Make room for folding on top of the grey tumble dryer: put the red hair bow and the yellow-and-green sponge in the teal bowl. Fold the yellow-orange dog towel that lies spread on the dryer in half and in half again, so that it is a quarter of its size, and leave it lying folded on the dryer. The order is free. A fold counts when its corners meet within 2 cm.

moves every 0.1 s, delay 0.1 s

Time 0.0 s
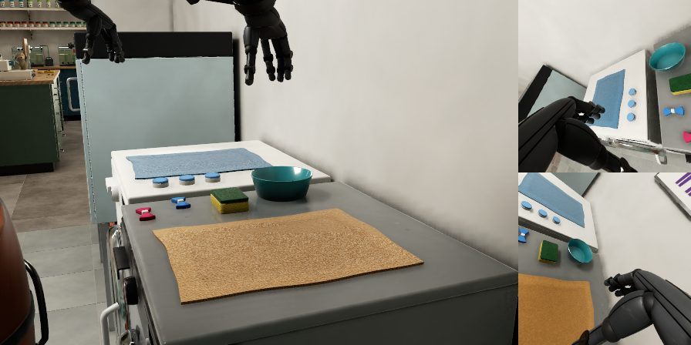C514 R504513455500600500542500591081t513490603i518589604m503590605r489590602e453435377 L423506513500600501457500410081t513510603i518411604m503411605r489410602e349436452

hold
R500503500 L500503500
R500510500e500509500 L500510500e500509500
R500517500e500518500 L500517500e500518500
R499521500e499522499 L500521500e499522500
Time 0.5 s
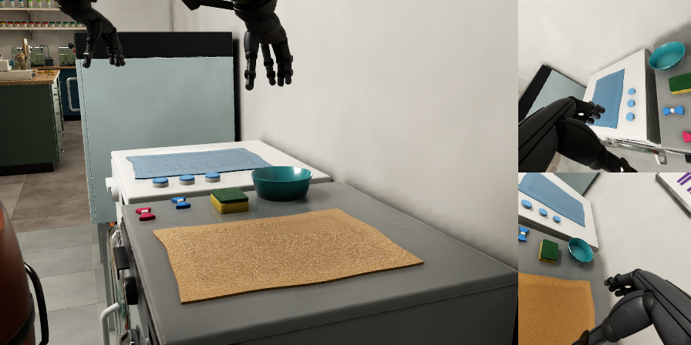C514 R504516455500600500542500591081t513490603i518589604m503590605r489590602e453436377 L423509514500600501457500410081t513510603i518411604m503411605r489410602e349437452

R500518500e499521499 L500518500e499521499
R500512499e499514499 L499512499e499514499
hold
L500499500
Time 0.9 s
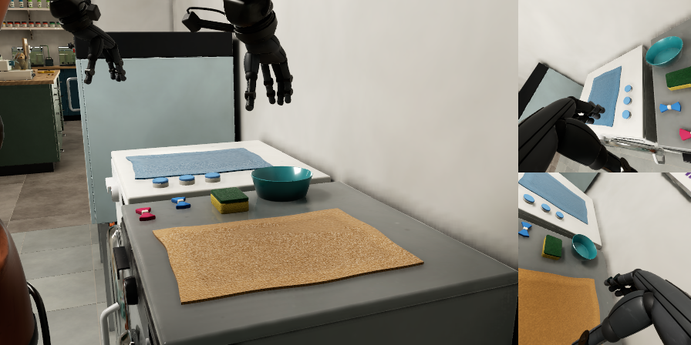C514 R504523455500600500542500591081t513490603i518589604m503590605r489590602e453445377 L423516513500600500457500410081t513510603i518411604m503411605r489410602e349446452

hold
hold
hold
R487508509500504500500t500510501i500490501m500489500r500489500
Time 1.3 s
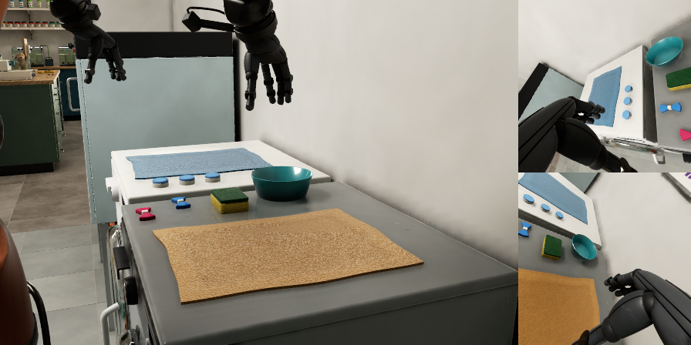C514 R504523455500600500542500591081t513490603i518589604m503590605r489590602e453444377 L423516514500600500457500410081t513510603i518411604m503411605r489410602e349446452

R475517519500507500500t500512501i500488501m500488500r500488500
R469520524500508500500t500513501i500487501m500488500r500489500
R469520524500509500500t500503500i500499500m500499500e496499521
R469520523500509500500t500514500i500493500m500496500r500495500e492498527
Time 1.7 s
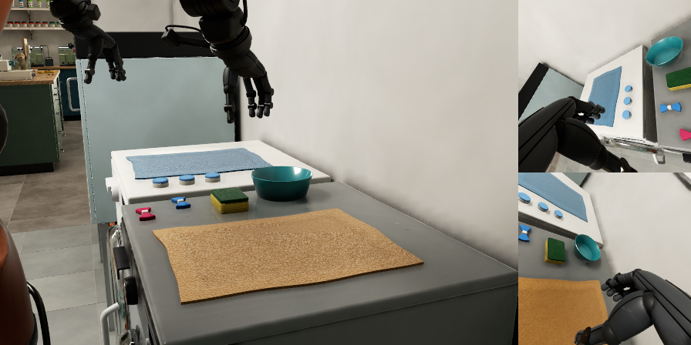C514 R494530463500600499550501586062t513502605i518576606m503577605r490578602e453444381 L423516514500600500457500410081t513510603i518411604m503411605r489410602e349446452

R468520524501509500500t500506500i500498500m500498500
R468521524501509500500t500500499i500501500m500499500r500499500
R467523526501509500500t500496500i500501500m500498500r500499500
R465525527500510500500m500498500
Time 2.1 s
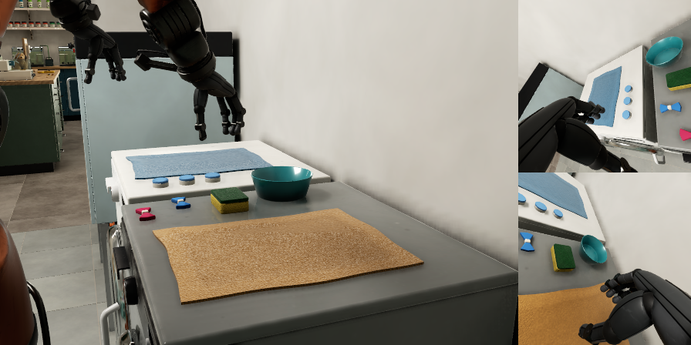C514 R481539473500600500561500579056t513507604i518575606m503576605r490575602e449444393 L423516514500600501457500410081t513510603i518411604m503411605r489410602e349446452

R464526527500511500500t500499500
R465526527501511500500
R465526527501510500500
R465527527501510500500
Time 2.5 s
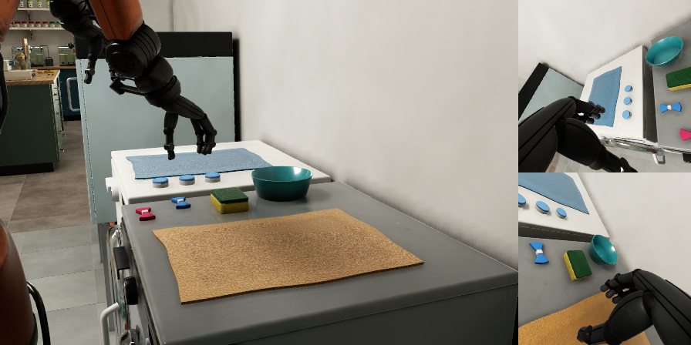C514 R466551484500600500572500569057t512505604i518574606m503574605r490574602e439447413 L423516514500600501457500410081t513510603i518411604m503411605r489410602e349446452

R465527527500510500500
R466527526500510500500
R466527526500509500500
R468526523501508500500
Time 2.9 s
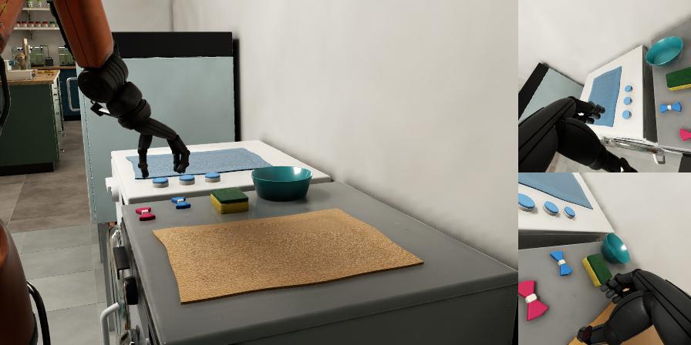C514 R451563496500600500581500558057t512505604i518574606m503574605r490574602e429455430 L423516514500600501457500410081t513510603i518411604m503411605r489410602e349446452

R473522519501507500500
R481515514500506500500
R491507507
R498502502
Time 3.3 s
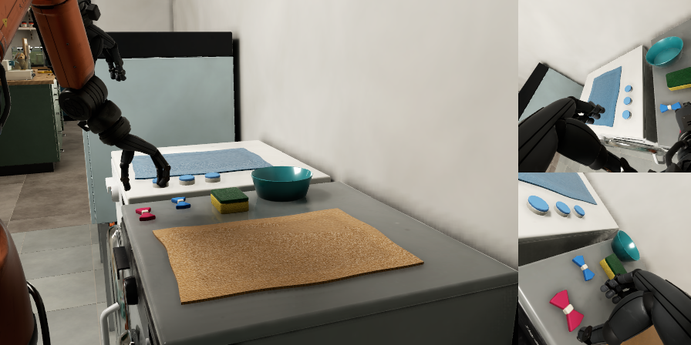C514 R441571503500600500587500550057t512505604i518574606m503574605r490574602e421464440 L423516514500600500457500410081t513510603i518411604m503411605r489410602e349446452

hold
hold
R500511502
R499522505500499500500
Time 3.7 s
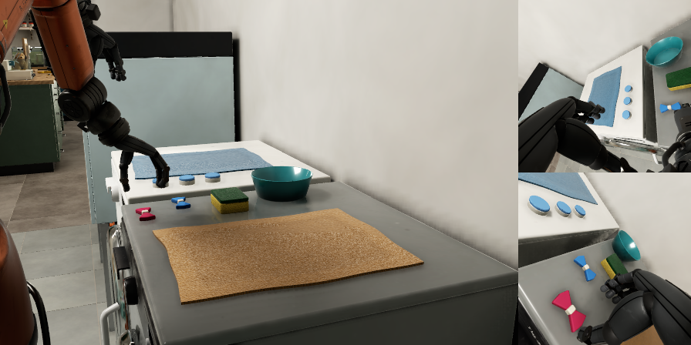C514 R440571504500600500587500550057t512505604i518574606m503574605r490574602e420465441 L423516514500600500457500410081t513510603i518411604m503411605r489410602e349446452

R499528505
R499527504
R500523502
R499517501
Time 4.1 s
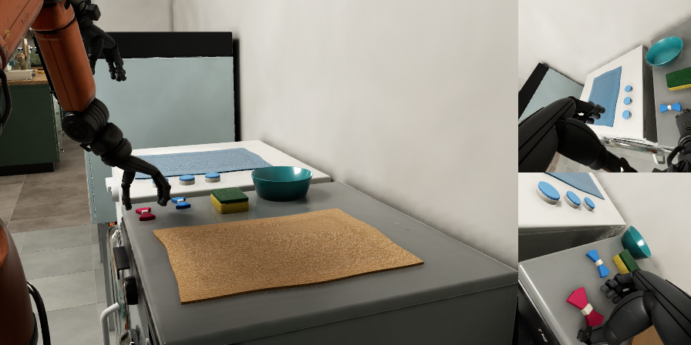C514 R440583505500600499586500551057t512505604i518574606m503574605r490574602e417473447 L423516514500600500457500410081t513510603i518411604m503411605r489410602e349446452

R500509500
hold
R500500499
hold
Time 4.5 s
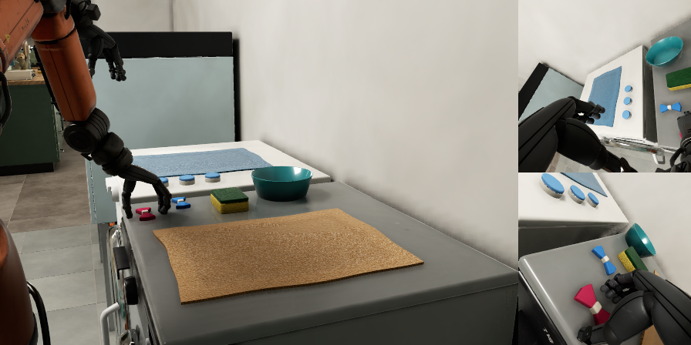C514 R440587506500600500586500551057t512505604i518574606m503574605r490574602e416476449 L423516514500600500457500410081t513510603i518411604m503411605r489410602e349446452

Rt500505500i500497500m500495500r500495500
hold
Rt500505500i500497500m500495500r500495500
Rt500505500i500497500m500495500r500495500
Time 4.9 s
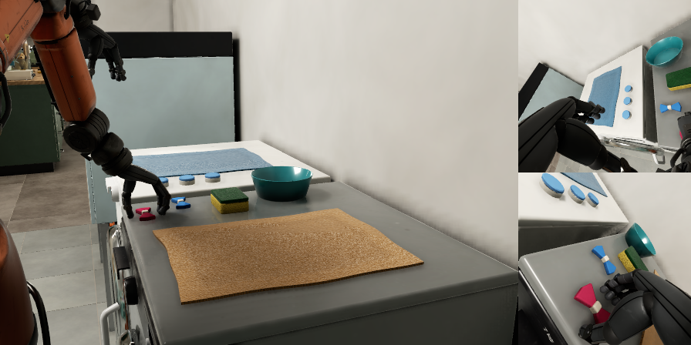C514 R440587506500600500586500551050t513509604i518572606m503570605r490570602e416476449 L423516514500600500457500410081t513510603i518411604m503411605r489410602e349446452

Rt500505500i500496500m500495500r500495500
Rm500495500r500495500
Rt500504500i500496500m500495500r500495500
Rt500504500i500495500m500495500r500495500
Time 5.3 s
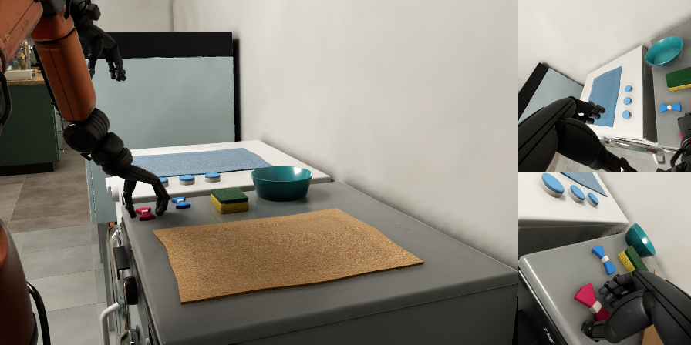C514 R440587505500600500586500551040t513513604i518568606m503564605r490564602e416476449 L423516514500600500457500410081t513510603i518411604m503411605r489410602e349446452

Rt500504500i500495500m500495500r500495500
Rt500504500i500494500m500495500r500495500
Rt500504500i500494500m500495500r500495500
Rt500504500i500493500m500495500r500495500
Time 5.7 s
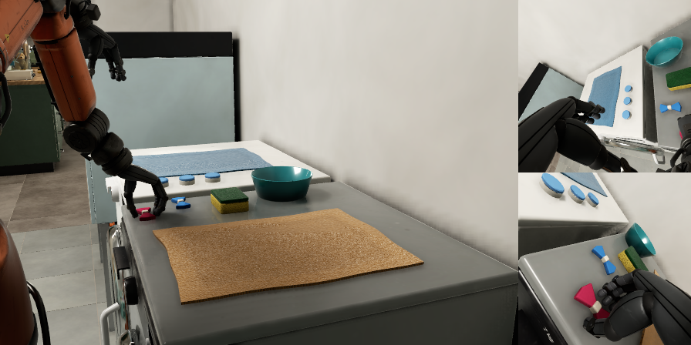C514 R440587505500600500586500551029t513518604i518562606m504558605r490558602e416476449 L423516514500600500457500410081t513510603i518411604m503411605r489410602e349446452

Rt500504500i500493500m500495500r500495500
Rt500504500i500493500m500494500r500495500
Rt500504500i500493500m500494500r500495500
Rt500505500i500493500m500495500r500495500
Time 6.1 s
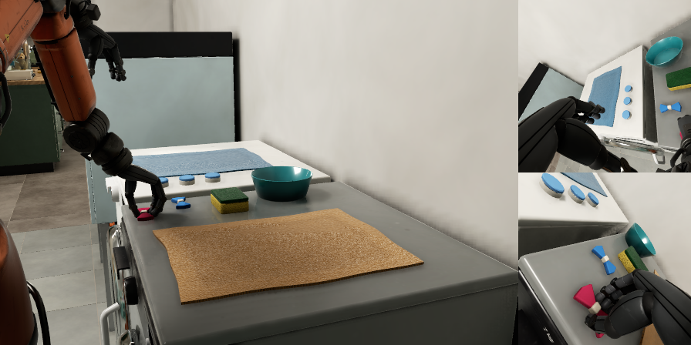C514 R440587505500600500586500551018t513522605i518553606m504552606r490552602e416476449 L423516514500600500457500410081t513510603i518411604m503411605r489410602e349446452

Rt500505500
Rt500503499i500497499m500499499r500493500
Rt500510497i500494497m500498498r500498499
Rt501516494i500491496m500497498r500496498
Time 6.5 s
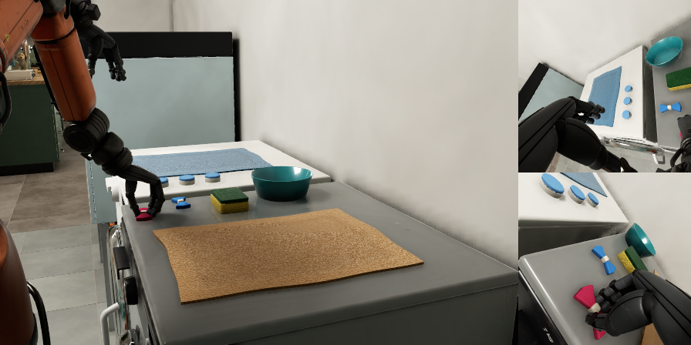C514 R440587505500600500586500551013t513523605i518550606m504548605r489548603e416476449 L423516514500600500457500410081t513510603i518411604m503411605r489410602e349446452

Rt501518494i499490496m500497499r500496498
Rm500496499r501497499
hold
Rr501497499
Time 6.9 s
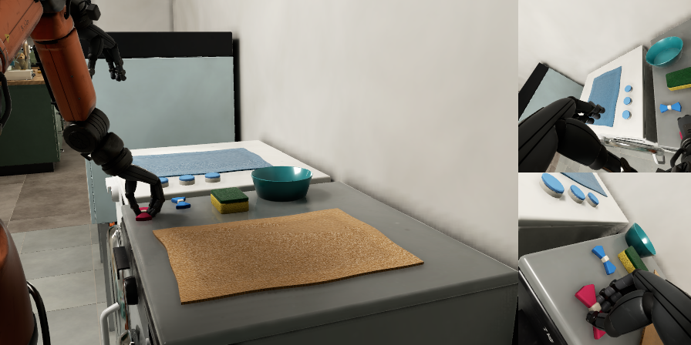C514 R440587505500600500586500551010t514525604i517549605m503546604r489548603e416476449 L423516514500600500457500410081t513510603i518411604m503411605r489410602e349446452

hold
R500497500
R503483502501499500500
R508467504501497499500
R514456506501496499500
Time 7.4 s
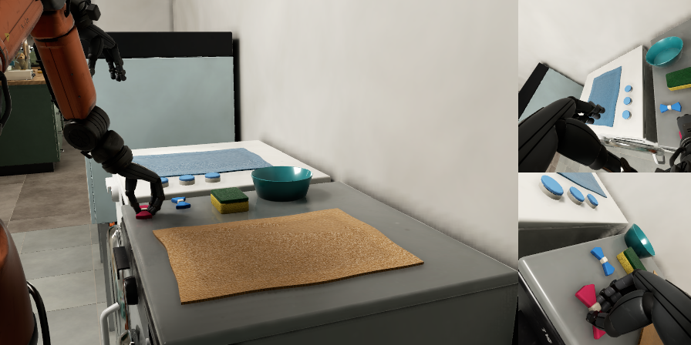C514 R441584506500600500586500551010t514525604i517549605m503546604r490548603e417474448 L423516514500600500457500410081t513510603i518411604m503411605r489410602e349446452

R521456509502496499500t499516495
R532467514503494498500
R542480519503491496500
R547491522503490496500
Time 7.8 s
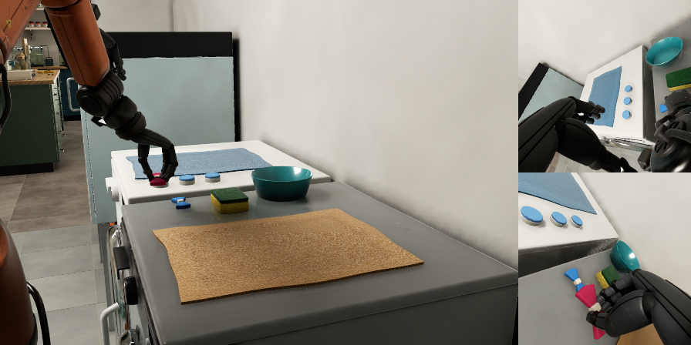C514 R452566511503600504581495558010t514525604i517549605m503546604r490548603e427466441 L423516513500600501457500410081t513510603i518411604m503411605r489410602e349446452

R549496523503491497500
R549499523503491497500
R549499523504491496500
R549500523504491496500
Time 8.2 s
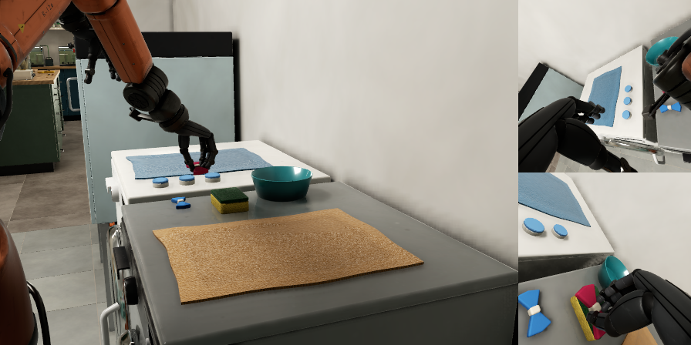C514 R470565520507599508573490568010t513525604i517549605m503546604r490548603e435470443 L423516514500600501457500410081t513510603i518411604m503411605r489410602e349446452

R548501523504491497500
R548502523504491497500
R547503523503491497500
R546504523503491496500
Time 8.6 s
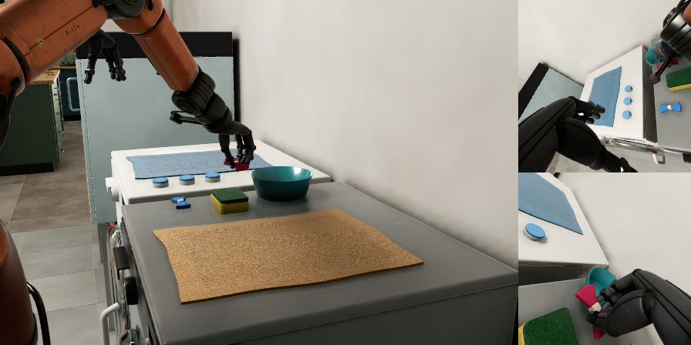C514 R491565530510598514563483576010t513525604i517549605m503546604r490548603e449480444 L423516514500600501457500410081t513510603i518411604m503411605r489410602e349446452

R545503522503491496500
R538502519503492497500
R530501513503495498500
R516501507502497499500t498516495i501491497m500496498r500496498
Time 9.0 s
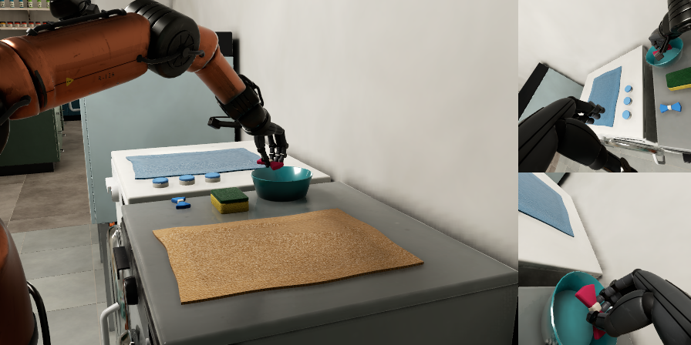C514 R510567539512597519552477582010t513525604i517549605m503546604r490548603e467500441 L423516514500600501457500410081t513510603i518411604m503411605r489410602e349446452

R505500502
hold
hold
hold
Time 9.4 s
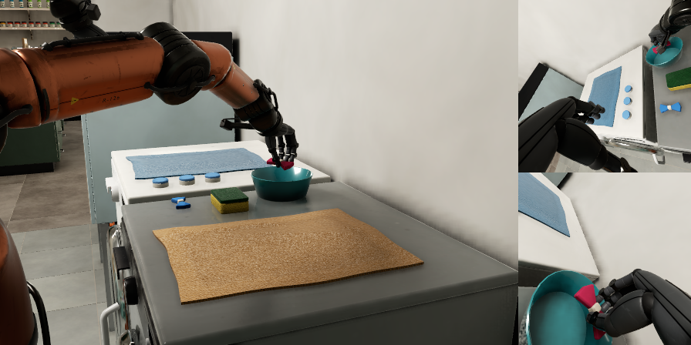C514 R514567541513597521550475583010t513525604i518549605m503546604r489548602e469507441 L423516514500600500457500410081t513510603i518411604m503411605r489410602e349446452

hold
hold
R499499500
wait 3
R499511500
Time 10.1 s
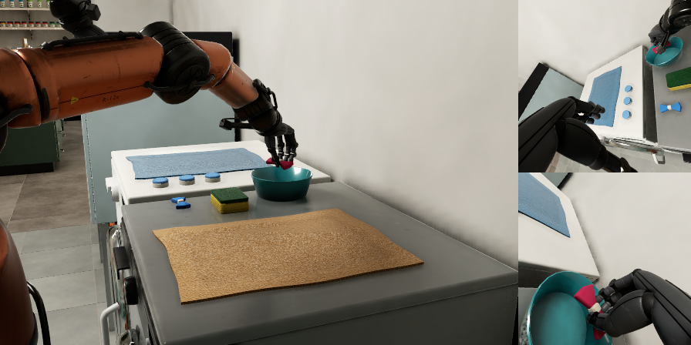C514 R514567541513597521550475583010t513524604i518549605m503546604r489548602e469507441 L423516514500600500457500410081t513510603i518411604m503411605r489410602e349446452

R499524500
R500531501
R501531501
R501527501
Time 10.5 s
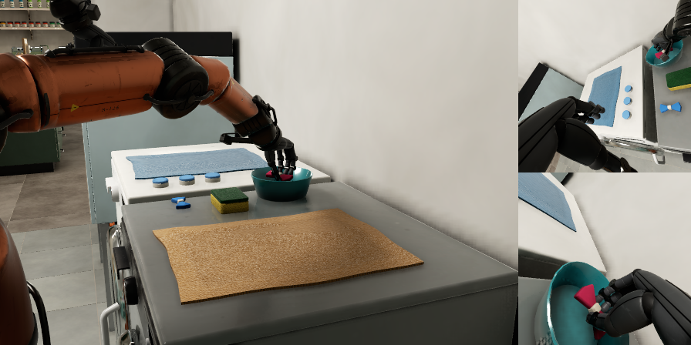C514 R514577541513597521550475583010t513524604i518549605m503546604r489548602e468512443 L423516514500600500457500410081t513510603i518411604m503411605r489410602e349446452

R501520501
R500511501
hold
hold
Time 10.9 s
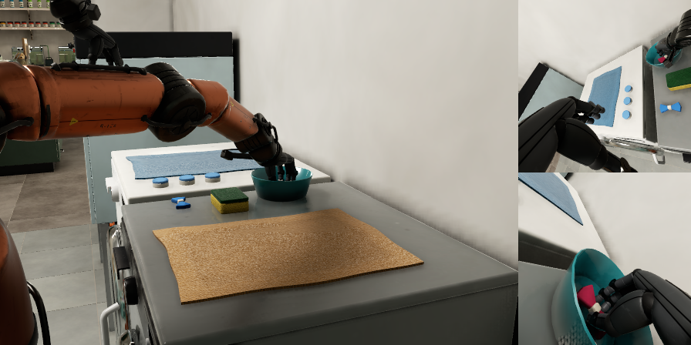C514 R514584542513597521550475583010t513525604i518549605m503546604r489548602e467522444 L423516514500600500457500410081t513510603i518411604m503411605r489410602e349446452

hold
Rt499513496i499494498m501497498r501497499
Rt500504499i500498500m500499500r500499500
Rt500499500i500501500m500501500r500501500
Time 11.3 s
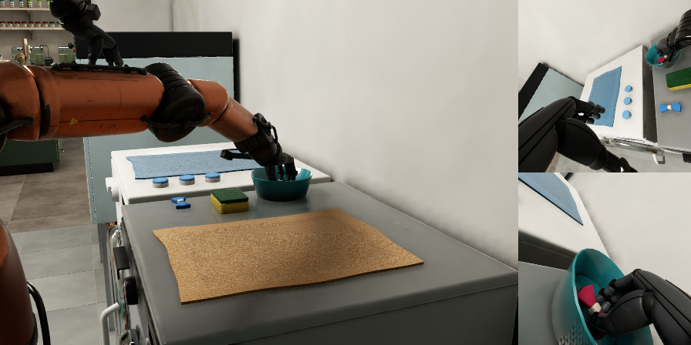C514 R514584542513597521550475583010t513525604i518549605m503546604r489548602e467522444 L423516514500600500457500410081t513510603i518411604m503411605r489410602e349446452

Rt500496500i501503500m499503500r500503500
Rt500495500i500505500m500505500r500504500
Rt500489499i500514499m500513500r500516500
Rt500493500i500512500m500513501r500512500
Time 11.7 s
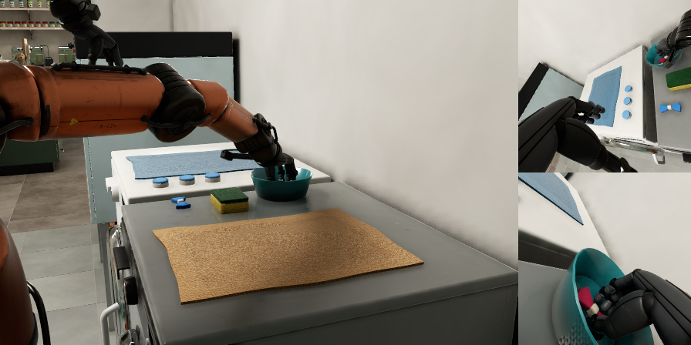C514 R514585542513597521550475583019t513520605i518553606m503550604r489552603e467522444 L423516514500600500457500410081t513510603i518411604m503411605r489410602e349446452

Ri500508500
hold
Ri499500500
Rt499500500
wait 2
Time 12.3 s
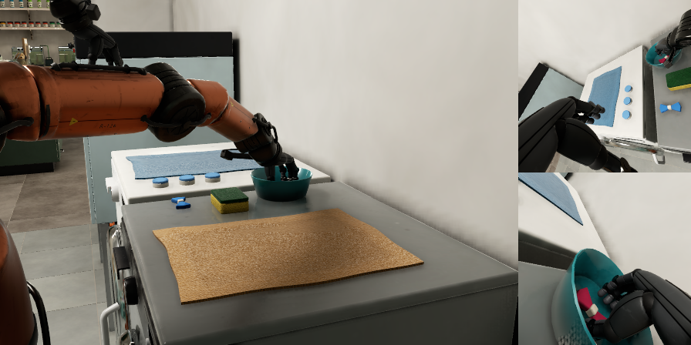C514 R514584542513597521550475583034t513515604i517563605m503562605r489563603e467522444 L423516514500600500457500410081t513510603i518411604m503411605r489410602e349446452

hold
hold
R501500500
hold
R501500499t500501501
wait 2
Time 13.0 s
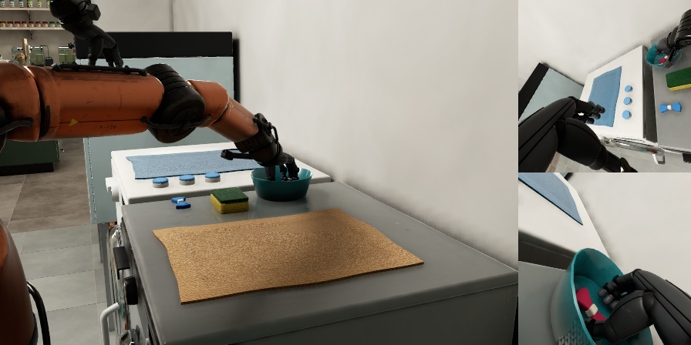C514 R514584542513597521550475583034t513516604i517563605m503562605r489563603e467522444 L423516514500600500457500410081t513510603i518411604m503411605r489410602e349446452

R500484500t499494500i500505500m501506500r500506500
R499468499t499480499i500517500m501517500r500517500
R497455497t500473498i500523500m500523501r500522501
R493455494m500521500r500520499
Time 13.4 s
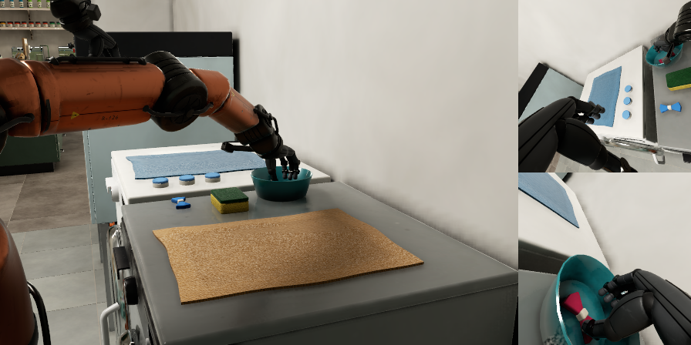C514 R515578541513597521550475583045t512510605i517569606m503568605r489569603e468515443 L423516514500600500457500410081t513510603i518411604m503411605r489410602e349446452

R488465492498505502500t501489498m500513499r500512499e497458494
R484481490497511504500i500504499
R480493488496514504500i500503499
R478498485496516504500
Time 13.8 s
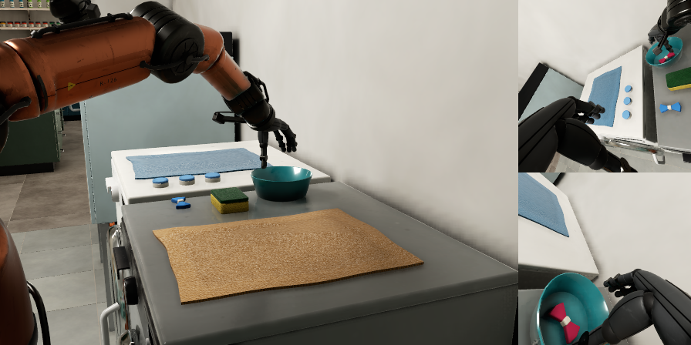C514 R510564538512598519557478580081t513490603i517587605m503589605r489589602e466498441 L423516513500600501457500410081t513510603i518411604m503411605r489410602e349446452

R477502484496517505500
R477504484496517505500
R476508484496516505500
R475509484496516505500
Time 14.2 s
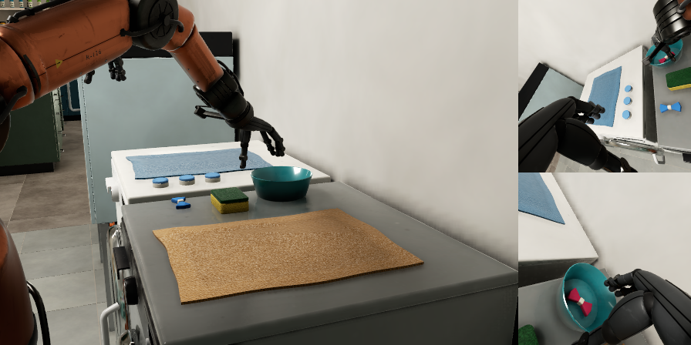C514 R500565532508599510575487565081t513489603i517588605m504589605r489590602e457488444 L423516514500600500457500410081t513510603i518411604m503411605r489410602e349446452

R475511484496516505500
R475512485496516505500
R479511487496514504500
R483509489497511503500
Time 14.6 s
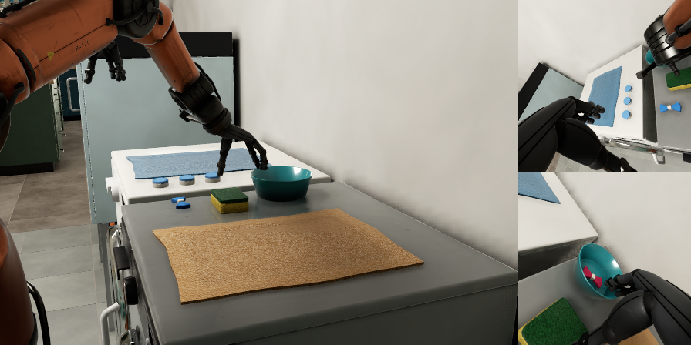C514 R489569525503600503589496546081t513489603i517588605m504589605r489590602e450484446 L423516514500600500457500410081t513510603i518411604m503411605r489410602e349446452

R490505493498506502500
hold
hold
hold
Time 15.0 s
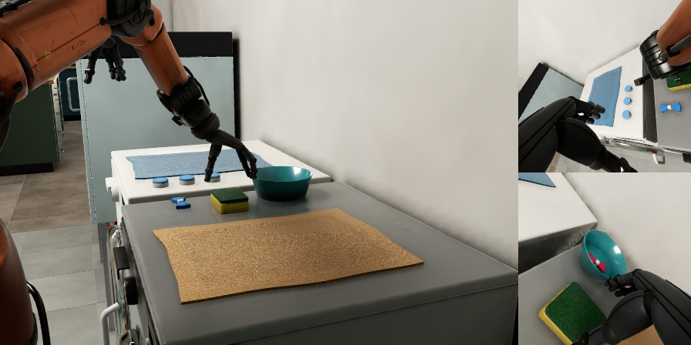C514 R485572522500600500593500536081t513489603i517588605m504589605r489590602e448484447 L423516514500600500457500410081t513510603i518411604m503411605r489410602e349446452

hold
hold
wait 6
R498509500
R497519501500501500500
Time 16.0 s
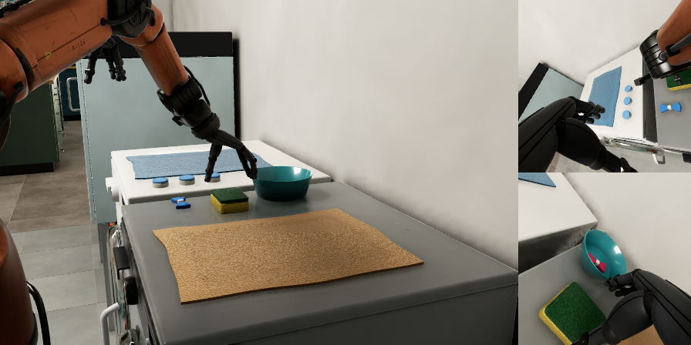C514 R485572522500600500593500536081t513489603i517588605m504589605r489590602e448484447 L423516514500600500457500410081t513510603i518411604m503411605r489410602e349446452

R497524501
R499523501
R500520500
R500516499
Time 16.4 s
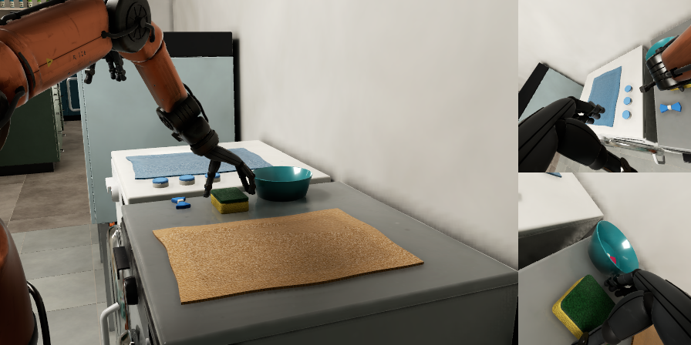C514 R484582522500600500593500536081t513489603i517588605m504589605r489590602e447490450 L423516514500600500457500410081t513510603i518411604m503411605r489410602e349446452

R500509499
hold
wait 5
Rt500509501i500495501m500493500r500495500
Rt500517501i500488501m500487500r500489500
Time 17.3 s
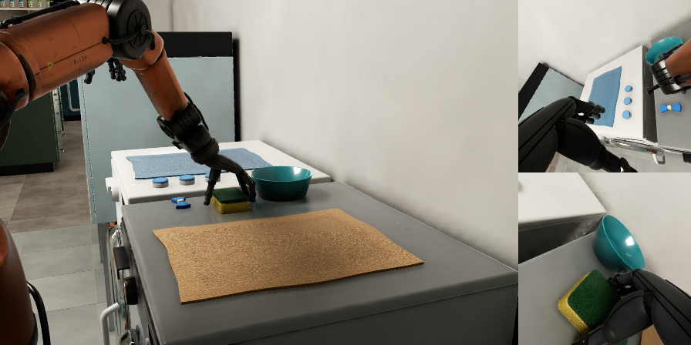C514 R484585522500600500593500536081t513489603i517588605m504589605r489590602e446493451 L423516514500600500457500410081t513510603i518411604m503411605r489410602e349446452

Ri500489500m500487500r500489500
Rt500512500i500493499m500488500r500489500
Ri500492499m500495500r500489500
Ri500495500m500495500r500496500
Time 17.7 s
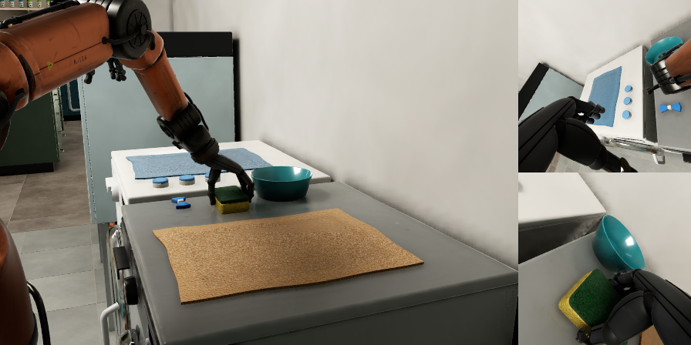C514 R484585522500600500593500536059t513504604i517577605m504576605r489578602e446493451 L423516514500600500457500410081t513510603i518411604m503411605r489410602e349446452

Ri500495500m500495500r500496500
Ri500499500m500499500r500495500
Rt500511500i500496500m500499500
Rt500516499i500493500m500497500
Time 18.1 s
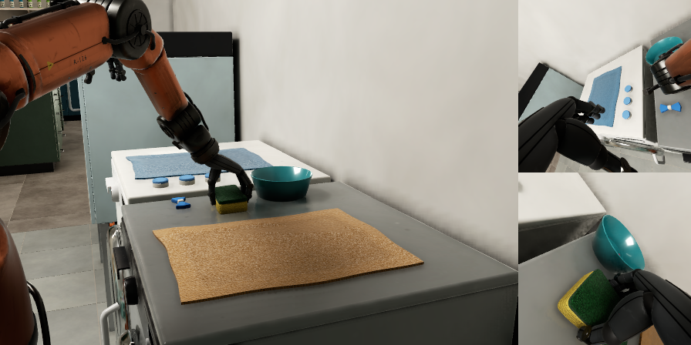C514 R484585522500600500593500536055t513505604i517573605m504573605r489571603e446493451 L423516514500600500457500410081t513510603i518411604m503411605r489410602e349446452

Rt500517499i500492500
Rt500516499i500492500m500495500r500496499
Rt500513498i500492499m500495499r500494499
Rt500508499i500494500
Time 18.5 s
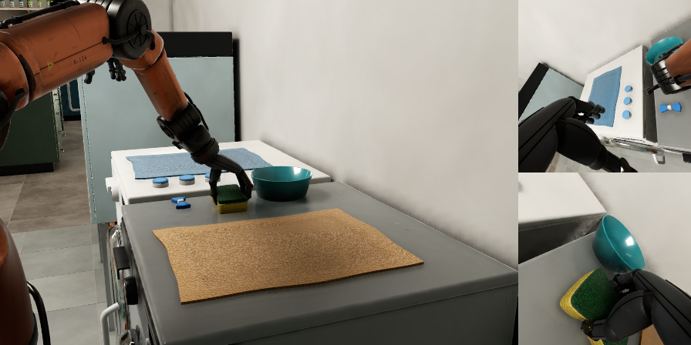C514 R484585522500600500593500536043t514515605i517569605m504571605r489570602e446493451 L423516514500600500457500410081t513510603i518411604m503411605r489410602e349446452

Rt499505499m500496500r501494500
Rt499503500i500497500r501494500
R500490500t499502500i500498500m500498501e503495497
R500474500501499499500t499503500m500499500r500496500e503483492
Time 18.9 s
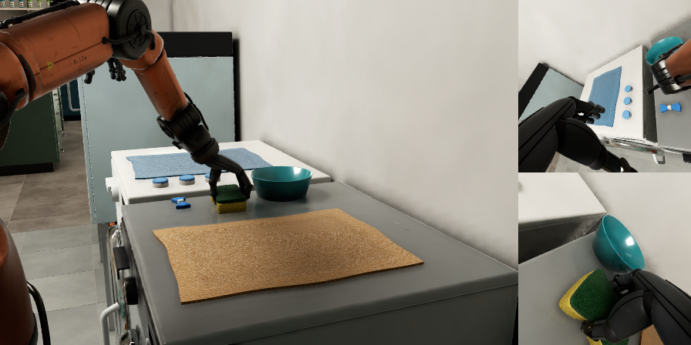C514 R484585522500600500593500536042t514513605i517567605m504568605r490566602e446493451 L423516514500600500457500410081t513510603i518411604m503411605r489410602e349446452

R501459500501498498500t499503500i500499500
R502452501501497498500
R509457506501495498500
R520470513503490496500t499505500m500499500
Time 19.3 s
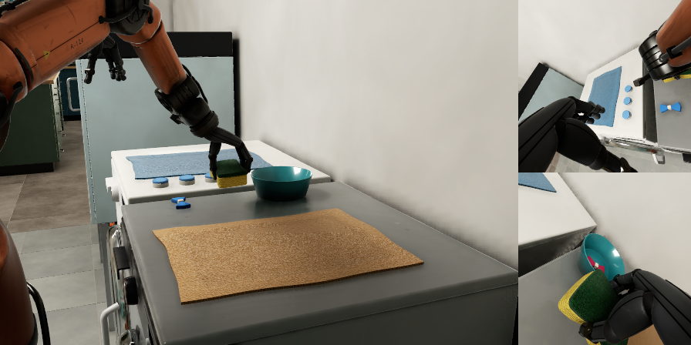C514 R485568522502600502592497539046t513510605i517568606m503569605r489566603e447483447 L423516513500600500457500410081t513510603i518411604m503411605r489410602e349446452

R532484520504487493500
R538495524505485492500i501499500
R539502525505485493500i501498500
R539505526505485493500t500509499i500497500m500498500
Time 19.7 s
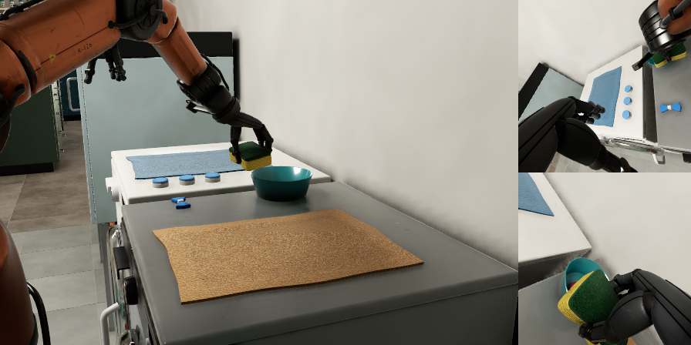C514 R499562531511599509582486555047t513509605i517569606m503569605r489566603e452485445 L423516514500600500457500410081t513510603i518411604m503411605r489410602e349446452

R535507523505487493500t500511499i500495500
R528506518504489494500
R517503511503493496500t500508499i500497499
R508501504t499506500
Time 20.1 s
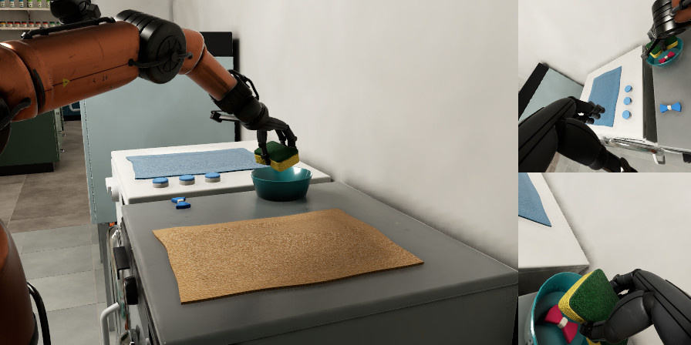C514 R513565540517597517569476568044t513511605i518568606m503568606r489566603e460501447 L423516514500600500457500410081t513510603i518411604m503411605r489410602e349446452

R501500501t499505500i500499500
Rm500499499
Rt499505499
R500501500t499505500i500498500m500499500
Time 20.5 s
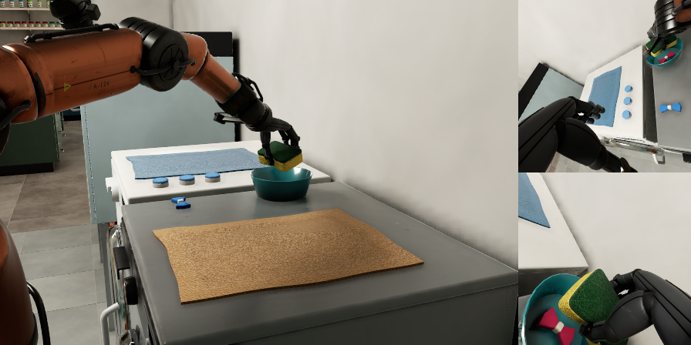C514 R514565541518597518569475568046t513510605i518569606m503569605r489566603e461503447 L423516514500600500457500410081t513510603i518411604m503411605r489410602e349446452

R500510500m500499500
R501520501t499505500
R503527502t500507500
R504528504t500511499i500496500m500498500
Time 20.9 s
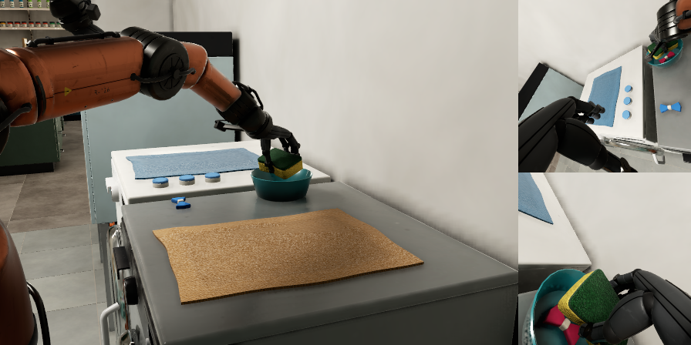C514 R514571541518597518569475568048t513509605i517569606m503569605r489566603e461507447 L423516514500600500457500410081t513510603i518411604m503411605r489410602e349446452

R503525505t500512499i500495500m500497500
R502519504
R502511501t499508499i500497499
R501503500t499506500m500499500
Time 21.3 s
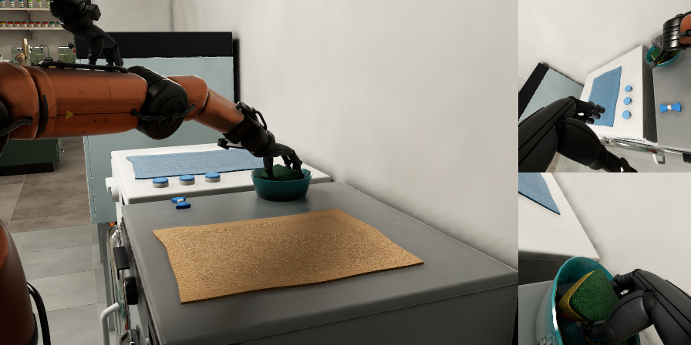C514 R515581543518597518569475568043t514512605i517568606m503568605r489566603e459522449 L423516514500600500457500410081t513510603i518411604m503411605r489410602e349446452

Rt499504500i500499500
hold
R500500500t499504499
Ri500498500m500499500
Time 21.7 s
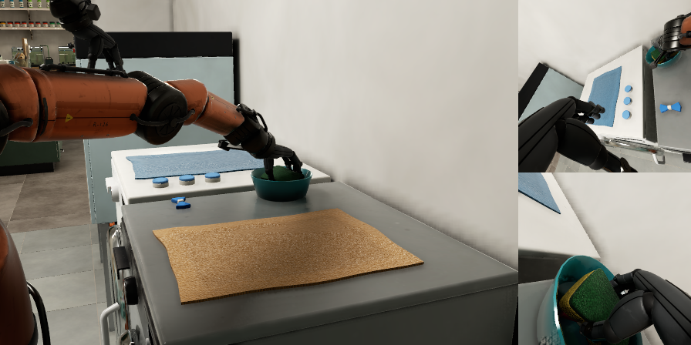C514 R516581543518597518569475568046t513510605i517569606m503568606r489566603e459524449 L423516514500600500457500410081t513510603i518411604m503411605r489410602e349446452

Rt499500500i500502500m500503500r500501500
Rt499491501i500511501m500512501r500511501
Rt499483500i500515500m500518500r500519500
Rt500484498i500515498m500517499r501517499
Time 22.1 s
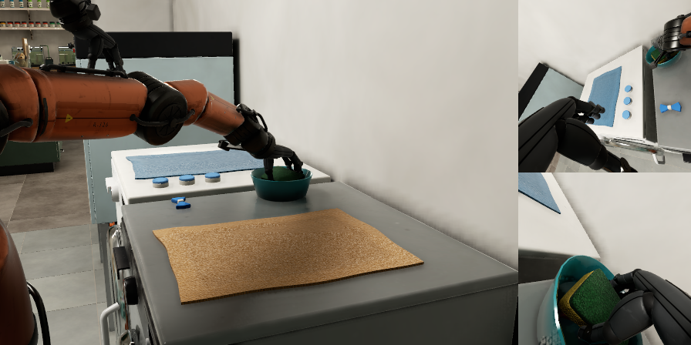C514 R516581543518597518569475568060t513504605i517577606m503576606r489573604e459524449 L423516514500600500457500410081t513510603i518411604m503411605r489410602e349446452

Rt500488498i500509498m500510499r500514498
Rt500496499r500507499
hold
hold
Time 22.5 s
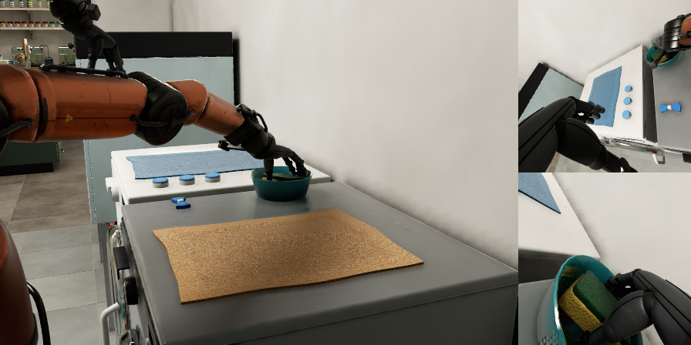C514 R516581543518597518569475568081t512490603i518589604m503589605r489589602e459524449 L423516514500600500457500410081t513510603i518411604m503411605r489410602e349446452

hold
R498484499 L503505496500507500500t500491501i500509501m500509500r500510500
R497469496 L507511492500514499500t500489501i500512501m500512500r500512500
R498461493 L509514490500518499500t500487501i500513501m500512500r500512500
R499466490499499500500 L509514490500519499500t500488500i500511500m500512500r500512500
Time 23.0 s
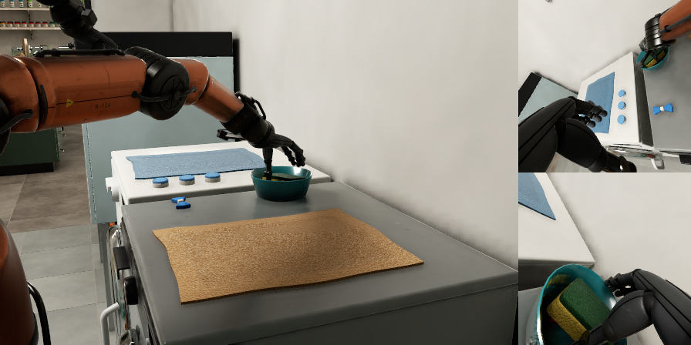C514 R515573542518597518569475568081t512490603i518589604m503589605r489589602e460515448 L425519512500600500446500416069t513501605i518421606m503420605r489420602e349446453

R502475490498496499500 L509515491500519499500t500496500i500502500m500501500r500506500
R504485490497493498500 L509515490500519499500t500486500i500507500m500504500r500506500
R506493490497491497500 L510515490500518499500t500497500i500501500m500501500
R506495489497489496500 L510515490500519499500t501485499i500508500m500506500
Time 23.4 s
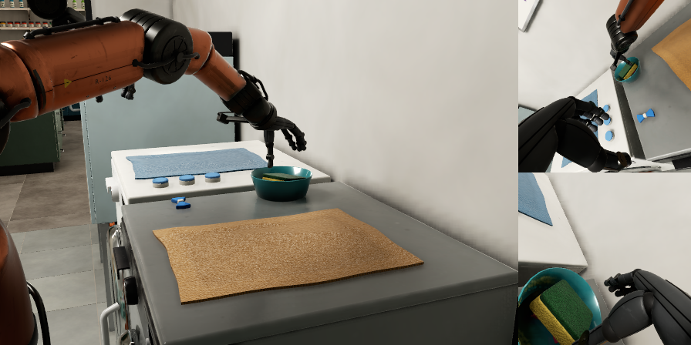C514 R516563538519597516563475574081t512490603i518589604m503589605r489589602e463501445 L429525507501600500424501435050t513490605i518429606m503426605r490429602e347449457

R507497488496489495500 L510515490500519499500t500502500i500501500m500504500
R508498488496489496500 L509514491500519499500
R508500488496489496500 L509514490500519499500
R509500487497489496500 L509515490500519499500
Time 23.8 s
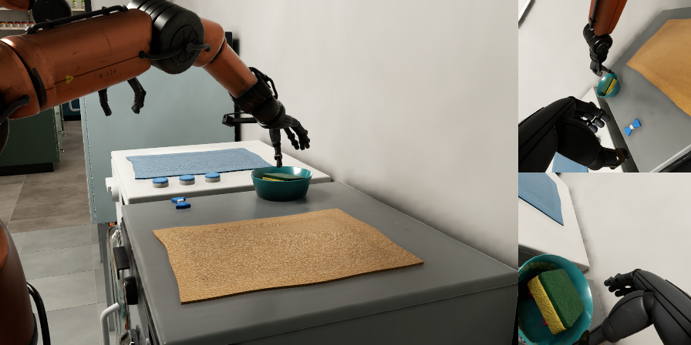C514 R519562533523596515548476584081t512490603i518589604m503589605r489589602e468496440 L433532503502600500409502459045t513489605i518431606m503430605r490430602e345454465

R508502487497489496500 L509515490500519499500
R509501487496489496500 L509515491500519499500
R508503487496489496500 L510515491500519499500
R508503487496489496500 L509515491499519500500
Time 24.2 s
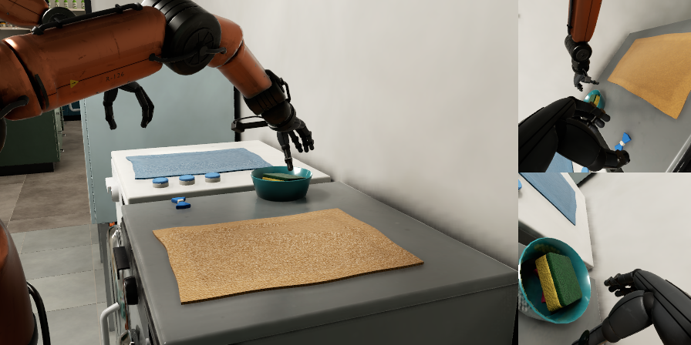C514 R523563528526596514532478592081t512490603i518589604m503589605r489589602e474496433 L438538499503600499401503486047t513490605i518431606m503430605r490430602e344462475

R508503488497489496500 L509515490500519500500
R508503488497490496500 L510516490500519499500
R507504489497491496500 L510517490500518499500
R506505490497492497500 L510517490500518499500
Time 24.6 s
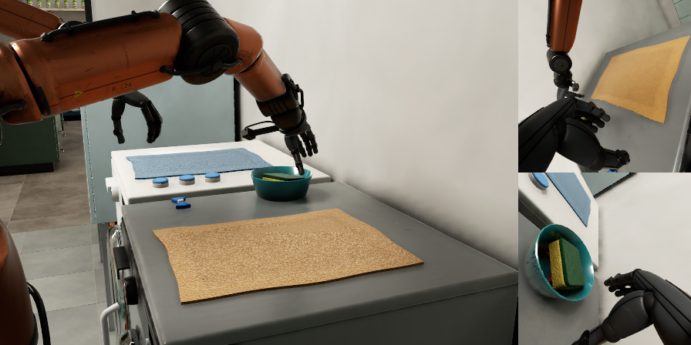C514 R527564523530594514516481597081t512490603i518589604m503589605r489589602e481498426 L442545495503600498401504514047t513490605i518431606m503430605r490430602e345474484

R506505490497492497500 L510517490500519499500
R507505489497492497500 L510518490500519499500
R507506489497491497500 L509518490500519499500
R507506490498491497500 L509517490500519499500
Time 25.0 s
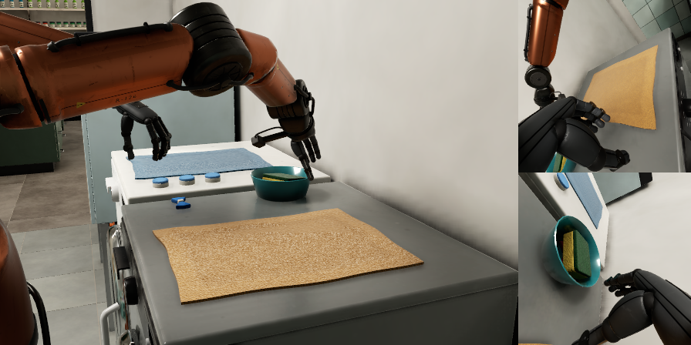C514 R530567518533594513504485599081t512490603i518589604m503589605r489589602e486502421 L446553491504600497409505540047t513490605i518431606m503430605r490430602e349487490

R506507490497492497500 L510517490500519499500
R506507490497492497500 L510518490500519500500
R506507490497492497500 L510518490500519500500
R507507490498492497500 L510517490500518499500
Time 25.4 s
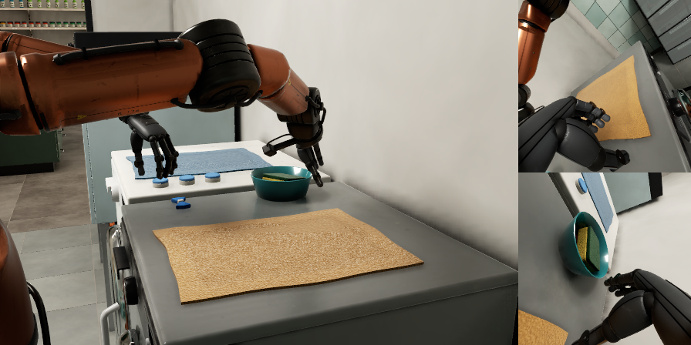C514 R532570514535593514491489599081t512490603i518589604m503589605r489589602e489507417 L450561486503600495424505565047t513490605i518431606m503430605r490430602e357499493

R507506491498491496500 L510517489500518499500
R506507490497491496500 L509518490500519499500
R506506490497492497500 L510518490500519499500
R506507490497492497500 L509517490500518499500
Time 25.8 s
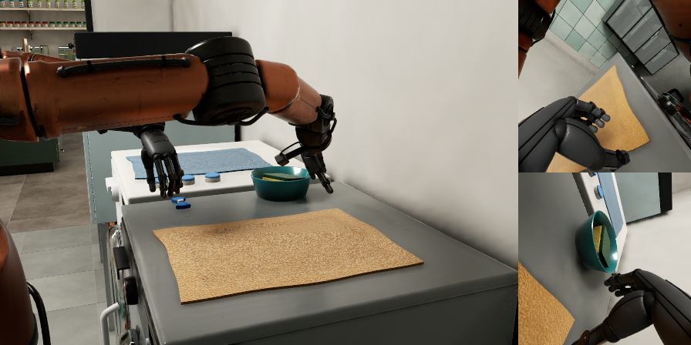C514 R536573510539591515478493597081t512490603i518589604m503589605r489589602e491512414 L454568482503600494445507583047t513490605i518431606m503430605r490430602e368509491

R506507490498492497500 L509516490500518500500
R505506491498493498500 L508514492500516500500
R503503495 L504509495500509500500
R501500498499499499500 L501503498
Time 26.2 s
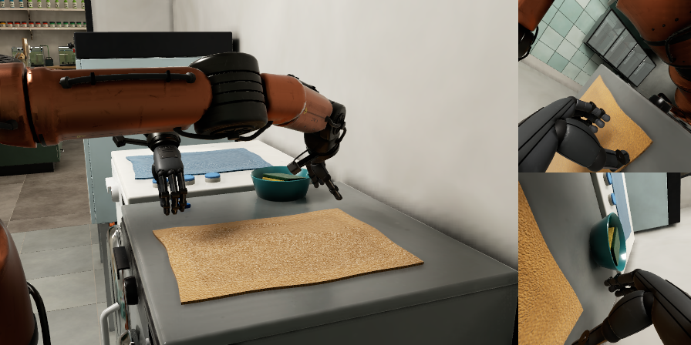C514 R538575506540590516467497595081t512490603i518589604m503589605r489589602e492516412 L458575478502600493467507594047t513490605i518431606m503430605r490430602e379516487

hold
R499499500500500500500
R500500500t500504501i500493501m500495500r500494500 L500500500
R501504500t500511501i500486501m500489500r500488500 L500504500
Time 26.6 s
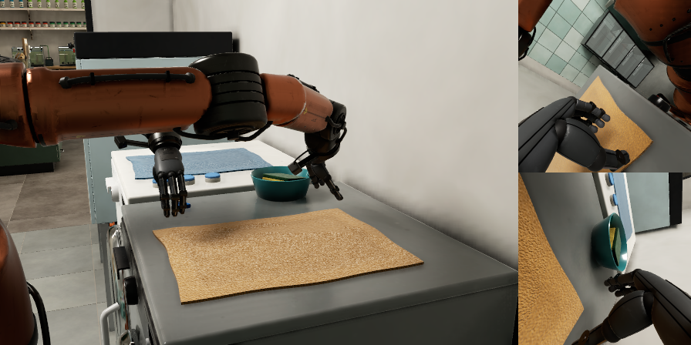C514 R538575506540590516467498594081t512490603i518588604m503589605r489589602e492517412 L458575478502600493467507594047t513490605i518431606m503430605r490430602e381517486

R501509500t500513501i500486501m500489500r500488500 L501509499
R501512500t500512500i500489500m500489500r500488500 L502512499
R502512500t500510500i500497500m500490500r500495500 L502512499
R502511499t500504500i500497500m500495500r500495500 L501511500
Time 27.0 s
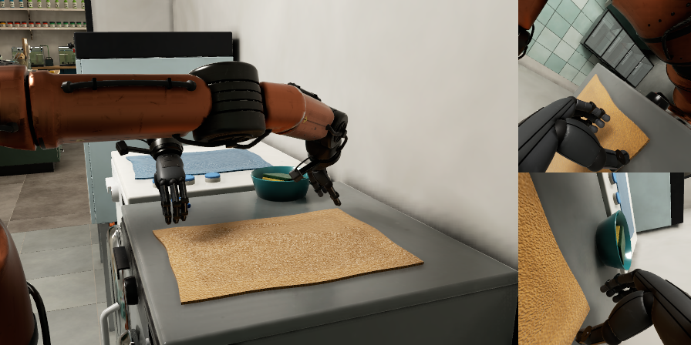C514 R539579506540590516467498594057t512504605i517572606m503576606r489575602e492519413 L459579478502600493467507594047t513490605i518431606m503430605r490430602e382519485

R501510499t500501500i500501500m500499500r500496500 L501510499
R501507500t501508500i500495500m500499500 L501507500
R500506500t500502500i500498500m500498500 L500506500
R499505500t500510499i500495499m500496499 L500505500
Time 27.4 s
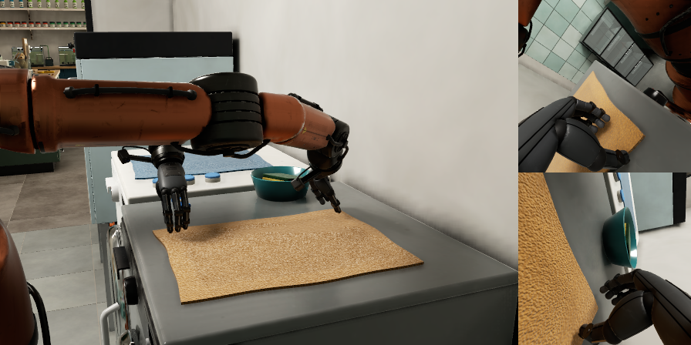C514 R539583506540590516467498594048t513510605i517570606m503572606r489570602e491522414 L459583478502600493467507594047t513490605i518431606m503430605r490430602e383521485

R500505499t500498500i500501500m500498500 L500505499
R500505500i500501500 L500505499
R500505500t500495500 L500505500
R500505500 L500505500
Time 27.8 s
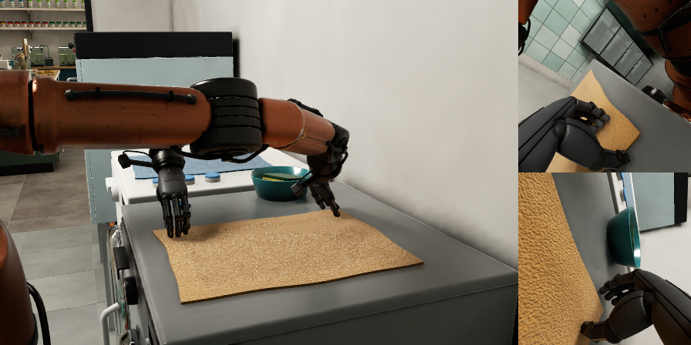C514 R539586506540590516467498594046t513511605i517569606m503569605r490570602e491524414 L459586478502600493467507594047t513490605i518431606m503430605r490430602e383523484

R500505499 L499506500t500501500
R500505499t501497500
hold
L500506500
Lt500502500
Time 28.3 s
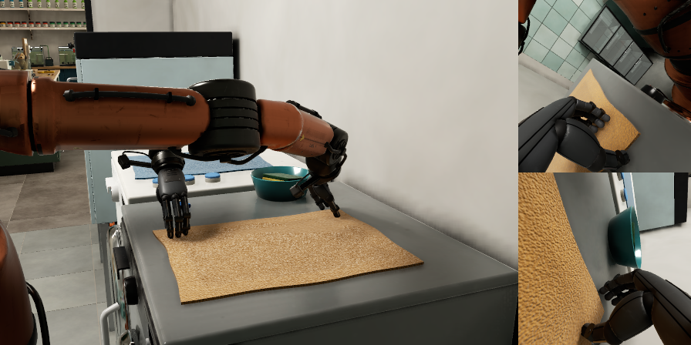C514 R539586506541590516467498594046t511510604i517569605m503569605r490570602e491525414 L459586478502600494467506594047t513490605i518431606m503430605r490430602e383523484

Rt502505501i501495500m500494500r500494500 Lt500495500i500506500m500506500r500506500
R501503499t502512501i501488500m500488500r500488500 L500504499t500489500i500512500m500512500r500512500
R502502497t502512500m500488500r500488500 L500502498t500488500m500512500r500512500
Rt502511500i500487500m500487500r500488500 L501502497i500514500m500512500r500512500
R501503497t501513500i500487500m500489500r500489500 L501502497t500489500i500507500m500512500r500511500
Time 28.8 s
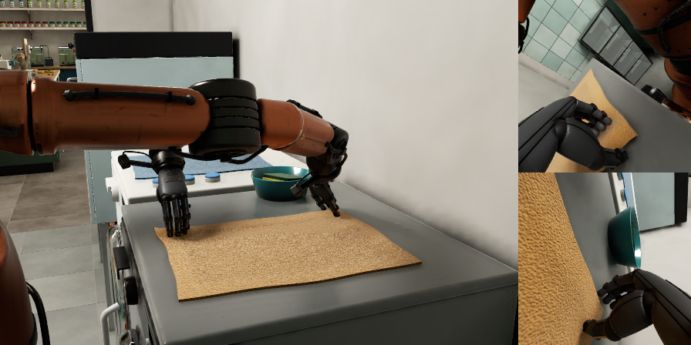C514 R539586506541590516467498594031t511517605i518562606m503560606r489560602e491524414 L459586478502600494467506594033t512485605i518440606m503439606r490440602e383523484

R501503496i500493500m500494500r500494500 L501502497t500489500i500508500m500506500r500506500
R501503496t501506499i500492499m500496499r500495500 L500502498t500493500i500505499m500506500r500505500
R501504497t501508498i500492498m500497499r500492500 L500502498t500495499
R501504497t502517494i499486496m500493498r500492500 L500502498t501494498i500506498m500503499r500507500
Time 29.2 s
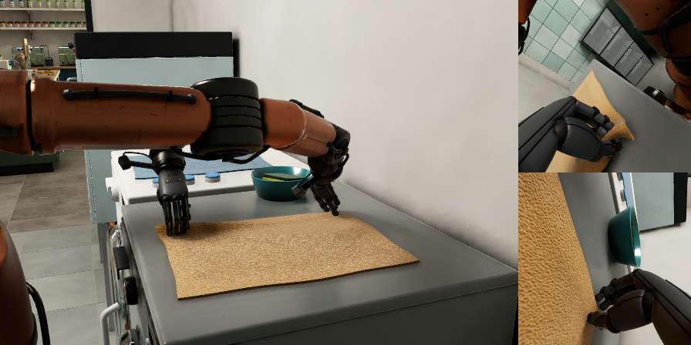C514 R540586504540590516467498594012t512526605i518553606m503550605r489550603e492524412 L460586476502600493467507594011t512473605i517450606m503449606r489450602e383523484

R501503496t503523490i499483494m500492497 L501502498t502484494i500511497m500505498r500507500
R502503496t502517493i499488496m500495498 L501502498t503477491i499514495m500506497
R502502497t501507497i500493497 L500502498t502481492i499512495
R502502497t501490504i501505501m500505502r500506500 L500502497t502483494i499510496r501504498
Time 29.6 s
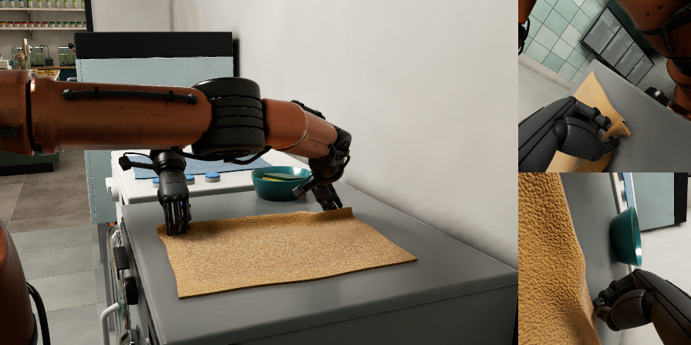C514 R540586503540590516467498594000t512540600i517544604m503544603r489543603e492524412 L460586475502600493467507594003t513469604i518454605m503453604r489455603e384523484

R502502496t501490504i501504501 L501502497t502487495i500509497m501503499e500505500
R501502496 L501502497t502490497i500507498m501502500r500503499
R501502496t500494502 L500502497500500500500t501493498i500506498m500501500r500501500
R501503496i500502501 L500502497t501495499i500505499
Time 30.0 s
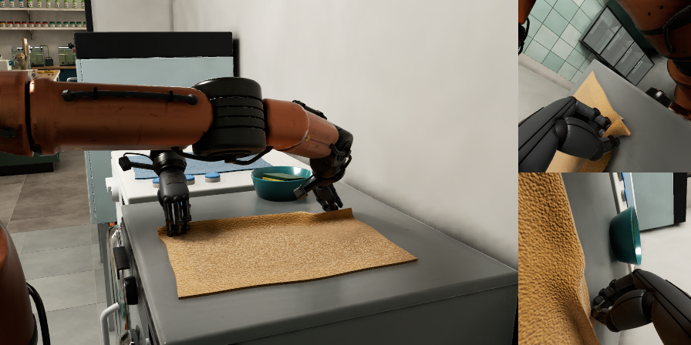C514 R540586502540590516467497594003t512533604i518548605m503548605r489548602e493524410 L461586474502600493467507594003t513469604i518453605m504454604r490456602e383524484

R501503497t501496501 Lt500496499i500504499m500500501
R501502498 L501501498t500497499i500503499
R501498498t501497501i500499500 L501497499
R501493498 L500492498t500497499m500499500
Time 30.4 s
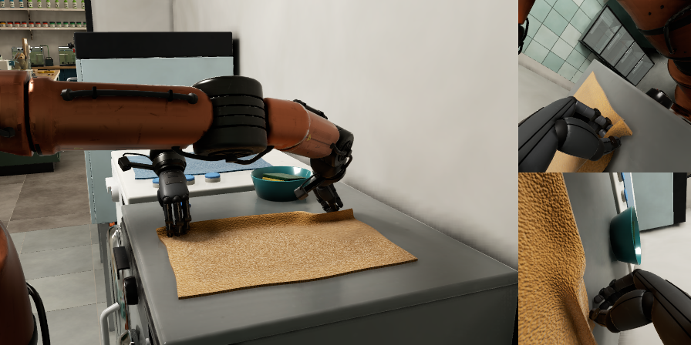C514 R541586502540590516467498594007t512530604i518550606m503548605r489549603e493523410 L461586474502600493467507594004t513471604i518454605m504454605r490456602e383523484

R501487497 L500486497i500502500
R501482496t500500501e503492493 L501482496t500498500
R501481494t500502500 L502482494
R502484493t500502499 L502484493
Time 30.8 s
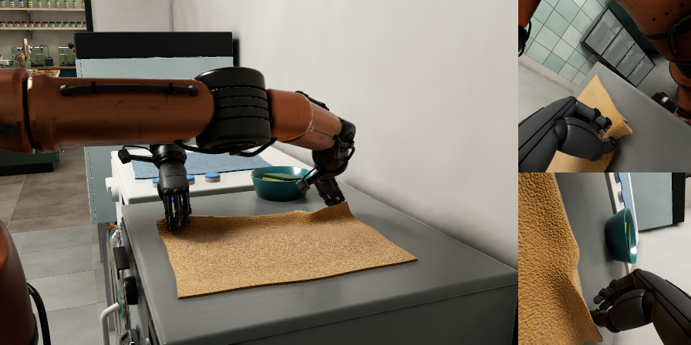C514 R541581500540590516467498594009t513528605i517549606m503548605r489549603e494520408 L461581473502600493467507594005t513472604i518454606m504453605r490457602e383520485

R502490495 L501490495
R500496498
hold
hold
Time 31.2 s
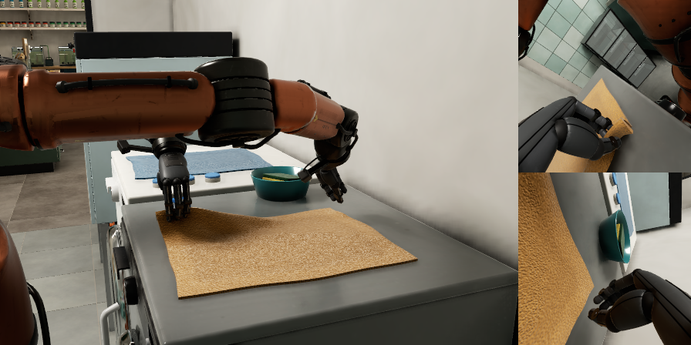C514 R542577499540590516467498594006t513530604i517549606m503548605r489549603e495518405 L462576471502600493467507594005t513472605i518454606m504453605r490457602e382517485

R499499500t500499500i500501500m500501500r500501500
R498499502500500501500t500487500i500512500m500512500r500513500
R496500505499500502500t500480500i500516500m500517500r500518500
R495500506499500502500i500518500
R494500507499500502500m500512500r500510500
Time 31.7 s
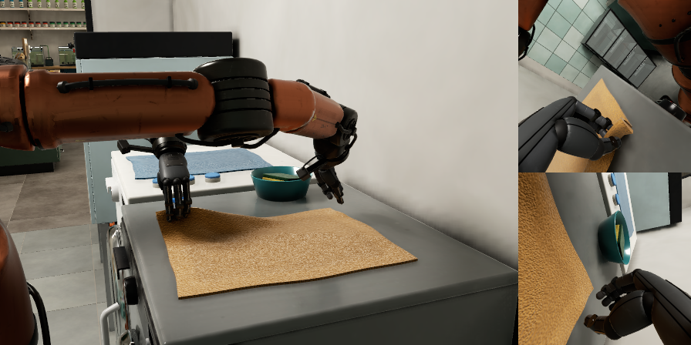C514 R541577500539591515467498594032t513516605i518561606m503561605r489562603e495518406 L462576471502600493467507594005t513472605i518454606m504453605r490457602e382517485

R494500506r500506499
R494500506499500502500i500502499
R495499506499500502500
R495500506499500502500
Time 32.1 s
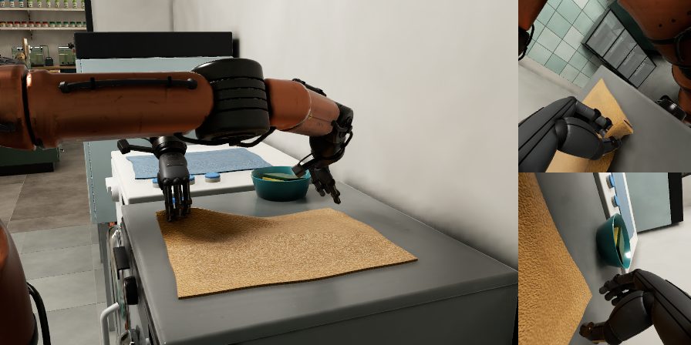C514 R538577503536592514467498594047t513510604i518569605m503569605r489570602e493518409 L462576471502600493467507594005t513472605i518454606m504453605r490457602e382517485

R495500505499500502500
R494500506500500502500
R495499506500500502500
R495499505499500502500
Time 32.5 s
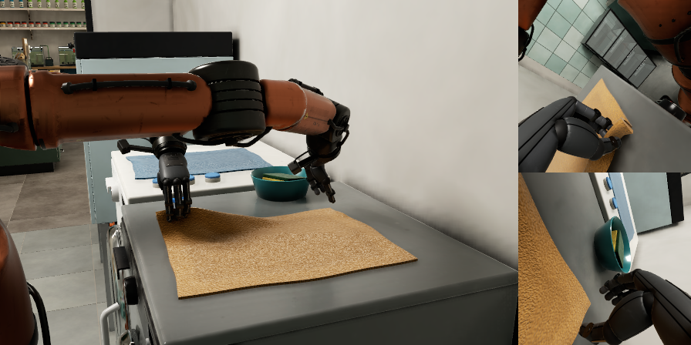C514 R536577505533593513467498595047t513509604i518569605m503570605r489570602e492519413 L462576471502600493467507594005t513472605i518454606m504453605r490457602e382517485

R497499503
hold
R500500500
hold
R499501500
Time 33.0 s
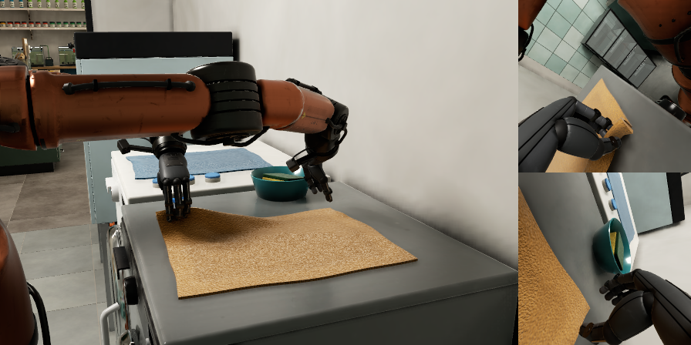C514 R535577506532594512467499595047t513509604i518569605m503570605r489570602e491519415 L462576471502600493467507594005t513472605i518454606m504453605r490457602e382517485

R499509499
R499517499
R499518499
R499514499
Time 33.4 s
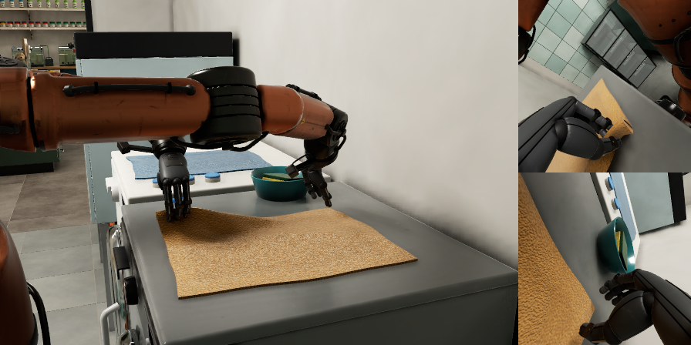C514 R535581506532594512467499595047t513509604i518569605m503570605r489570602e491521415 L462576471502600493467507594005t513472605i518454606m504453605r490457602e382517485

R500512499
R500510500
R499506501
hold
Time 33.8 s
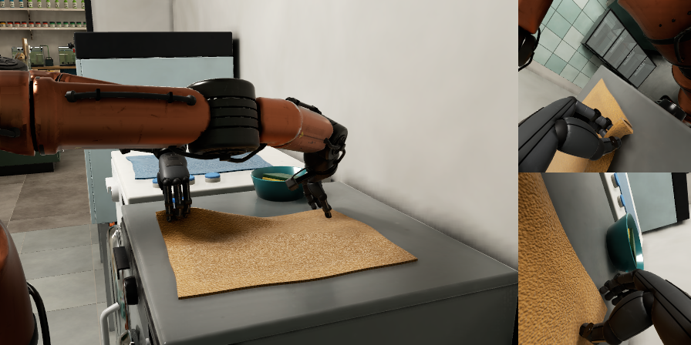C514 R535586506532594513468498595048t512509604i518569605m503570605r489570602e490524416 L462576471502600493467507594005t513472605i518454606m504453605r490457602e382517485

hold
R501503498t501507501i500494501m500494500r500494500
R501502497t501513500i500488500m500488500r500488500
R501502496t501513500i500488500m500488500r500488500
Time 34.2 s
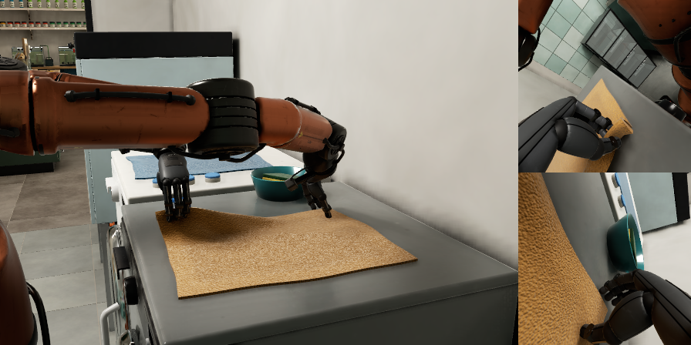C514 R535586506532594512468499595044t512510605i517568605m503567605r489568602e490524416 L462576471502600493467507594005t513472605i518454606m504453605r490457602e382517485

R501502497t501512500i500487500m500487500r500488500
R500502497t502511500i500488500m500488500r500489500
R500503497t501511500i500491500m500494500r500493500
R501503496t501506500i500493500m500495500r500495500
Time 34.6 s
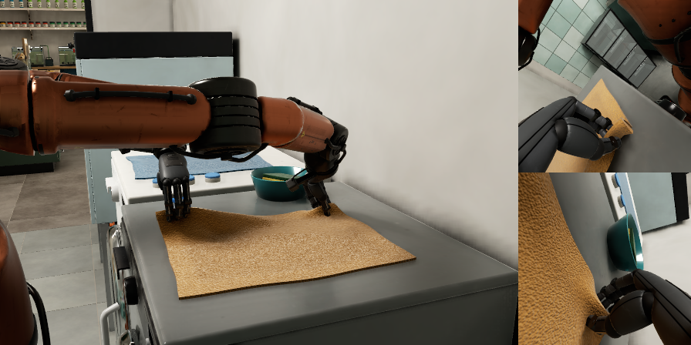C514 R535586505532594513468498595017t511523605i517553606m503551606r489553602e491524414 L462576471502600493467507594005t513472605i518454606m504453605r490457602e382517485

R501503496t501506499i500496499r500497500
R501503496t502507498i500494498m500496499r500492500
R501503496t503518493i500487495m501494497r500492500
R501503496t504523490i500485494m501493496
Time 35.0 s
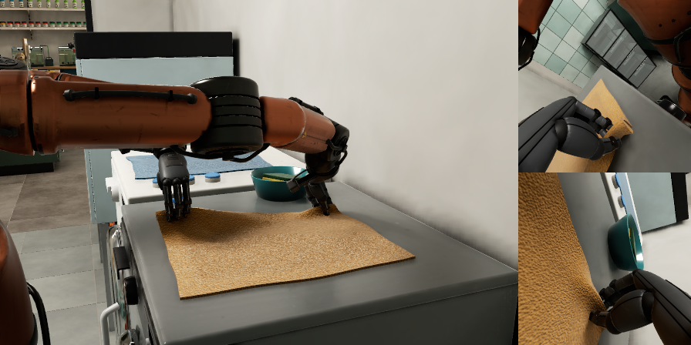C514 R535586504532594513468498595006t511530604i517549605m503547605r489546602e492524413 L462576471502600493467507594005t513472605i518454606m504453605r490457602e382517485

R501502496t504519492i499487495m501494497
R502502496t503517493i499489496m500495498
R502502496t503515494i499490496
R502502496t503514495i500491497m500496498
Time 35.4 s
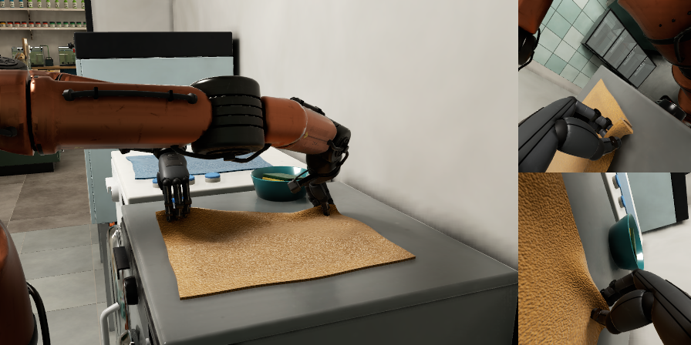C514 R536586503532594513467498595003t511531603i517547605m504546605r489544603e492523412 L462576471502600493467507594005t513472605i518454606m504453605r490457602e382517485

R501502496t503511496
R501502496t502509497i499493498m500497499
Rt502508498r501497499
Rt502507498i500494498m500498499
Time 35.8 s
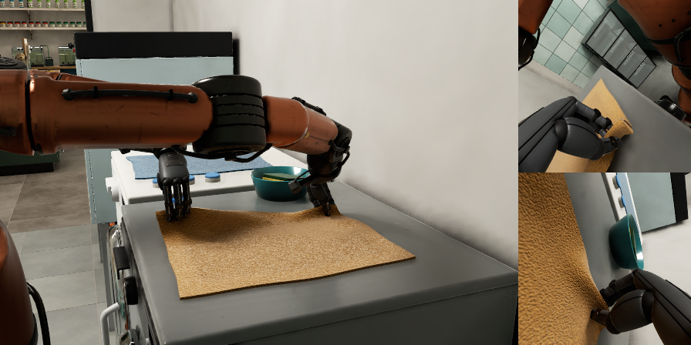C514 R536586502532594513467498595004t511531604i518548605m503546605r489543603e493523411 L462576471502600493467507594005t513472605i518454606m504453605r490457602e382517485

Rt502506498i500495498
Rt502504499i500496499
Rm500499500
Rt501505499i500495499
R501498498
R501493498t501505499r500499500
R501486497t501504499i500496499
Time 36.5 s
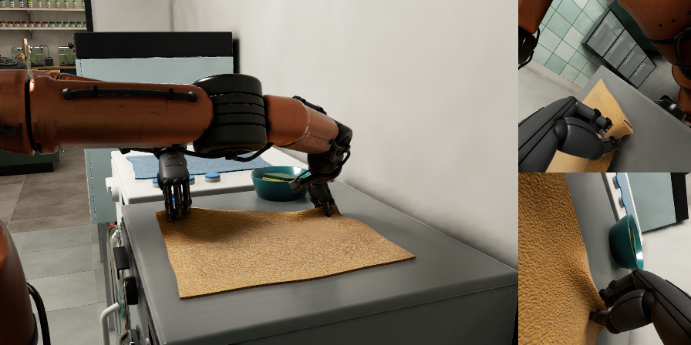C514 R536585501532594513467498595005t512529604i518547606m503546605r490542602e493523410 L462576471502600493467507594005t513472605i518454606m504453605r490457602e382517485

R501482496i499497499r500498500
R502481494t501503500
R502483493
R501490495t501502500
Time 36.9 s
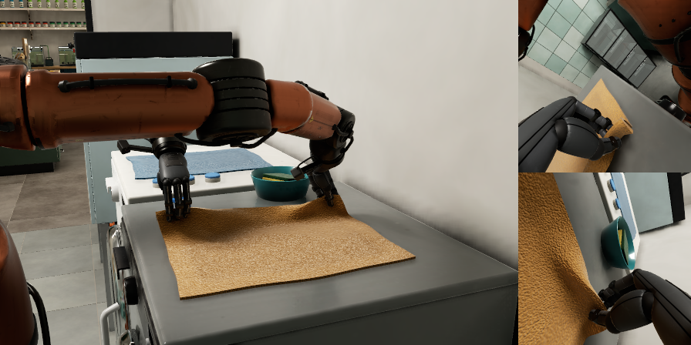C514 R537578499532594513467499595005t512529605i517547606m503546605r489541603e494518408 L462576471502600493467507594005t513472605i518454606m504453605r490457602e382517485

Rt501503499i500497499
Rm500499500
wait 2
R505489490 L504489489
R511479480 L508479477
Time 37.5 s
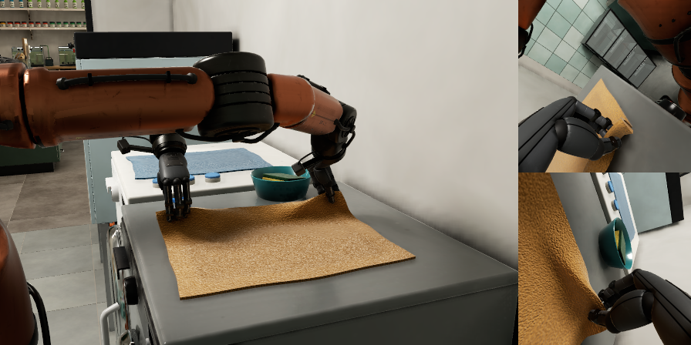C514 R537577498532594512467499595005t512528605i517547606m503545605r490541603e494516407 L462576471502600493467507594005t513472605i518454606m504453605r490457602e382517485

R515475471e507488475 L511474468
R516478467 L512477465
R518483464 L513483463
R518489463 L514490461
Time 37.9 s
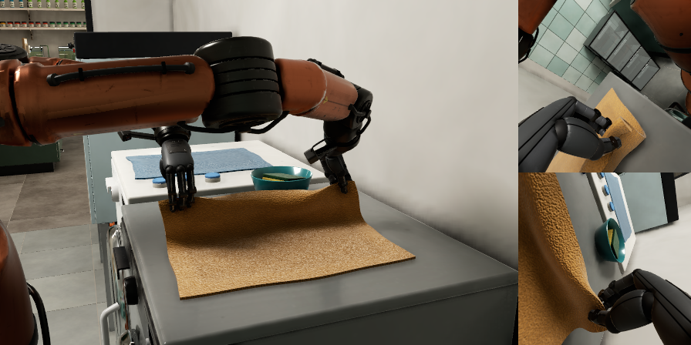C514 R543568488532594513467498595005t512528605i517547606m503545605r490541603e497511397 L466567459502600493467507594005t513472605i518454606m504453605r490457602e385511483

R518499462 L514499459
R519507462 L514507459
R517517466 L513517463
R515523469t500503500 L511523467
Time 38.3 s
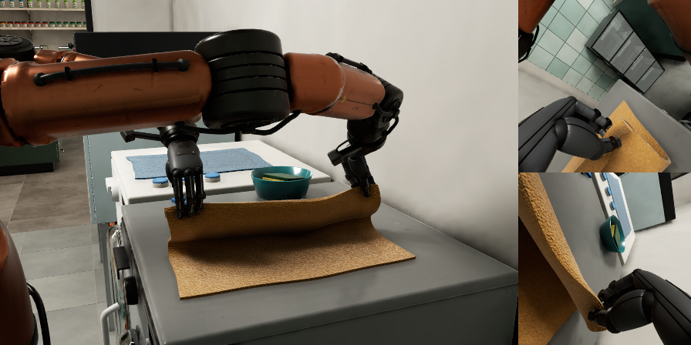C514 R551567472532594513467498595005t513528605i518547606m503545605r490541603e499511386 L472566442502600494467507594005t513472605i518454606m504453605r490457602e391509478

R512526477 L508526474
R509525484 L505525482
R505523489r500499500 L503523488
R504519492m500499500 L502520492
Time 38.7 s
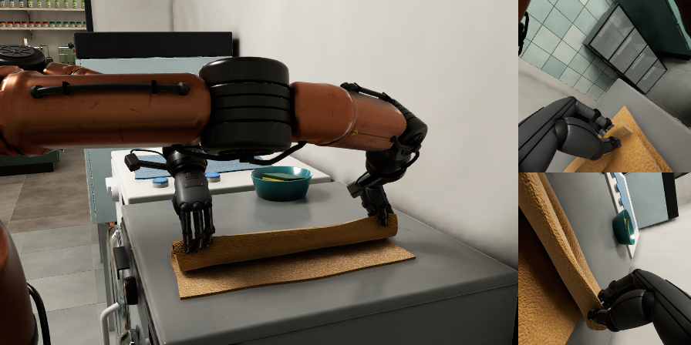C514 R556577461532594513467498594005t513528605i518547606m503545605r490541603e499518381 L476577430502600493467507594005t512471605i518455606m504453605r490457602e397514473

R502512496t499503499r500498499 L501512496
hold
hold
Rr500499500
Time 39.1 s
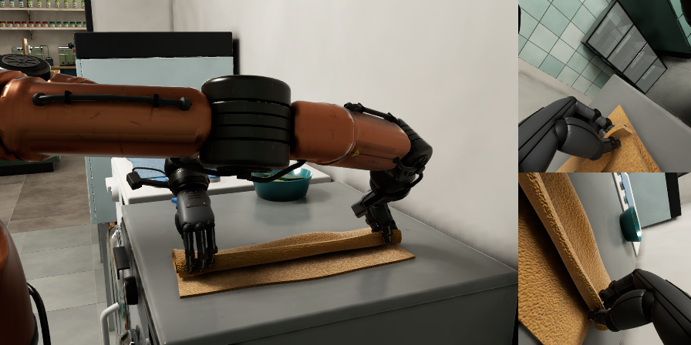C514 R557583459532594513467498595005t513528605i518547606m503544605r489540602e499521380 L476582428502600493467507594005t512471605i518455606m504453605r490457602e399517472

R500499500 L500499499
R500499498t499499500i500503501m500505501r499506501 L500499498t501502500i500496500m500495501r499495501
R501499497t499490500i500512501m500511501r499518501 L501499497t501511500i500486500m500487501r500488500
R502499496t499485499i500517499m500520500r499527501 L501499496t501516500i500481500m500486500r500479500
R501500496t500486499i500514499r501518500 L501499496t500514500m500485500r501483500
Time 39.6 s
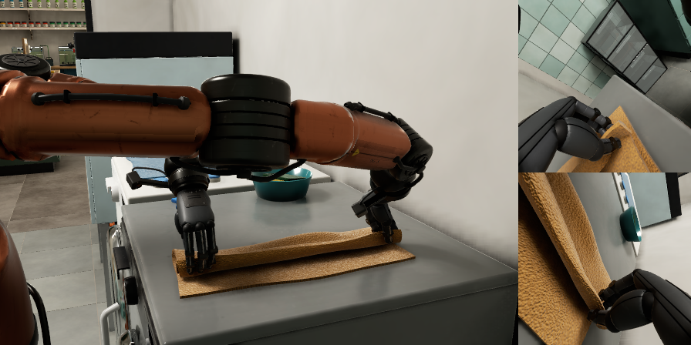C514 R557582458532594513467498595011t513526605i518550606m503549606r488545603e499521380 L477582427502600493467507594012t512474605i518451606m504448606r489452603e399517471

R501499496i500510499m500512499r502508498 L501499496i500490500r500490499
R501499496t500496500r501505498 L501499496r500494499
R501499496i500503500 L501499496
R501499496 L501500496
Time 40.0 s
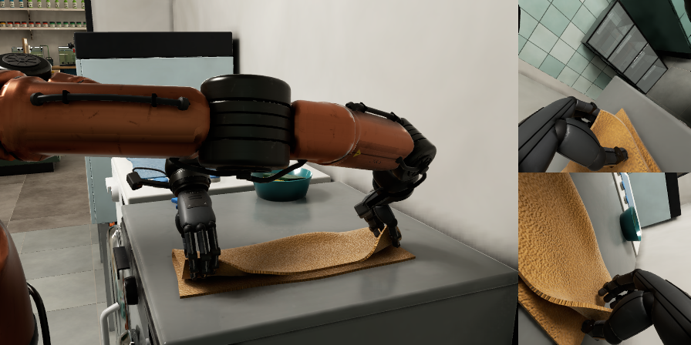C514 R558582457532594513467498595040t513513604i518565605m503566605r490564602e499521379 L477582426502600493467507594040t512487605i518435606m504434606r490435602e400517471

R501498496r500501500 L501499496
R501497496 L502497496
R502492494 L502491494
R502486492 L502485492
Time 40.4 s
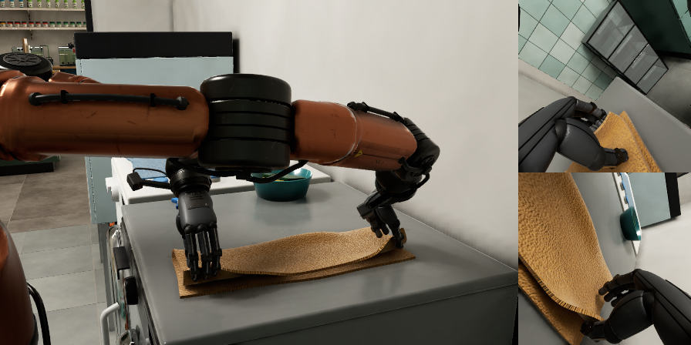C514 R559582455532594513468498595042t513512605i518566605m503566605r489567602e499520378 L478581424502600493467507594041t512488605i518434606m504434606r489433602e400516470

R502481491e500493493 L502482491e502493498
R502479493 L502480493
R501480496 L501480496
R500481498 L501481498
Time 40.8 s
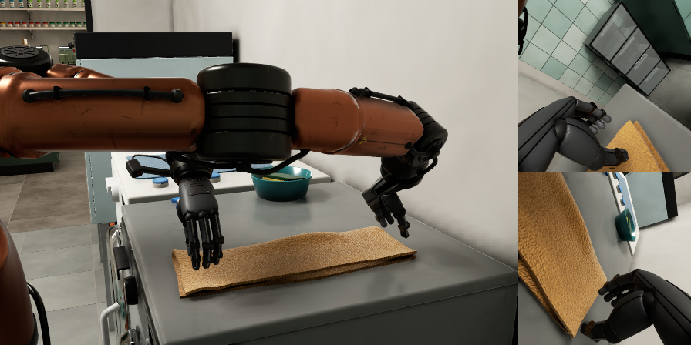C514 R560575452532594513467498595042t513512605i518566605m503566605r489567602e499517375 L479574421503600494467507594041t512488605i518434606m504434606r489433602e401513469

R500488499 L500488499
hold
R500499500
hold
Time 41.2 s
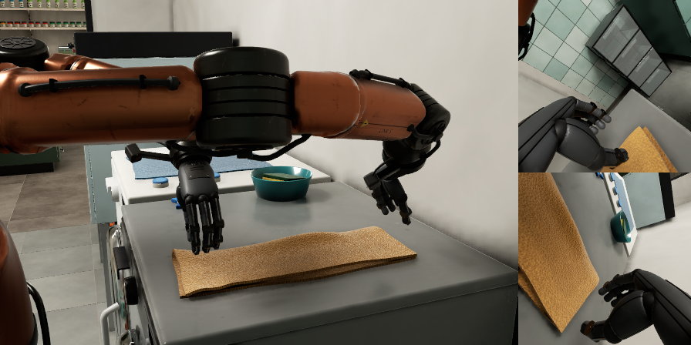C514 R560570451532594513467498595042t513512605i518566605m503566605r489567602e499514374 L479569420503600493467507594041t512488605i518434606m504434606r489433602e401510468

hold
hold
R500500501500506502500t500495500i500505500m500505500r500505500 L489495516500497500500
R500500502500513504500 L478489532501494501500
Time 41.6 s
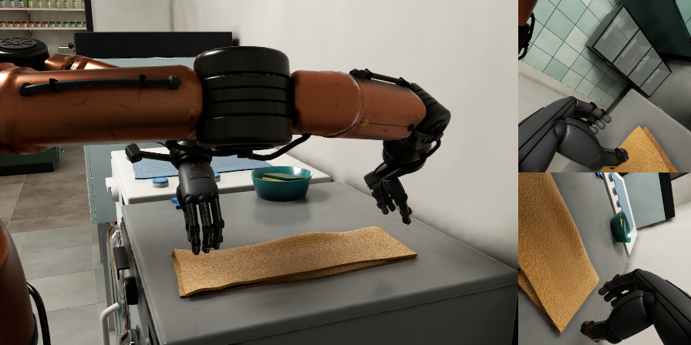C514 R560570451532594512468498595042t513512605i518567605m503567605r489567602e499514374 L479569421502600493467507594041t512488605i518434606m504434606r489433602e401510468

R500499503500517505500 L471486543501492501500
R500499503500518505500 L470487543500492501500
R501500503500518505500 L471487543500491500500
R501500503500518504500 L471486542501491500500
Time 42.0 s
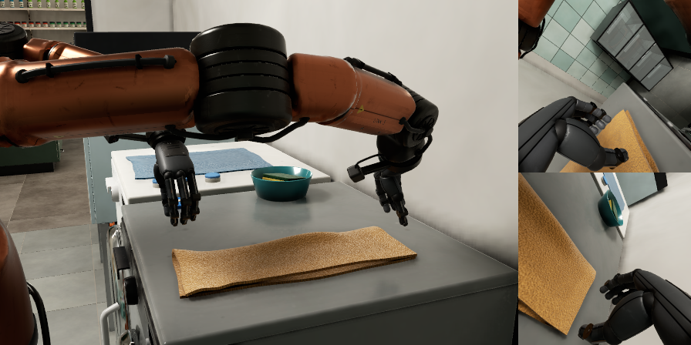C514 R560570452527596505493497600051t512507605i518571605m503571605r489572602e499510374 L467564439502600494456506589041t512488605i518434606m504434606r489433602e387503480

R500499503500519504500 L469486542501491501500
R500499502500519505500 L467487541500492501500
R501499502500518505500 L467488539500492501500e458491514
R501500502500518505500 L466489538501491501500e458491511
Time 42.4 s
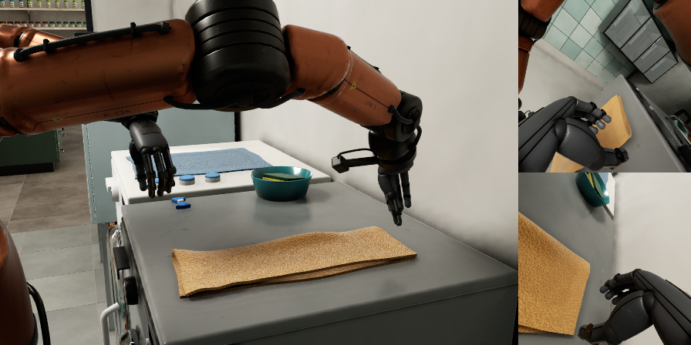C514 R560570453520598498520498598051t512507605i518571605m503571605r489572602e498502376 L454558457503600496444505583041t512488605i518434606m504434606r489433602e370497488

R501500502500518505500 L464490536501491501500
R501500502500518505500 L463490534501492501500
R501499503500518505500 L461490533500492501500
R501500503500518505500 L461491531500491501500
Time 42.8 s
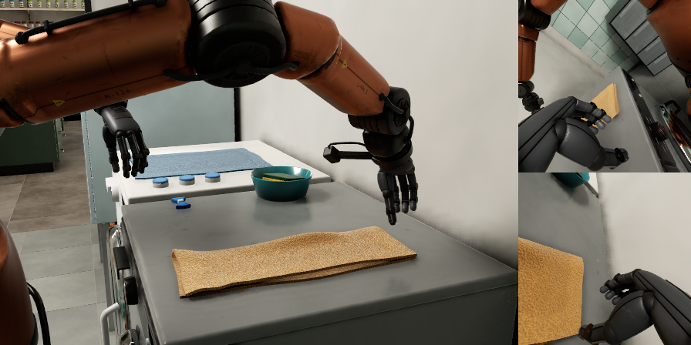C514 R560570454512599494545500589051t512507605i518571605m503571605r489572602e496496382 L438554472502600497434503575041t512488605i518434606m504434606r489433602e351492492

R501501503500519504500e495491515 L460492529501491501500
R501500502500519504500 L460493526501492501500
R501501502500518505500 L458493525501492501500
R501501503500518505500 L456493525501491500500
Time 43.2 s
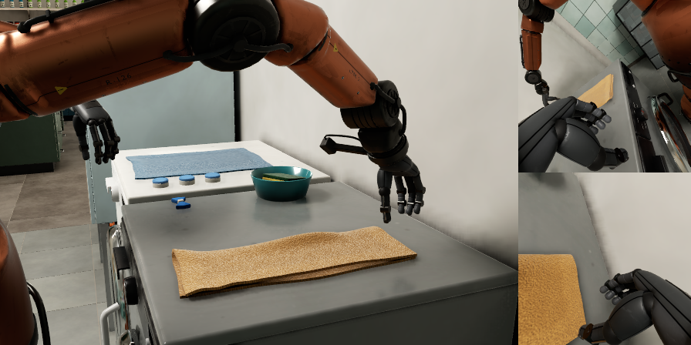C514 R561571455503600492568504573051t512507605i518571605m503571605r489572602e494492389 L421551485501600498425502566041t512488605i518434606m504434606r489433602e333487491

R501502503500518505500 L455494523500491500500
R501501502500518505500 L454495522500492501500
R501501502500518505500 L454495522501492501500e464495484
R501502502500518504500 L455495521501492501500
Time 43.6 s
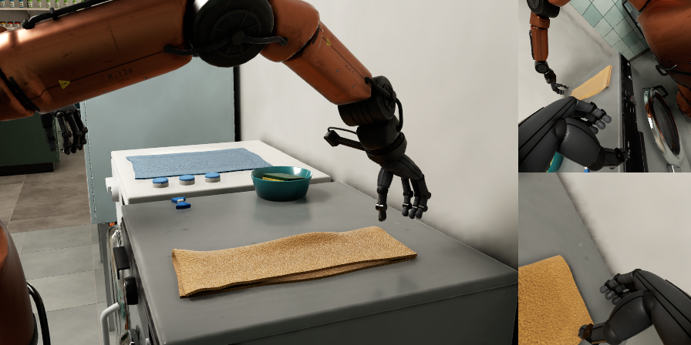C514 R561572456493599492584511553051t512507605i518571605m503571605r489572602e493491397 L402548495501600499417501556041t512488605i518434606m504434606r489433602e316483485

R501502502500516504500 L460495519500493501500
R501500501500512503500 L469496515500494501500
R500501500500507502500 L482498509
L494499503500499500500
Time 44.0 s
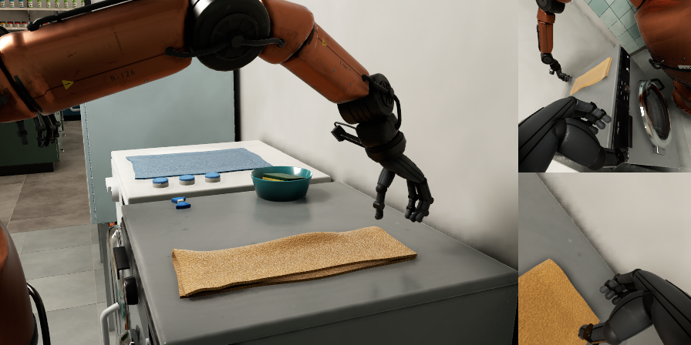C514 R561572457486599494593515534051t512507605i518571605m503571605r489572602e492493402 L386546502500600500412500547041t512488605i518434606m504434606r489433602e304481479

R500500500
hold
R500502500
R498513499
R497524498501500499500
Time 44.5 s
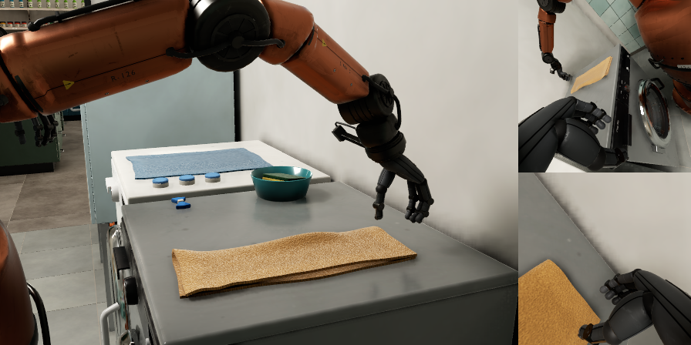C514 R561573457485599495593516533051t512507605i518571605m503571605r489572602e492493403 L386546503500600500412500547041t512488605i518434606m504434606r489433602e303481478

R498525498
R499520498500500499500
R499516499
R499513500
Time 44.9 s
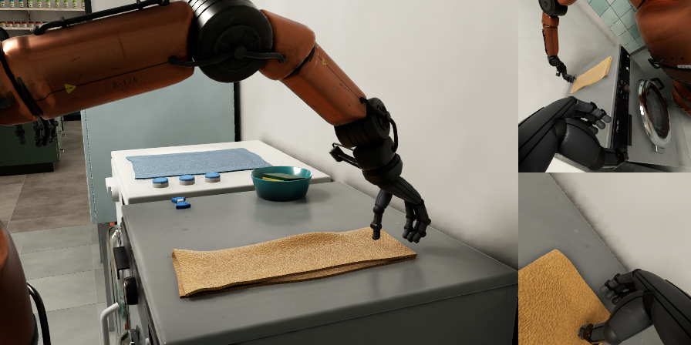C514 R560582457487599495593514533051t512507605i518571605m503571605r489572602e492497404 L386546503500600500412500547041t512488605i518434606m504434606r489433602e303481478

R500508500
hold
hold
R499502499500500499500i500501500
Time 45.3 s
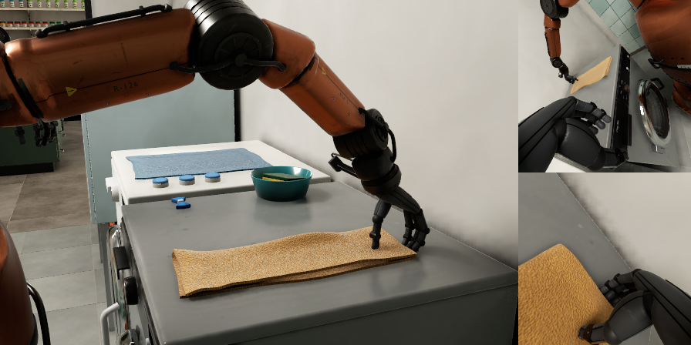C514 R560586457487599495593514533051t512507605i518571605m503571605r489572602e493499404 L386546503500600500412500547041t512488605i518434606m504434606r489433602e303481478

R499502499501500498500
hold
R500502500
Ri500502500
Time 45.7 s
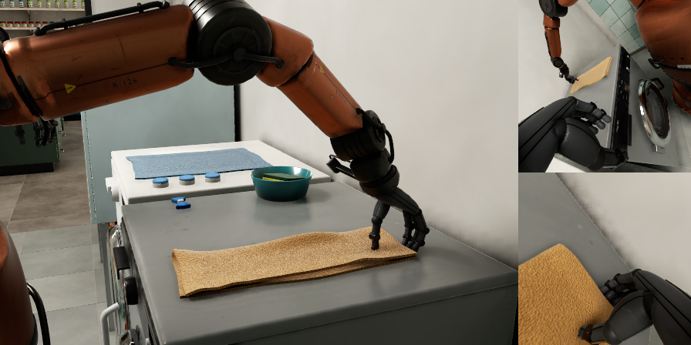C514 R560586457489599496594512533051t513507605i518571605m503571605r489572602e492498405 L386546503500600500412500547041t512488605i518434606m504434606r489433602e303481478

Ri500502500m500501500
Rt500505500i500495500m500494500r500494500
R499502499499500501500t500511500i500488500m500488500r500488500
R497502499499500502500t500511500m500488500r500488500
R496502498499500502500t500511500i500488500m500488500r500488500
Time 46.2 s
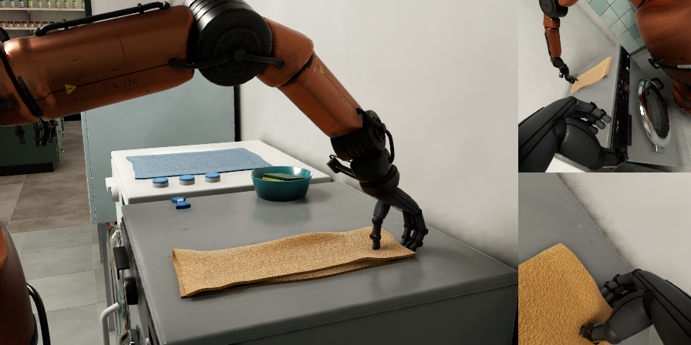C514 R560586457488599496593512533041t512511605i518565605m503564605r489564602e492498405 L386546503500600500412500547041t512488605i518434606m504434606r489433602e303481478

R497502498499500502500t500511500i500494500m500495500r500495500
R497502498499500502500t501512500i500494500m500495500r500495500
R497502499499500502500t501506500i500494500m500495500r500496500
R497502499499500502500t501508499m500496500
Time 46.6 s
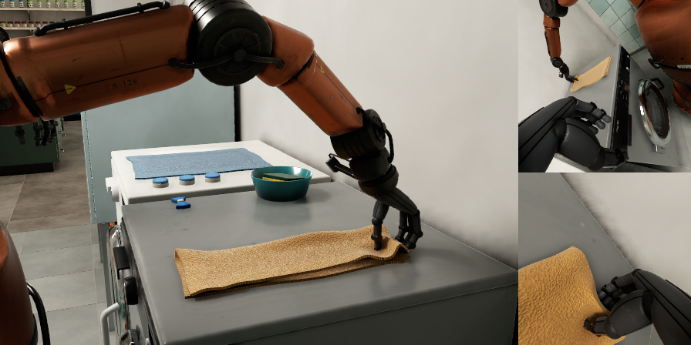C514 R558586456486599495593515533025t512519605i518557606m503556606r489556602e492498404 L386546503500600500412500547041t512488605i518434606m504434606r489433602e303481478

R497502499499500502500t502515496i500492498m500496499r500494500
R496502498t503526491i499487495m500493497r500494500
R497501498500500501500t504525491i499487495m500493497
R497501499t502515494i500493497m500496498
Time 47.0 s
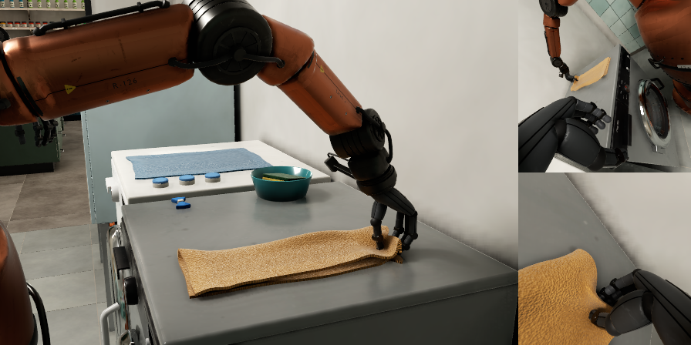C514 R557586455484598494593517533006t512531603i517549604m503551604r489549602e492497404 L386546503500600500412500547041t512488605i518434606m504434606r489433602e303481478

R497501499t502510497i500495499m500498499
R497500499t501506498i500496499r500498500
R497500499t501504499i500497500m500499500
Rt501502500i500498500r500498500
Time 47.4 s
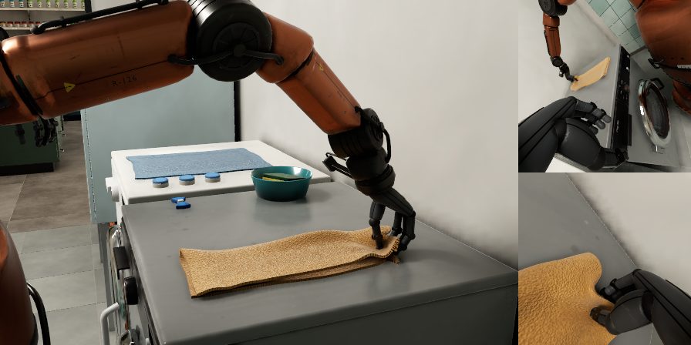C514 R556586455483598494593518533006t512532603i517549604m503550604r489548603e492496404 L386546503500600500412500547041t512488605i518434606m504434606r489433602e303481478

Rt501500500i500499500
R499501499m500499500r500498499
Rt500499500
Rt500499501i501500500
Rt500498501
hold
Rm500500501
R499498500i499500500
R499493500
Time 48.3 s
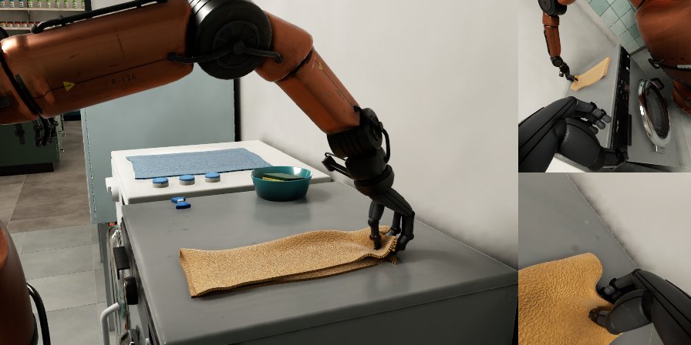C514 R556586455483598494593518533008t513530604i518550605m503550605r489546602e492496403 L386546503500600500412500547041t512488605i518434606m504434606r489433602e303481478

R498489500
R498487499r501499500
R498490499
hold
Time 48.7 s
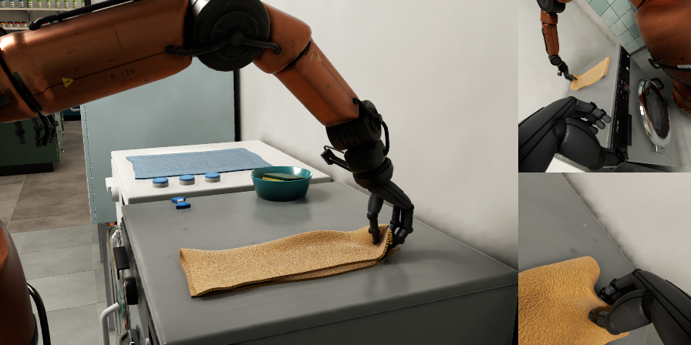C514 R555582455483598494593518533009t512528604i517550605m503550606r489546602e491493403 L386546503500600500412500547041t512488605i518434606m504434606r489433602e303481478

hold
R500499500
hold
R499495499
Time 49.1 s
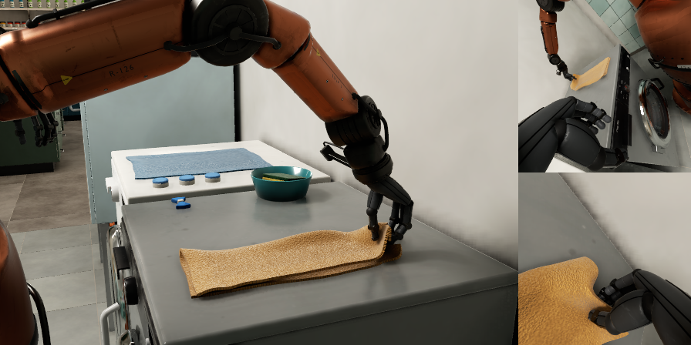C514 R555581455483598494593518533009t512528604i517550605m503550606r490545602e491492402 L386546503500600500412500547041t512488605i518434606m504434606r489433602e303481478

R497488498
R494483498
R492483497
R494487497
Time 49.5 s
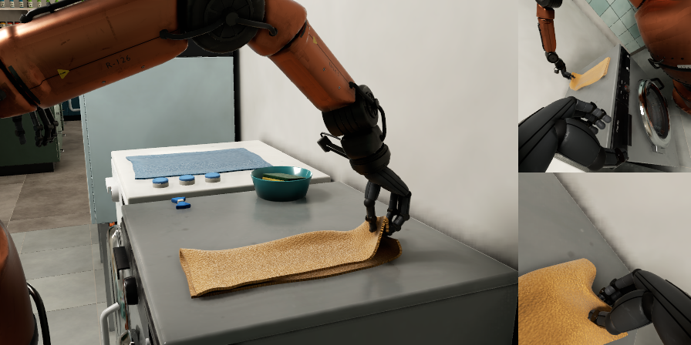C514 R553576454483598494593518533009t513528604i517550605m503550606r490545602e490488401 L386546503500600500412500547041t512488605i518434606m504434606r489433602e303481478

hold
R499499500
hold
hold
R503507500501500498500
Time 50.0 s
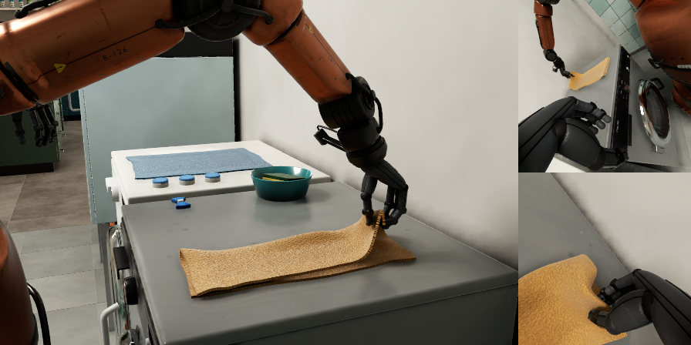C514 R552574454483598494593518533009t513528604i517550605m503550606r490545602e489485400 L386546503500600500412500547041t512488605i518434606m504434606r489433602e303481478

R505516501502500496500
R504520501502500495500
R502517501502500494500
R498513499502500492500
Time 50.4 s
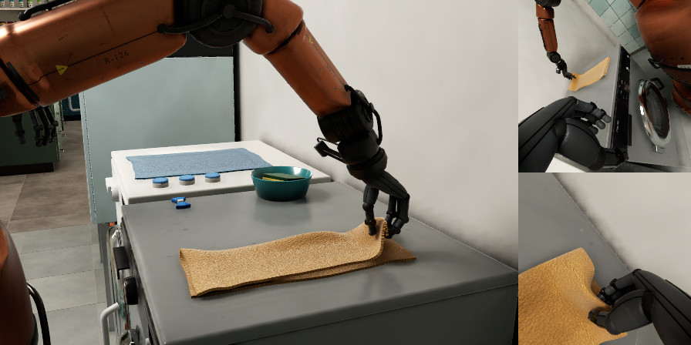C514 R554580454489599496594512533009t513528604i517550605m503550606r490545602e489487404 L386546503500600500412500547041t512488605i518434606m504434606r489433602e303481478

R494512498503500492500
R491517498503500494500
R492515497502501496500
R498500498501501496500e467504552
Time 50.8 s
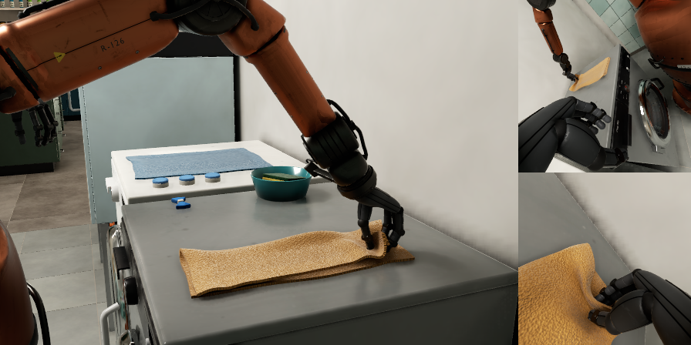C514 R552586454498600500594502534009t512529604i517550605m503550606r490545602e484485414 L386546503500600500412500547041t512488605i518434606m504434606r489433602e303481478

R502495499501500497500
R503496501
hold
hold
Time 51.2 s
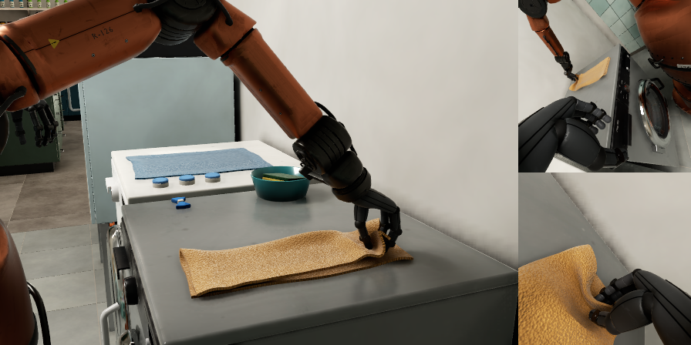C514 R551585454502600501594497534009t512529604i517551605m503550606r490545602e475486428 L386547503500600500412500547041t512488605i518434606m504434606r489433602e303481478

hold
R502500500500500499500t500498501i500501501m500501500r499501501
R504500501500500498500t500489502i501510502m500510501r499511502
R504500502501500498500t500478501i501522501m500519501r499526501
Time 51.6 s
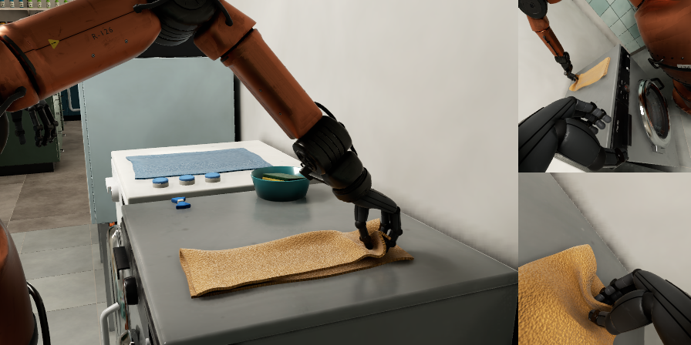C514 R552585453503600501594497534010t512528604i517551605m503551606r490545602e474486428 L386546503500600500412500547041t512488605i518434606m504434606r489433602e303481478

R503500501501500498500t500474500i500522500m500522500r500530500
R503499500t500476498i500519498
R502500501500500498500t501481497m500512498r501512498
R503500501501500498500t501487497i500505499
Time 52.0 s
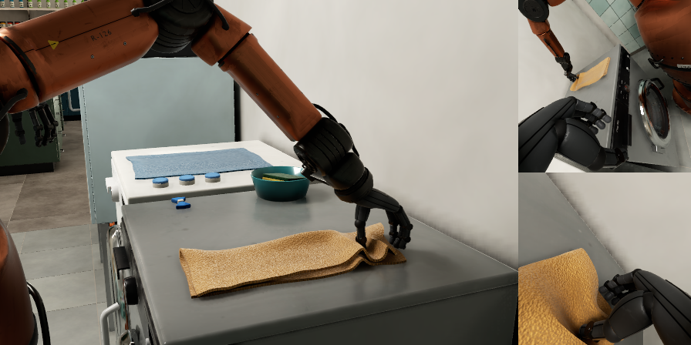C514 R553585454505600502594494534055t512505605i518574606m503572606r489574603e473488431 L386546503500600500412500547041t512488605i518434606m504434606r489433602e303481478

R503499502501500498500
R503499501501500498500
R503499501500500498500t500499500
R503499501t500502500
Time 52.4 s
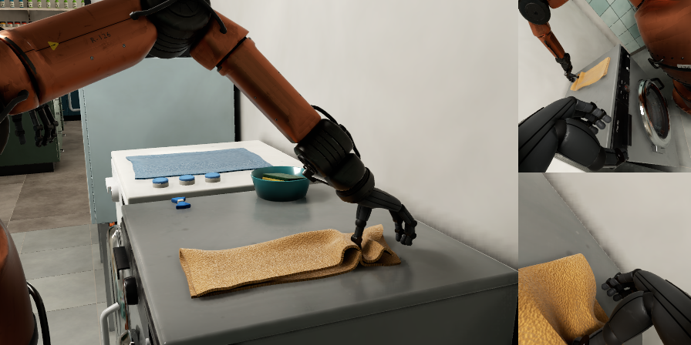C514 R555585455508600503594491534074t513493603i518579605m503579605r490579602e471491434 L386546503500600500412500547041t512488605i518434606m504434606r489433602e303481478

R503499501t500504501
R503500500t500505501
R503499501t500505501
R503499501t500504501
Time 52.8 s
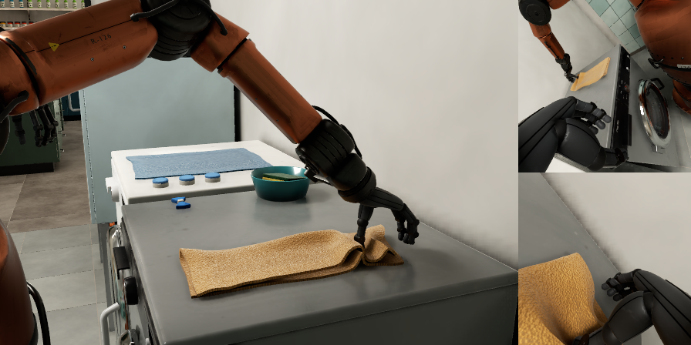C514 R556585455509600503594491534071t513496603i518579605m503579605r490579602e472491434 L386546503500600500412500547041t512488605i518434606m504434606r489433602e303481478

R503499501t500504501
R503500501
R503500501
R503500501t500502500
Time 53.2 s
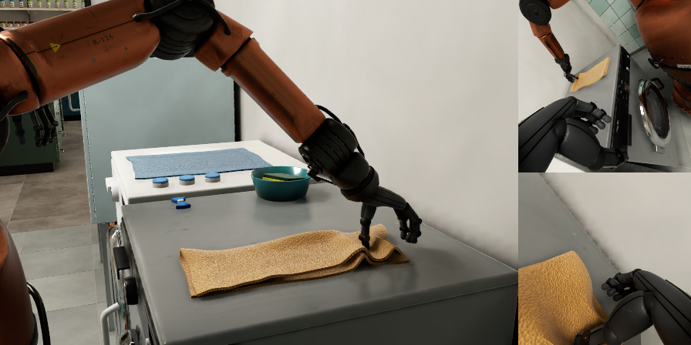C514 R557584456509600503594490533067t513499604i518579605m503579605r490579602e473491432 L386546503500600500412500547041t512488605i518434606m504434606r489433602e303481478

R503499501
hold
hold
hold
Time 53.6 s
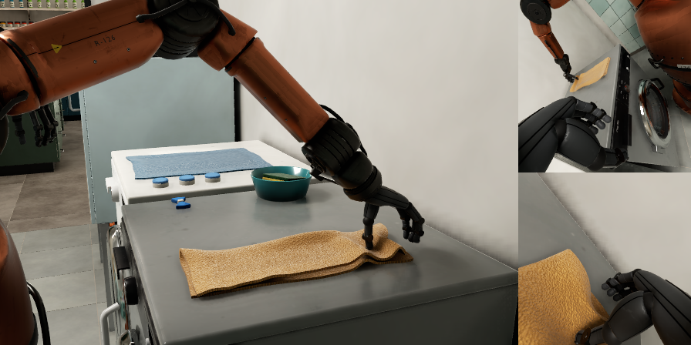C514 R558584456509600503594490533065t513501604i518579605m503579605r490579602e475491430 L386546503500600500412500547041t512488605i518434606m504434606r489433602e303481478

hold
R497505498499500503500t500505500i500498500m500498500r500494500e507499492
R499504499499500504500t500515500i500492500m500495500e513496482
R503500500500500503500t500506500i500496500m500498500r500494500e506501493
R503500500499500504500t500500501i500497500m500497500r500499500e494510513
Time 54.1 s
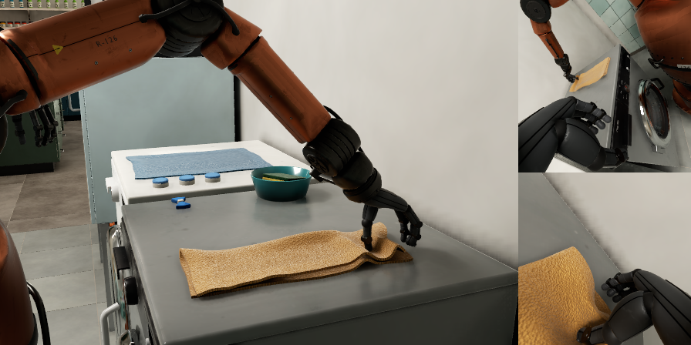C514 R557585456506600502594494534059t513505604i518576605m503577605r490575602e477490427 L386546503500600500412500547041t512488605i518434606m504434606r489433602e303481478

R500502501497500507500t500495500
R499503501496500509500t500494500
R499503500497500509500
R500503499498501507500
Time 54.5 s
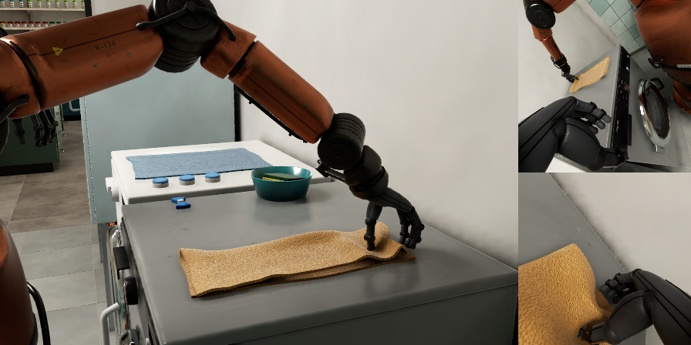C514 R558586456496600498594504534055t512506605i518574605m503574605r490574602e474496434 L386546503500600500412500547041t512488605i518434606m504434606r489433602e303481478

R500502499499501504500
hold
hold
hold
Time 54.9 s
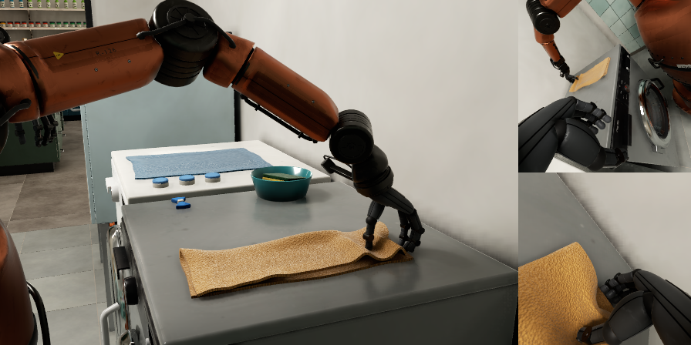C514 R557586455490599496594511533057t512504605i518573605m503574605r490574602e474500435 L386546503500600500412500547041t512488605i518434606m504434606r489433602e303481478

R499502499t500504500i500494500m500495500r500495500
R498502499499500501500
R497501499499500502500t500505500i500494500m500495500r500495500
R497501499t500505500i500496500m500495500r500496500
R497501499500500502500t500504500
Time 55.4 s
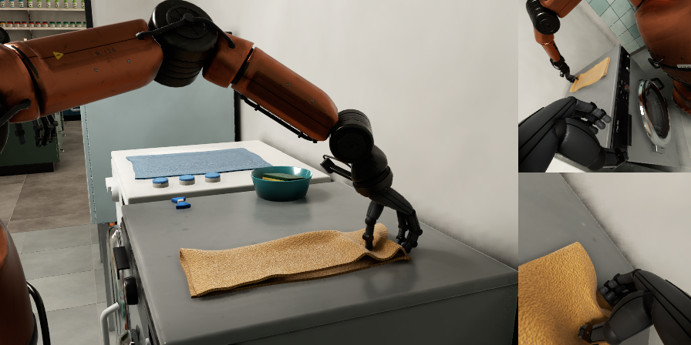C514 R557586455488599495593513533048t513508605i518568605m503569605r490569602e473500436 L386546503500600500412500547041t512488605i518434606m504434606r489433602e303481478

R497501499t500501500i500499500m500500501r500497500
R498501499t501512499i500493500m500497500r500495500
Rt501523495i500486498m500493498r500495500
Rt502527493i499484497m500491498r500495500
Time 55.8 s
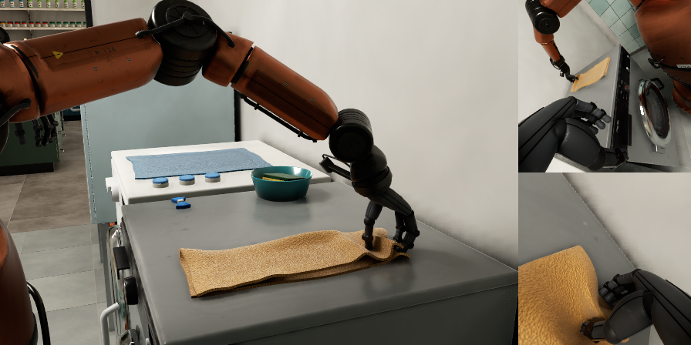C514 R556586455487599495593514533038t513514604i518564605m503566605r490564602e473500436 L386546503500600500412500547041t512488605i518434606m504434606r489433602e303481478

Rt501516496i500489498m500492499r500494500
Rt500504500i500496500r500493500
R500500500t499497502i500499501r500493500
Rt499495503i500499501m500498501r500494500
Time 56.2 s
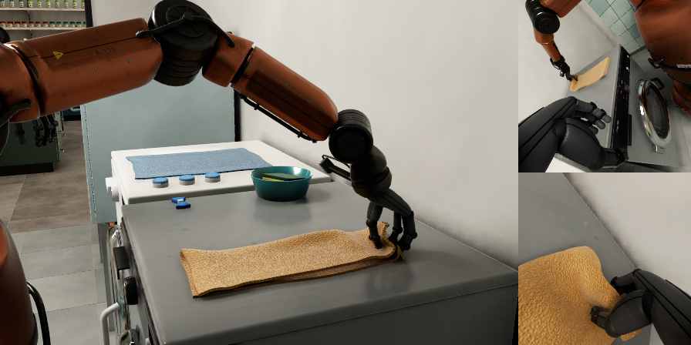C514 R556586455487599495593514533011t514531601i518553604m503557604r490557602e473500436 L386546503500600500412500547041t512488605i518434606m504434606r489433602e303481478

Rt499495502r500495500
Rt499495502r500496500
Rt500497501i500499500m500498500r500496500
Rt500497501
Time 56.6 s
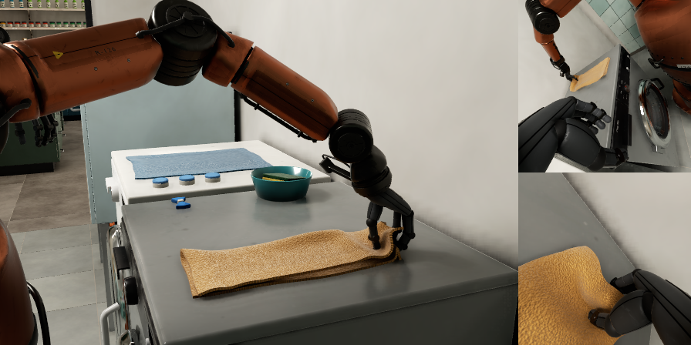C514 R556586455487599495593514533014t513527603i518552605m503556605r490551602e473500436 L386546503500600500412500547041t512488605i518434606m504434606r489433602e303481478

hold
Rt500497501
hold
Rt500504499i500497499m500498500
R498500499500500501500t501515495i500491497m500495499r500499500
Rt503525489i499485494m501492497
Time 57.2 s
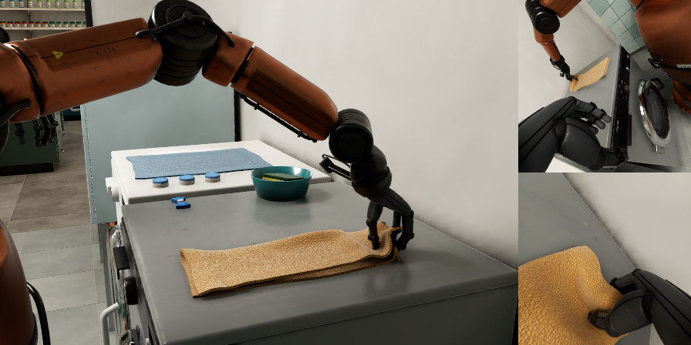C514 R555586455486599495593515533010t513529603i518550604m503552604r490549602e473499436 L386546503500600500412500547041t512488605i518434606m504434606r489433602e303481478

R498500499499500501500t503526488i499485494m501492497
R498500499r500498500
R498499500t503522490i500486495r500497500
R499499499500500501500t503519491
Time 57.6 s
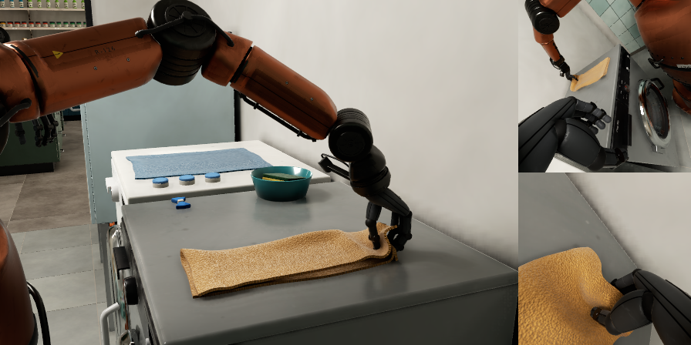C514 R554586454485599494593516533004t512532602i517549604m504549603r490549603e473499436 L386546503500600500412500547041t512488605i518434606m504434606r489433602e303481478

R499499499t502517493i500488496m500495499r500496499
Rt502513495i500490497m500496499
Rt501509497i500492498m499498500
Rt501506498i500494499r500497500
Rt500504499i500495499m500499500
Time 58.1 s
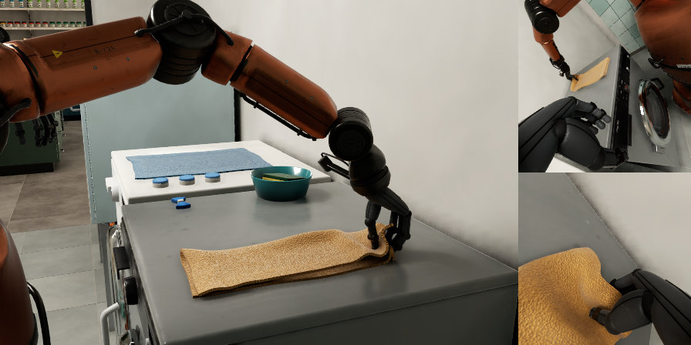C514 R554586454484599494593517533005t513531603i518548605m504548604r489546603e473499436 L386546503500600500412500547041t512488605i518434606m504434606r489433602e303481478

Rt500503499i500496499r500497499
Rt500502499i500497499
Rt500502500m500500501
Rt499502500i500498500
Rt499501500
hold
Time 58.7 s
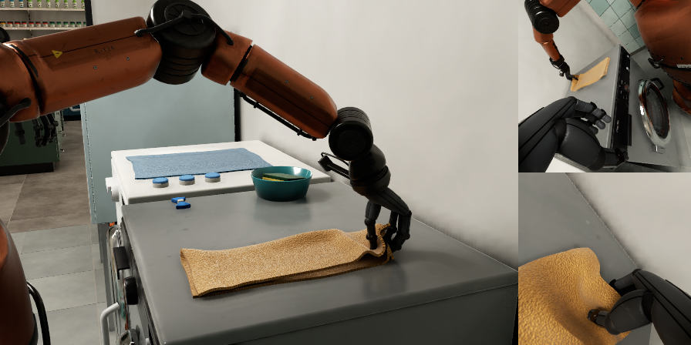C514 R554586454484599494593517533008t513528604i518549606m504548605r489545602e473499436 L386546503500600500412500547041t512488605i518434606m504434606r489433602e303481478

Rr500498500
hold
R499498500
R499492500
R498486499
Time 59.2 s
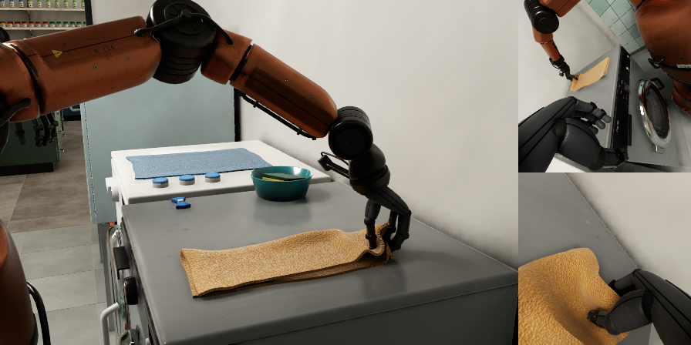C514 R554585454484599494593517533008t513527604i518548606m504548605r489544603e473499436 L386546503500600500412500547041t512488605i518434606m504434606r489433602e303481478

R496480498
R494478497
R492477497
R492482497
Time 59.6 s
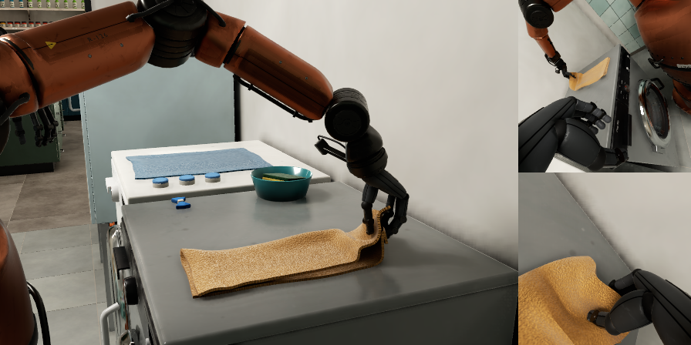C514 R552577453484599494593517533009t513527604i518548606m504548605r489543603e470493436 L386546503500600500412500547041t512488605i518434606m504434606r489433602e303481478

R496491498
R499497499
hold
hold
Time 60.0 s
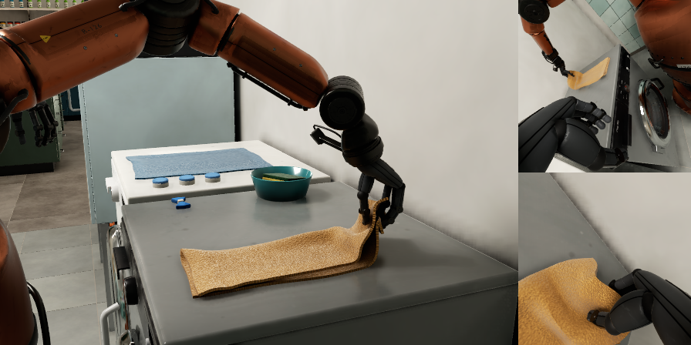C514 R550574453484599494593517533009t513527604i518548606m504548605r489543603e468489436 L386546503500600500412500547041t512488605i518434606m504434606r489433602e303481478

R490489496
R480478492
R474472489
R471472488e477462490
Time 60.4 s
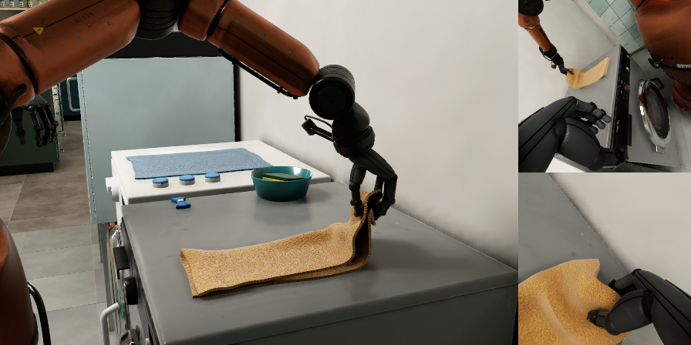C514 R545568451485599494593516533009t513527604i518548606m504548605r489543603e464483436 L386546503500600500412500547041t512488605i518434606m504434606r489433602e303481478

R469475487
R466479486500500500500
R464484486
R462489485
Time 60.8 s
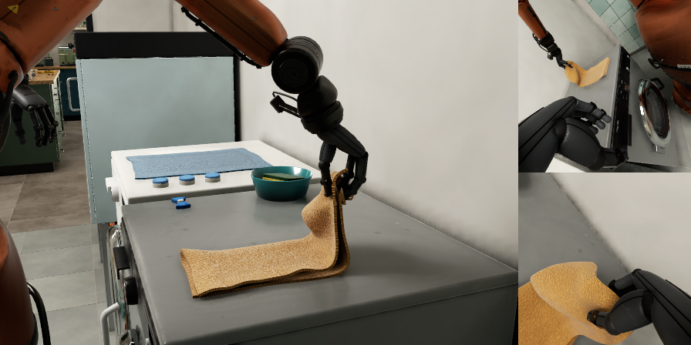C514 R531558445485599495593516533009t513527604i518548606m504548605r489543603e454467431 L386546503500600500412500547041t512488605i518434606m504434606r489433602e303481478

R461494484
R461499484
R462505485500500500500
R463512485
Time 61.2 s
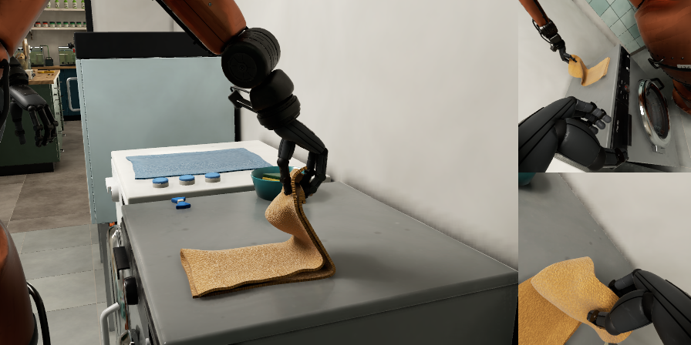C514 R515556439485599495593516533009t513527604i518548606m504548605r489543603e445455423 L386546503500600500412500547041t512488605i518434606m504434606r489433602e303481478

R465519485
R467524485e532491449
R473526488e533502462
R478526492e529509481
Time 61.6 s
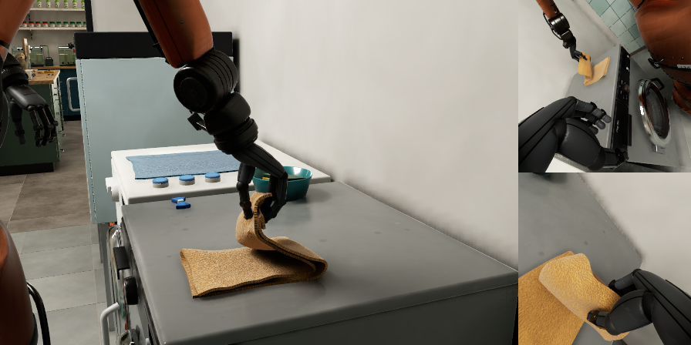C514 R500564433486599495593515533009t513527604i518548606m504548605r489543603e451448404 L386546502500600500412500547041t512488605i518434606m504434606r489433602e303481478

R483526494500500500500e524512495
R487524497e521514502
R490522497e520515503
R493518498e517513502
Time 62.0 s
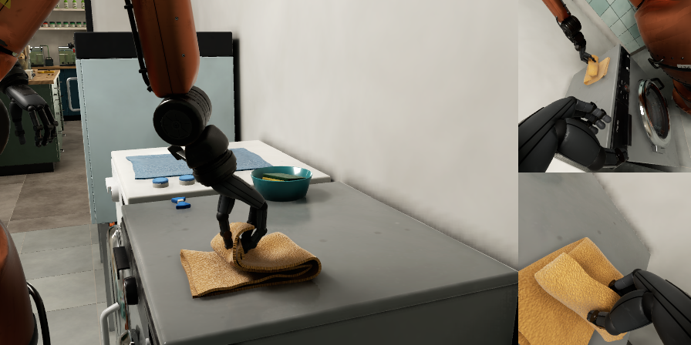C514 R493575430486599495593515533009t513527604i518548606m504548605r489543603e462453400 L386546503500600500412500547041t512488605i518434606m504434606r489433602e303481478

R496511499
R498504499
hold
hold
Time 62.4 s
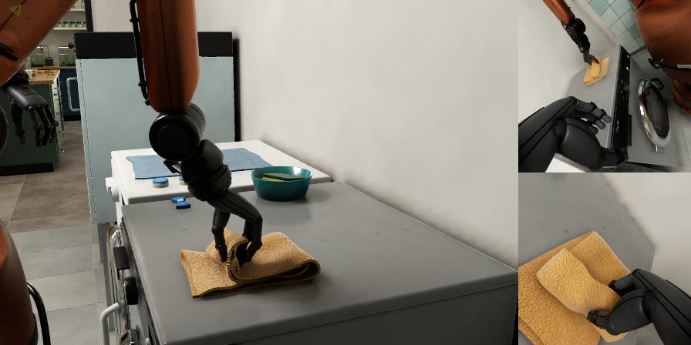C514 R492579430486599495593515533009t513527604i518548606m504548605r489544603e467457400 L386546503500600500412500547041t512488605i518434606m504434606r489433602e303481478

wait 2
R501498500
R505487500e495493489
R510476500e488486482
R516471502
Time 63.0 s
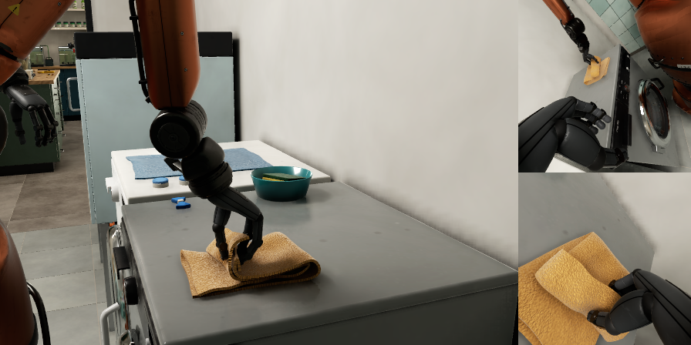C514 R493577430486599495593515533009t513527604i518548606m504548605r489543603e466455399 L386546503500600500412500547041t512488605i518434606m504434606r489433602e303481478

R519474504
R514489503
R506506500
R499518497
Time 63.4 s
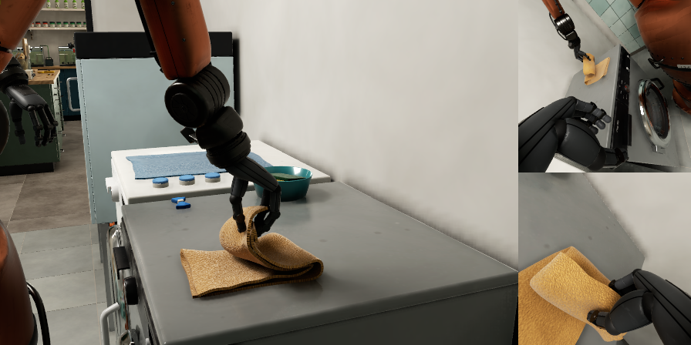C514 R499568431486599495593515533009t513527604i518548606m504548605r489543603e461451394 L386546503500600500412500547041t512488605i518434606m504434606r489433602e303481478

R495522497
R493521497
R493518498
R496511499
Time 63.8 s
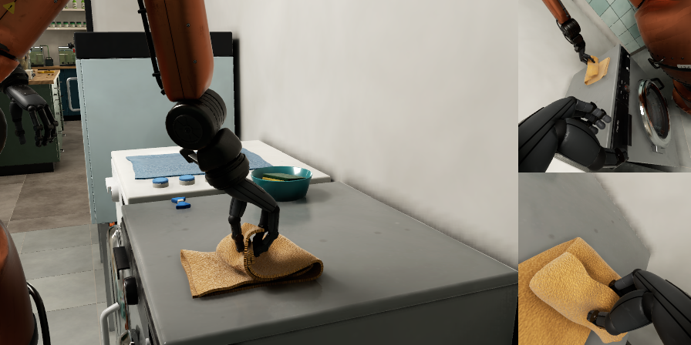C514 R498576430486599495593515533009t513527604i518548606m504548605r489543603e467456397 L386546503500600500412500547041t512488605i518434606m504434606r489433602e303481478

hold
R500500500
hold
hold
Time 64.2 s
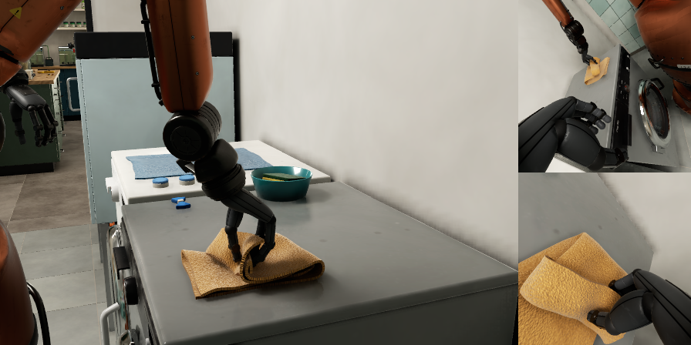C514 R497579430486599495593515533009t513527604i518548606m504548605r489544603e469458398 L386546503500600500412500547041t512488605i518434606m504434606r489433602e303481478

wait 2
R498500499
R497500499t499499500i500502500m500503500r500503500e502500495
R497499498t499492501i500511501m500511501r500510501e503501494
R497499498t499485500i499516500m500513500r500520500e502500495
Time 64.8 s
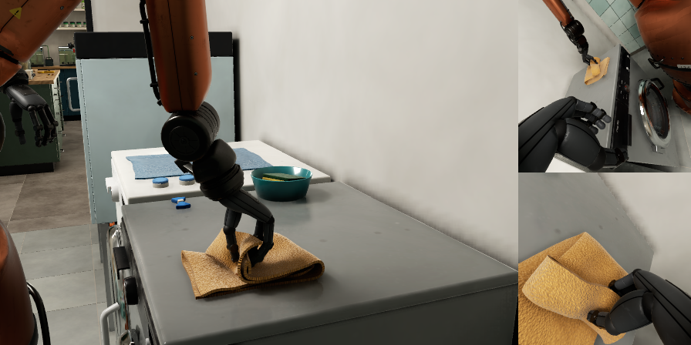C514 R496579430485599495593515533009t513526605i518548606m504549605r489544603e469458397 L386546503500600500412500547041t512488605i518434606m504434606r489433602e303481478

R497499498t500485500i499516500m500516500r500521500
R496500499i500512499m500512499r501515499
R496499499r501508499
R496499499
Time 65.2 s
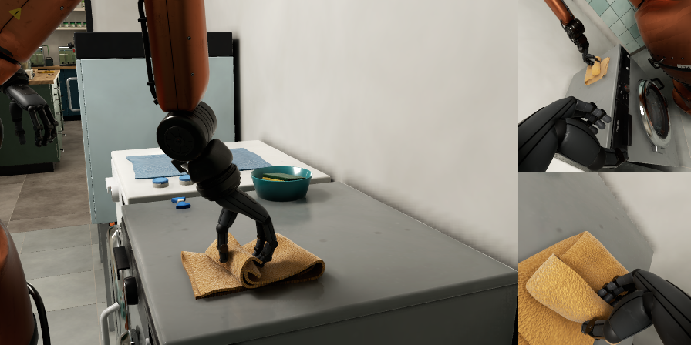C514 R495579429486599495593515533041t512512605i517566606m504565605r489566603e470458395 L386546503500600500412500547041t512488605i518434606m504434606r489433602e303481478

R497499498m500501500
R497499498r500501500
R497499499
R496499499
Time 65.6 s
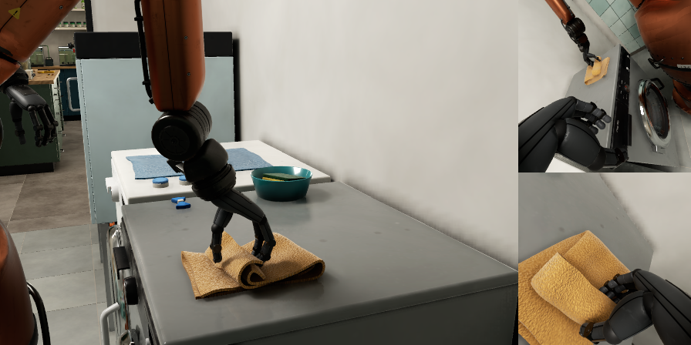C514 R493579428486599495593515533046t513510605i518569605m504569605r490569602e469457395 L386546503500600500412500547041t512488605i518434606m504434606r489433602e303481478

R493498498
R490496496500500501500
R487494495499500502500
R486490495499500503500
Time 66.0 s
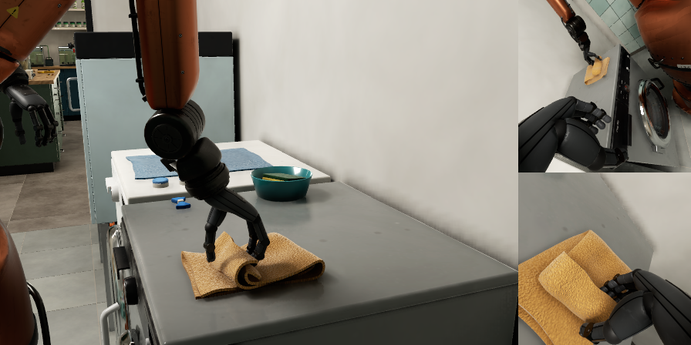C514 R490578427485599495593516533046t513510605i518569605m504569605r490569602e468456394 L386546503500600500412500547041t512488605i518434606m504434606r489433602e303481478

R489479496499500504500
R492470497498500503500
R495469498499500503500
R496476499
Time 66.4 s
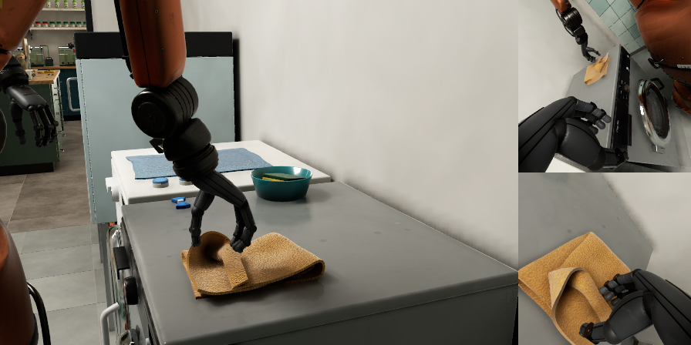C514 R486570426481598493592520533046t513510605i518569605m504569605r490569602e461450388 L386546503500600500412500547041t512488605i518434606m504434606r489433602e303481478

R499487500
R500495500499500501500
hold
hold
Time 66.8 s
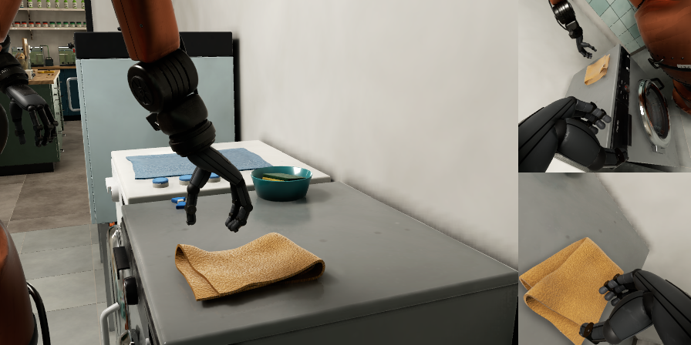C514 R485563425479597492592523533046t513510605i518569605m504569605r490569602e456446383 L386546503500600500412500547041t512488605i518434606m504434606r489433602e303481478

hold
hold
R498502502500507499500t500507500i500493500m500493500r500493500
R495503505500515497500t500504500i500498500m500499500r500494500
R494503507500518497500t501514498i499493499m500497499r500494500
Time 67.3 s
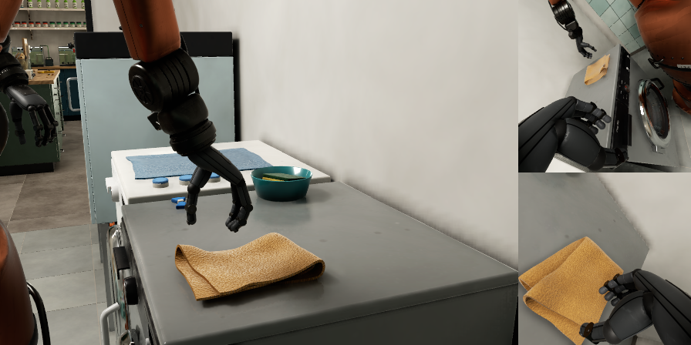C514 R484563426479597493593523529044t513511605i518568606m504567605r490568602e456446384 L386546503500600500412500547041t512488605i518434606m504434606r489433602e303481478

R494503507500519497500t500504500i500494500m500495500r500495500
R495503506500519497500t500504500i500495500m500495500r500495500
R494503506500519497500t499501500i500496500
R494503506500519497500t500501500i500499500m500498500
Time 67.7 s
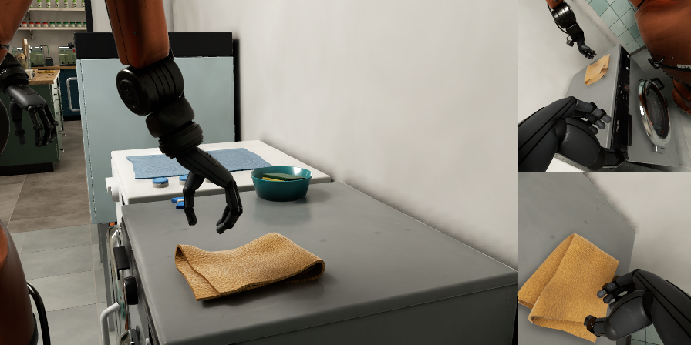C514 R482565429482598498598518502029t513519604i518560605m504562605r490560602e457448391 L386546503500600500412500547041t512488605i518434606m504434606r489433602e303481478

R494504506499519497500t501512497i500493498m500497499
R494504506499519497500t500501500i500499500m500497500
R493504506500519497500t500507498i500495499
R493504504500519497500t499496501i500502501
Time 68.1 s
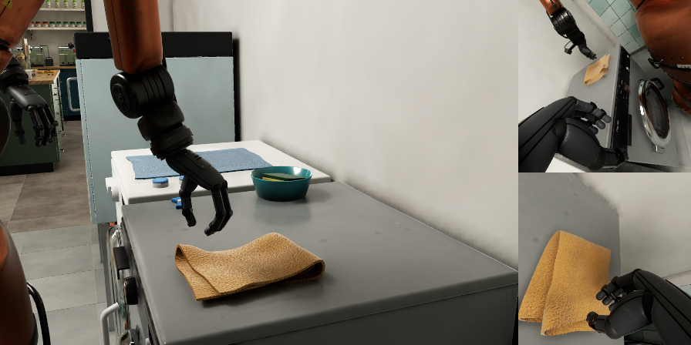C514 R480566432487599502596514474019t513525603i518555604m504559604r490558602e457450399 L386546503500600500412500547041t512488605i518434606m504434606r489433602e303481478

R493504504500519496500
R492504504503517494500
R491505503505514492500e490503521
R491507501504510494500e473499528
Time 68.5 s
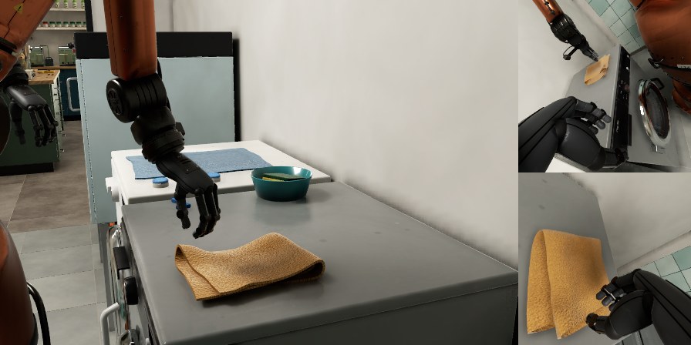C514 R477568434494600507586508449022t512522604i518557605m504558605r490558602e457452407 L386546503500600500412500547041t512488605i518434606m504434606r489433602e303481478

R494503501503506496500e454495532
R496501501502504496500e447496531
R497499501502504496500e447501529
R498499501503504496500e452504524
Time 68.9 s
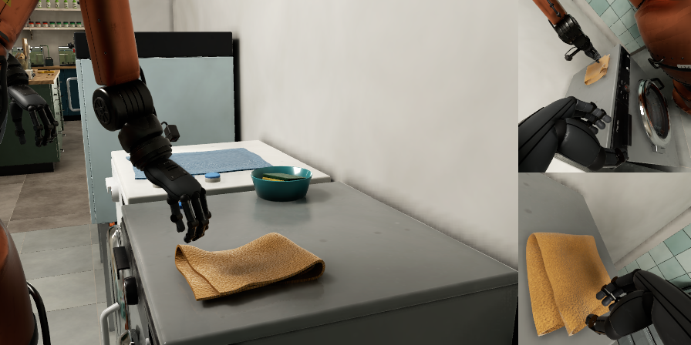C514 R474570434503599512580505440023t512522604i518557605m504558605r490558602e441451420 L386546503500600500412500547041t512488605i518434606m504434606r489433602e303481478

R499499502503504496500e461506519
R496502501503507494500e457513523
R492504502505511491500e443522528
R490505502507513489500e439528526
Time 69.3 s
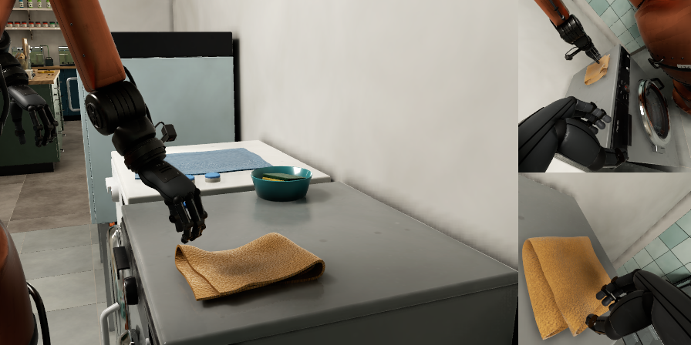C514 R474570435511598515575502434023t512522604i518557605m504558605r490558602e422455430 L386546503500600500412500547041t512488605i518434606m504434606r489433602e303481478

R490505502508513489500e444530520
R490505501507513489500e453529514
R489506501507514489500e459528510
R488507501507515489500e463528507
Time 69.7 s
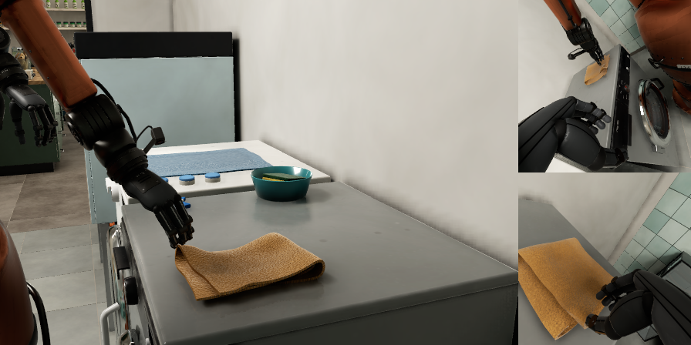C514 R470572436530593522561499421023t512522604i518557605m504558605r490558602e398467439 L386546503500600500412500547041t512488605i518434606m504434606r489433602e303481478

R489507502507514489500e465529504
R490506502507513490500e468528502
R490506501506512491500e472526500
R492505501505509493500e480520499
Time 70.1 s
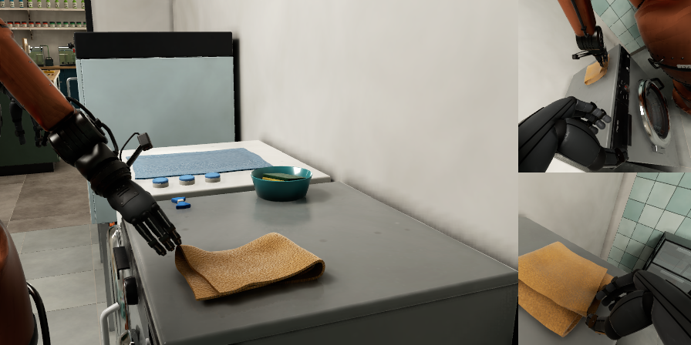C514 R466575437549584523544499410023t512522604i518557605m504558605r490558602e382479441 L386546503500600500412500547041t512488605i518434606m504434606r489433602e303481478

Re491510499
hold
R501499499500501500500
hold
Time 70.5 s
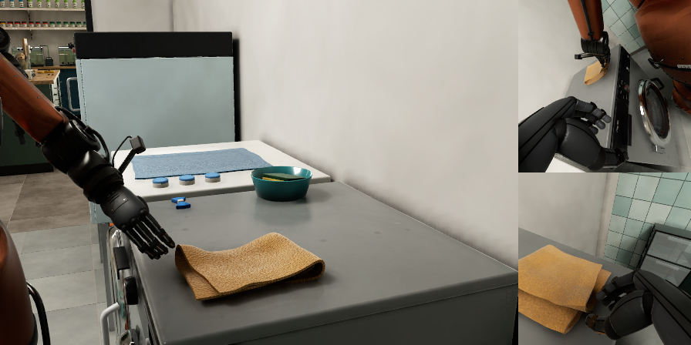C514 R464576437556580522536500407023t512522604i518557605m504558605r490558602e377485440 L386546503500600500412500547041t512488605i518434606m504434606r489433602e303481478

R500500500
R502502501
R505506502
R507509503e503512508
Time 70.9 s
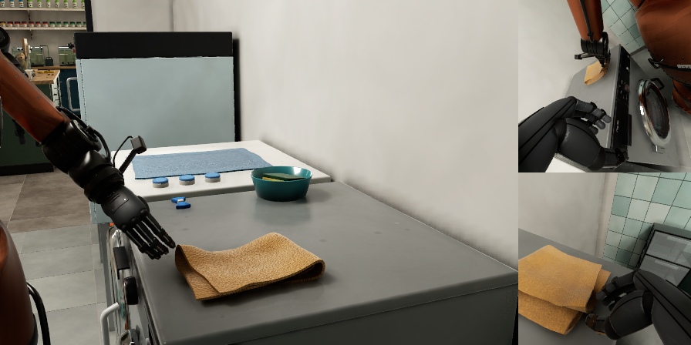C514 R465576437557579522535500406023t512522604i518557605m504558605r490558602e377485441 L386546503500600500412500547041t512488605i518434606m504434606r489433602e303481478

R508510504e501514508
R508509504e503513508
R507509504e503512507
R505507503
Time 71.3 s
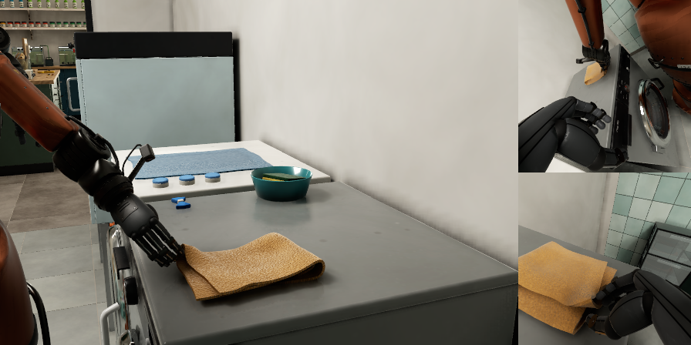C514 R468581439557580521535500406023t512522604i518557605m504558605r490558602e379490444 L386546503500600500412500547041t512488605i518434606m504434606r489433602e303481478

R503503501
hold
R500500500
hold
R499496499496500501500t500496500i500504500m500503500r500503500
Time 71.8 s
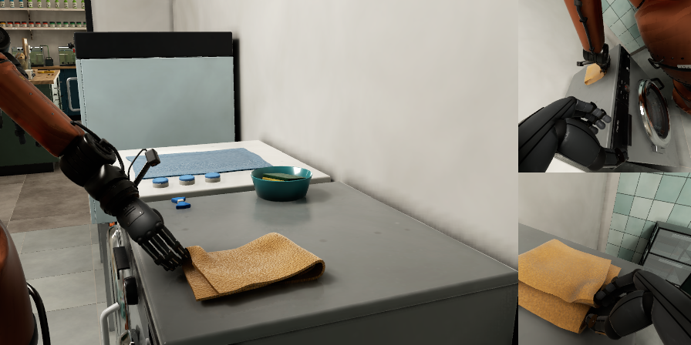C514 R469582440557580522535500406023t512522604i518557605m504558605r490558602e380493446 L386546503500600500412500547041t512488605i518434606m504434606r489433602e303481478

R497489498490501503500e500494498
R497485499485502505500e500496499
R499486500483503506500e503502502
R502491502482503506500e509505507
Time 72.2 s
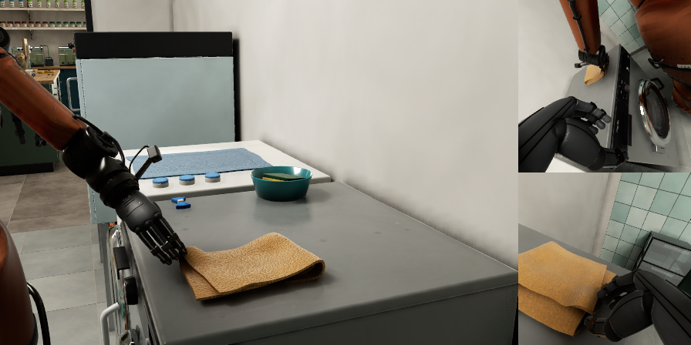C514 R468579439554584510534489407029t512518604i518561605m504560605r490561602e380491445 L386546503500600500412500547041t512488605i518434606m504434606r489433602e303481478

R505495504482503505500e515507511
R507497504482503505500
R508499505482503505500
R509500505483502505500
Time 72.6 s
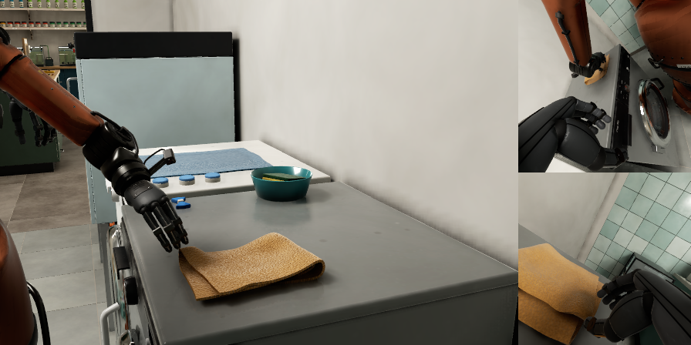C514 R470576439546587485532468411030t512518604i518561605m504561605r490561602e385494449 L386546503500600500412500547041t512488605i518434606m504434606r489433602e303481478

R508502505484502505500
R506505504486502505500
R505509503490502503500
R503509501494501502500
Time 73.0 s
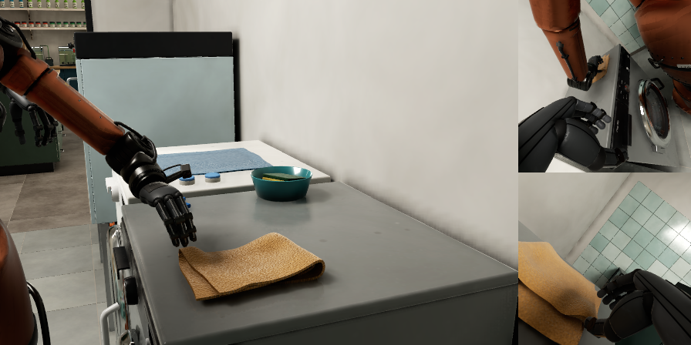C514 R472577441539584463532450420030t512518604i518561605m504561605r490561602e394500454 L386546503500600500412500547041t512488605i518434606m504434606r489433602e303481478

R502505500
hold
hold
hold
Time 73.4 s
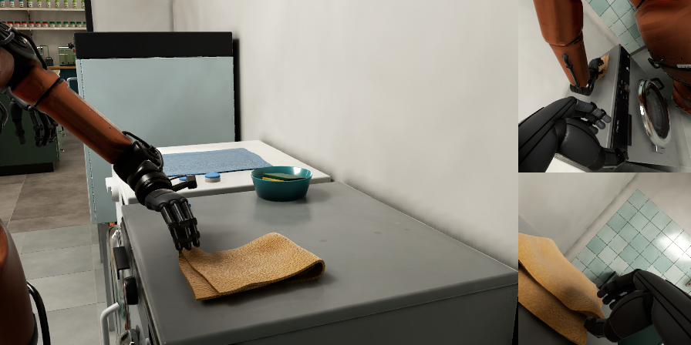C514 R473580441537583458533446422030t512518604i518561605m504561605r490561602e396503456 L386546503500600500412500547041t512488605i518434606m504434606r489433602e303481478

R500502499t500504500i500495500m500496500r500495500
R500504499
R500504497t500504500i500495500m500496500r500494500
R501503495t500504500i500495500m500496500r500494500
R502502494i500495500m500496500r500494500
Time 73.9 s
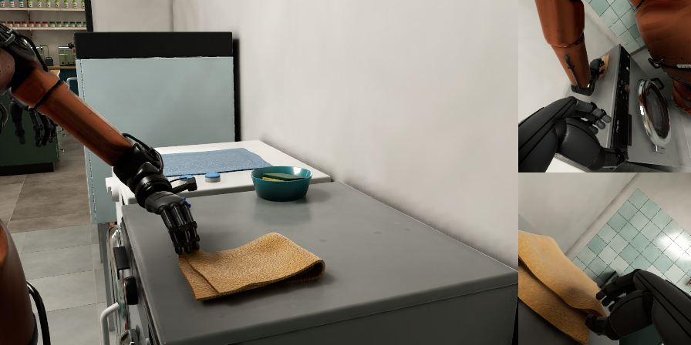C514 R473581441537583458532446422023t512522604i518556605m504557605r490556602e396504456 L386546503500600500412500547041t512488605i518434606m504434606r489433602e303481478

R502501495t500503500i500495500m500496500r500494500
R501499497t500503500i500495500m500496500r500495500
R500498499t500503500i500495500m500496500
R500498500t500504500m500496500
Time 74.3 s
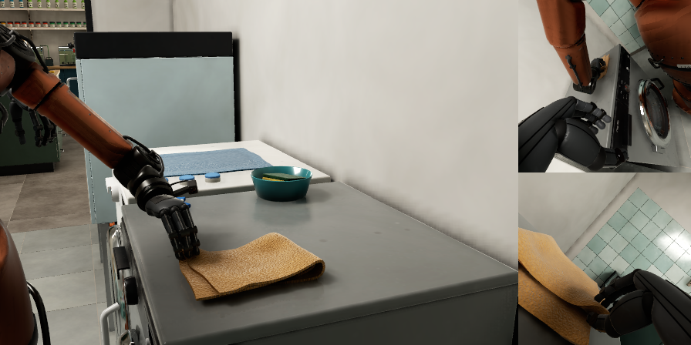C514 R474581439537583458532446422014t512525604i518551605m504552605r490549602e396504456 L386546503500600500412500547041t512488605i518434606m504434606r489433602e303481478

R500498500t500504500m500496500
Rt500504500
R499498500t500501500i500498500m499500500r500496500
R499495500t501511496i499492497m500497498r500494500
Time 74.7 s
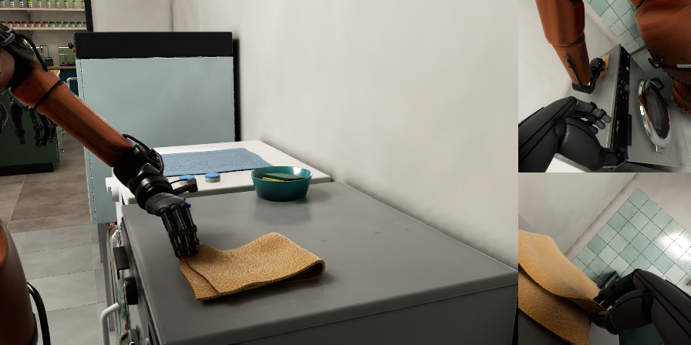C514 R474581439537583458532446422006t513529604i518548606m504548605r490548602e396504456 L386546503500600500412500547041t512488605i518434606m504434606r489433602e303481478

R500492501t502521491i499486494m500494497r500494500
R500489502t503521491i499486494m501493497
R500487503t502518492i499488495m500495498
R501487505t502517493
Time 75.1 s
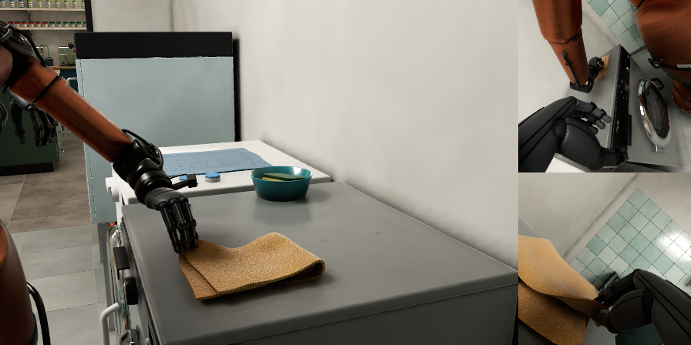C514 R474578439537583458533446422002t513532603i518545605m503547604r490542603e396502455 L386546503500600500412500547041t512488605i518434606m504434606r489433602e303481478

R501488506t502515494i500489496
R500493504t502514495i501490496m501496499
R500497501t502512496i500491497r500499500
Rt501510497i499492497m501497499
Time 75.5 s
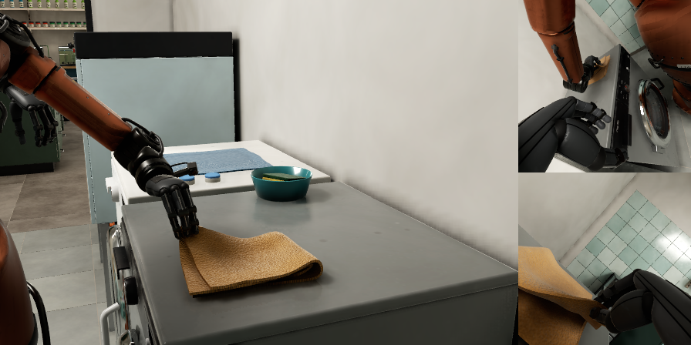C514 R474573441537583458532446422002t513531604i518546605m503547604r490541603e395499455 L386546503500600500412500547041t512488605i518434606m504434606r489433602e303481478

Rt501509498i499493498m500497499
Rt501507498i500494498
Rt500505498m500498499r500499500
Rt500504499i500495499m500498500
R500500503t500503500i500496499
R501500508t500503500
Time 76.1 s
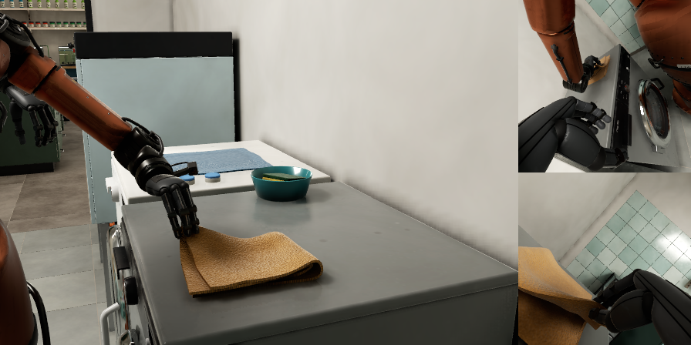C514 R474573441537583458532446422003t513530604i518545606m504547605r490540603e395499455 L386546503500600500412500547041t512488605i518434606m504434606r489433602e303481478

R501503510r500499499
R500508508
R499512506t500503499r500499500
R499513505
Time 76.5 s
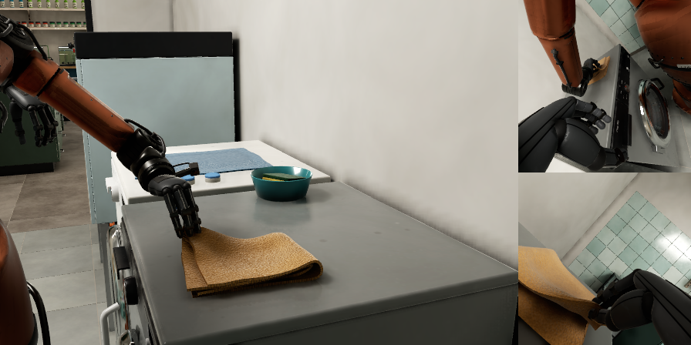C514 R474575445537583458532446422004t513530605i518545606m504547606r490539602e397501456 L386546503500600500412500547041t512488605i518434606m504434606r489433602e303481478

R500512504
R500511503
R499507501
Rt500503499
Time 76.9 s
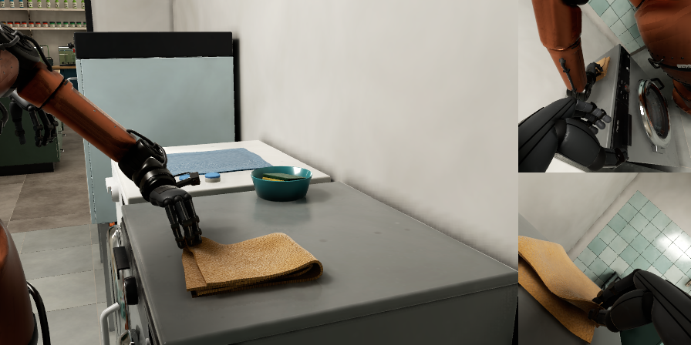C514 R474580447537583458532446422004t513529605i518545606m504546606r490539602e398505457 L386546503500600500412500547041t512488605i518434606m504434606r489433602e303481478

hold
hold
R502494498
R504489496
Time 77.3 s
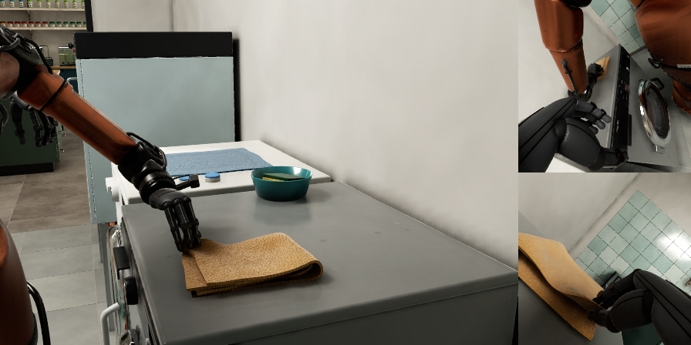C514 R474581447537583458532446422004t513529605i518545606m504546606r490539602e398506457 L386546503500600500412500547041t512488605i518434606m504434606r489433602e303481478

R505491498
R506498501
R504506503
R501510502
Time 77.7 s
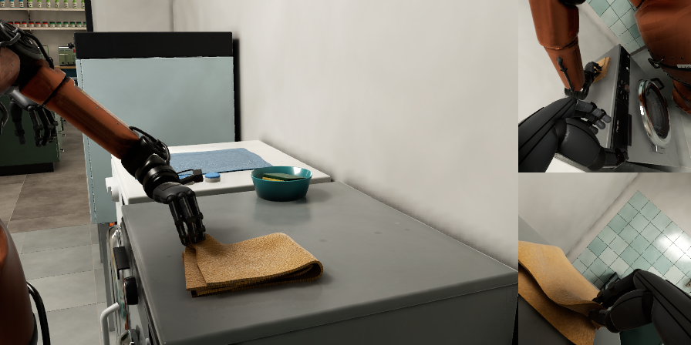C514 R476578446537583458532446422004t513529605i518545606m504546606r490539602e399504457 L386546503500600500412500547041t512488605i518434606m504434606r489433602e303481478

R499507501
hold
R500500500
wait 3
R500500497
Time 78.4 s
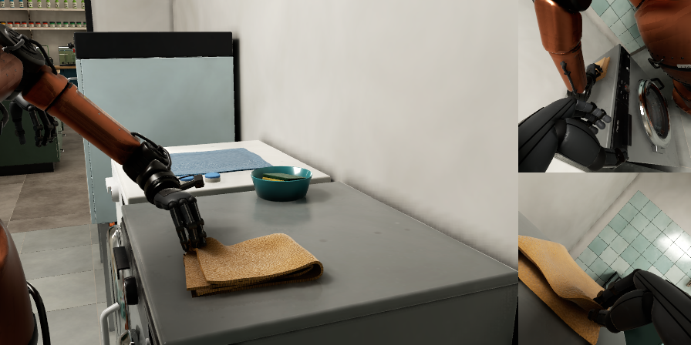C514 R476581447537583458532446422004t513529605i518545606m504546606r490539602e400506457 L386546503500600500412500547041t512488605i518434606m504434606r489433602e303481478

R499500495
R499500494
R499500494
hold
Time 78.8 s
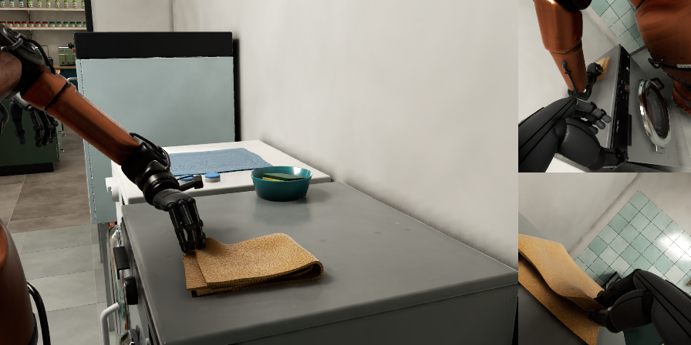C514 R476581445537583458533446422004t513529605i518545606m504546606r490539602e399506457 L386546503500600500412500547041t512488605i518434606m504434606r489433602e303481478

hold
hold
R500499500t500501500i499500500m500501500r499503500
R500497500t500492501i500511502m499511501r499512502
R500495501t500482500i500520501m500522500r498525501
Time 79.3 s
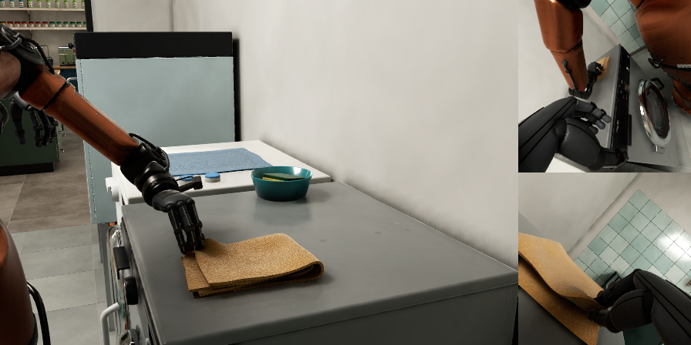C514 R476581444537583458532446422004t513529605i518545606m504546606r489539602e399506457 L386546503500600500412500547041t512488605i518434606m504434606r489433602e303481478

R499495502t500479499i500522499m500524499r499529500
R498494506t500484499i499514499r500520499
R498492508i500511498r502509499
R499488505502500501500r502505499
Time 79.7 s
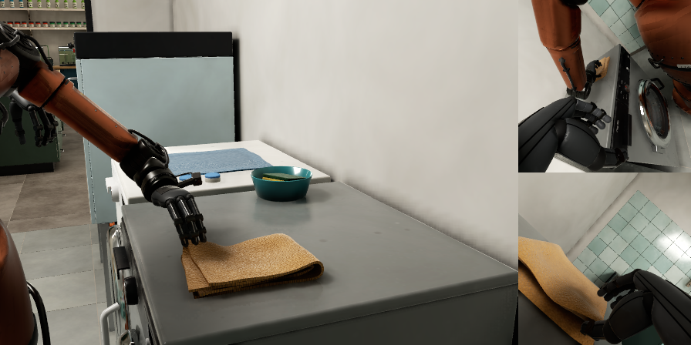C514 R475579446537583458532446422045t513510605i518566606m503570605r488567603e398504457 L386546503500600500412500547041t512488605i518434606m504434606r489433602e303481478

R501484499506501503500
R506480491510502506500i500502500r500503499
R510479483513502508500
R513487474515503509500
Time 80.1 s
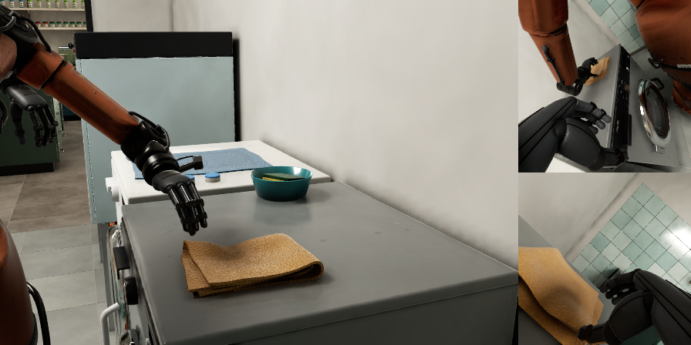C514 R476573446532588465534454418053t513506604i518572605m503572605r490572602e399495455 L386546503500600500412500547041t512488605i518434606m504434606r489433602e303481478

R515496468515503509500
R517501466515503509500
R518503466515502509500
R516506468513502508500
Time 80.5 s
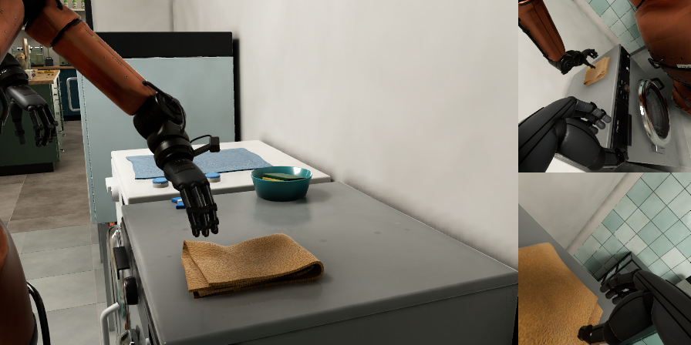C514 R482570434519597484535479409054t513506604i518572605m503572605r489572602e409478449 L386546503500600500412500547041t512488605i518434606m504434606r489433602e303481478

R513510472511502506500
R510512478508502504500
R508512484505501503500
R504508492
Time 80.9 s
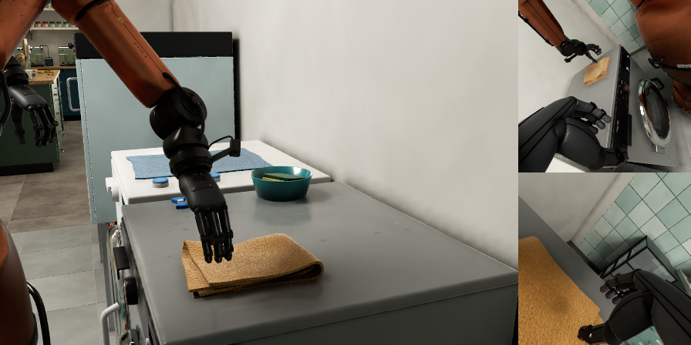C514 R487574423509600501533497406054t513506604i518572605m503572605r489572602e423470445 L386546503500600500412500547041t512488605i518434606m504434606r489433602e303481478

R501502497
hold
hold
R501506501
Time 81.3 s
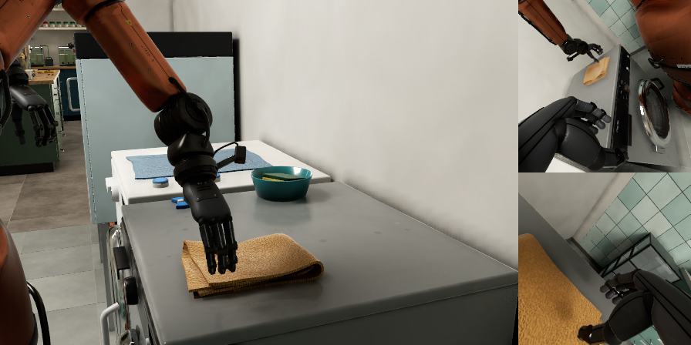C514 R488576421508600502533500406054t513506604i518572605m503572605r489572602e426470444 L386546503500600500412500547041t512488605i518434606m504434606r489433602e303481478

R502512502
R501513502
R500509501
R500506500
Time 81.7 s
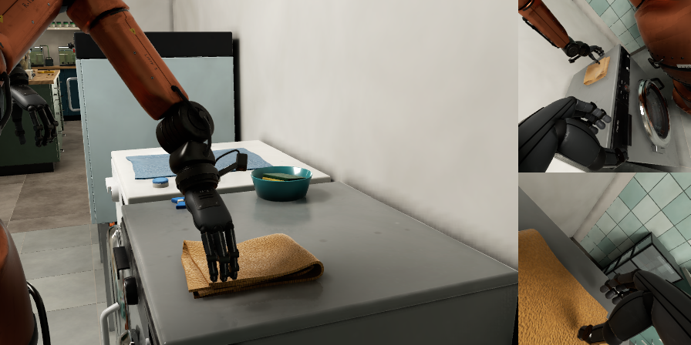C514 R489580421508600502533500406054t513506604i518572605m503572605r489572602e428474446 L386546503500600500412500547041t512488605i518434606m504434606r489433602e303481478

R501504500
hold
R500501500
hold
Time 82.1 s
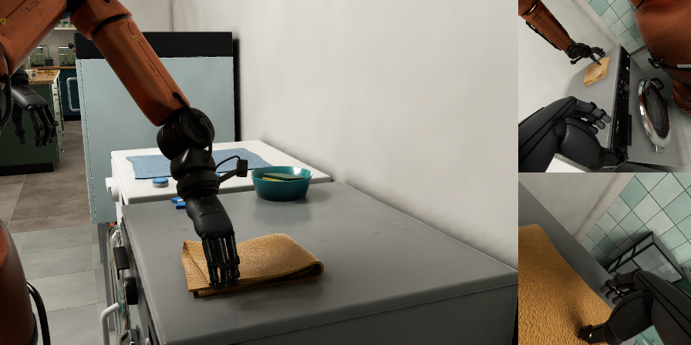C514 R489582422508600502533500406054t513506604i518572605m503572605r489572602e428475447 L386546503500600500412500547041t512488605i518434606m504434606r489433602e303481478

hold
R500500500498500500500t500505500i500495500m500495500r500495500e500501500
R499501501497500499500
R499501503t500505500i500495500m500495500r500495500
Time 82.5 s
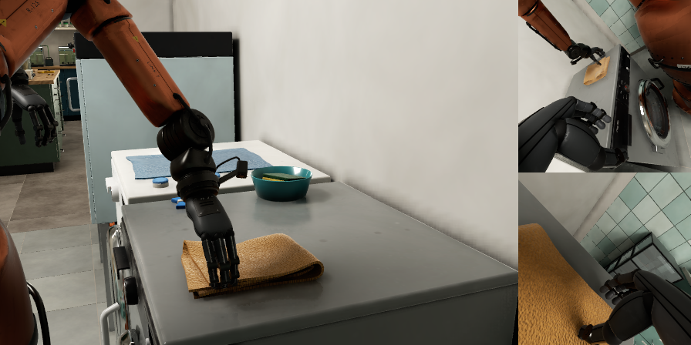C514 R489582422508600501533498406050t513508605i518570605m503570605r489570602e429476447 L386546503500600500412500547041t512488605i518434606m504434606r489433602e303481478

R499500504t500505500i500495500m500495500r500495500
R499500503t500504500i500495500m500495500r500495500
R499501503t500504500i500495500m500495500r500495500
R499500503t500504500i500495500m500495500r500495500
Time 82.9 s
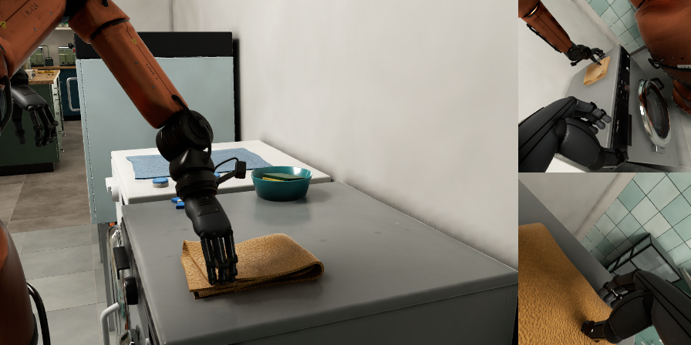C514 R488582423509600500533497406038t513513605i518564605m503564605r489564602e427477448 L386546503500600500412500547041t512488605i518434606m504434606r489433602e303481478

R499500503t500504500i500495500m500495500r500495500
R499500503t500504500i500495500m500495500r500495500
R499500503t500504500i500495500m500495500r500495500
R499500503t500504500i500495500m500495500r500495500
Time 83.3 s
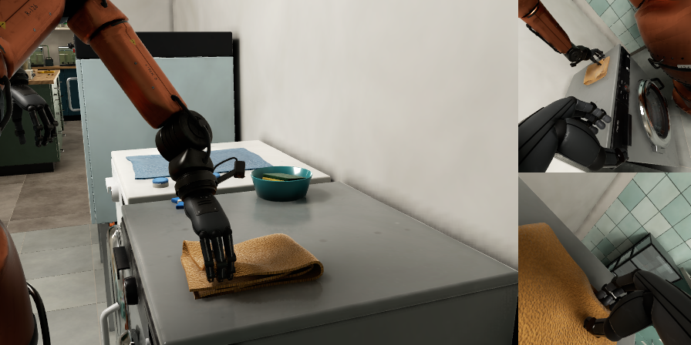C514 R488582424509600500533497406027t513518604i518558605m504558605r489558602e427477448 L386546503500600500412500547041t512488605i518434606m504434606r489433602e303481478

R499500503t500504500i500495500m500495500r500495500
R499500503t500504500i500494500m500495500r500495500
R499500503t500504500i500494500m500495500r500495500
R499500503t500504500i500494500m500495500r500495500
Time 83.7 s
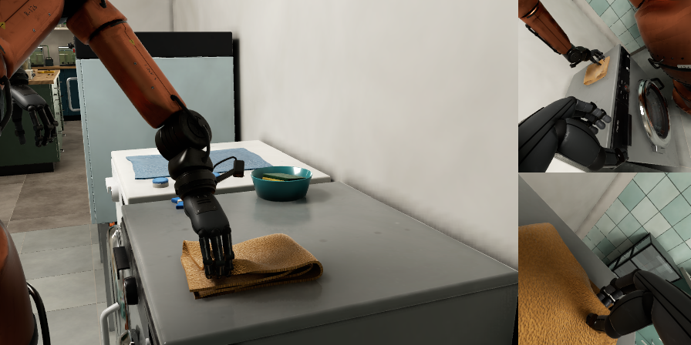C514 R487582426509600500533497406016t513523604i518552606m504552605r489552602e426477449 L386546503500600500412500547041t512488605i518434606m504434606r489433602e303481478

R499500503t500504500
R499500503t500504500
R499500502t500504500
R499500501t500504499i500496499m500498500r500494500
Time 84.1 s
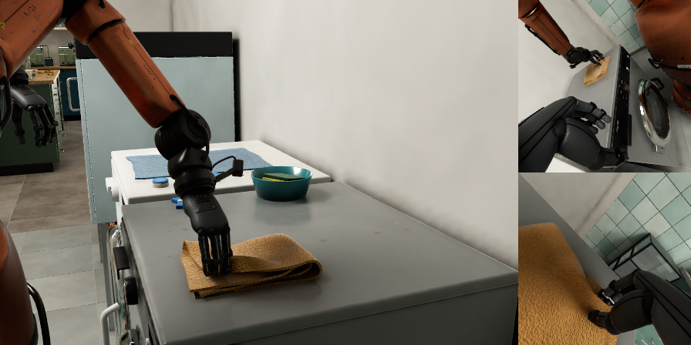C514 R487582427509600500533497406007t513528604i518548606m504548605r489548602e426477449 L386546503500600500412500547041t512488605i518434606m504434606r489433602e303481478

Rt501514495i499489496m500495498r500493500
Rt502521491i499484494m500492497
Rt502517493i499488495m500495497r500496500
Rt501514495i499490496m500496498
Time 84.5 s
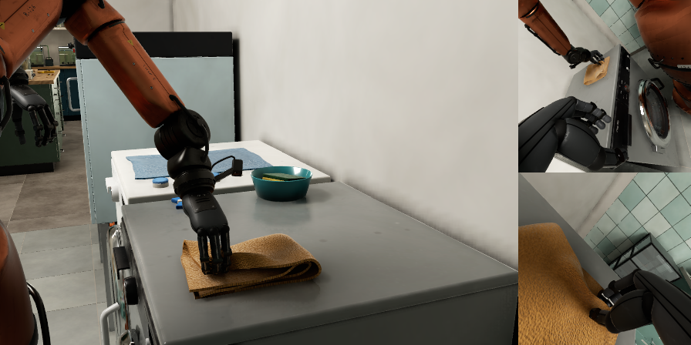C514 R487582427509600500533497406002t513531604i519545605m503545604r489542602e425477449 L386546503500600500412500547041t512488605i518434606m504434606r489433602e303481478

Rt500511496i498493497m500498499r500498500
Rt500507498i499494498m500498500
R500498500t500504499i499495499m500499500
R499493499t500503499i499496499
R497491499r500498499
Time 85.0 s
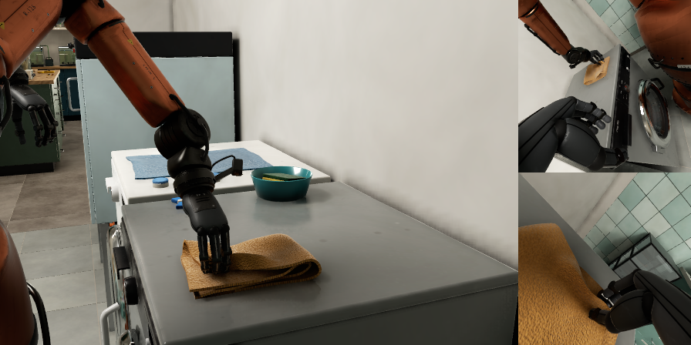C514 R487582427509600500533497406003t513530604i518546606m503545605r489541603e425477449 L386546503500600500412500547041t512488605i518434606m504434606r489433602e303481478

R494493499t500503500
R491496498t500503500
R490498498i500497499
R491501499t500502499
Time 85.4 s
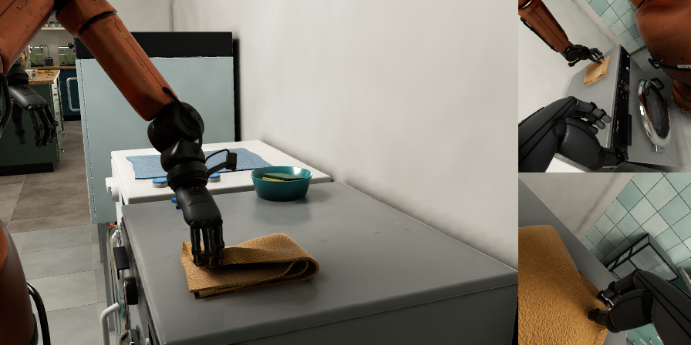C514 R484579427509600500533497406004t513529605i518545606m503545605r489539602e423474447 L386546503500600500412500547041t512488605i518434606m504434606r489433602e303481478

R493505499499500500500
R496506499
hold
Rm500500501
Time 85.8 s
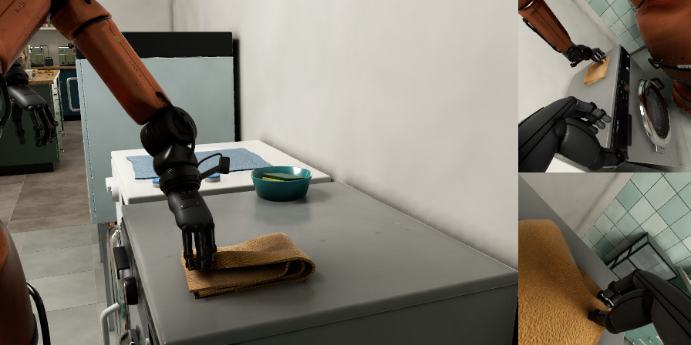C514 R481581426509600499533496406004t513528605i518545606m503545605r489539602e421475448 L386546503500600500412500547041t512488605i518434606m504434606r489433602e303481478

hold
hold
R500491501
R499482503
R499479503
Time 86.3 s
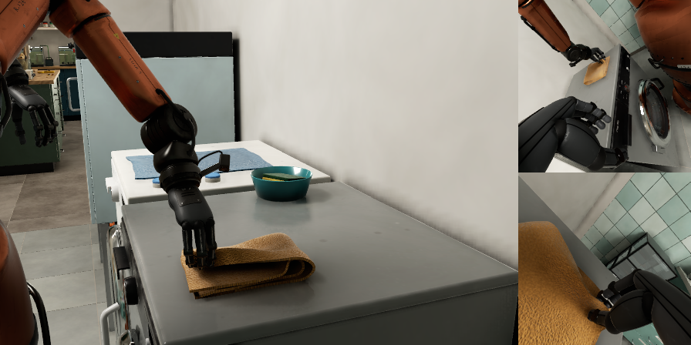C514 R482579427509600499533496406004t513528605i518545606m503545606r489539602e420475448 L386546503500600500412500547041t512488605i518434606m504434606r489433602e303481478

R499482503
R500489502
hold
hold
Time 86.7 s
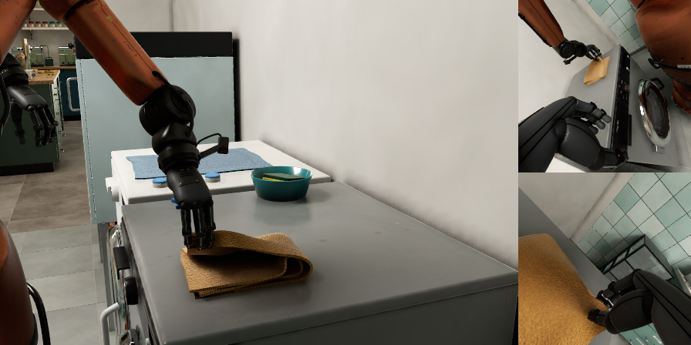C514 R481572428509600499533496406004t513528605i518545606m503545606r489539602e418470444 L386546503500600500412500547041t512488605i518434606m504434606r489433602e303481478

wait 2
R501509498
R501517496
R502519495
R501516496
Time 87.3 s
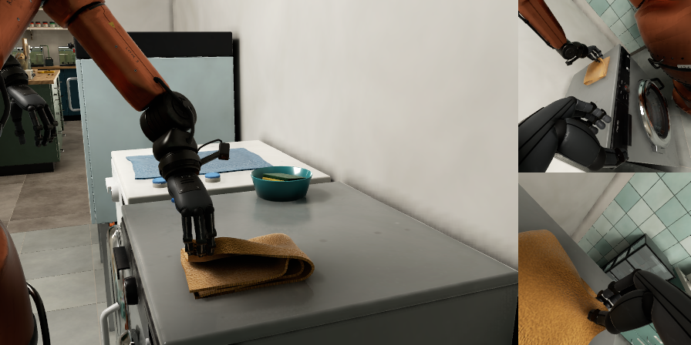C514 R482576427509600499533496406004t513528605i518545606m503545606r489539602e419472446 L386546503500600500412500547041t512488605i518434606m504434606r489433602e303481478

R500512498
R500508499
R500504499
hold
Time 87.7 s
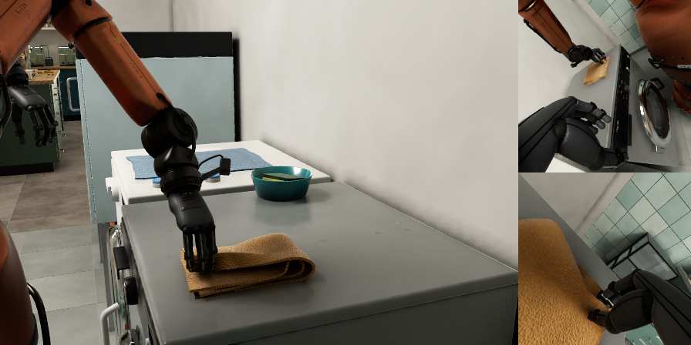C514 R482582426509600499533496406004t513528605i518545606m503545606r489539602e421476449 L386546503500600500412500547041t512488605i518434606m504434606r489433602e303481478

R500500500
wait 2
R501500499t499500500i499500500m500502500r500503501
R501500498t500491501i500512502m500512501r499511502
R501500497t500481500i500524500m500524500r499526502
R501500497t500478499i500526499m500526499r500531500
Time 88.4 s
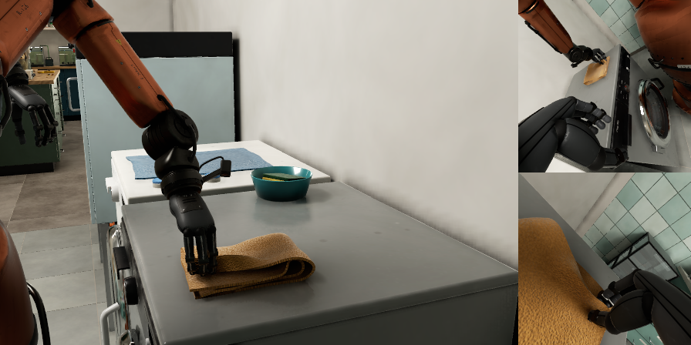C514 R482582426509600499533496406008t512527605i518547606m503548606r489542603e421477449 L386546503500600500412500547041t512488605i518434606m504434606r489433602e303481478

R501500497t500480499i500517498r501520499
R501500497t500485498i500509498r502509499
R501500497t500489499i500503500r501506499
R501500497
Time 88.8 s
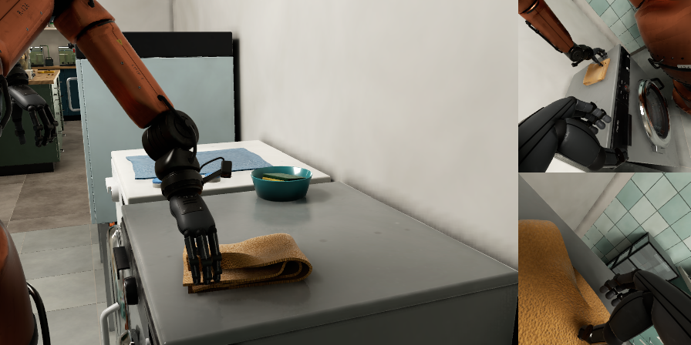C514 R482582425509600499533496406055t513504604i518572605m503573605r489570603e422476449 L386546503500600500412500547041t512488605i518434606m504434606r489433602e303481478

R501500497
R501499497t500499500
R501499497t500502500
R501500497t500504500
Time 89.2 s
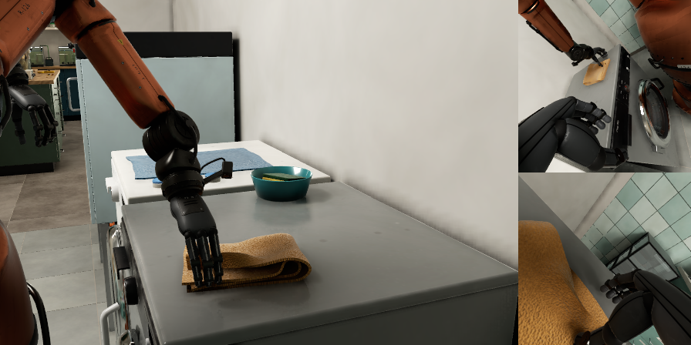C514 R483582423509600499533496406063t513498604i518573606m503574605r489574602e422476448 L386546503500600500412500547041t512488605i518434606m504434606r489433602e303481478

R501500497t500505500
R501499497t500504501
R500496498t500504501
R500492498
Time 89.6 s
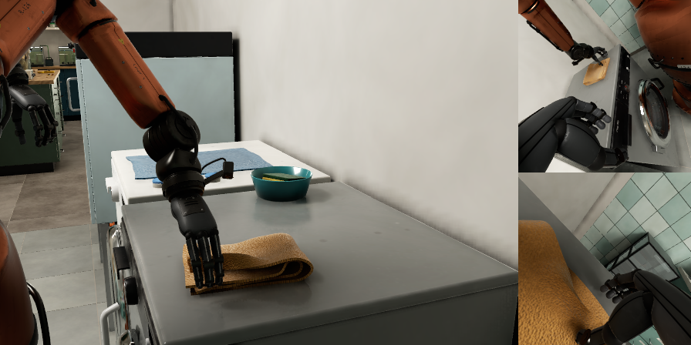C514 R483582422509600499533496406059t513502604i518573606m503574605r489574602e423476448 L386546503500600500412500547041t512488605i518434606m504434606r489433602e303481478

R500484497t500503500
R501477497t500501500e497480487
R501473496
R501474496
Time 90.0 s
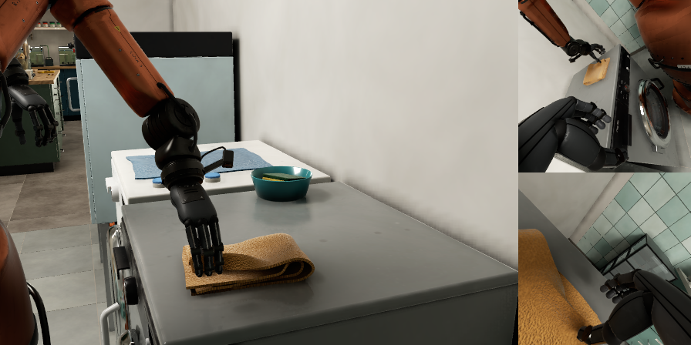C514 R484574421509600499533496406056t513505604i518573606m503574605r489574602e421468443 L386546503500600500412500547041t512488605i518434606m504434606r489433602e303481478

R501483497
hold
hold
hold
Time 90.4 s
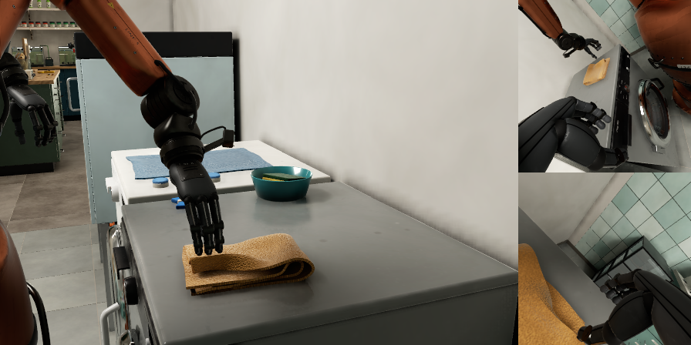C514 R484568420509600499533496406056t513505604i518573606m503574605r489574602e420465441 L386546503500600500412500547041t512488605i518434606m504434606r489433602e303481478

R499503504t500505500i500497499m500495500r500496500
R498507509499500499500
R498511512498500499500t500505500i500496500m500495500r500496500
R498514512498500499500t500505500i500494500m500495500r500495500
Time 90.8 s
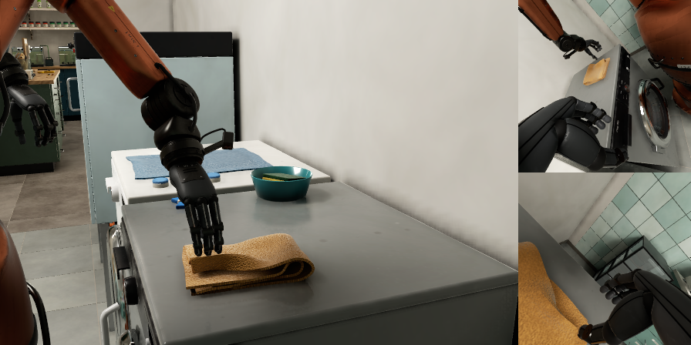C514 R484570422509600498533495406050t513508604i518571605m503570605r489572602e419467442 L386546503500600500412500547041t512488605i518434606m504434606r489433602e303481478

R499516511498500500500t500505500m500495500r500495500
R499517508498500500500i500495500m500495500r500495500
R499515505498500499500t500504500i500495500m500495500r500495500
R499511503498500499500t500504500m500495500r500495500
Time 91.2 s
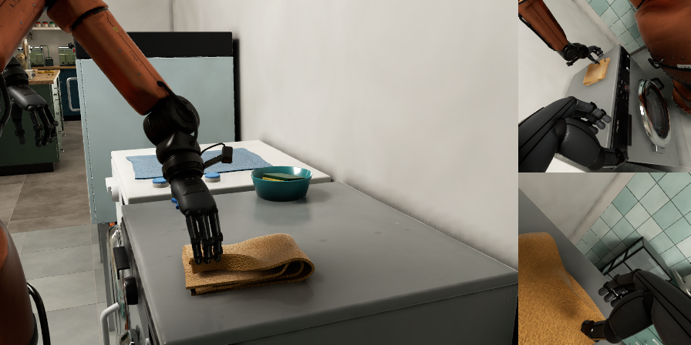C514 R483577426510599495533492406039t513513604i518565605m503565605r489566602e419474447 L386546503500600500412500547041t512488605i518434606m504434606r489433602e303481478

R499506501i500495500m500495500r500495500
R500502500t500504500i500495500m500495500r500494500
Rt499504500m500495500r500494500
Rt499504500i500495500m500495500r500494500
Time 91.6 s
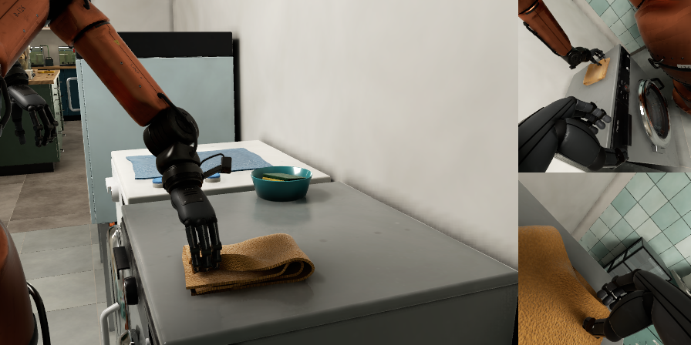C514 R483580427511599493533490406029t513517604i518559605m503559605r489560602e419478450 L386546503500600500412500547041t512488605i518434606m504434606r489433602e303481478

Rt500504500i500495500m500495500r500494500
Rt500505500m500495500r500494500
Rt500505500i500495500m500495500r500494500
Rt500505500i500495500m500495500r500495500
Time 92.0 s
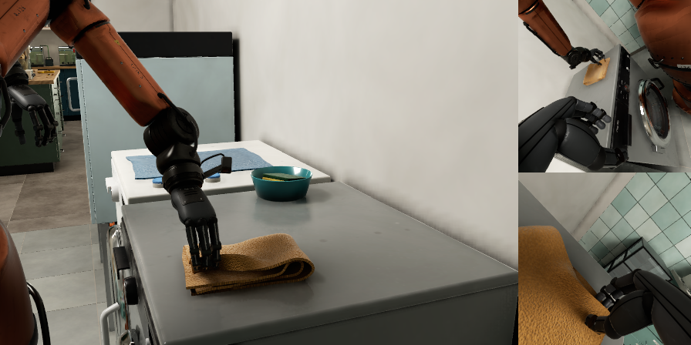C514 R483580427511599493533490406019t513522605i518554605m503553605r489553603e419478450 L386546503500600500412500547041t512488605i518434606m504434606r489433602e303481478

Rt500505500i500495500
Rt500505500
Rt500502500i500499500r500497500
R500499500499500500500t501512496i499493498m500496499r500494500
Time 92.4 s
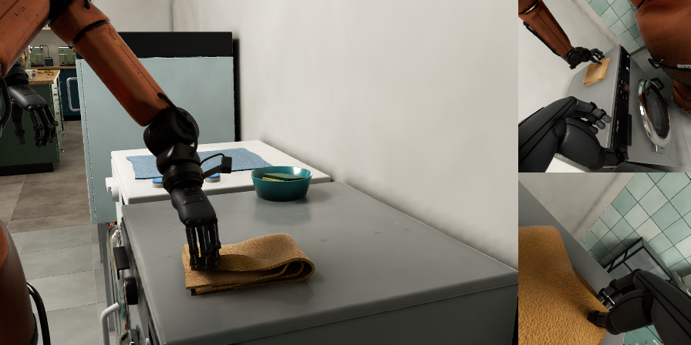C514 R483580427511599493533490406008t513528605i518549605m503548605r489548603e419478450 L386546503500600500412500547041t512488605i518434606m504434606r489433602e303481478

R499496502495500498500t502521491i499487495m501493497
R497493505491500496500t502521491i499487495m501493497
R495491507488500495500t502517493i500490496r500498499
R495490507486500495500t501514495i500492497m500495499
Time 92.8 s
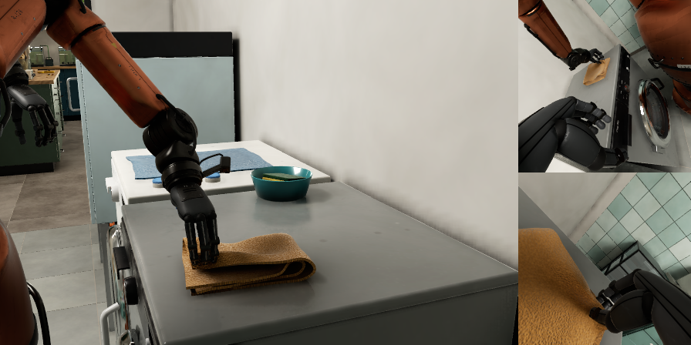C514 R482578428514598486532482407002t513531604i517546605m504546605r489543603e416480451 L386546503500600500412500547041t512488605i518434606m504434606r489433602e303481478

R496491507485500495500t501512496m500496499
R497493506486500496500t500510497i499494498r500499500
R498496503492500497500t500508498i499495499m500497499
Rt500505499i499496499
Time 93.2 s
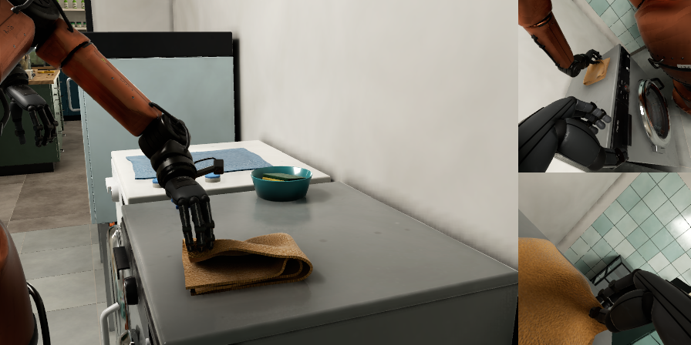C514 R481574430520592466530461413002t513531604i518547605m504546605r489541602e409489454 L386546503500600500412500547041t512488605i518434606m504434606r489433602e303481478

Rt500504499i500496499r500499500
Rt500503499r500499500
Ri500497499
Rt500502499m500498499r500499500
hold
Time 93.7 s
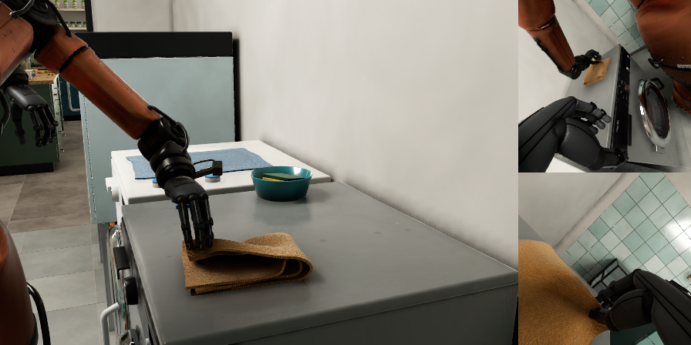C514 R481574430521591464530459414003t513530604i518547606m503546606r489540602e408490455 L386546503500600500412500547041t512488605i518434606m504434606r489433602e303481478

R500500499t499499500i500501500m500501500r500503501
R501500498t499492501i500509501m500510501r499513501
R501501496t499485500i500517500m500518500r499522501
R501501496t500485500i500517499m500515499r499523500
R501501496m500512499r501514499
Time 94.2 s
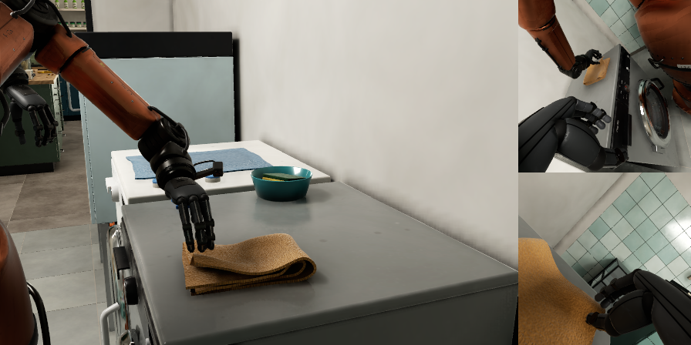C514 R481574429521591464530459414024t512521605i518557606m503558606r488555603e408490455 L386546503500600500412500547041t512488605i518434606m504434606r489433602e303481478

R501501497r501507499
R501501497i500502500m500503500
R501501496t500499500
R501494498
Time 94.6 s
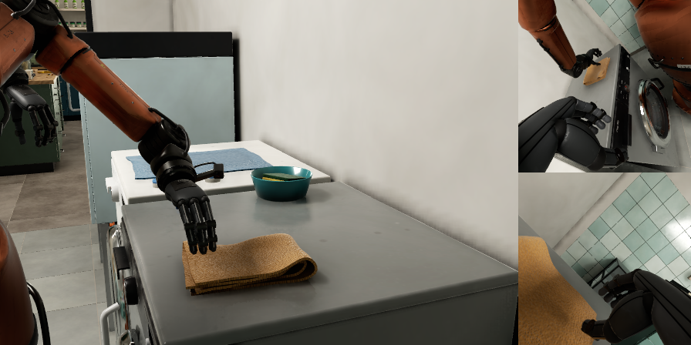C514 R481575428521591464530459414039t513514604i518566605m503566605r489565602e408491455 L386546503500600500412500547041t512488605i518434606m504434606r489433602e303481478

R500485500
R499477502
R498472502
R499478502
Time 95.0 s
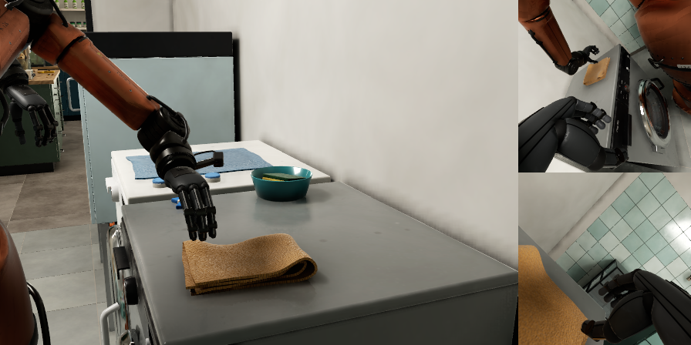C514 R481568428521591464530459414040t513513604i518566605m503566605r489566602e407487453 L386546503500600500412500547041t512488605i518434606m504434606r489433602e303481478

R500490501
hold
hold
R498485499t500498500i500502500m500502500r500503500
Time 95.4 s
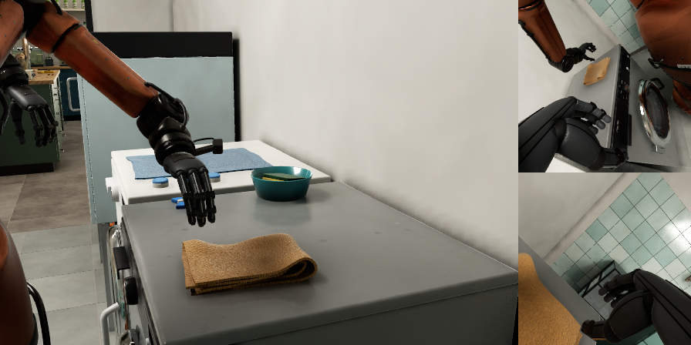C514 R481564429521591464530459414040t513513604i518566605m503566605r489566602e406483451 L386546503500600500412500547041t512488605i518434606m504434606r489433602e303481478

R496470498t500487500i500512500m500513500r500513500
R495462498m500512500e493472482
R496461498e494473481
R497467498e494479484
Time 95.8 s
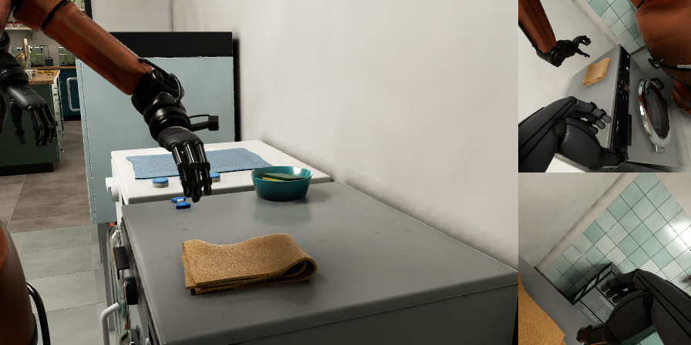C514 R480551428521591465530459414061t513503605i518576605m503576605r489577602e403475447 L386546503500600500412500547041t512488605i518434606m504434606r489433602e303481478

R497475498t500499500e494486489
R498487499
hold
hold
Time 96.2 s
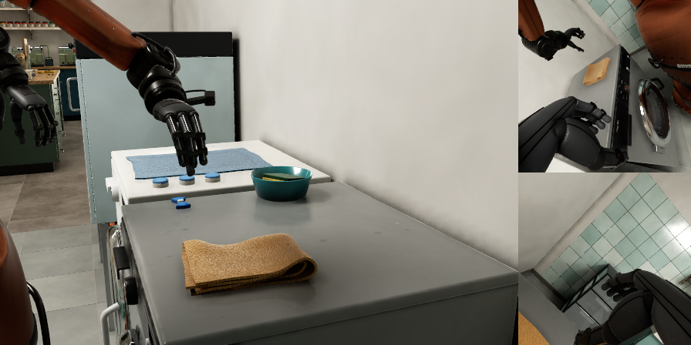C514 R479543428521591464530459414065t512500605i518578605m503578605r489578602e401469441 L386546503500600500412500547041t512488605i518434606m504434606r489433602e303481478

hold
hold
R500499500500500501500
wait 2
R500500499
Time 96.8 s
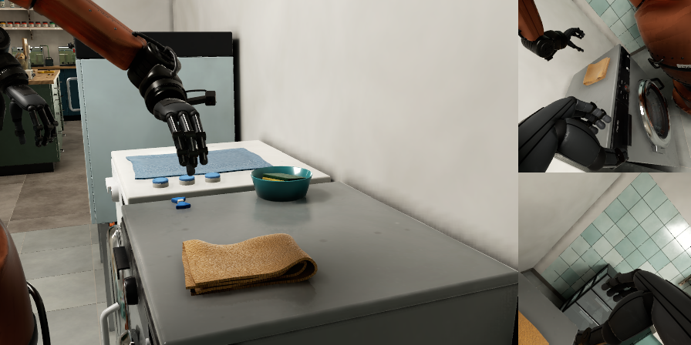C514 R479542428521591464530459414065t512501605i518578605m503578605r489578602e401468441 L386546503500600500412500547041t512488605i518434606m504434606r489433602e303481478

hold
hold
hold
hold
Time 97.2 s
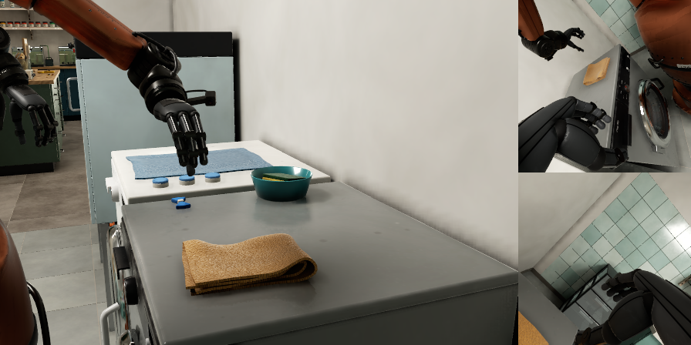C514 R479543428521591464530459414065t512501605i518578605m503578605r489578602e401468441 L386546503500600500412500547041t512488605i518434606m504434606r489433602e303481478

hold
hold
hold
hold
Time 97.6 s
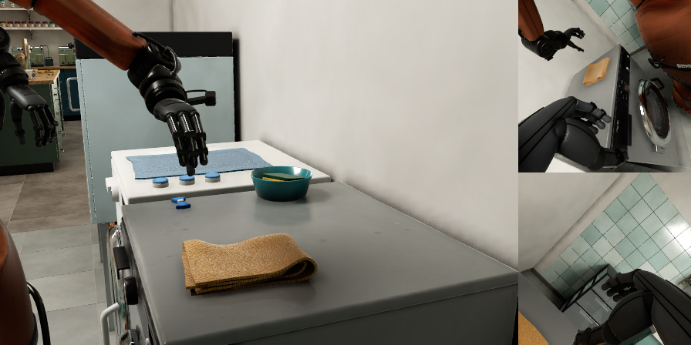C514 R479543428521591464530459414065t512501605i518578605m503578605r489578602e401468441 L386546503500600500412500547041t512488605i518434606m504434606r489433602e303481478

done
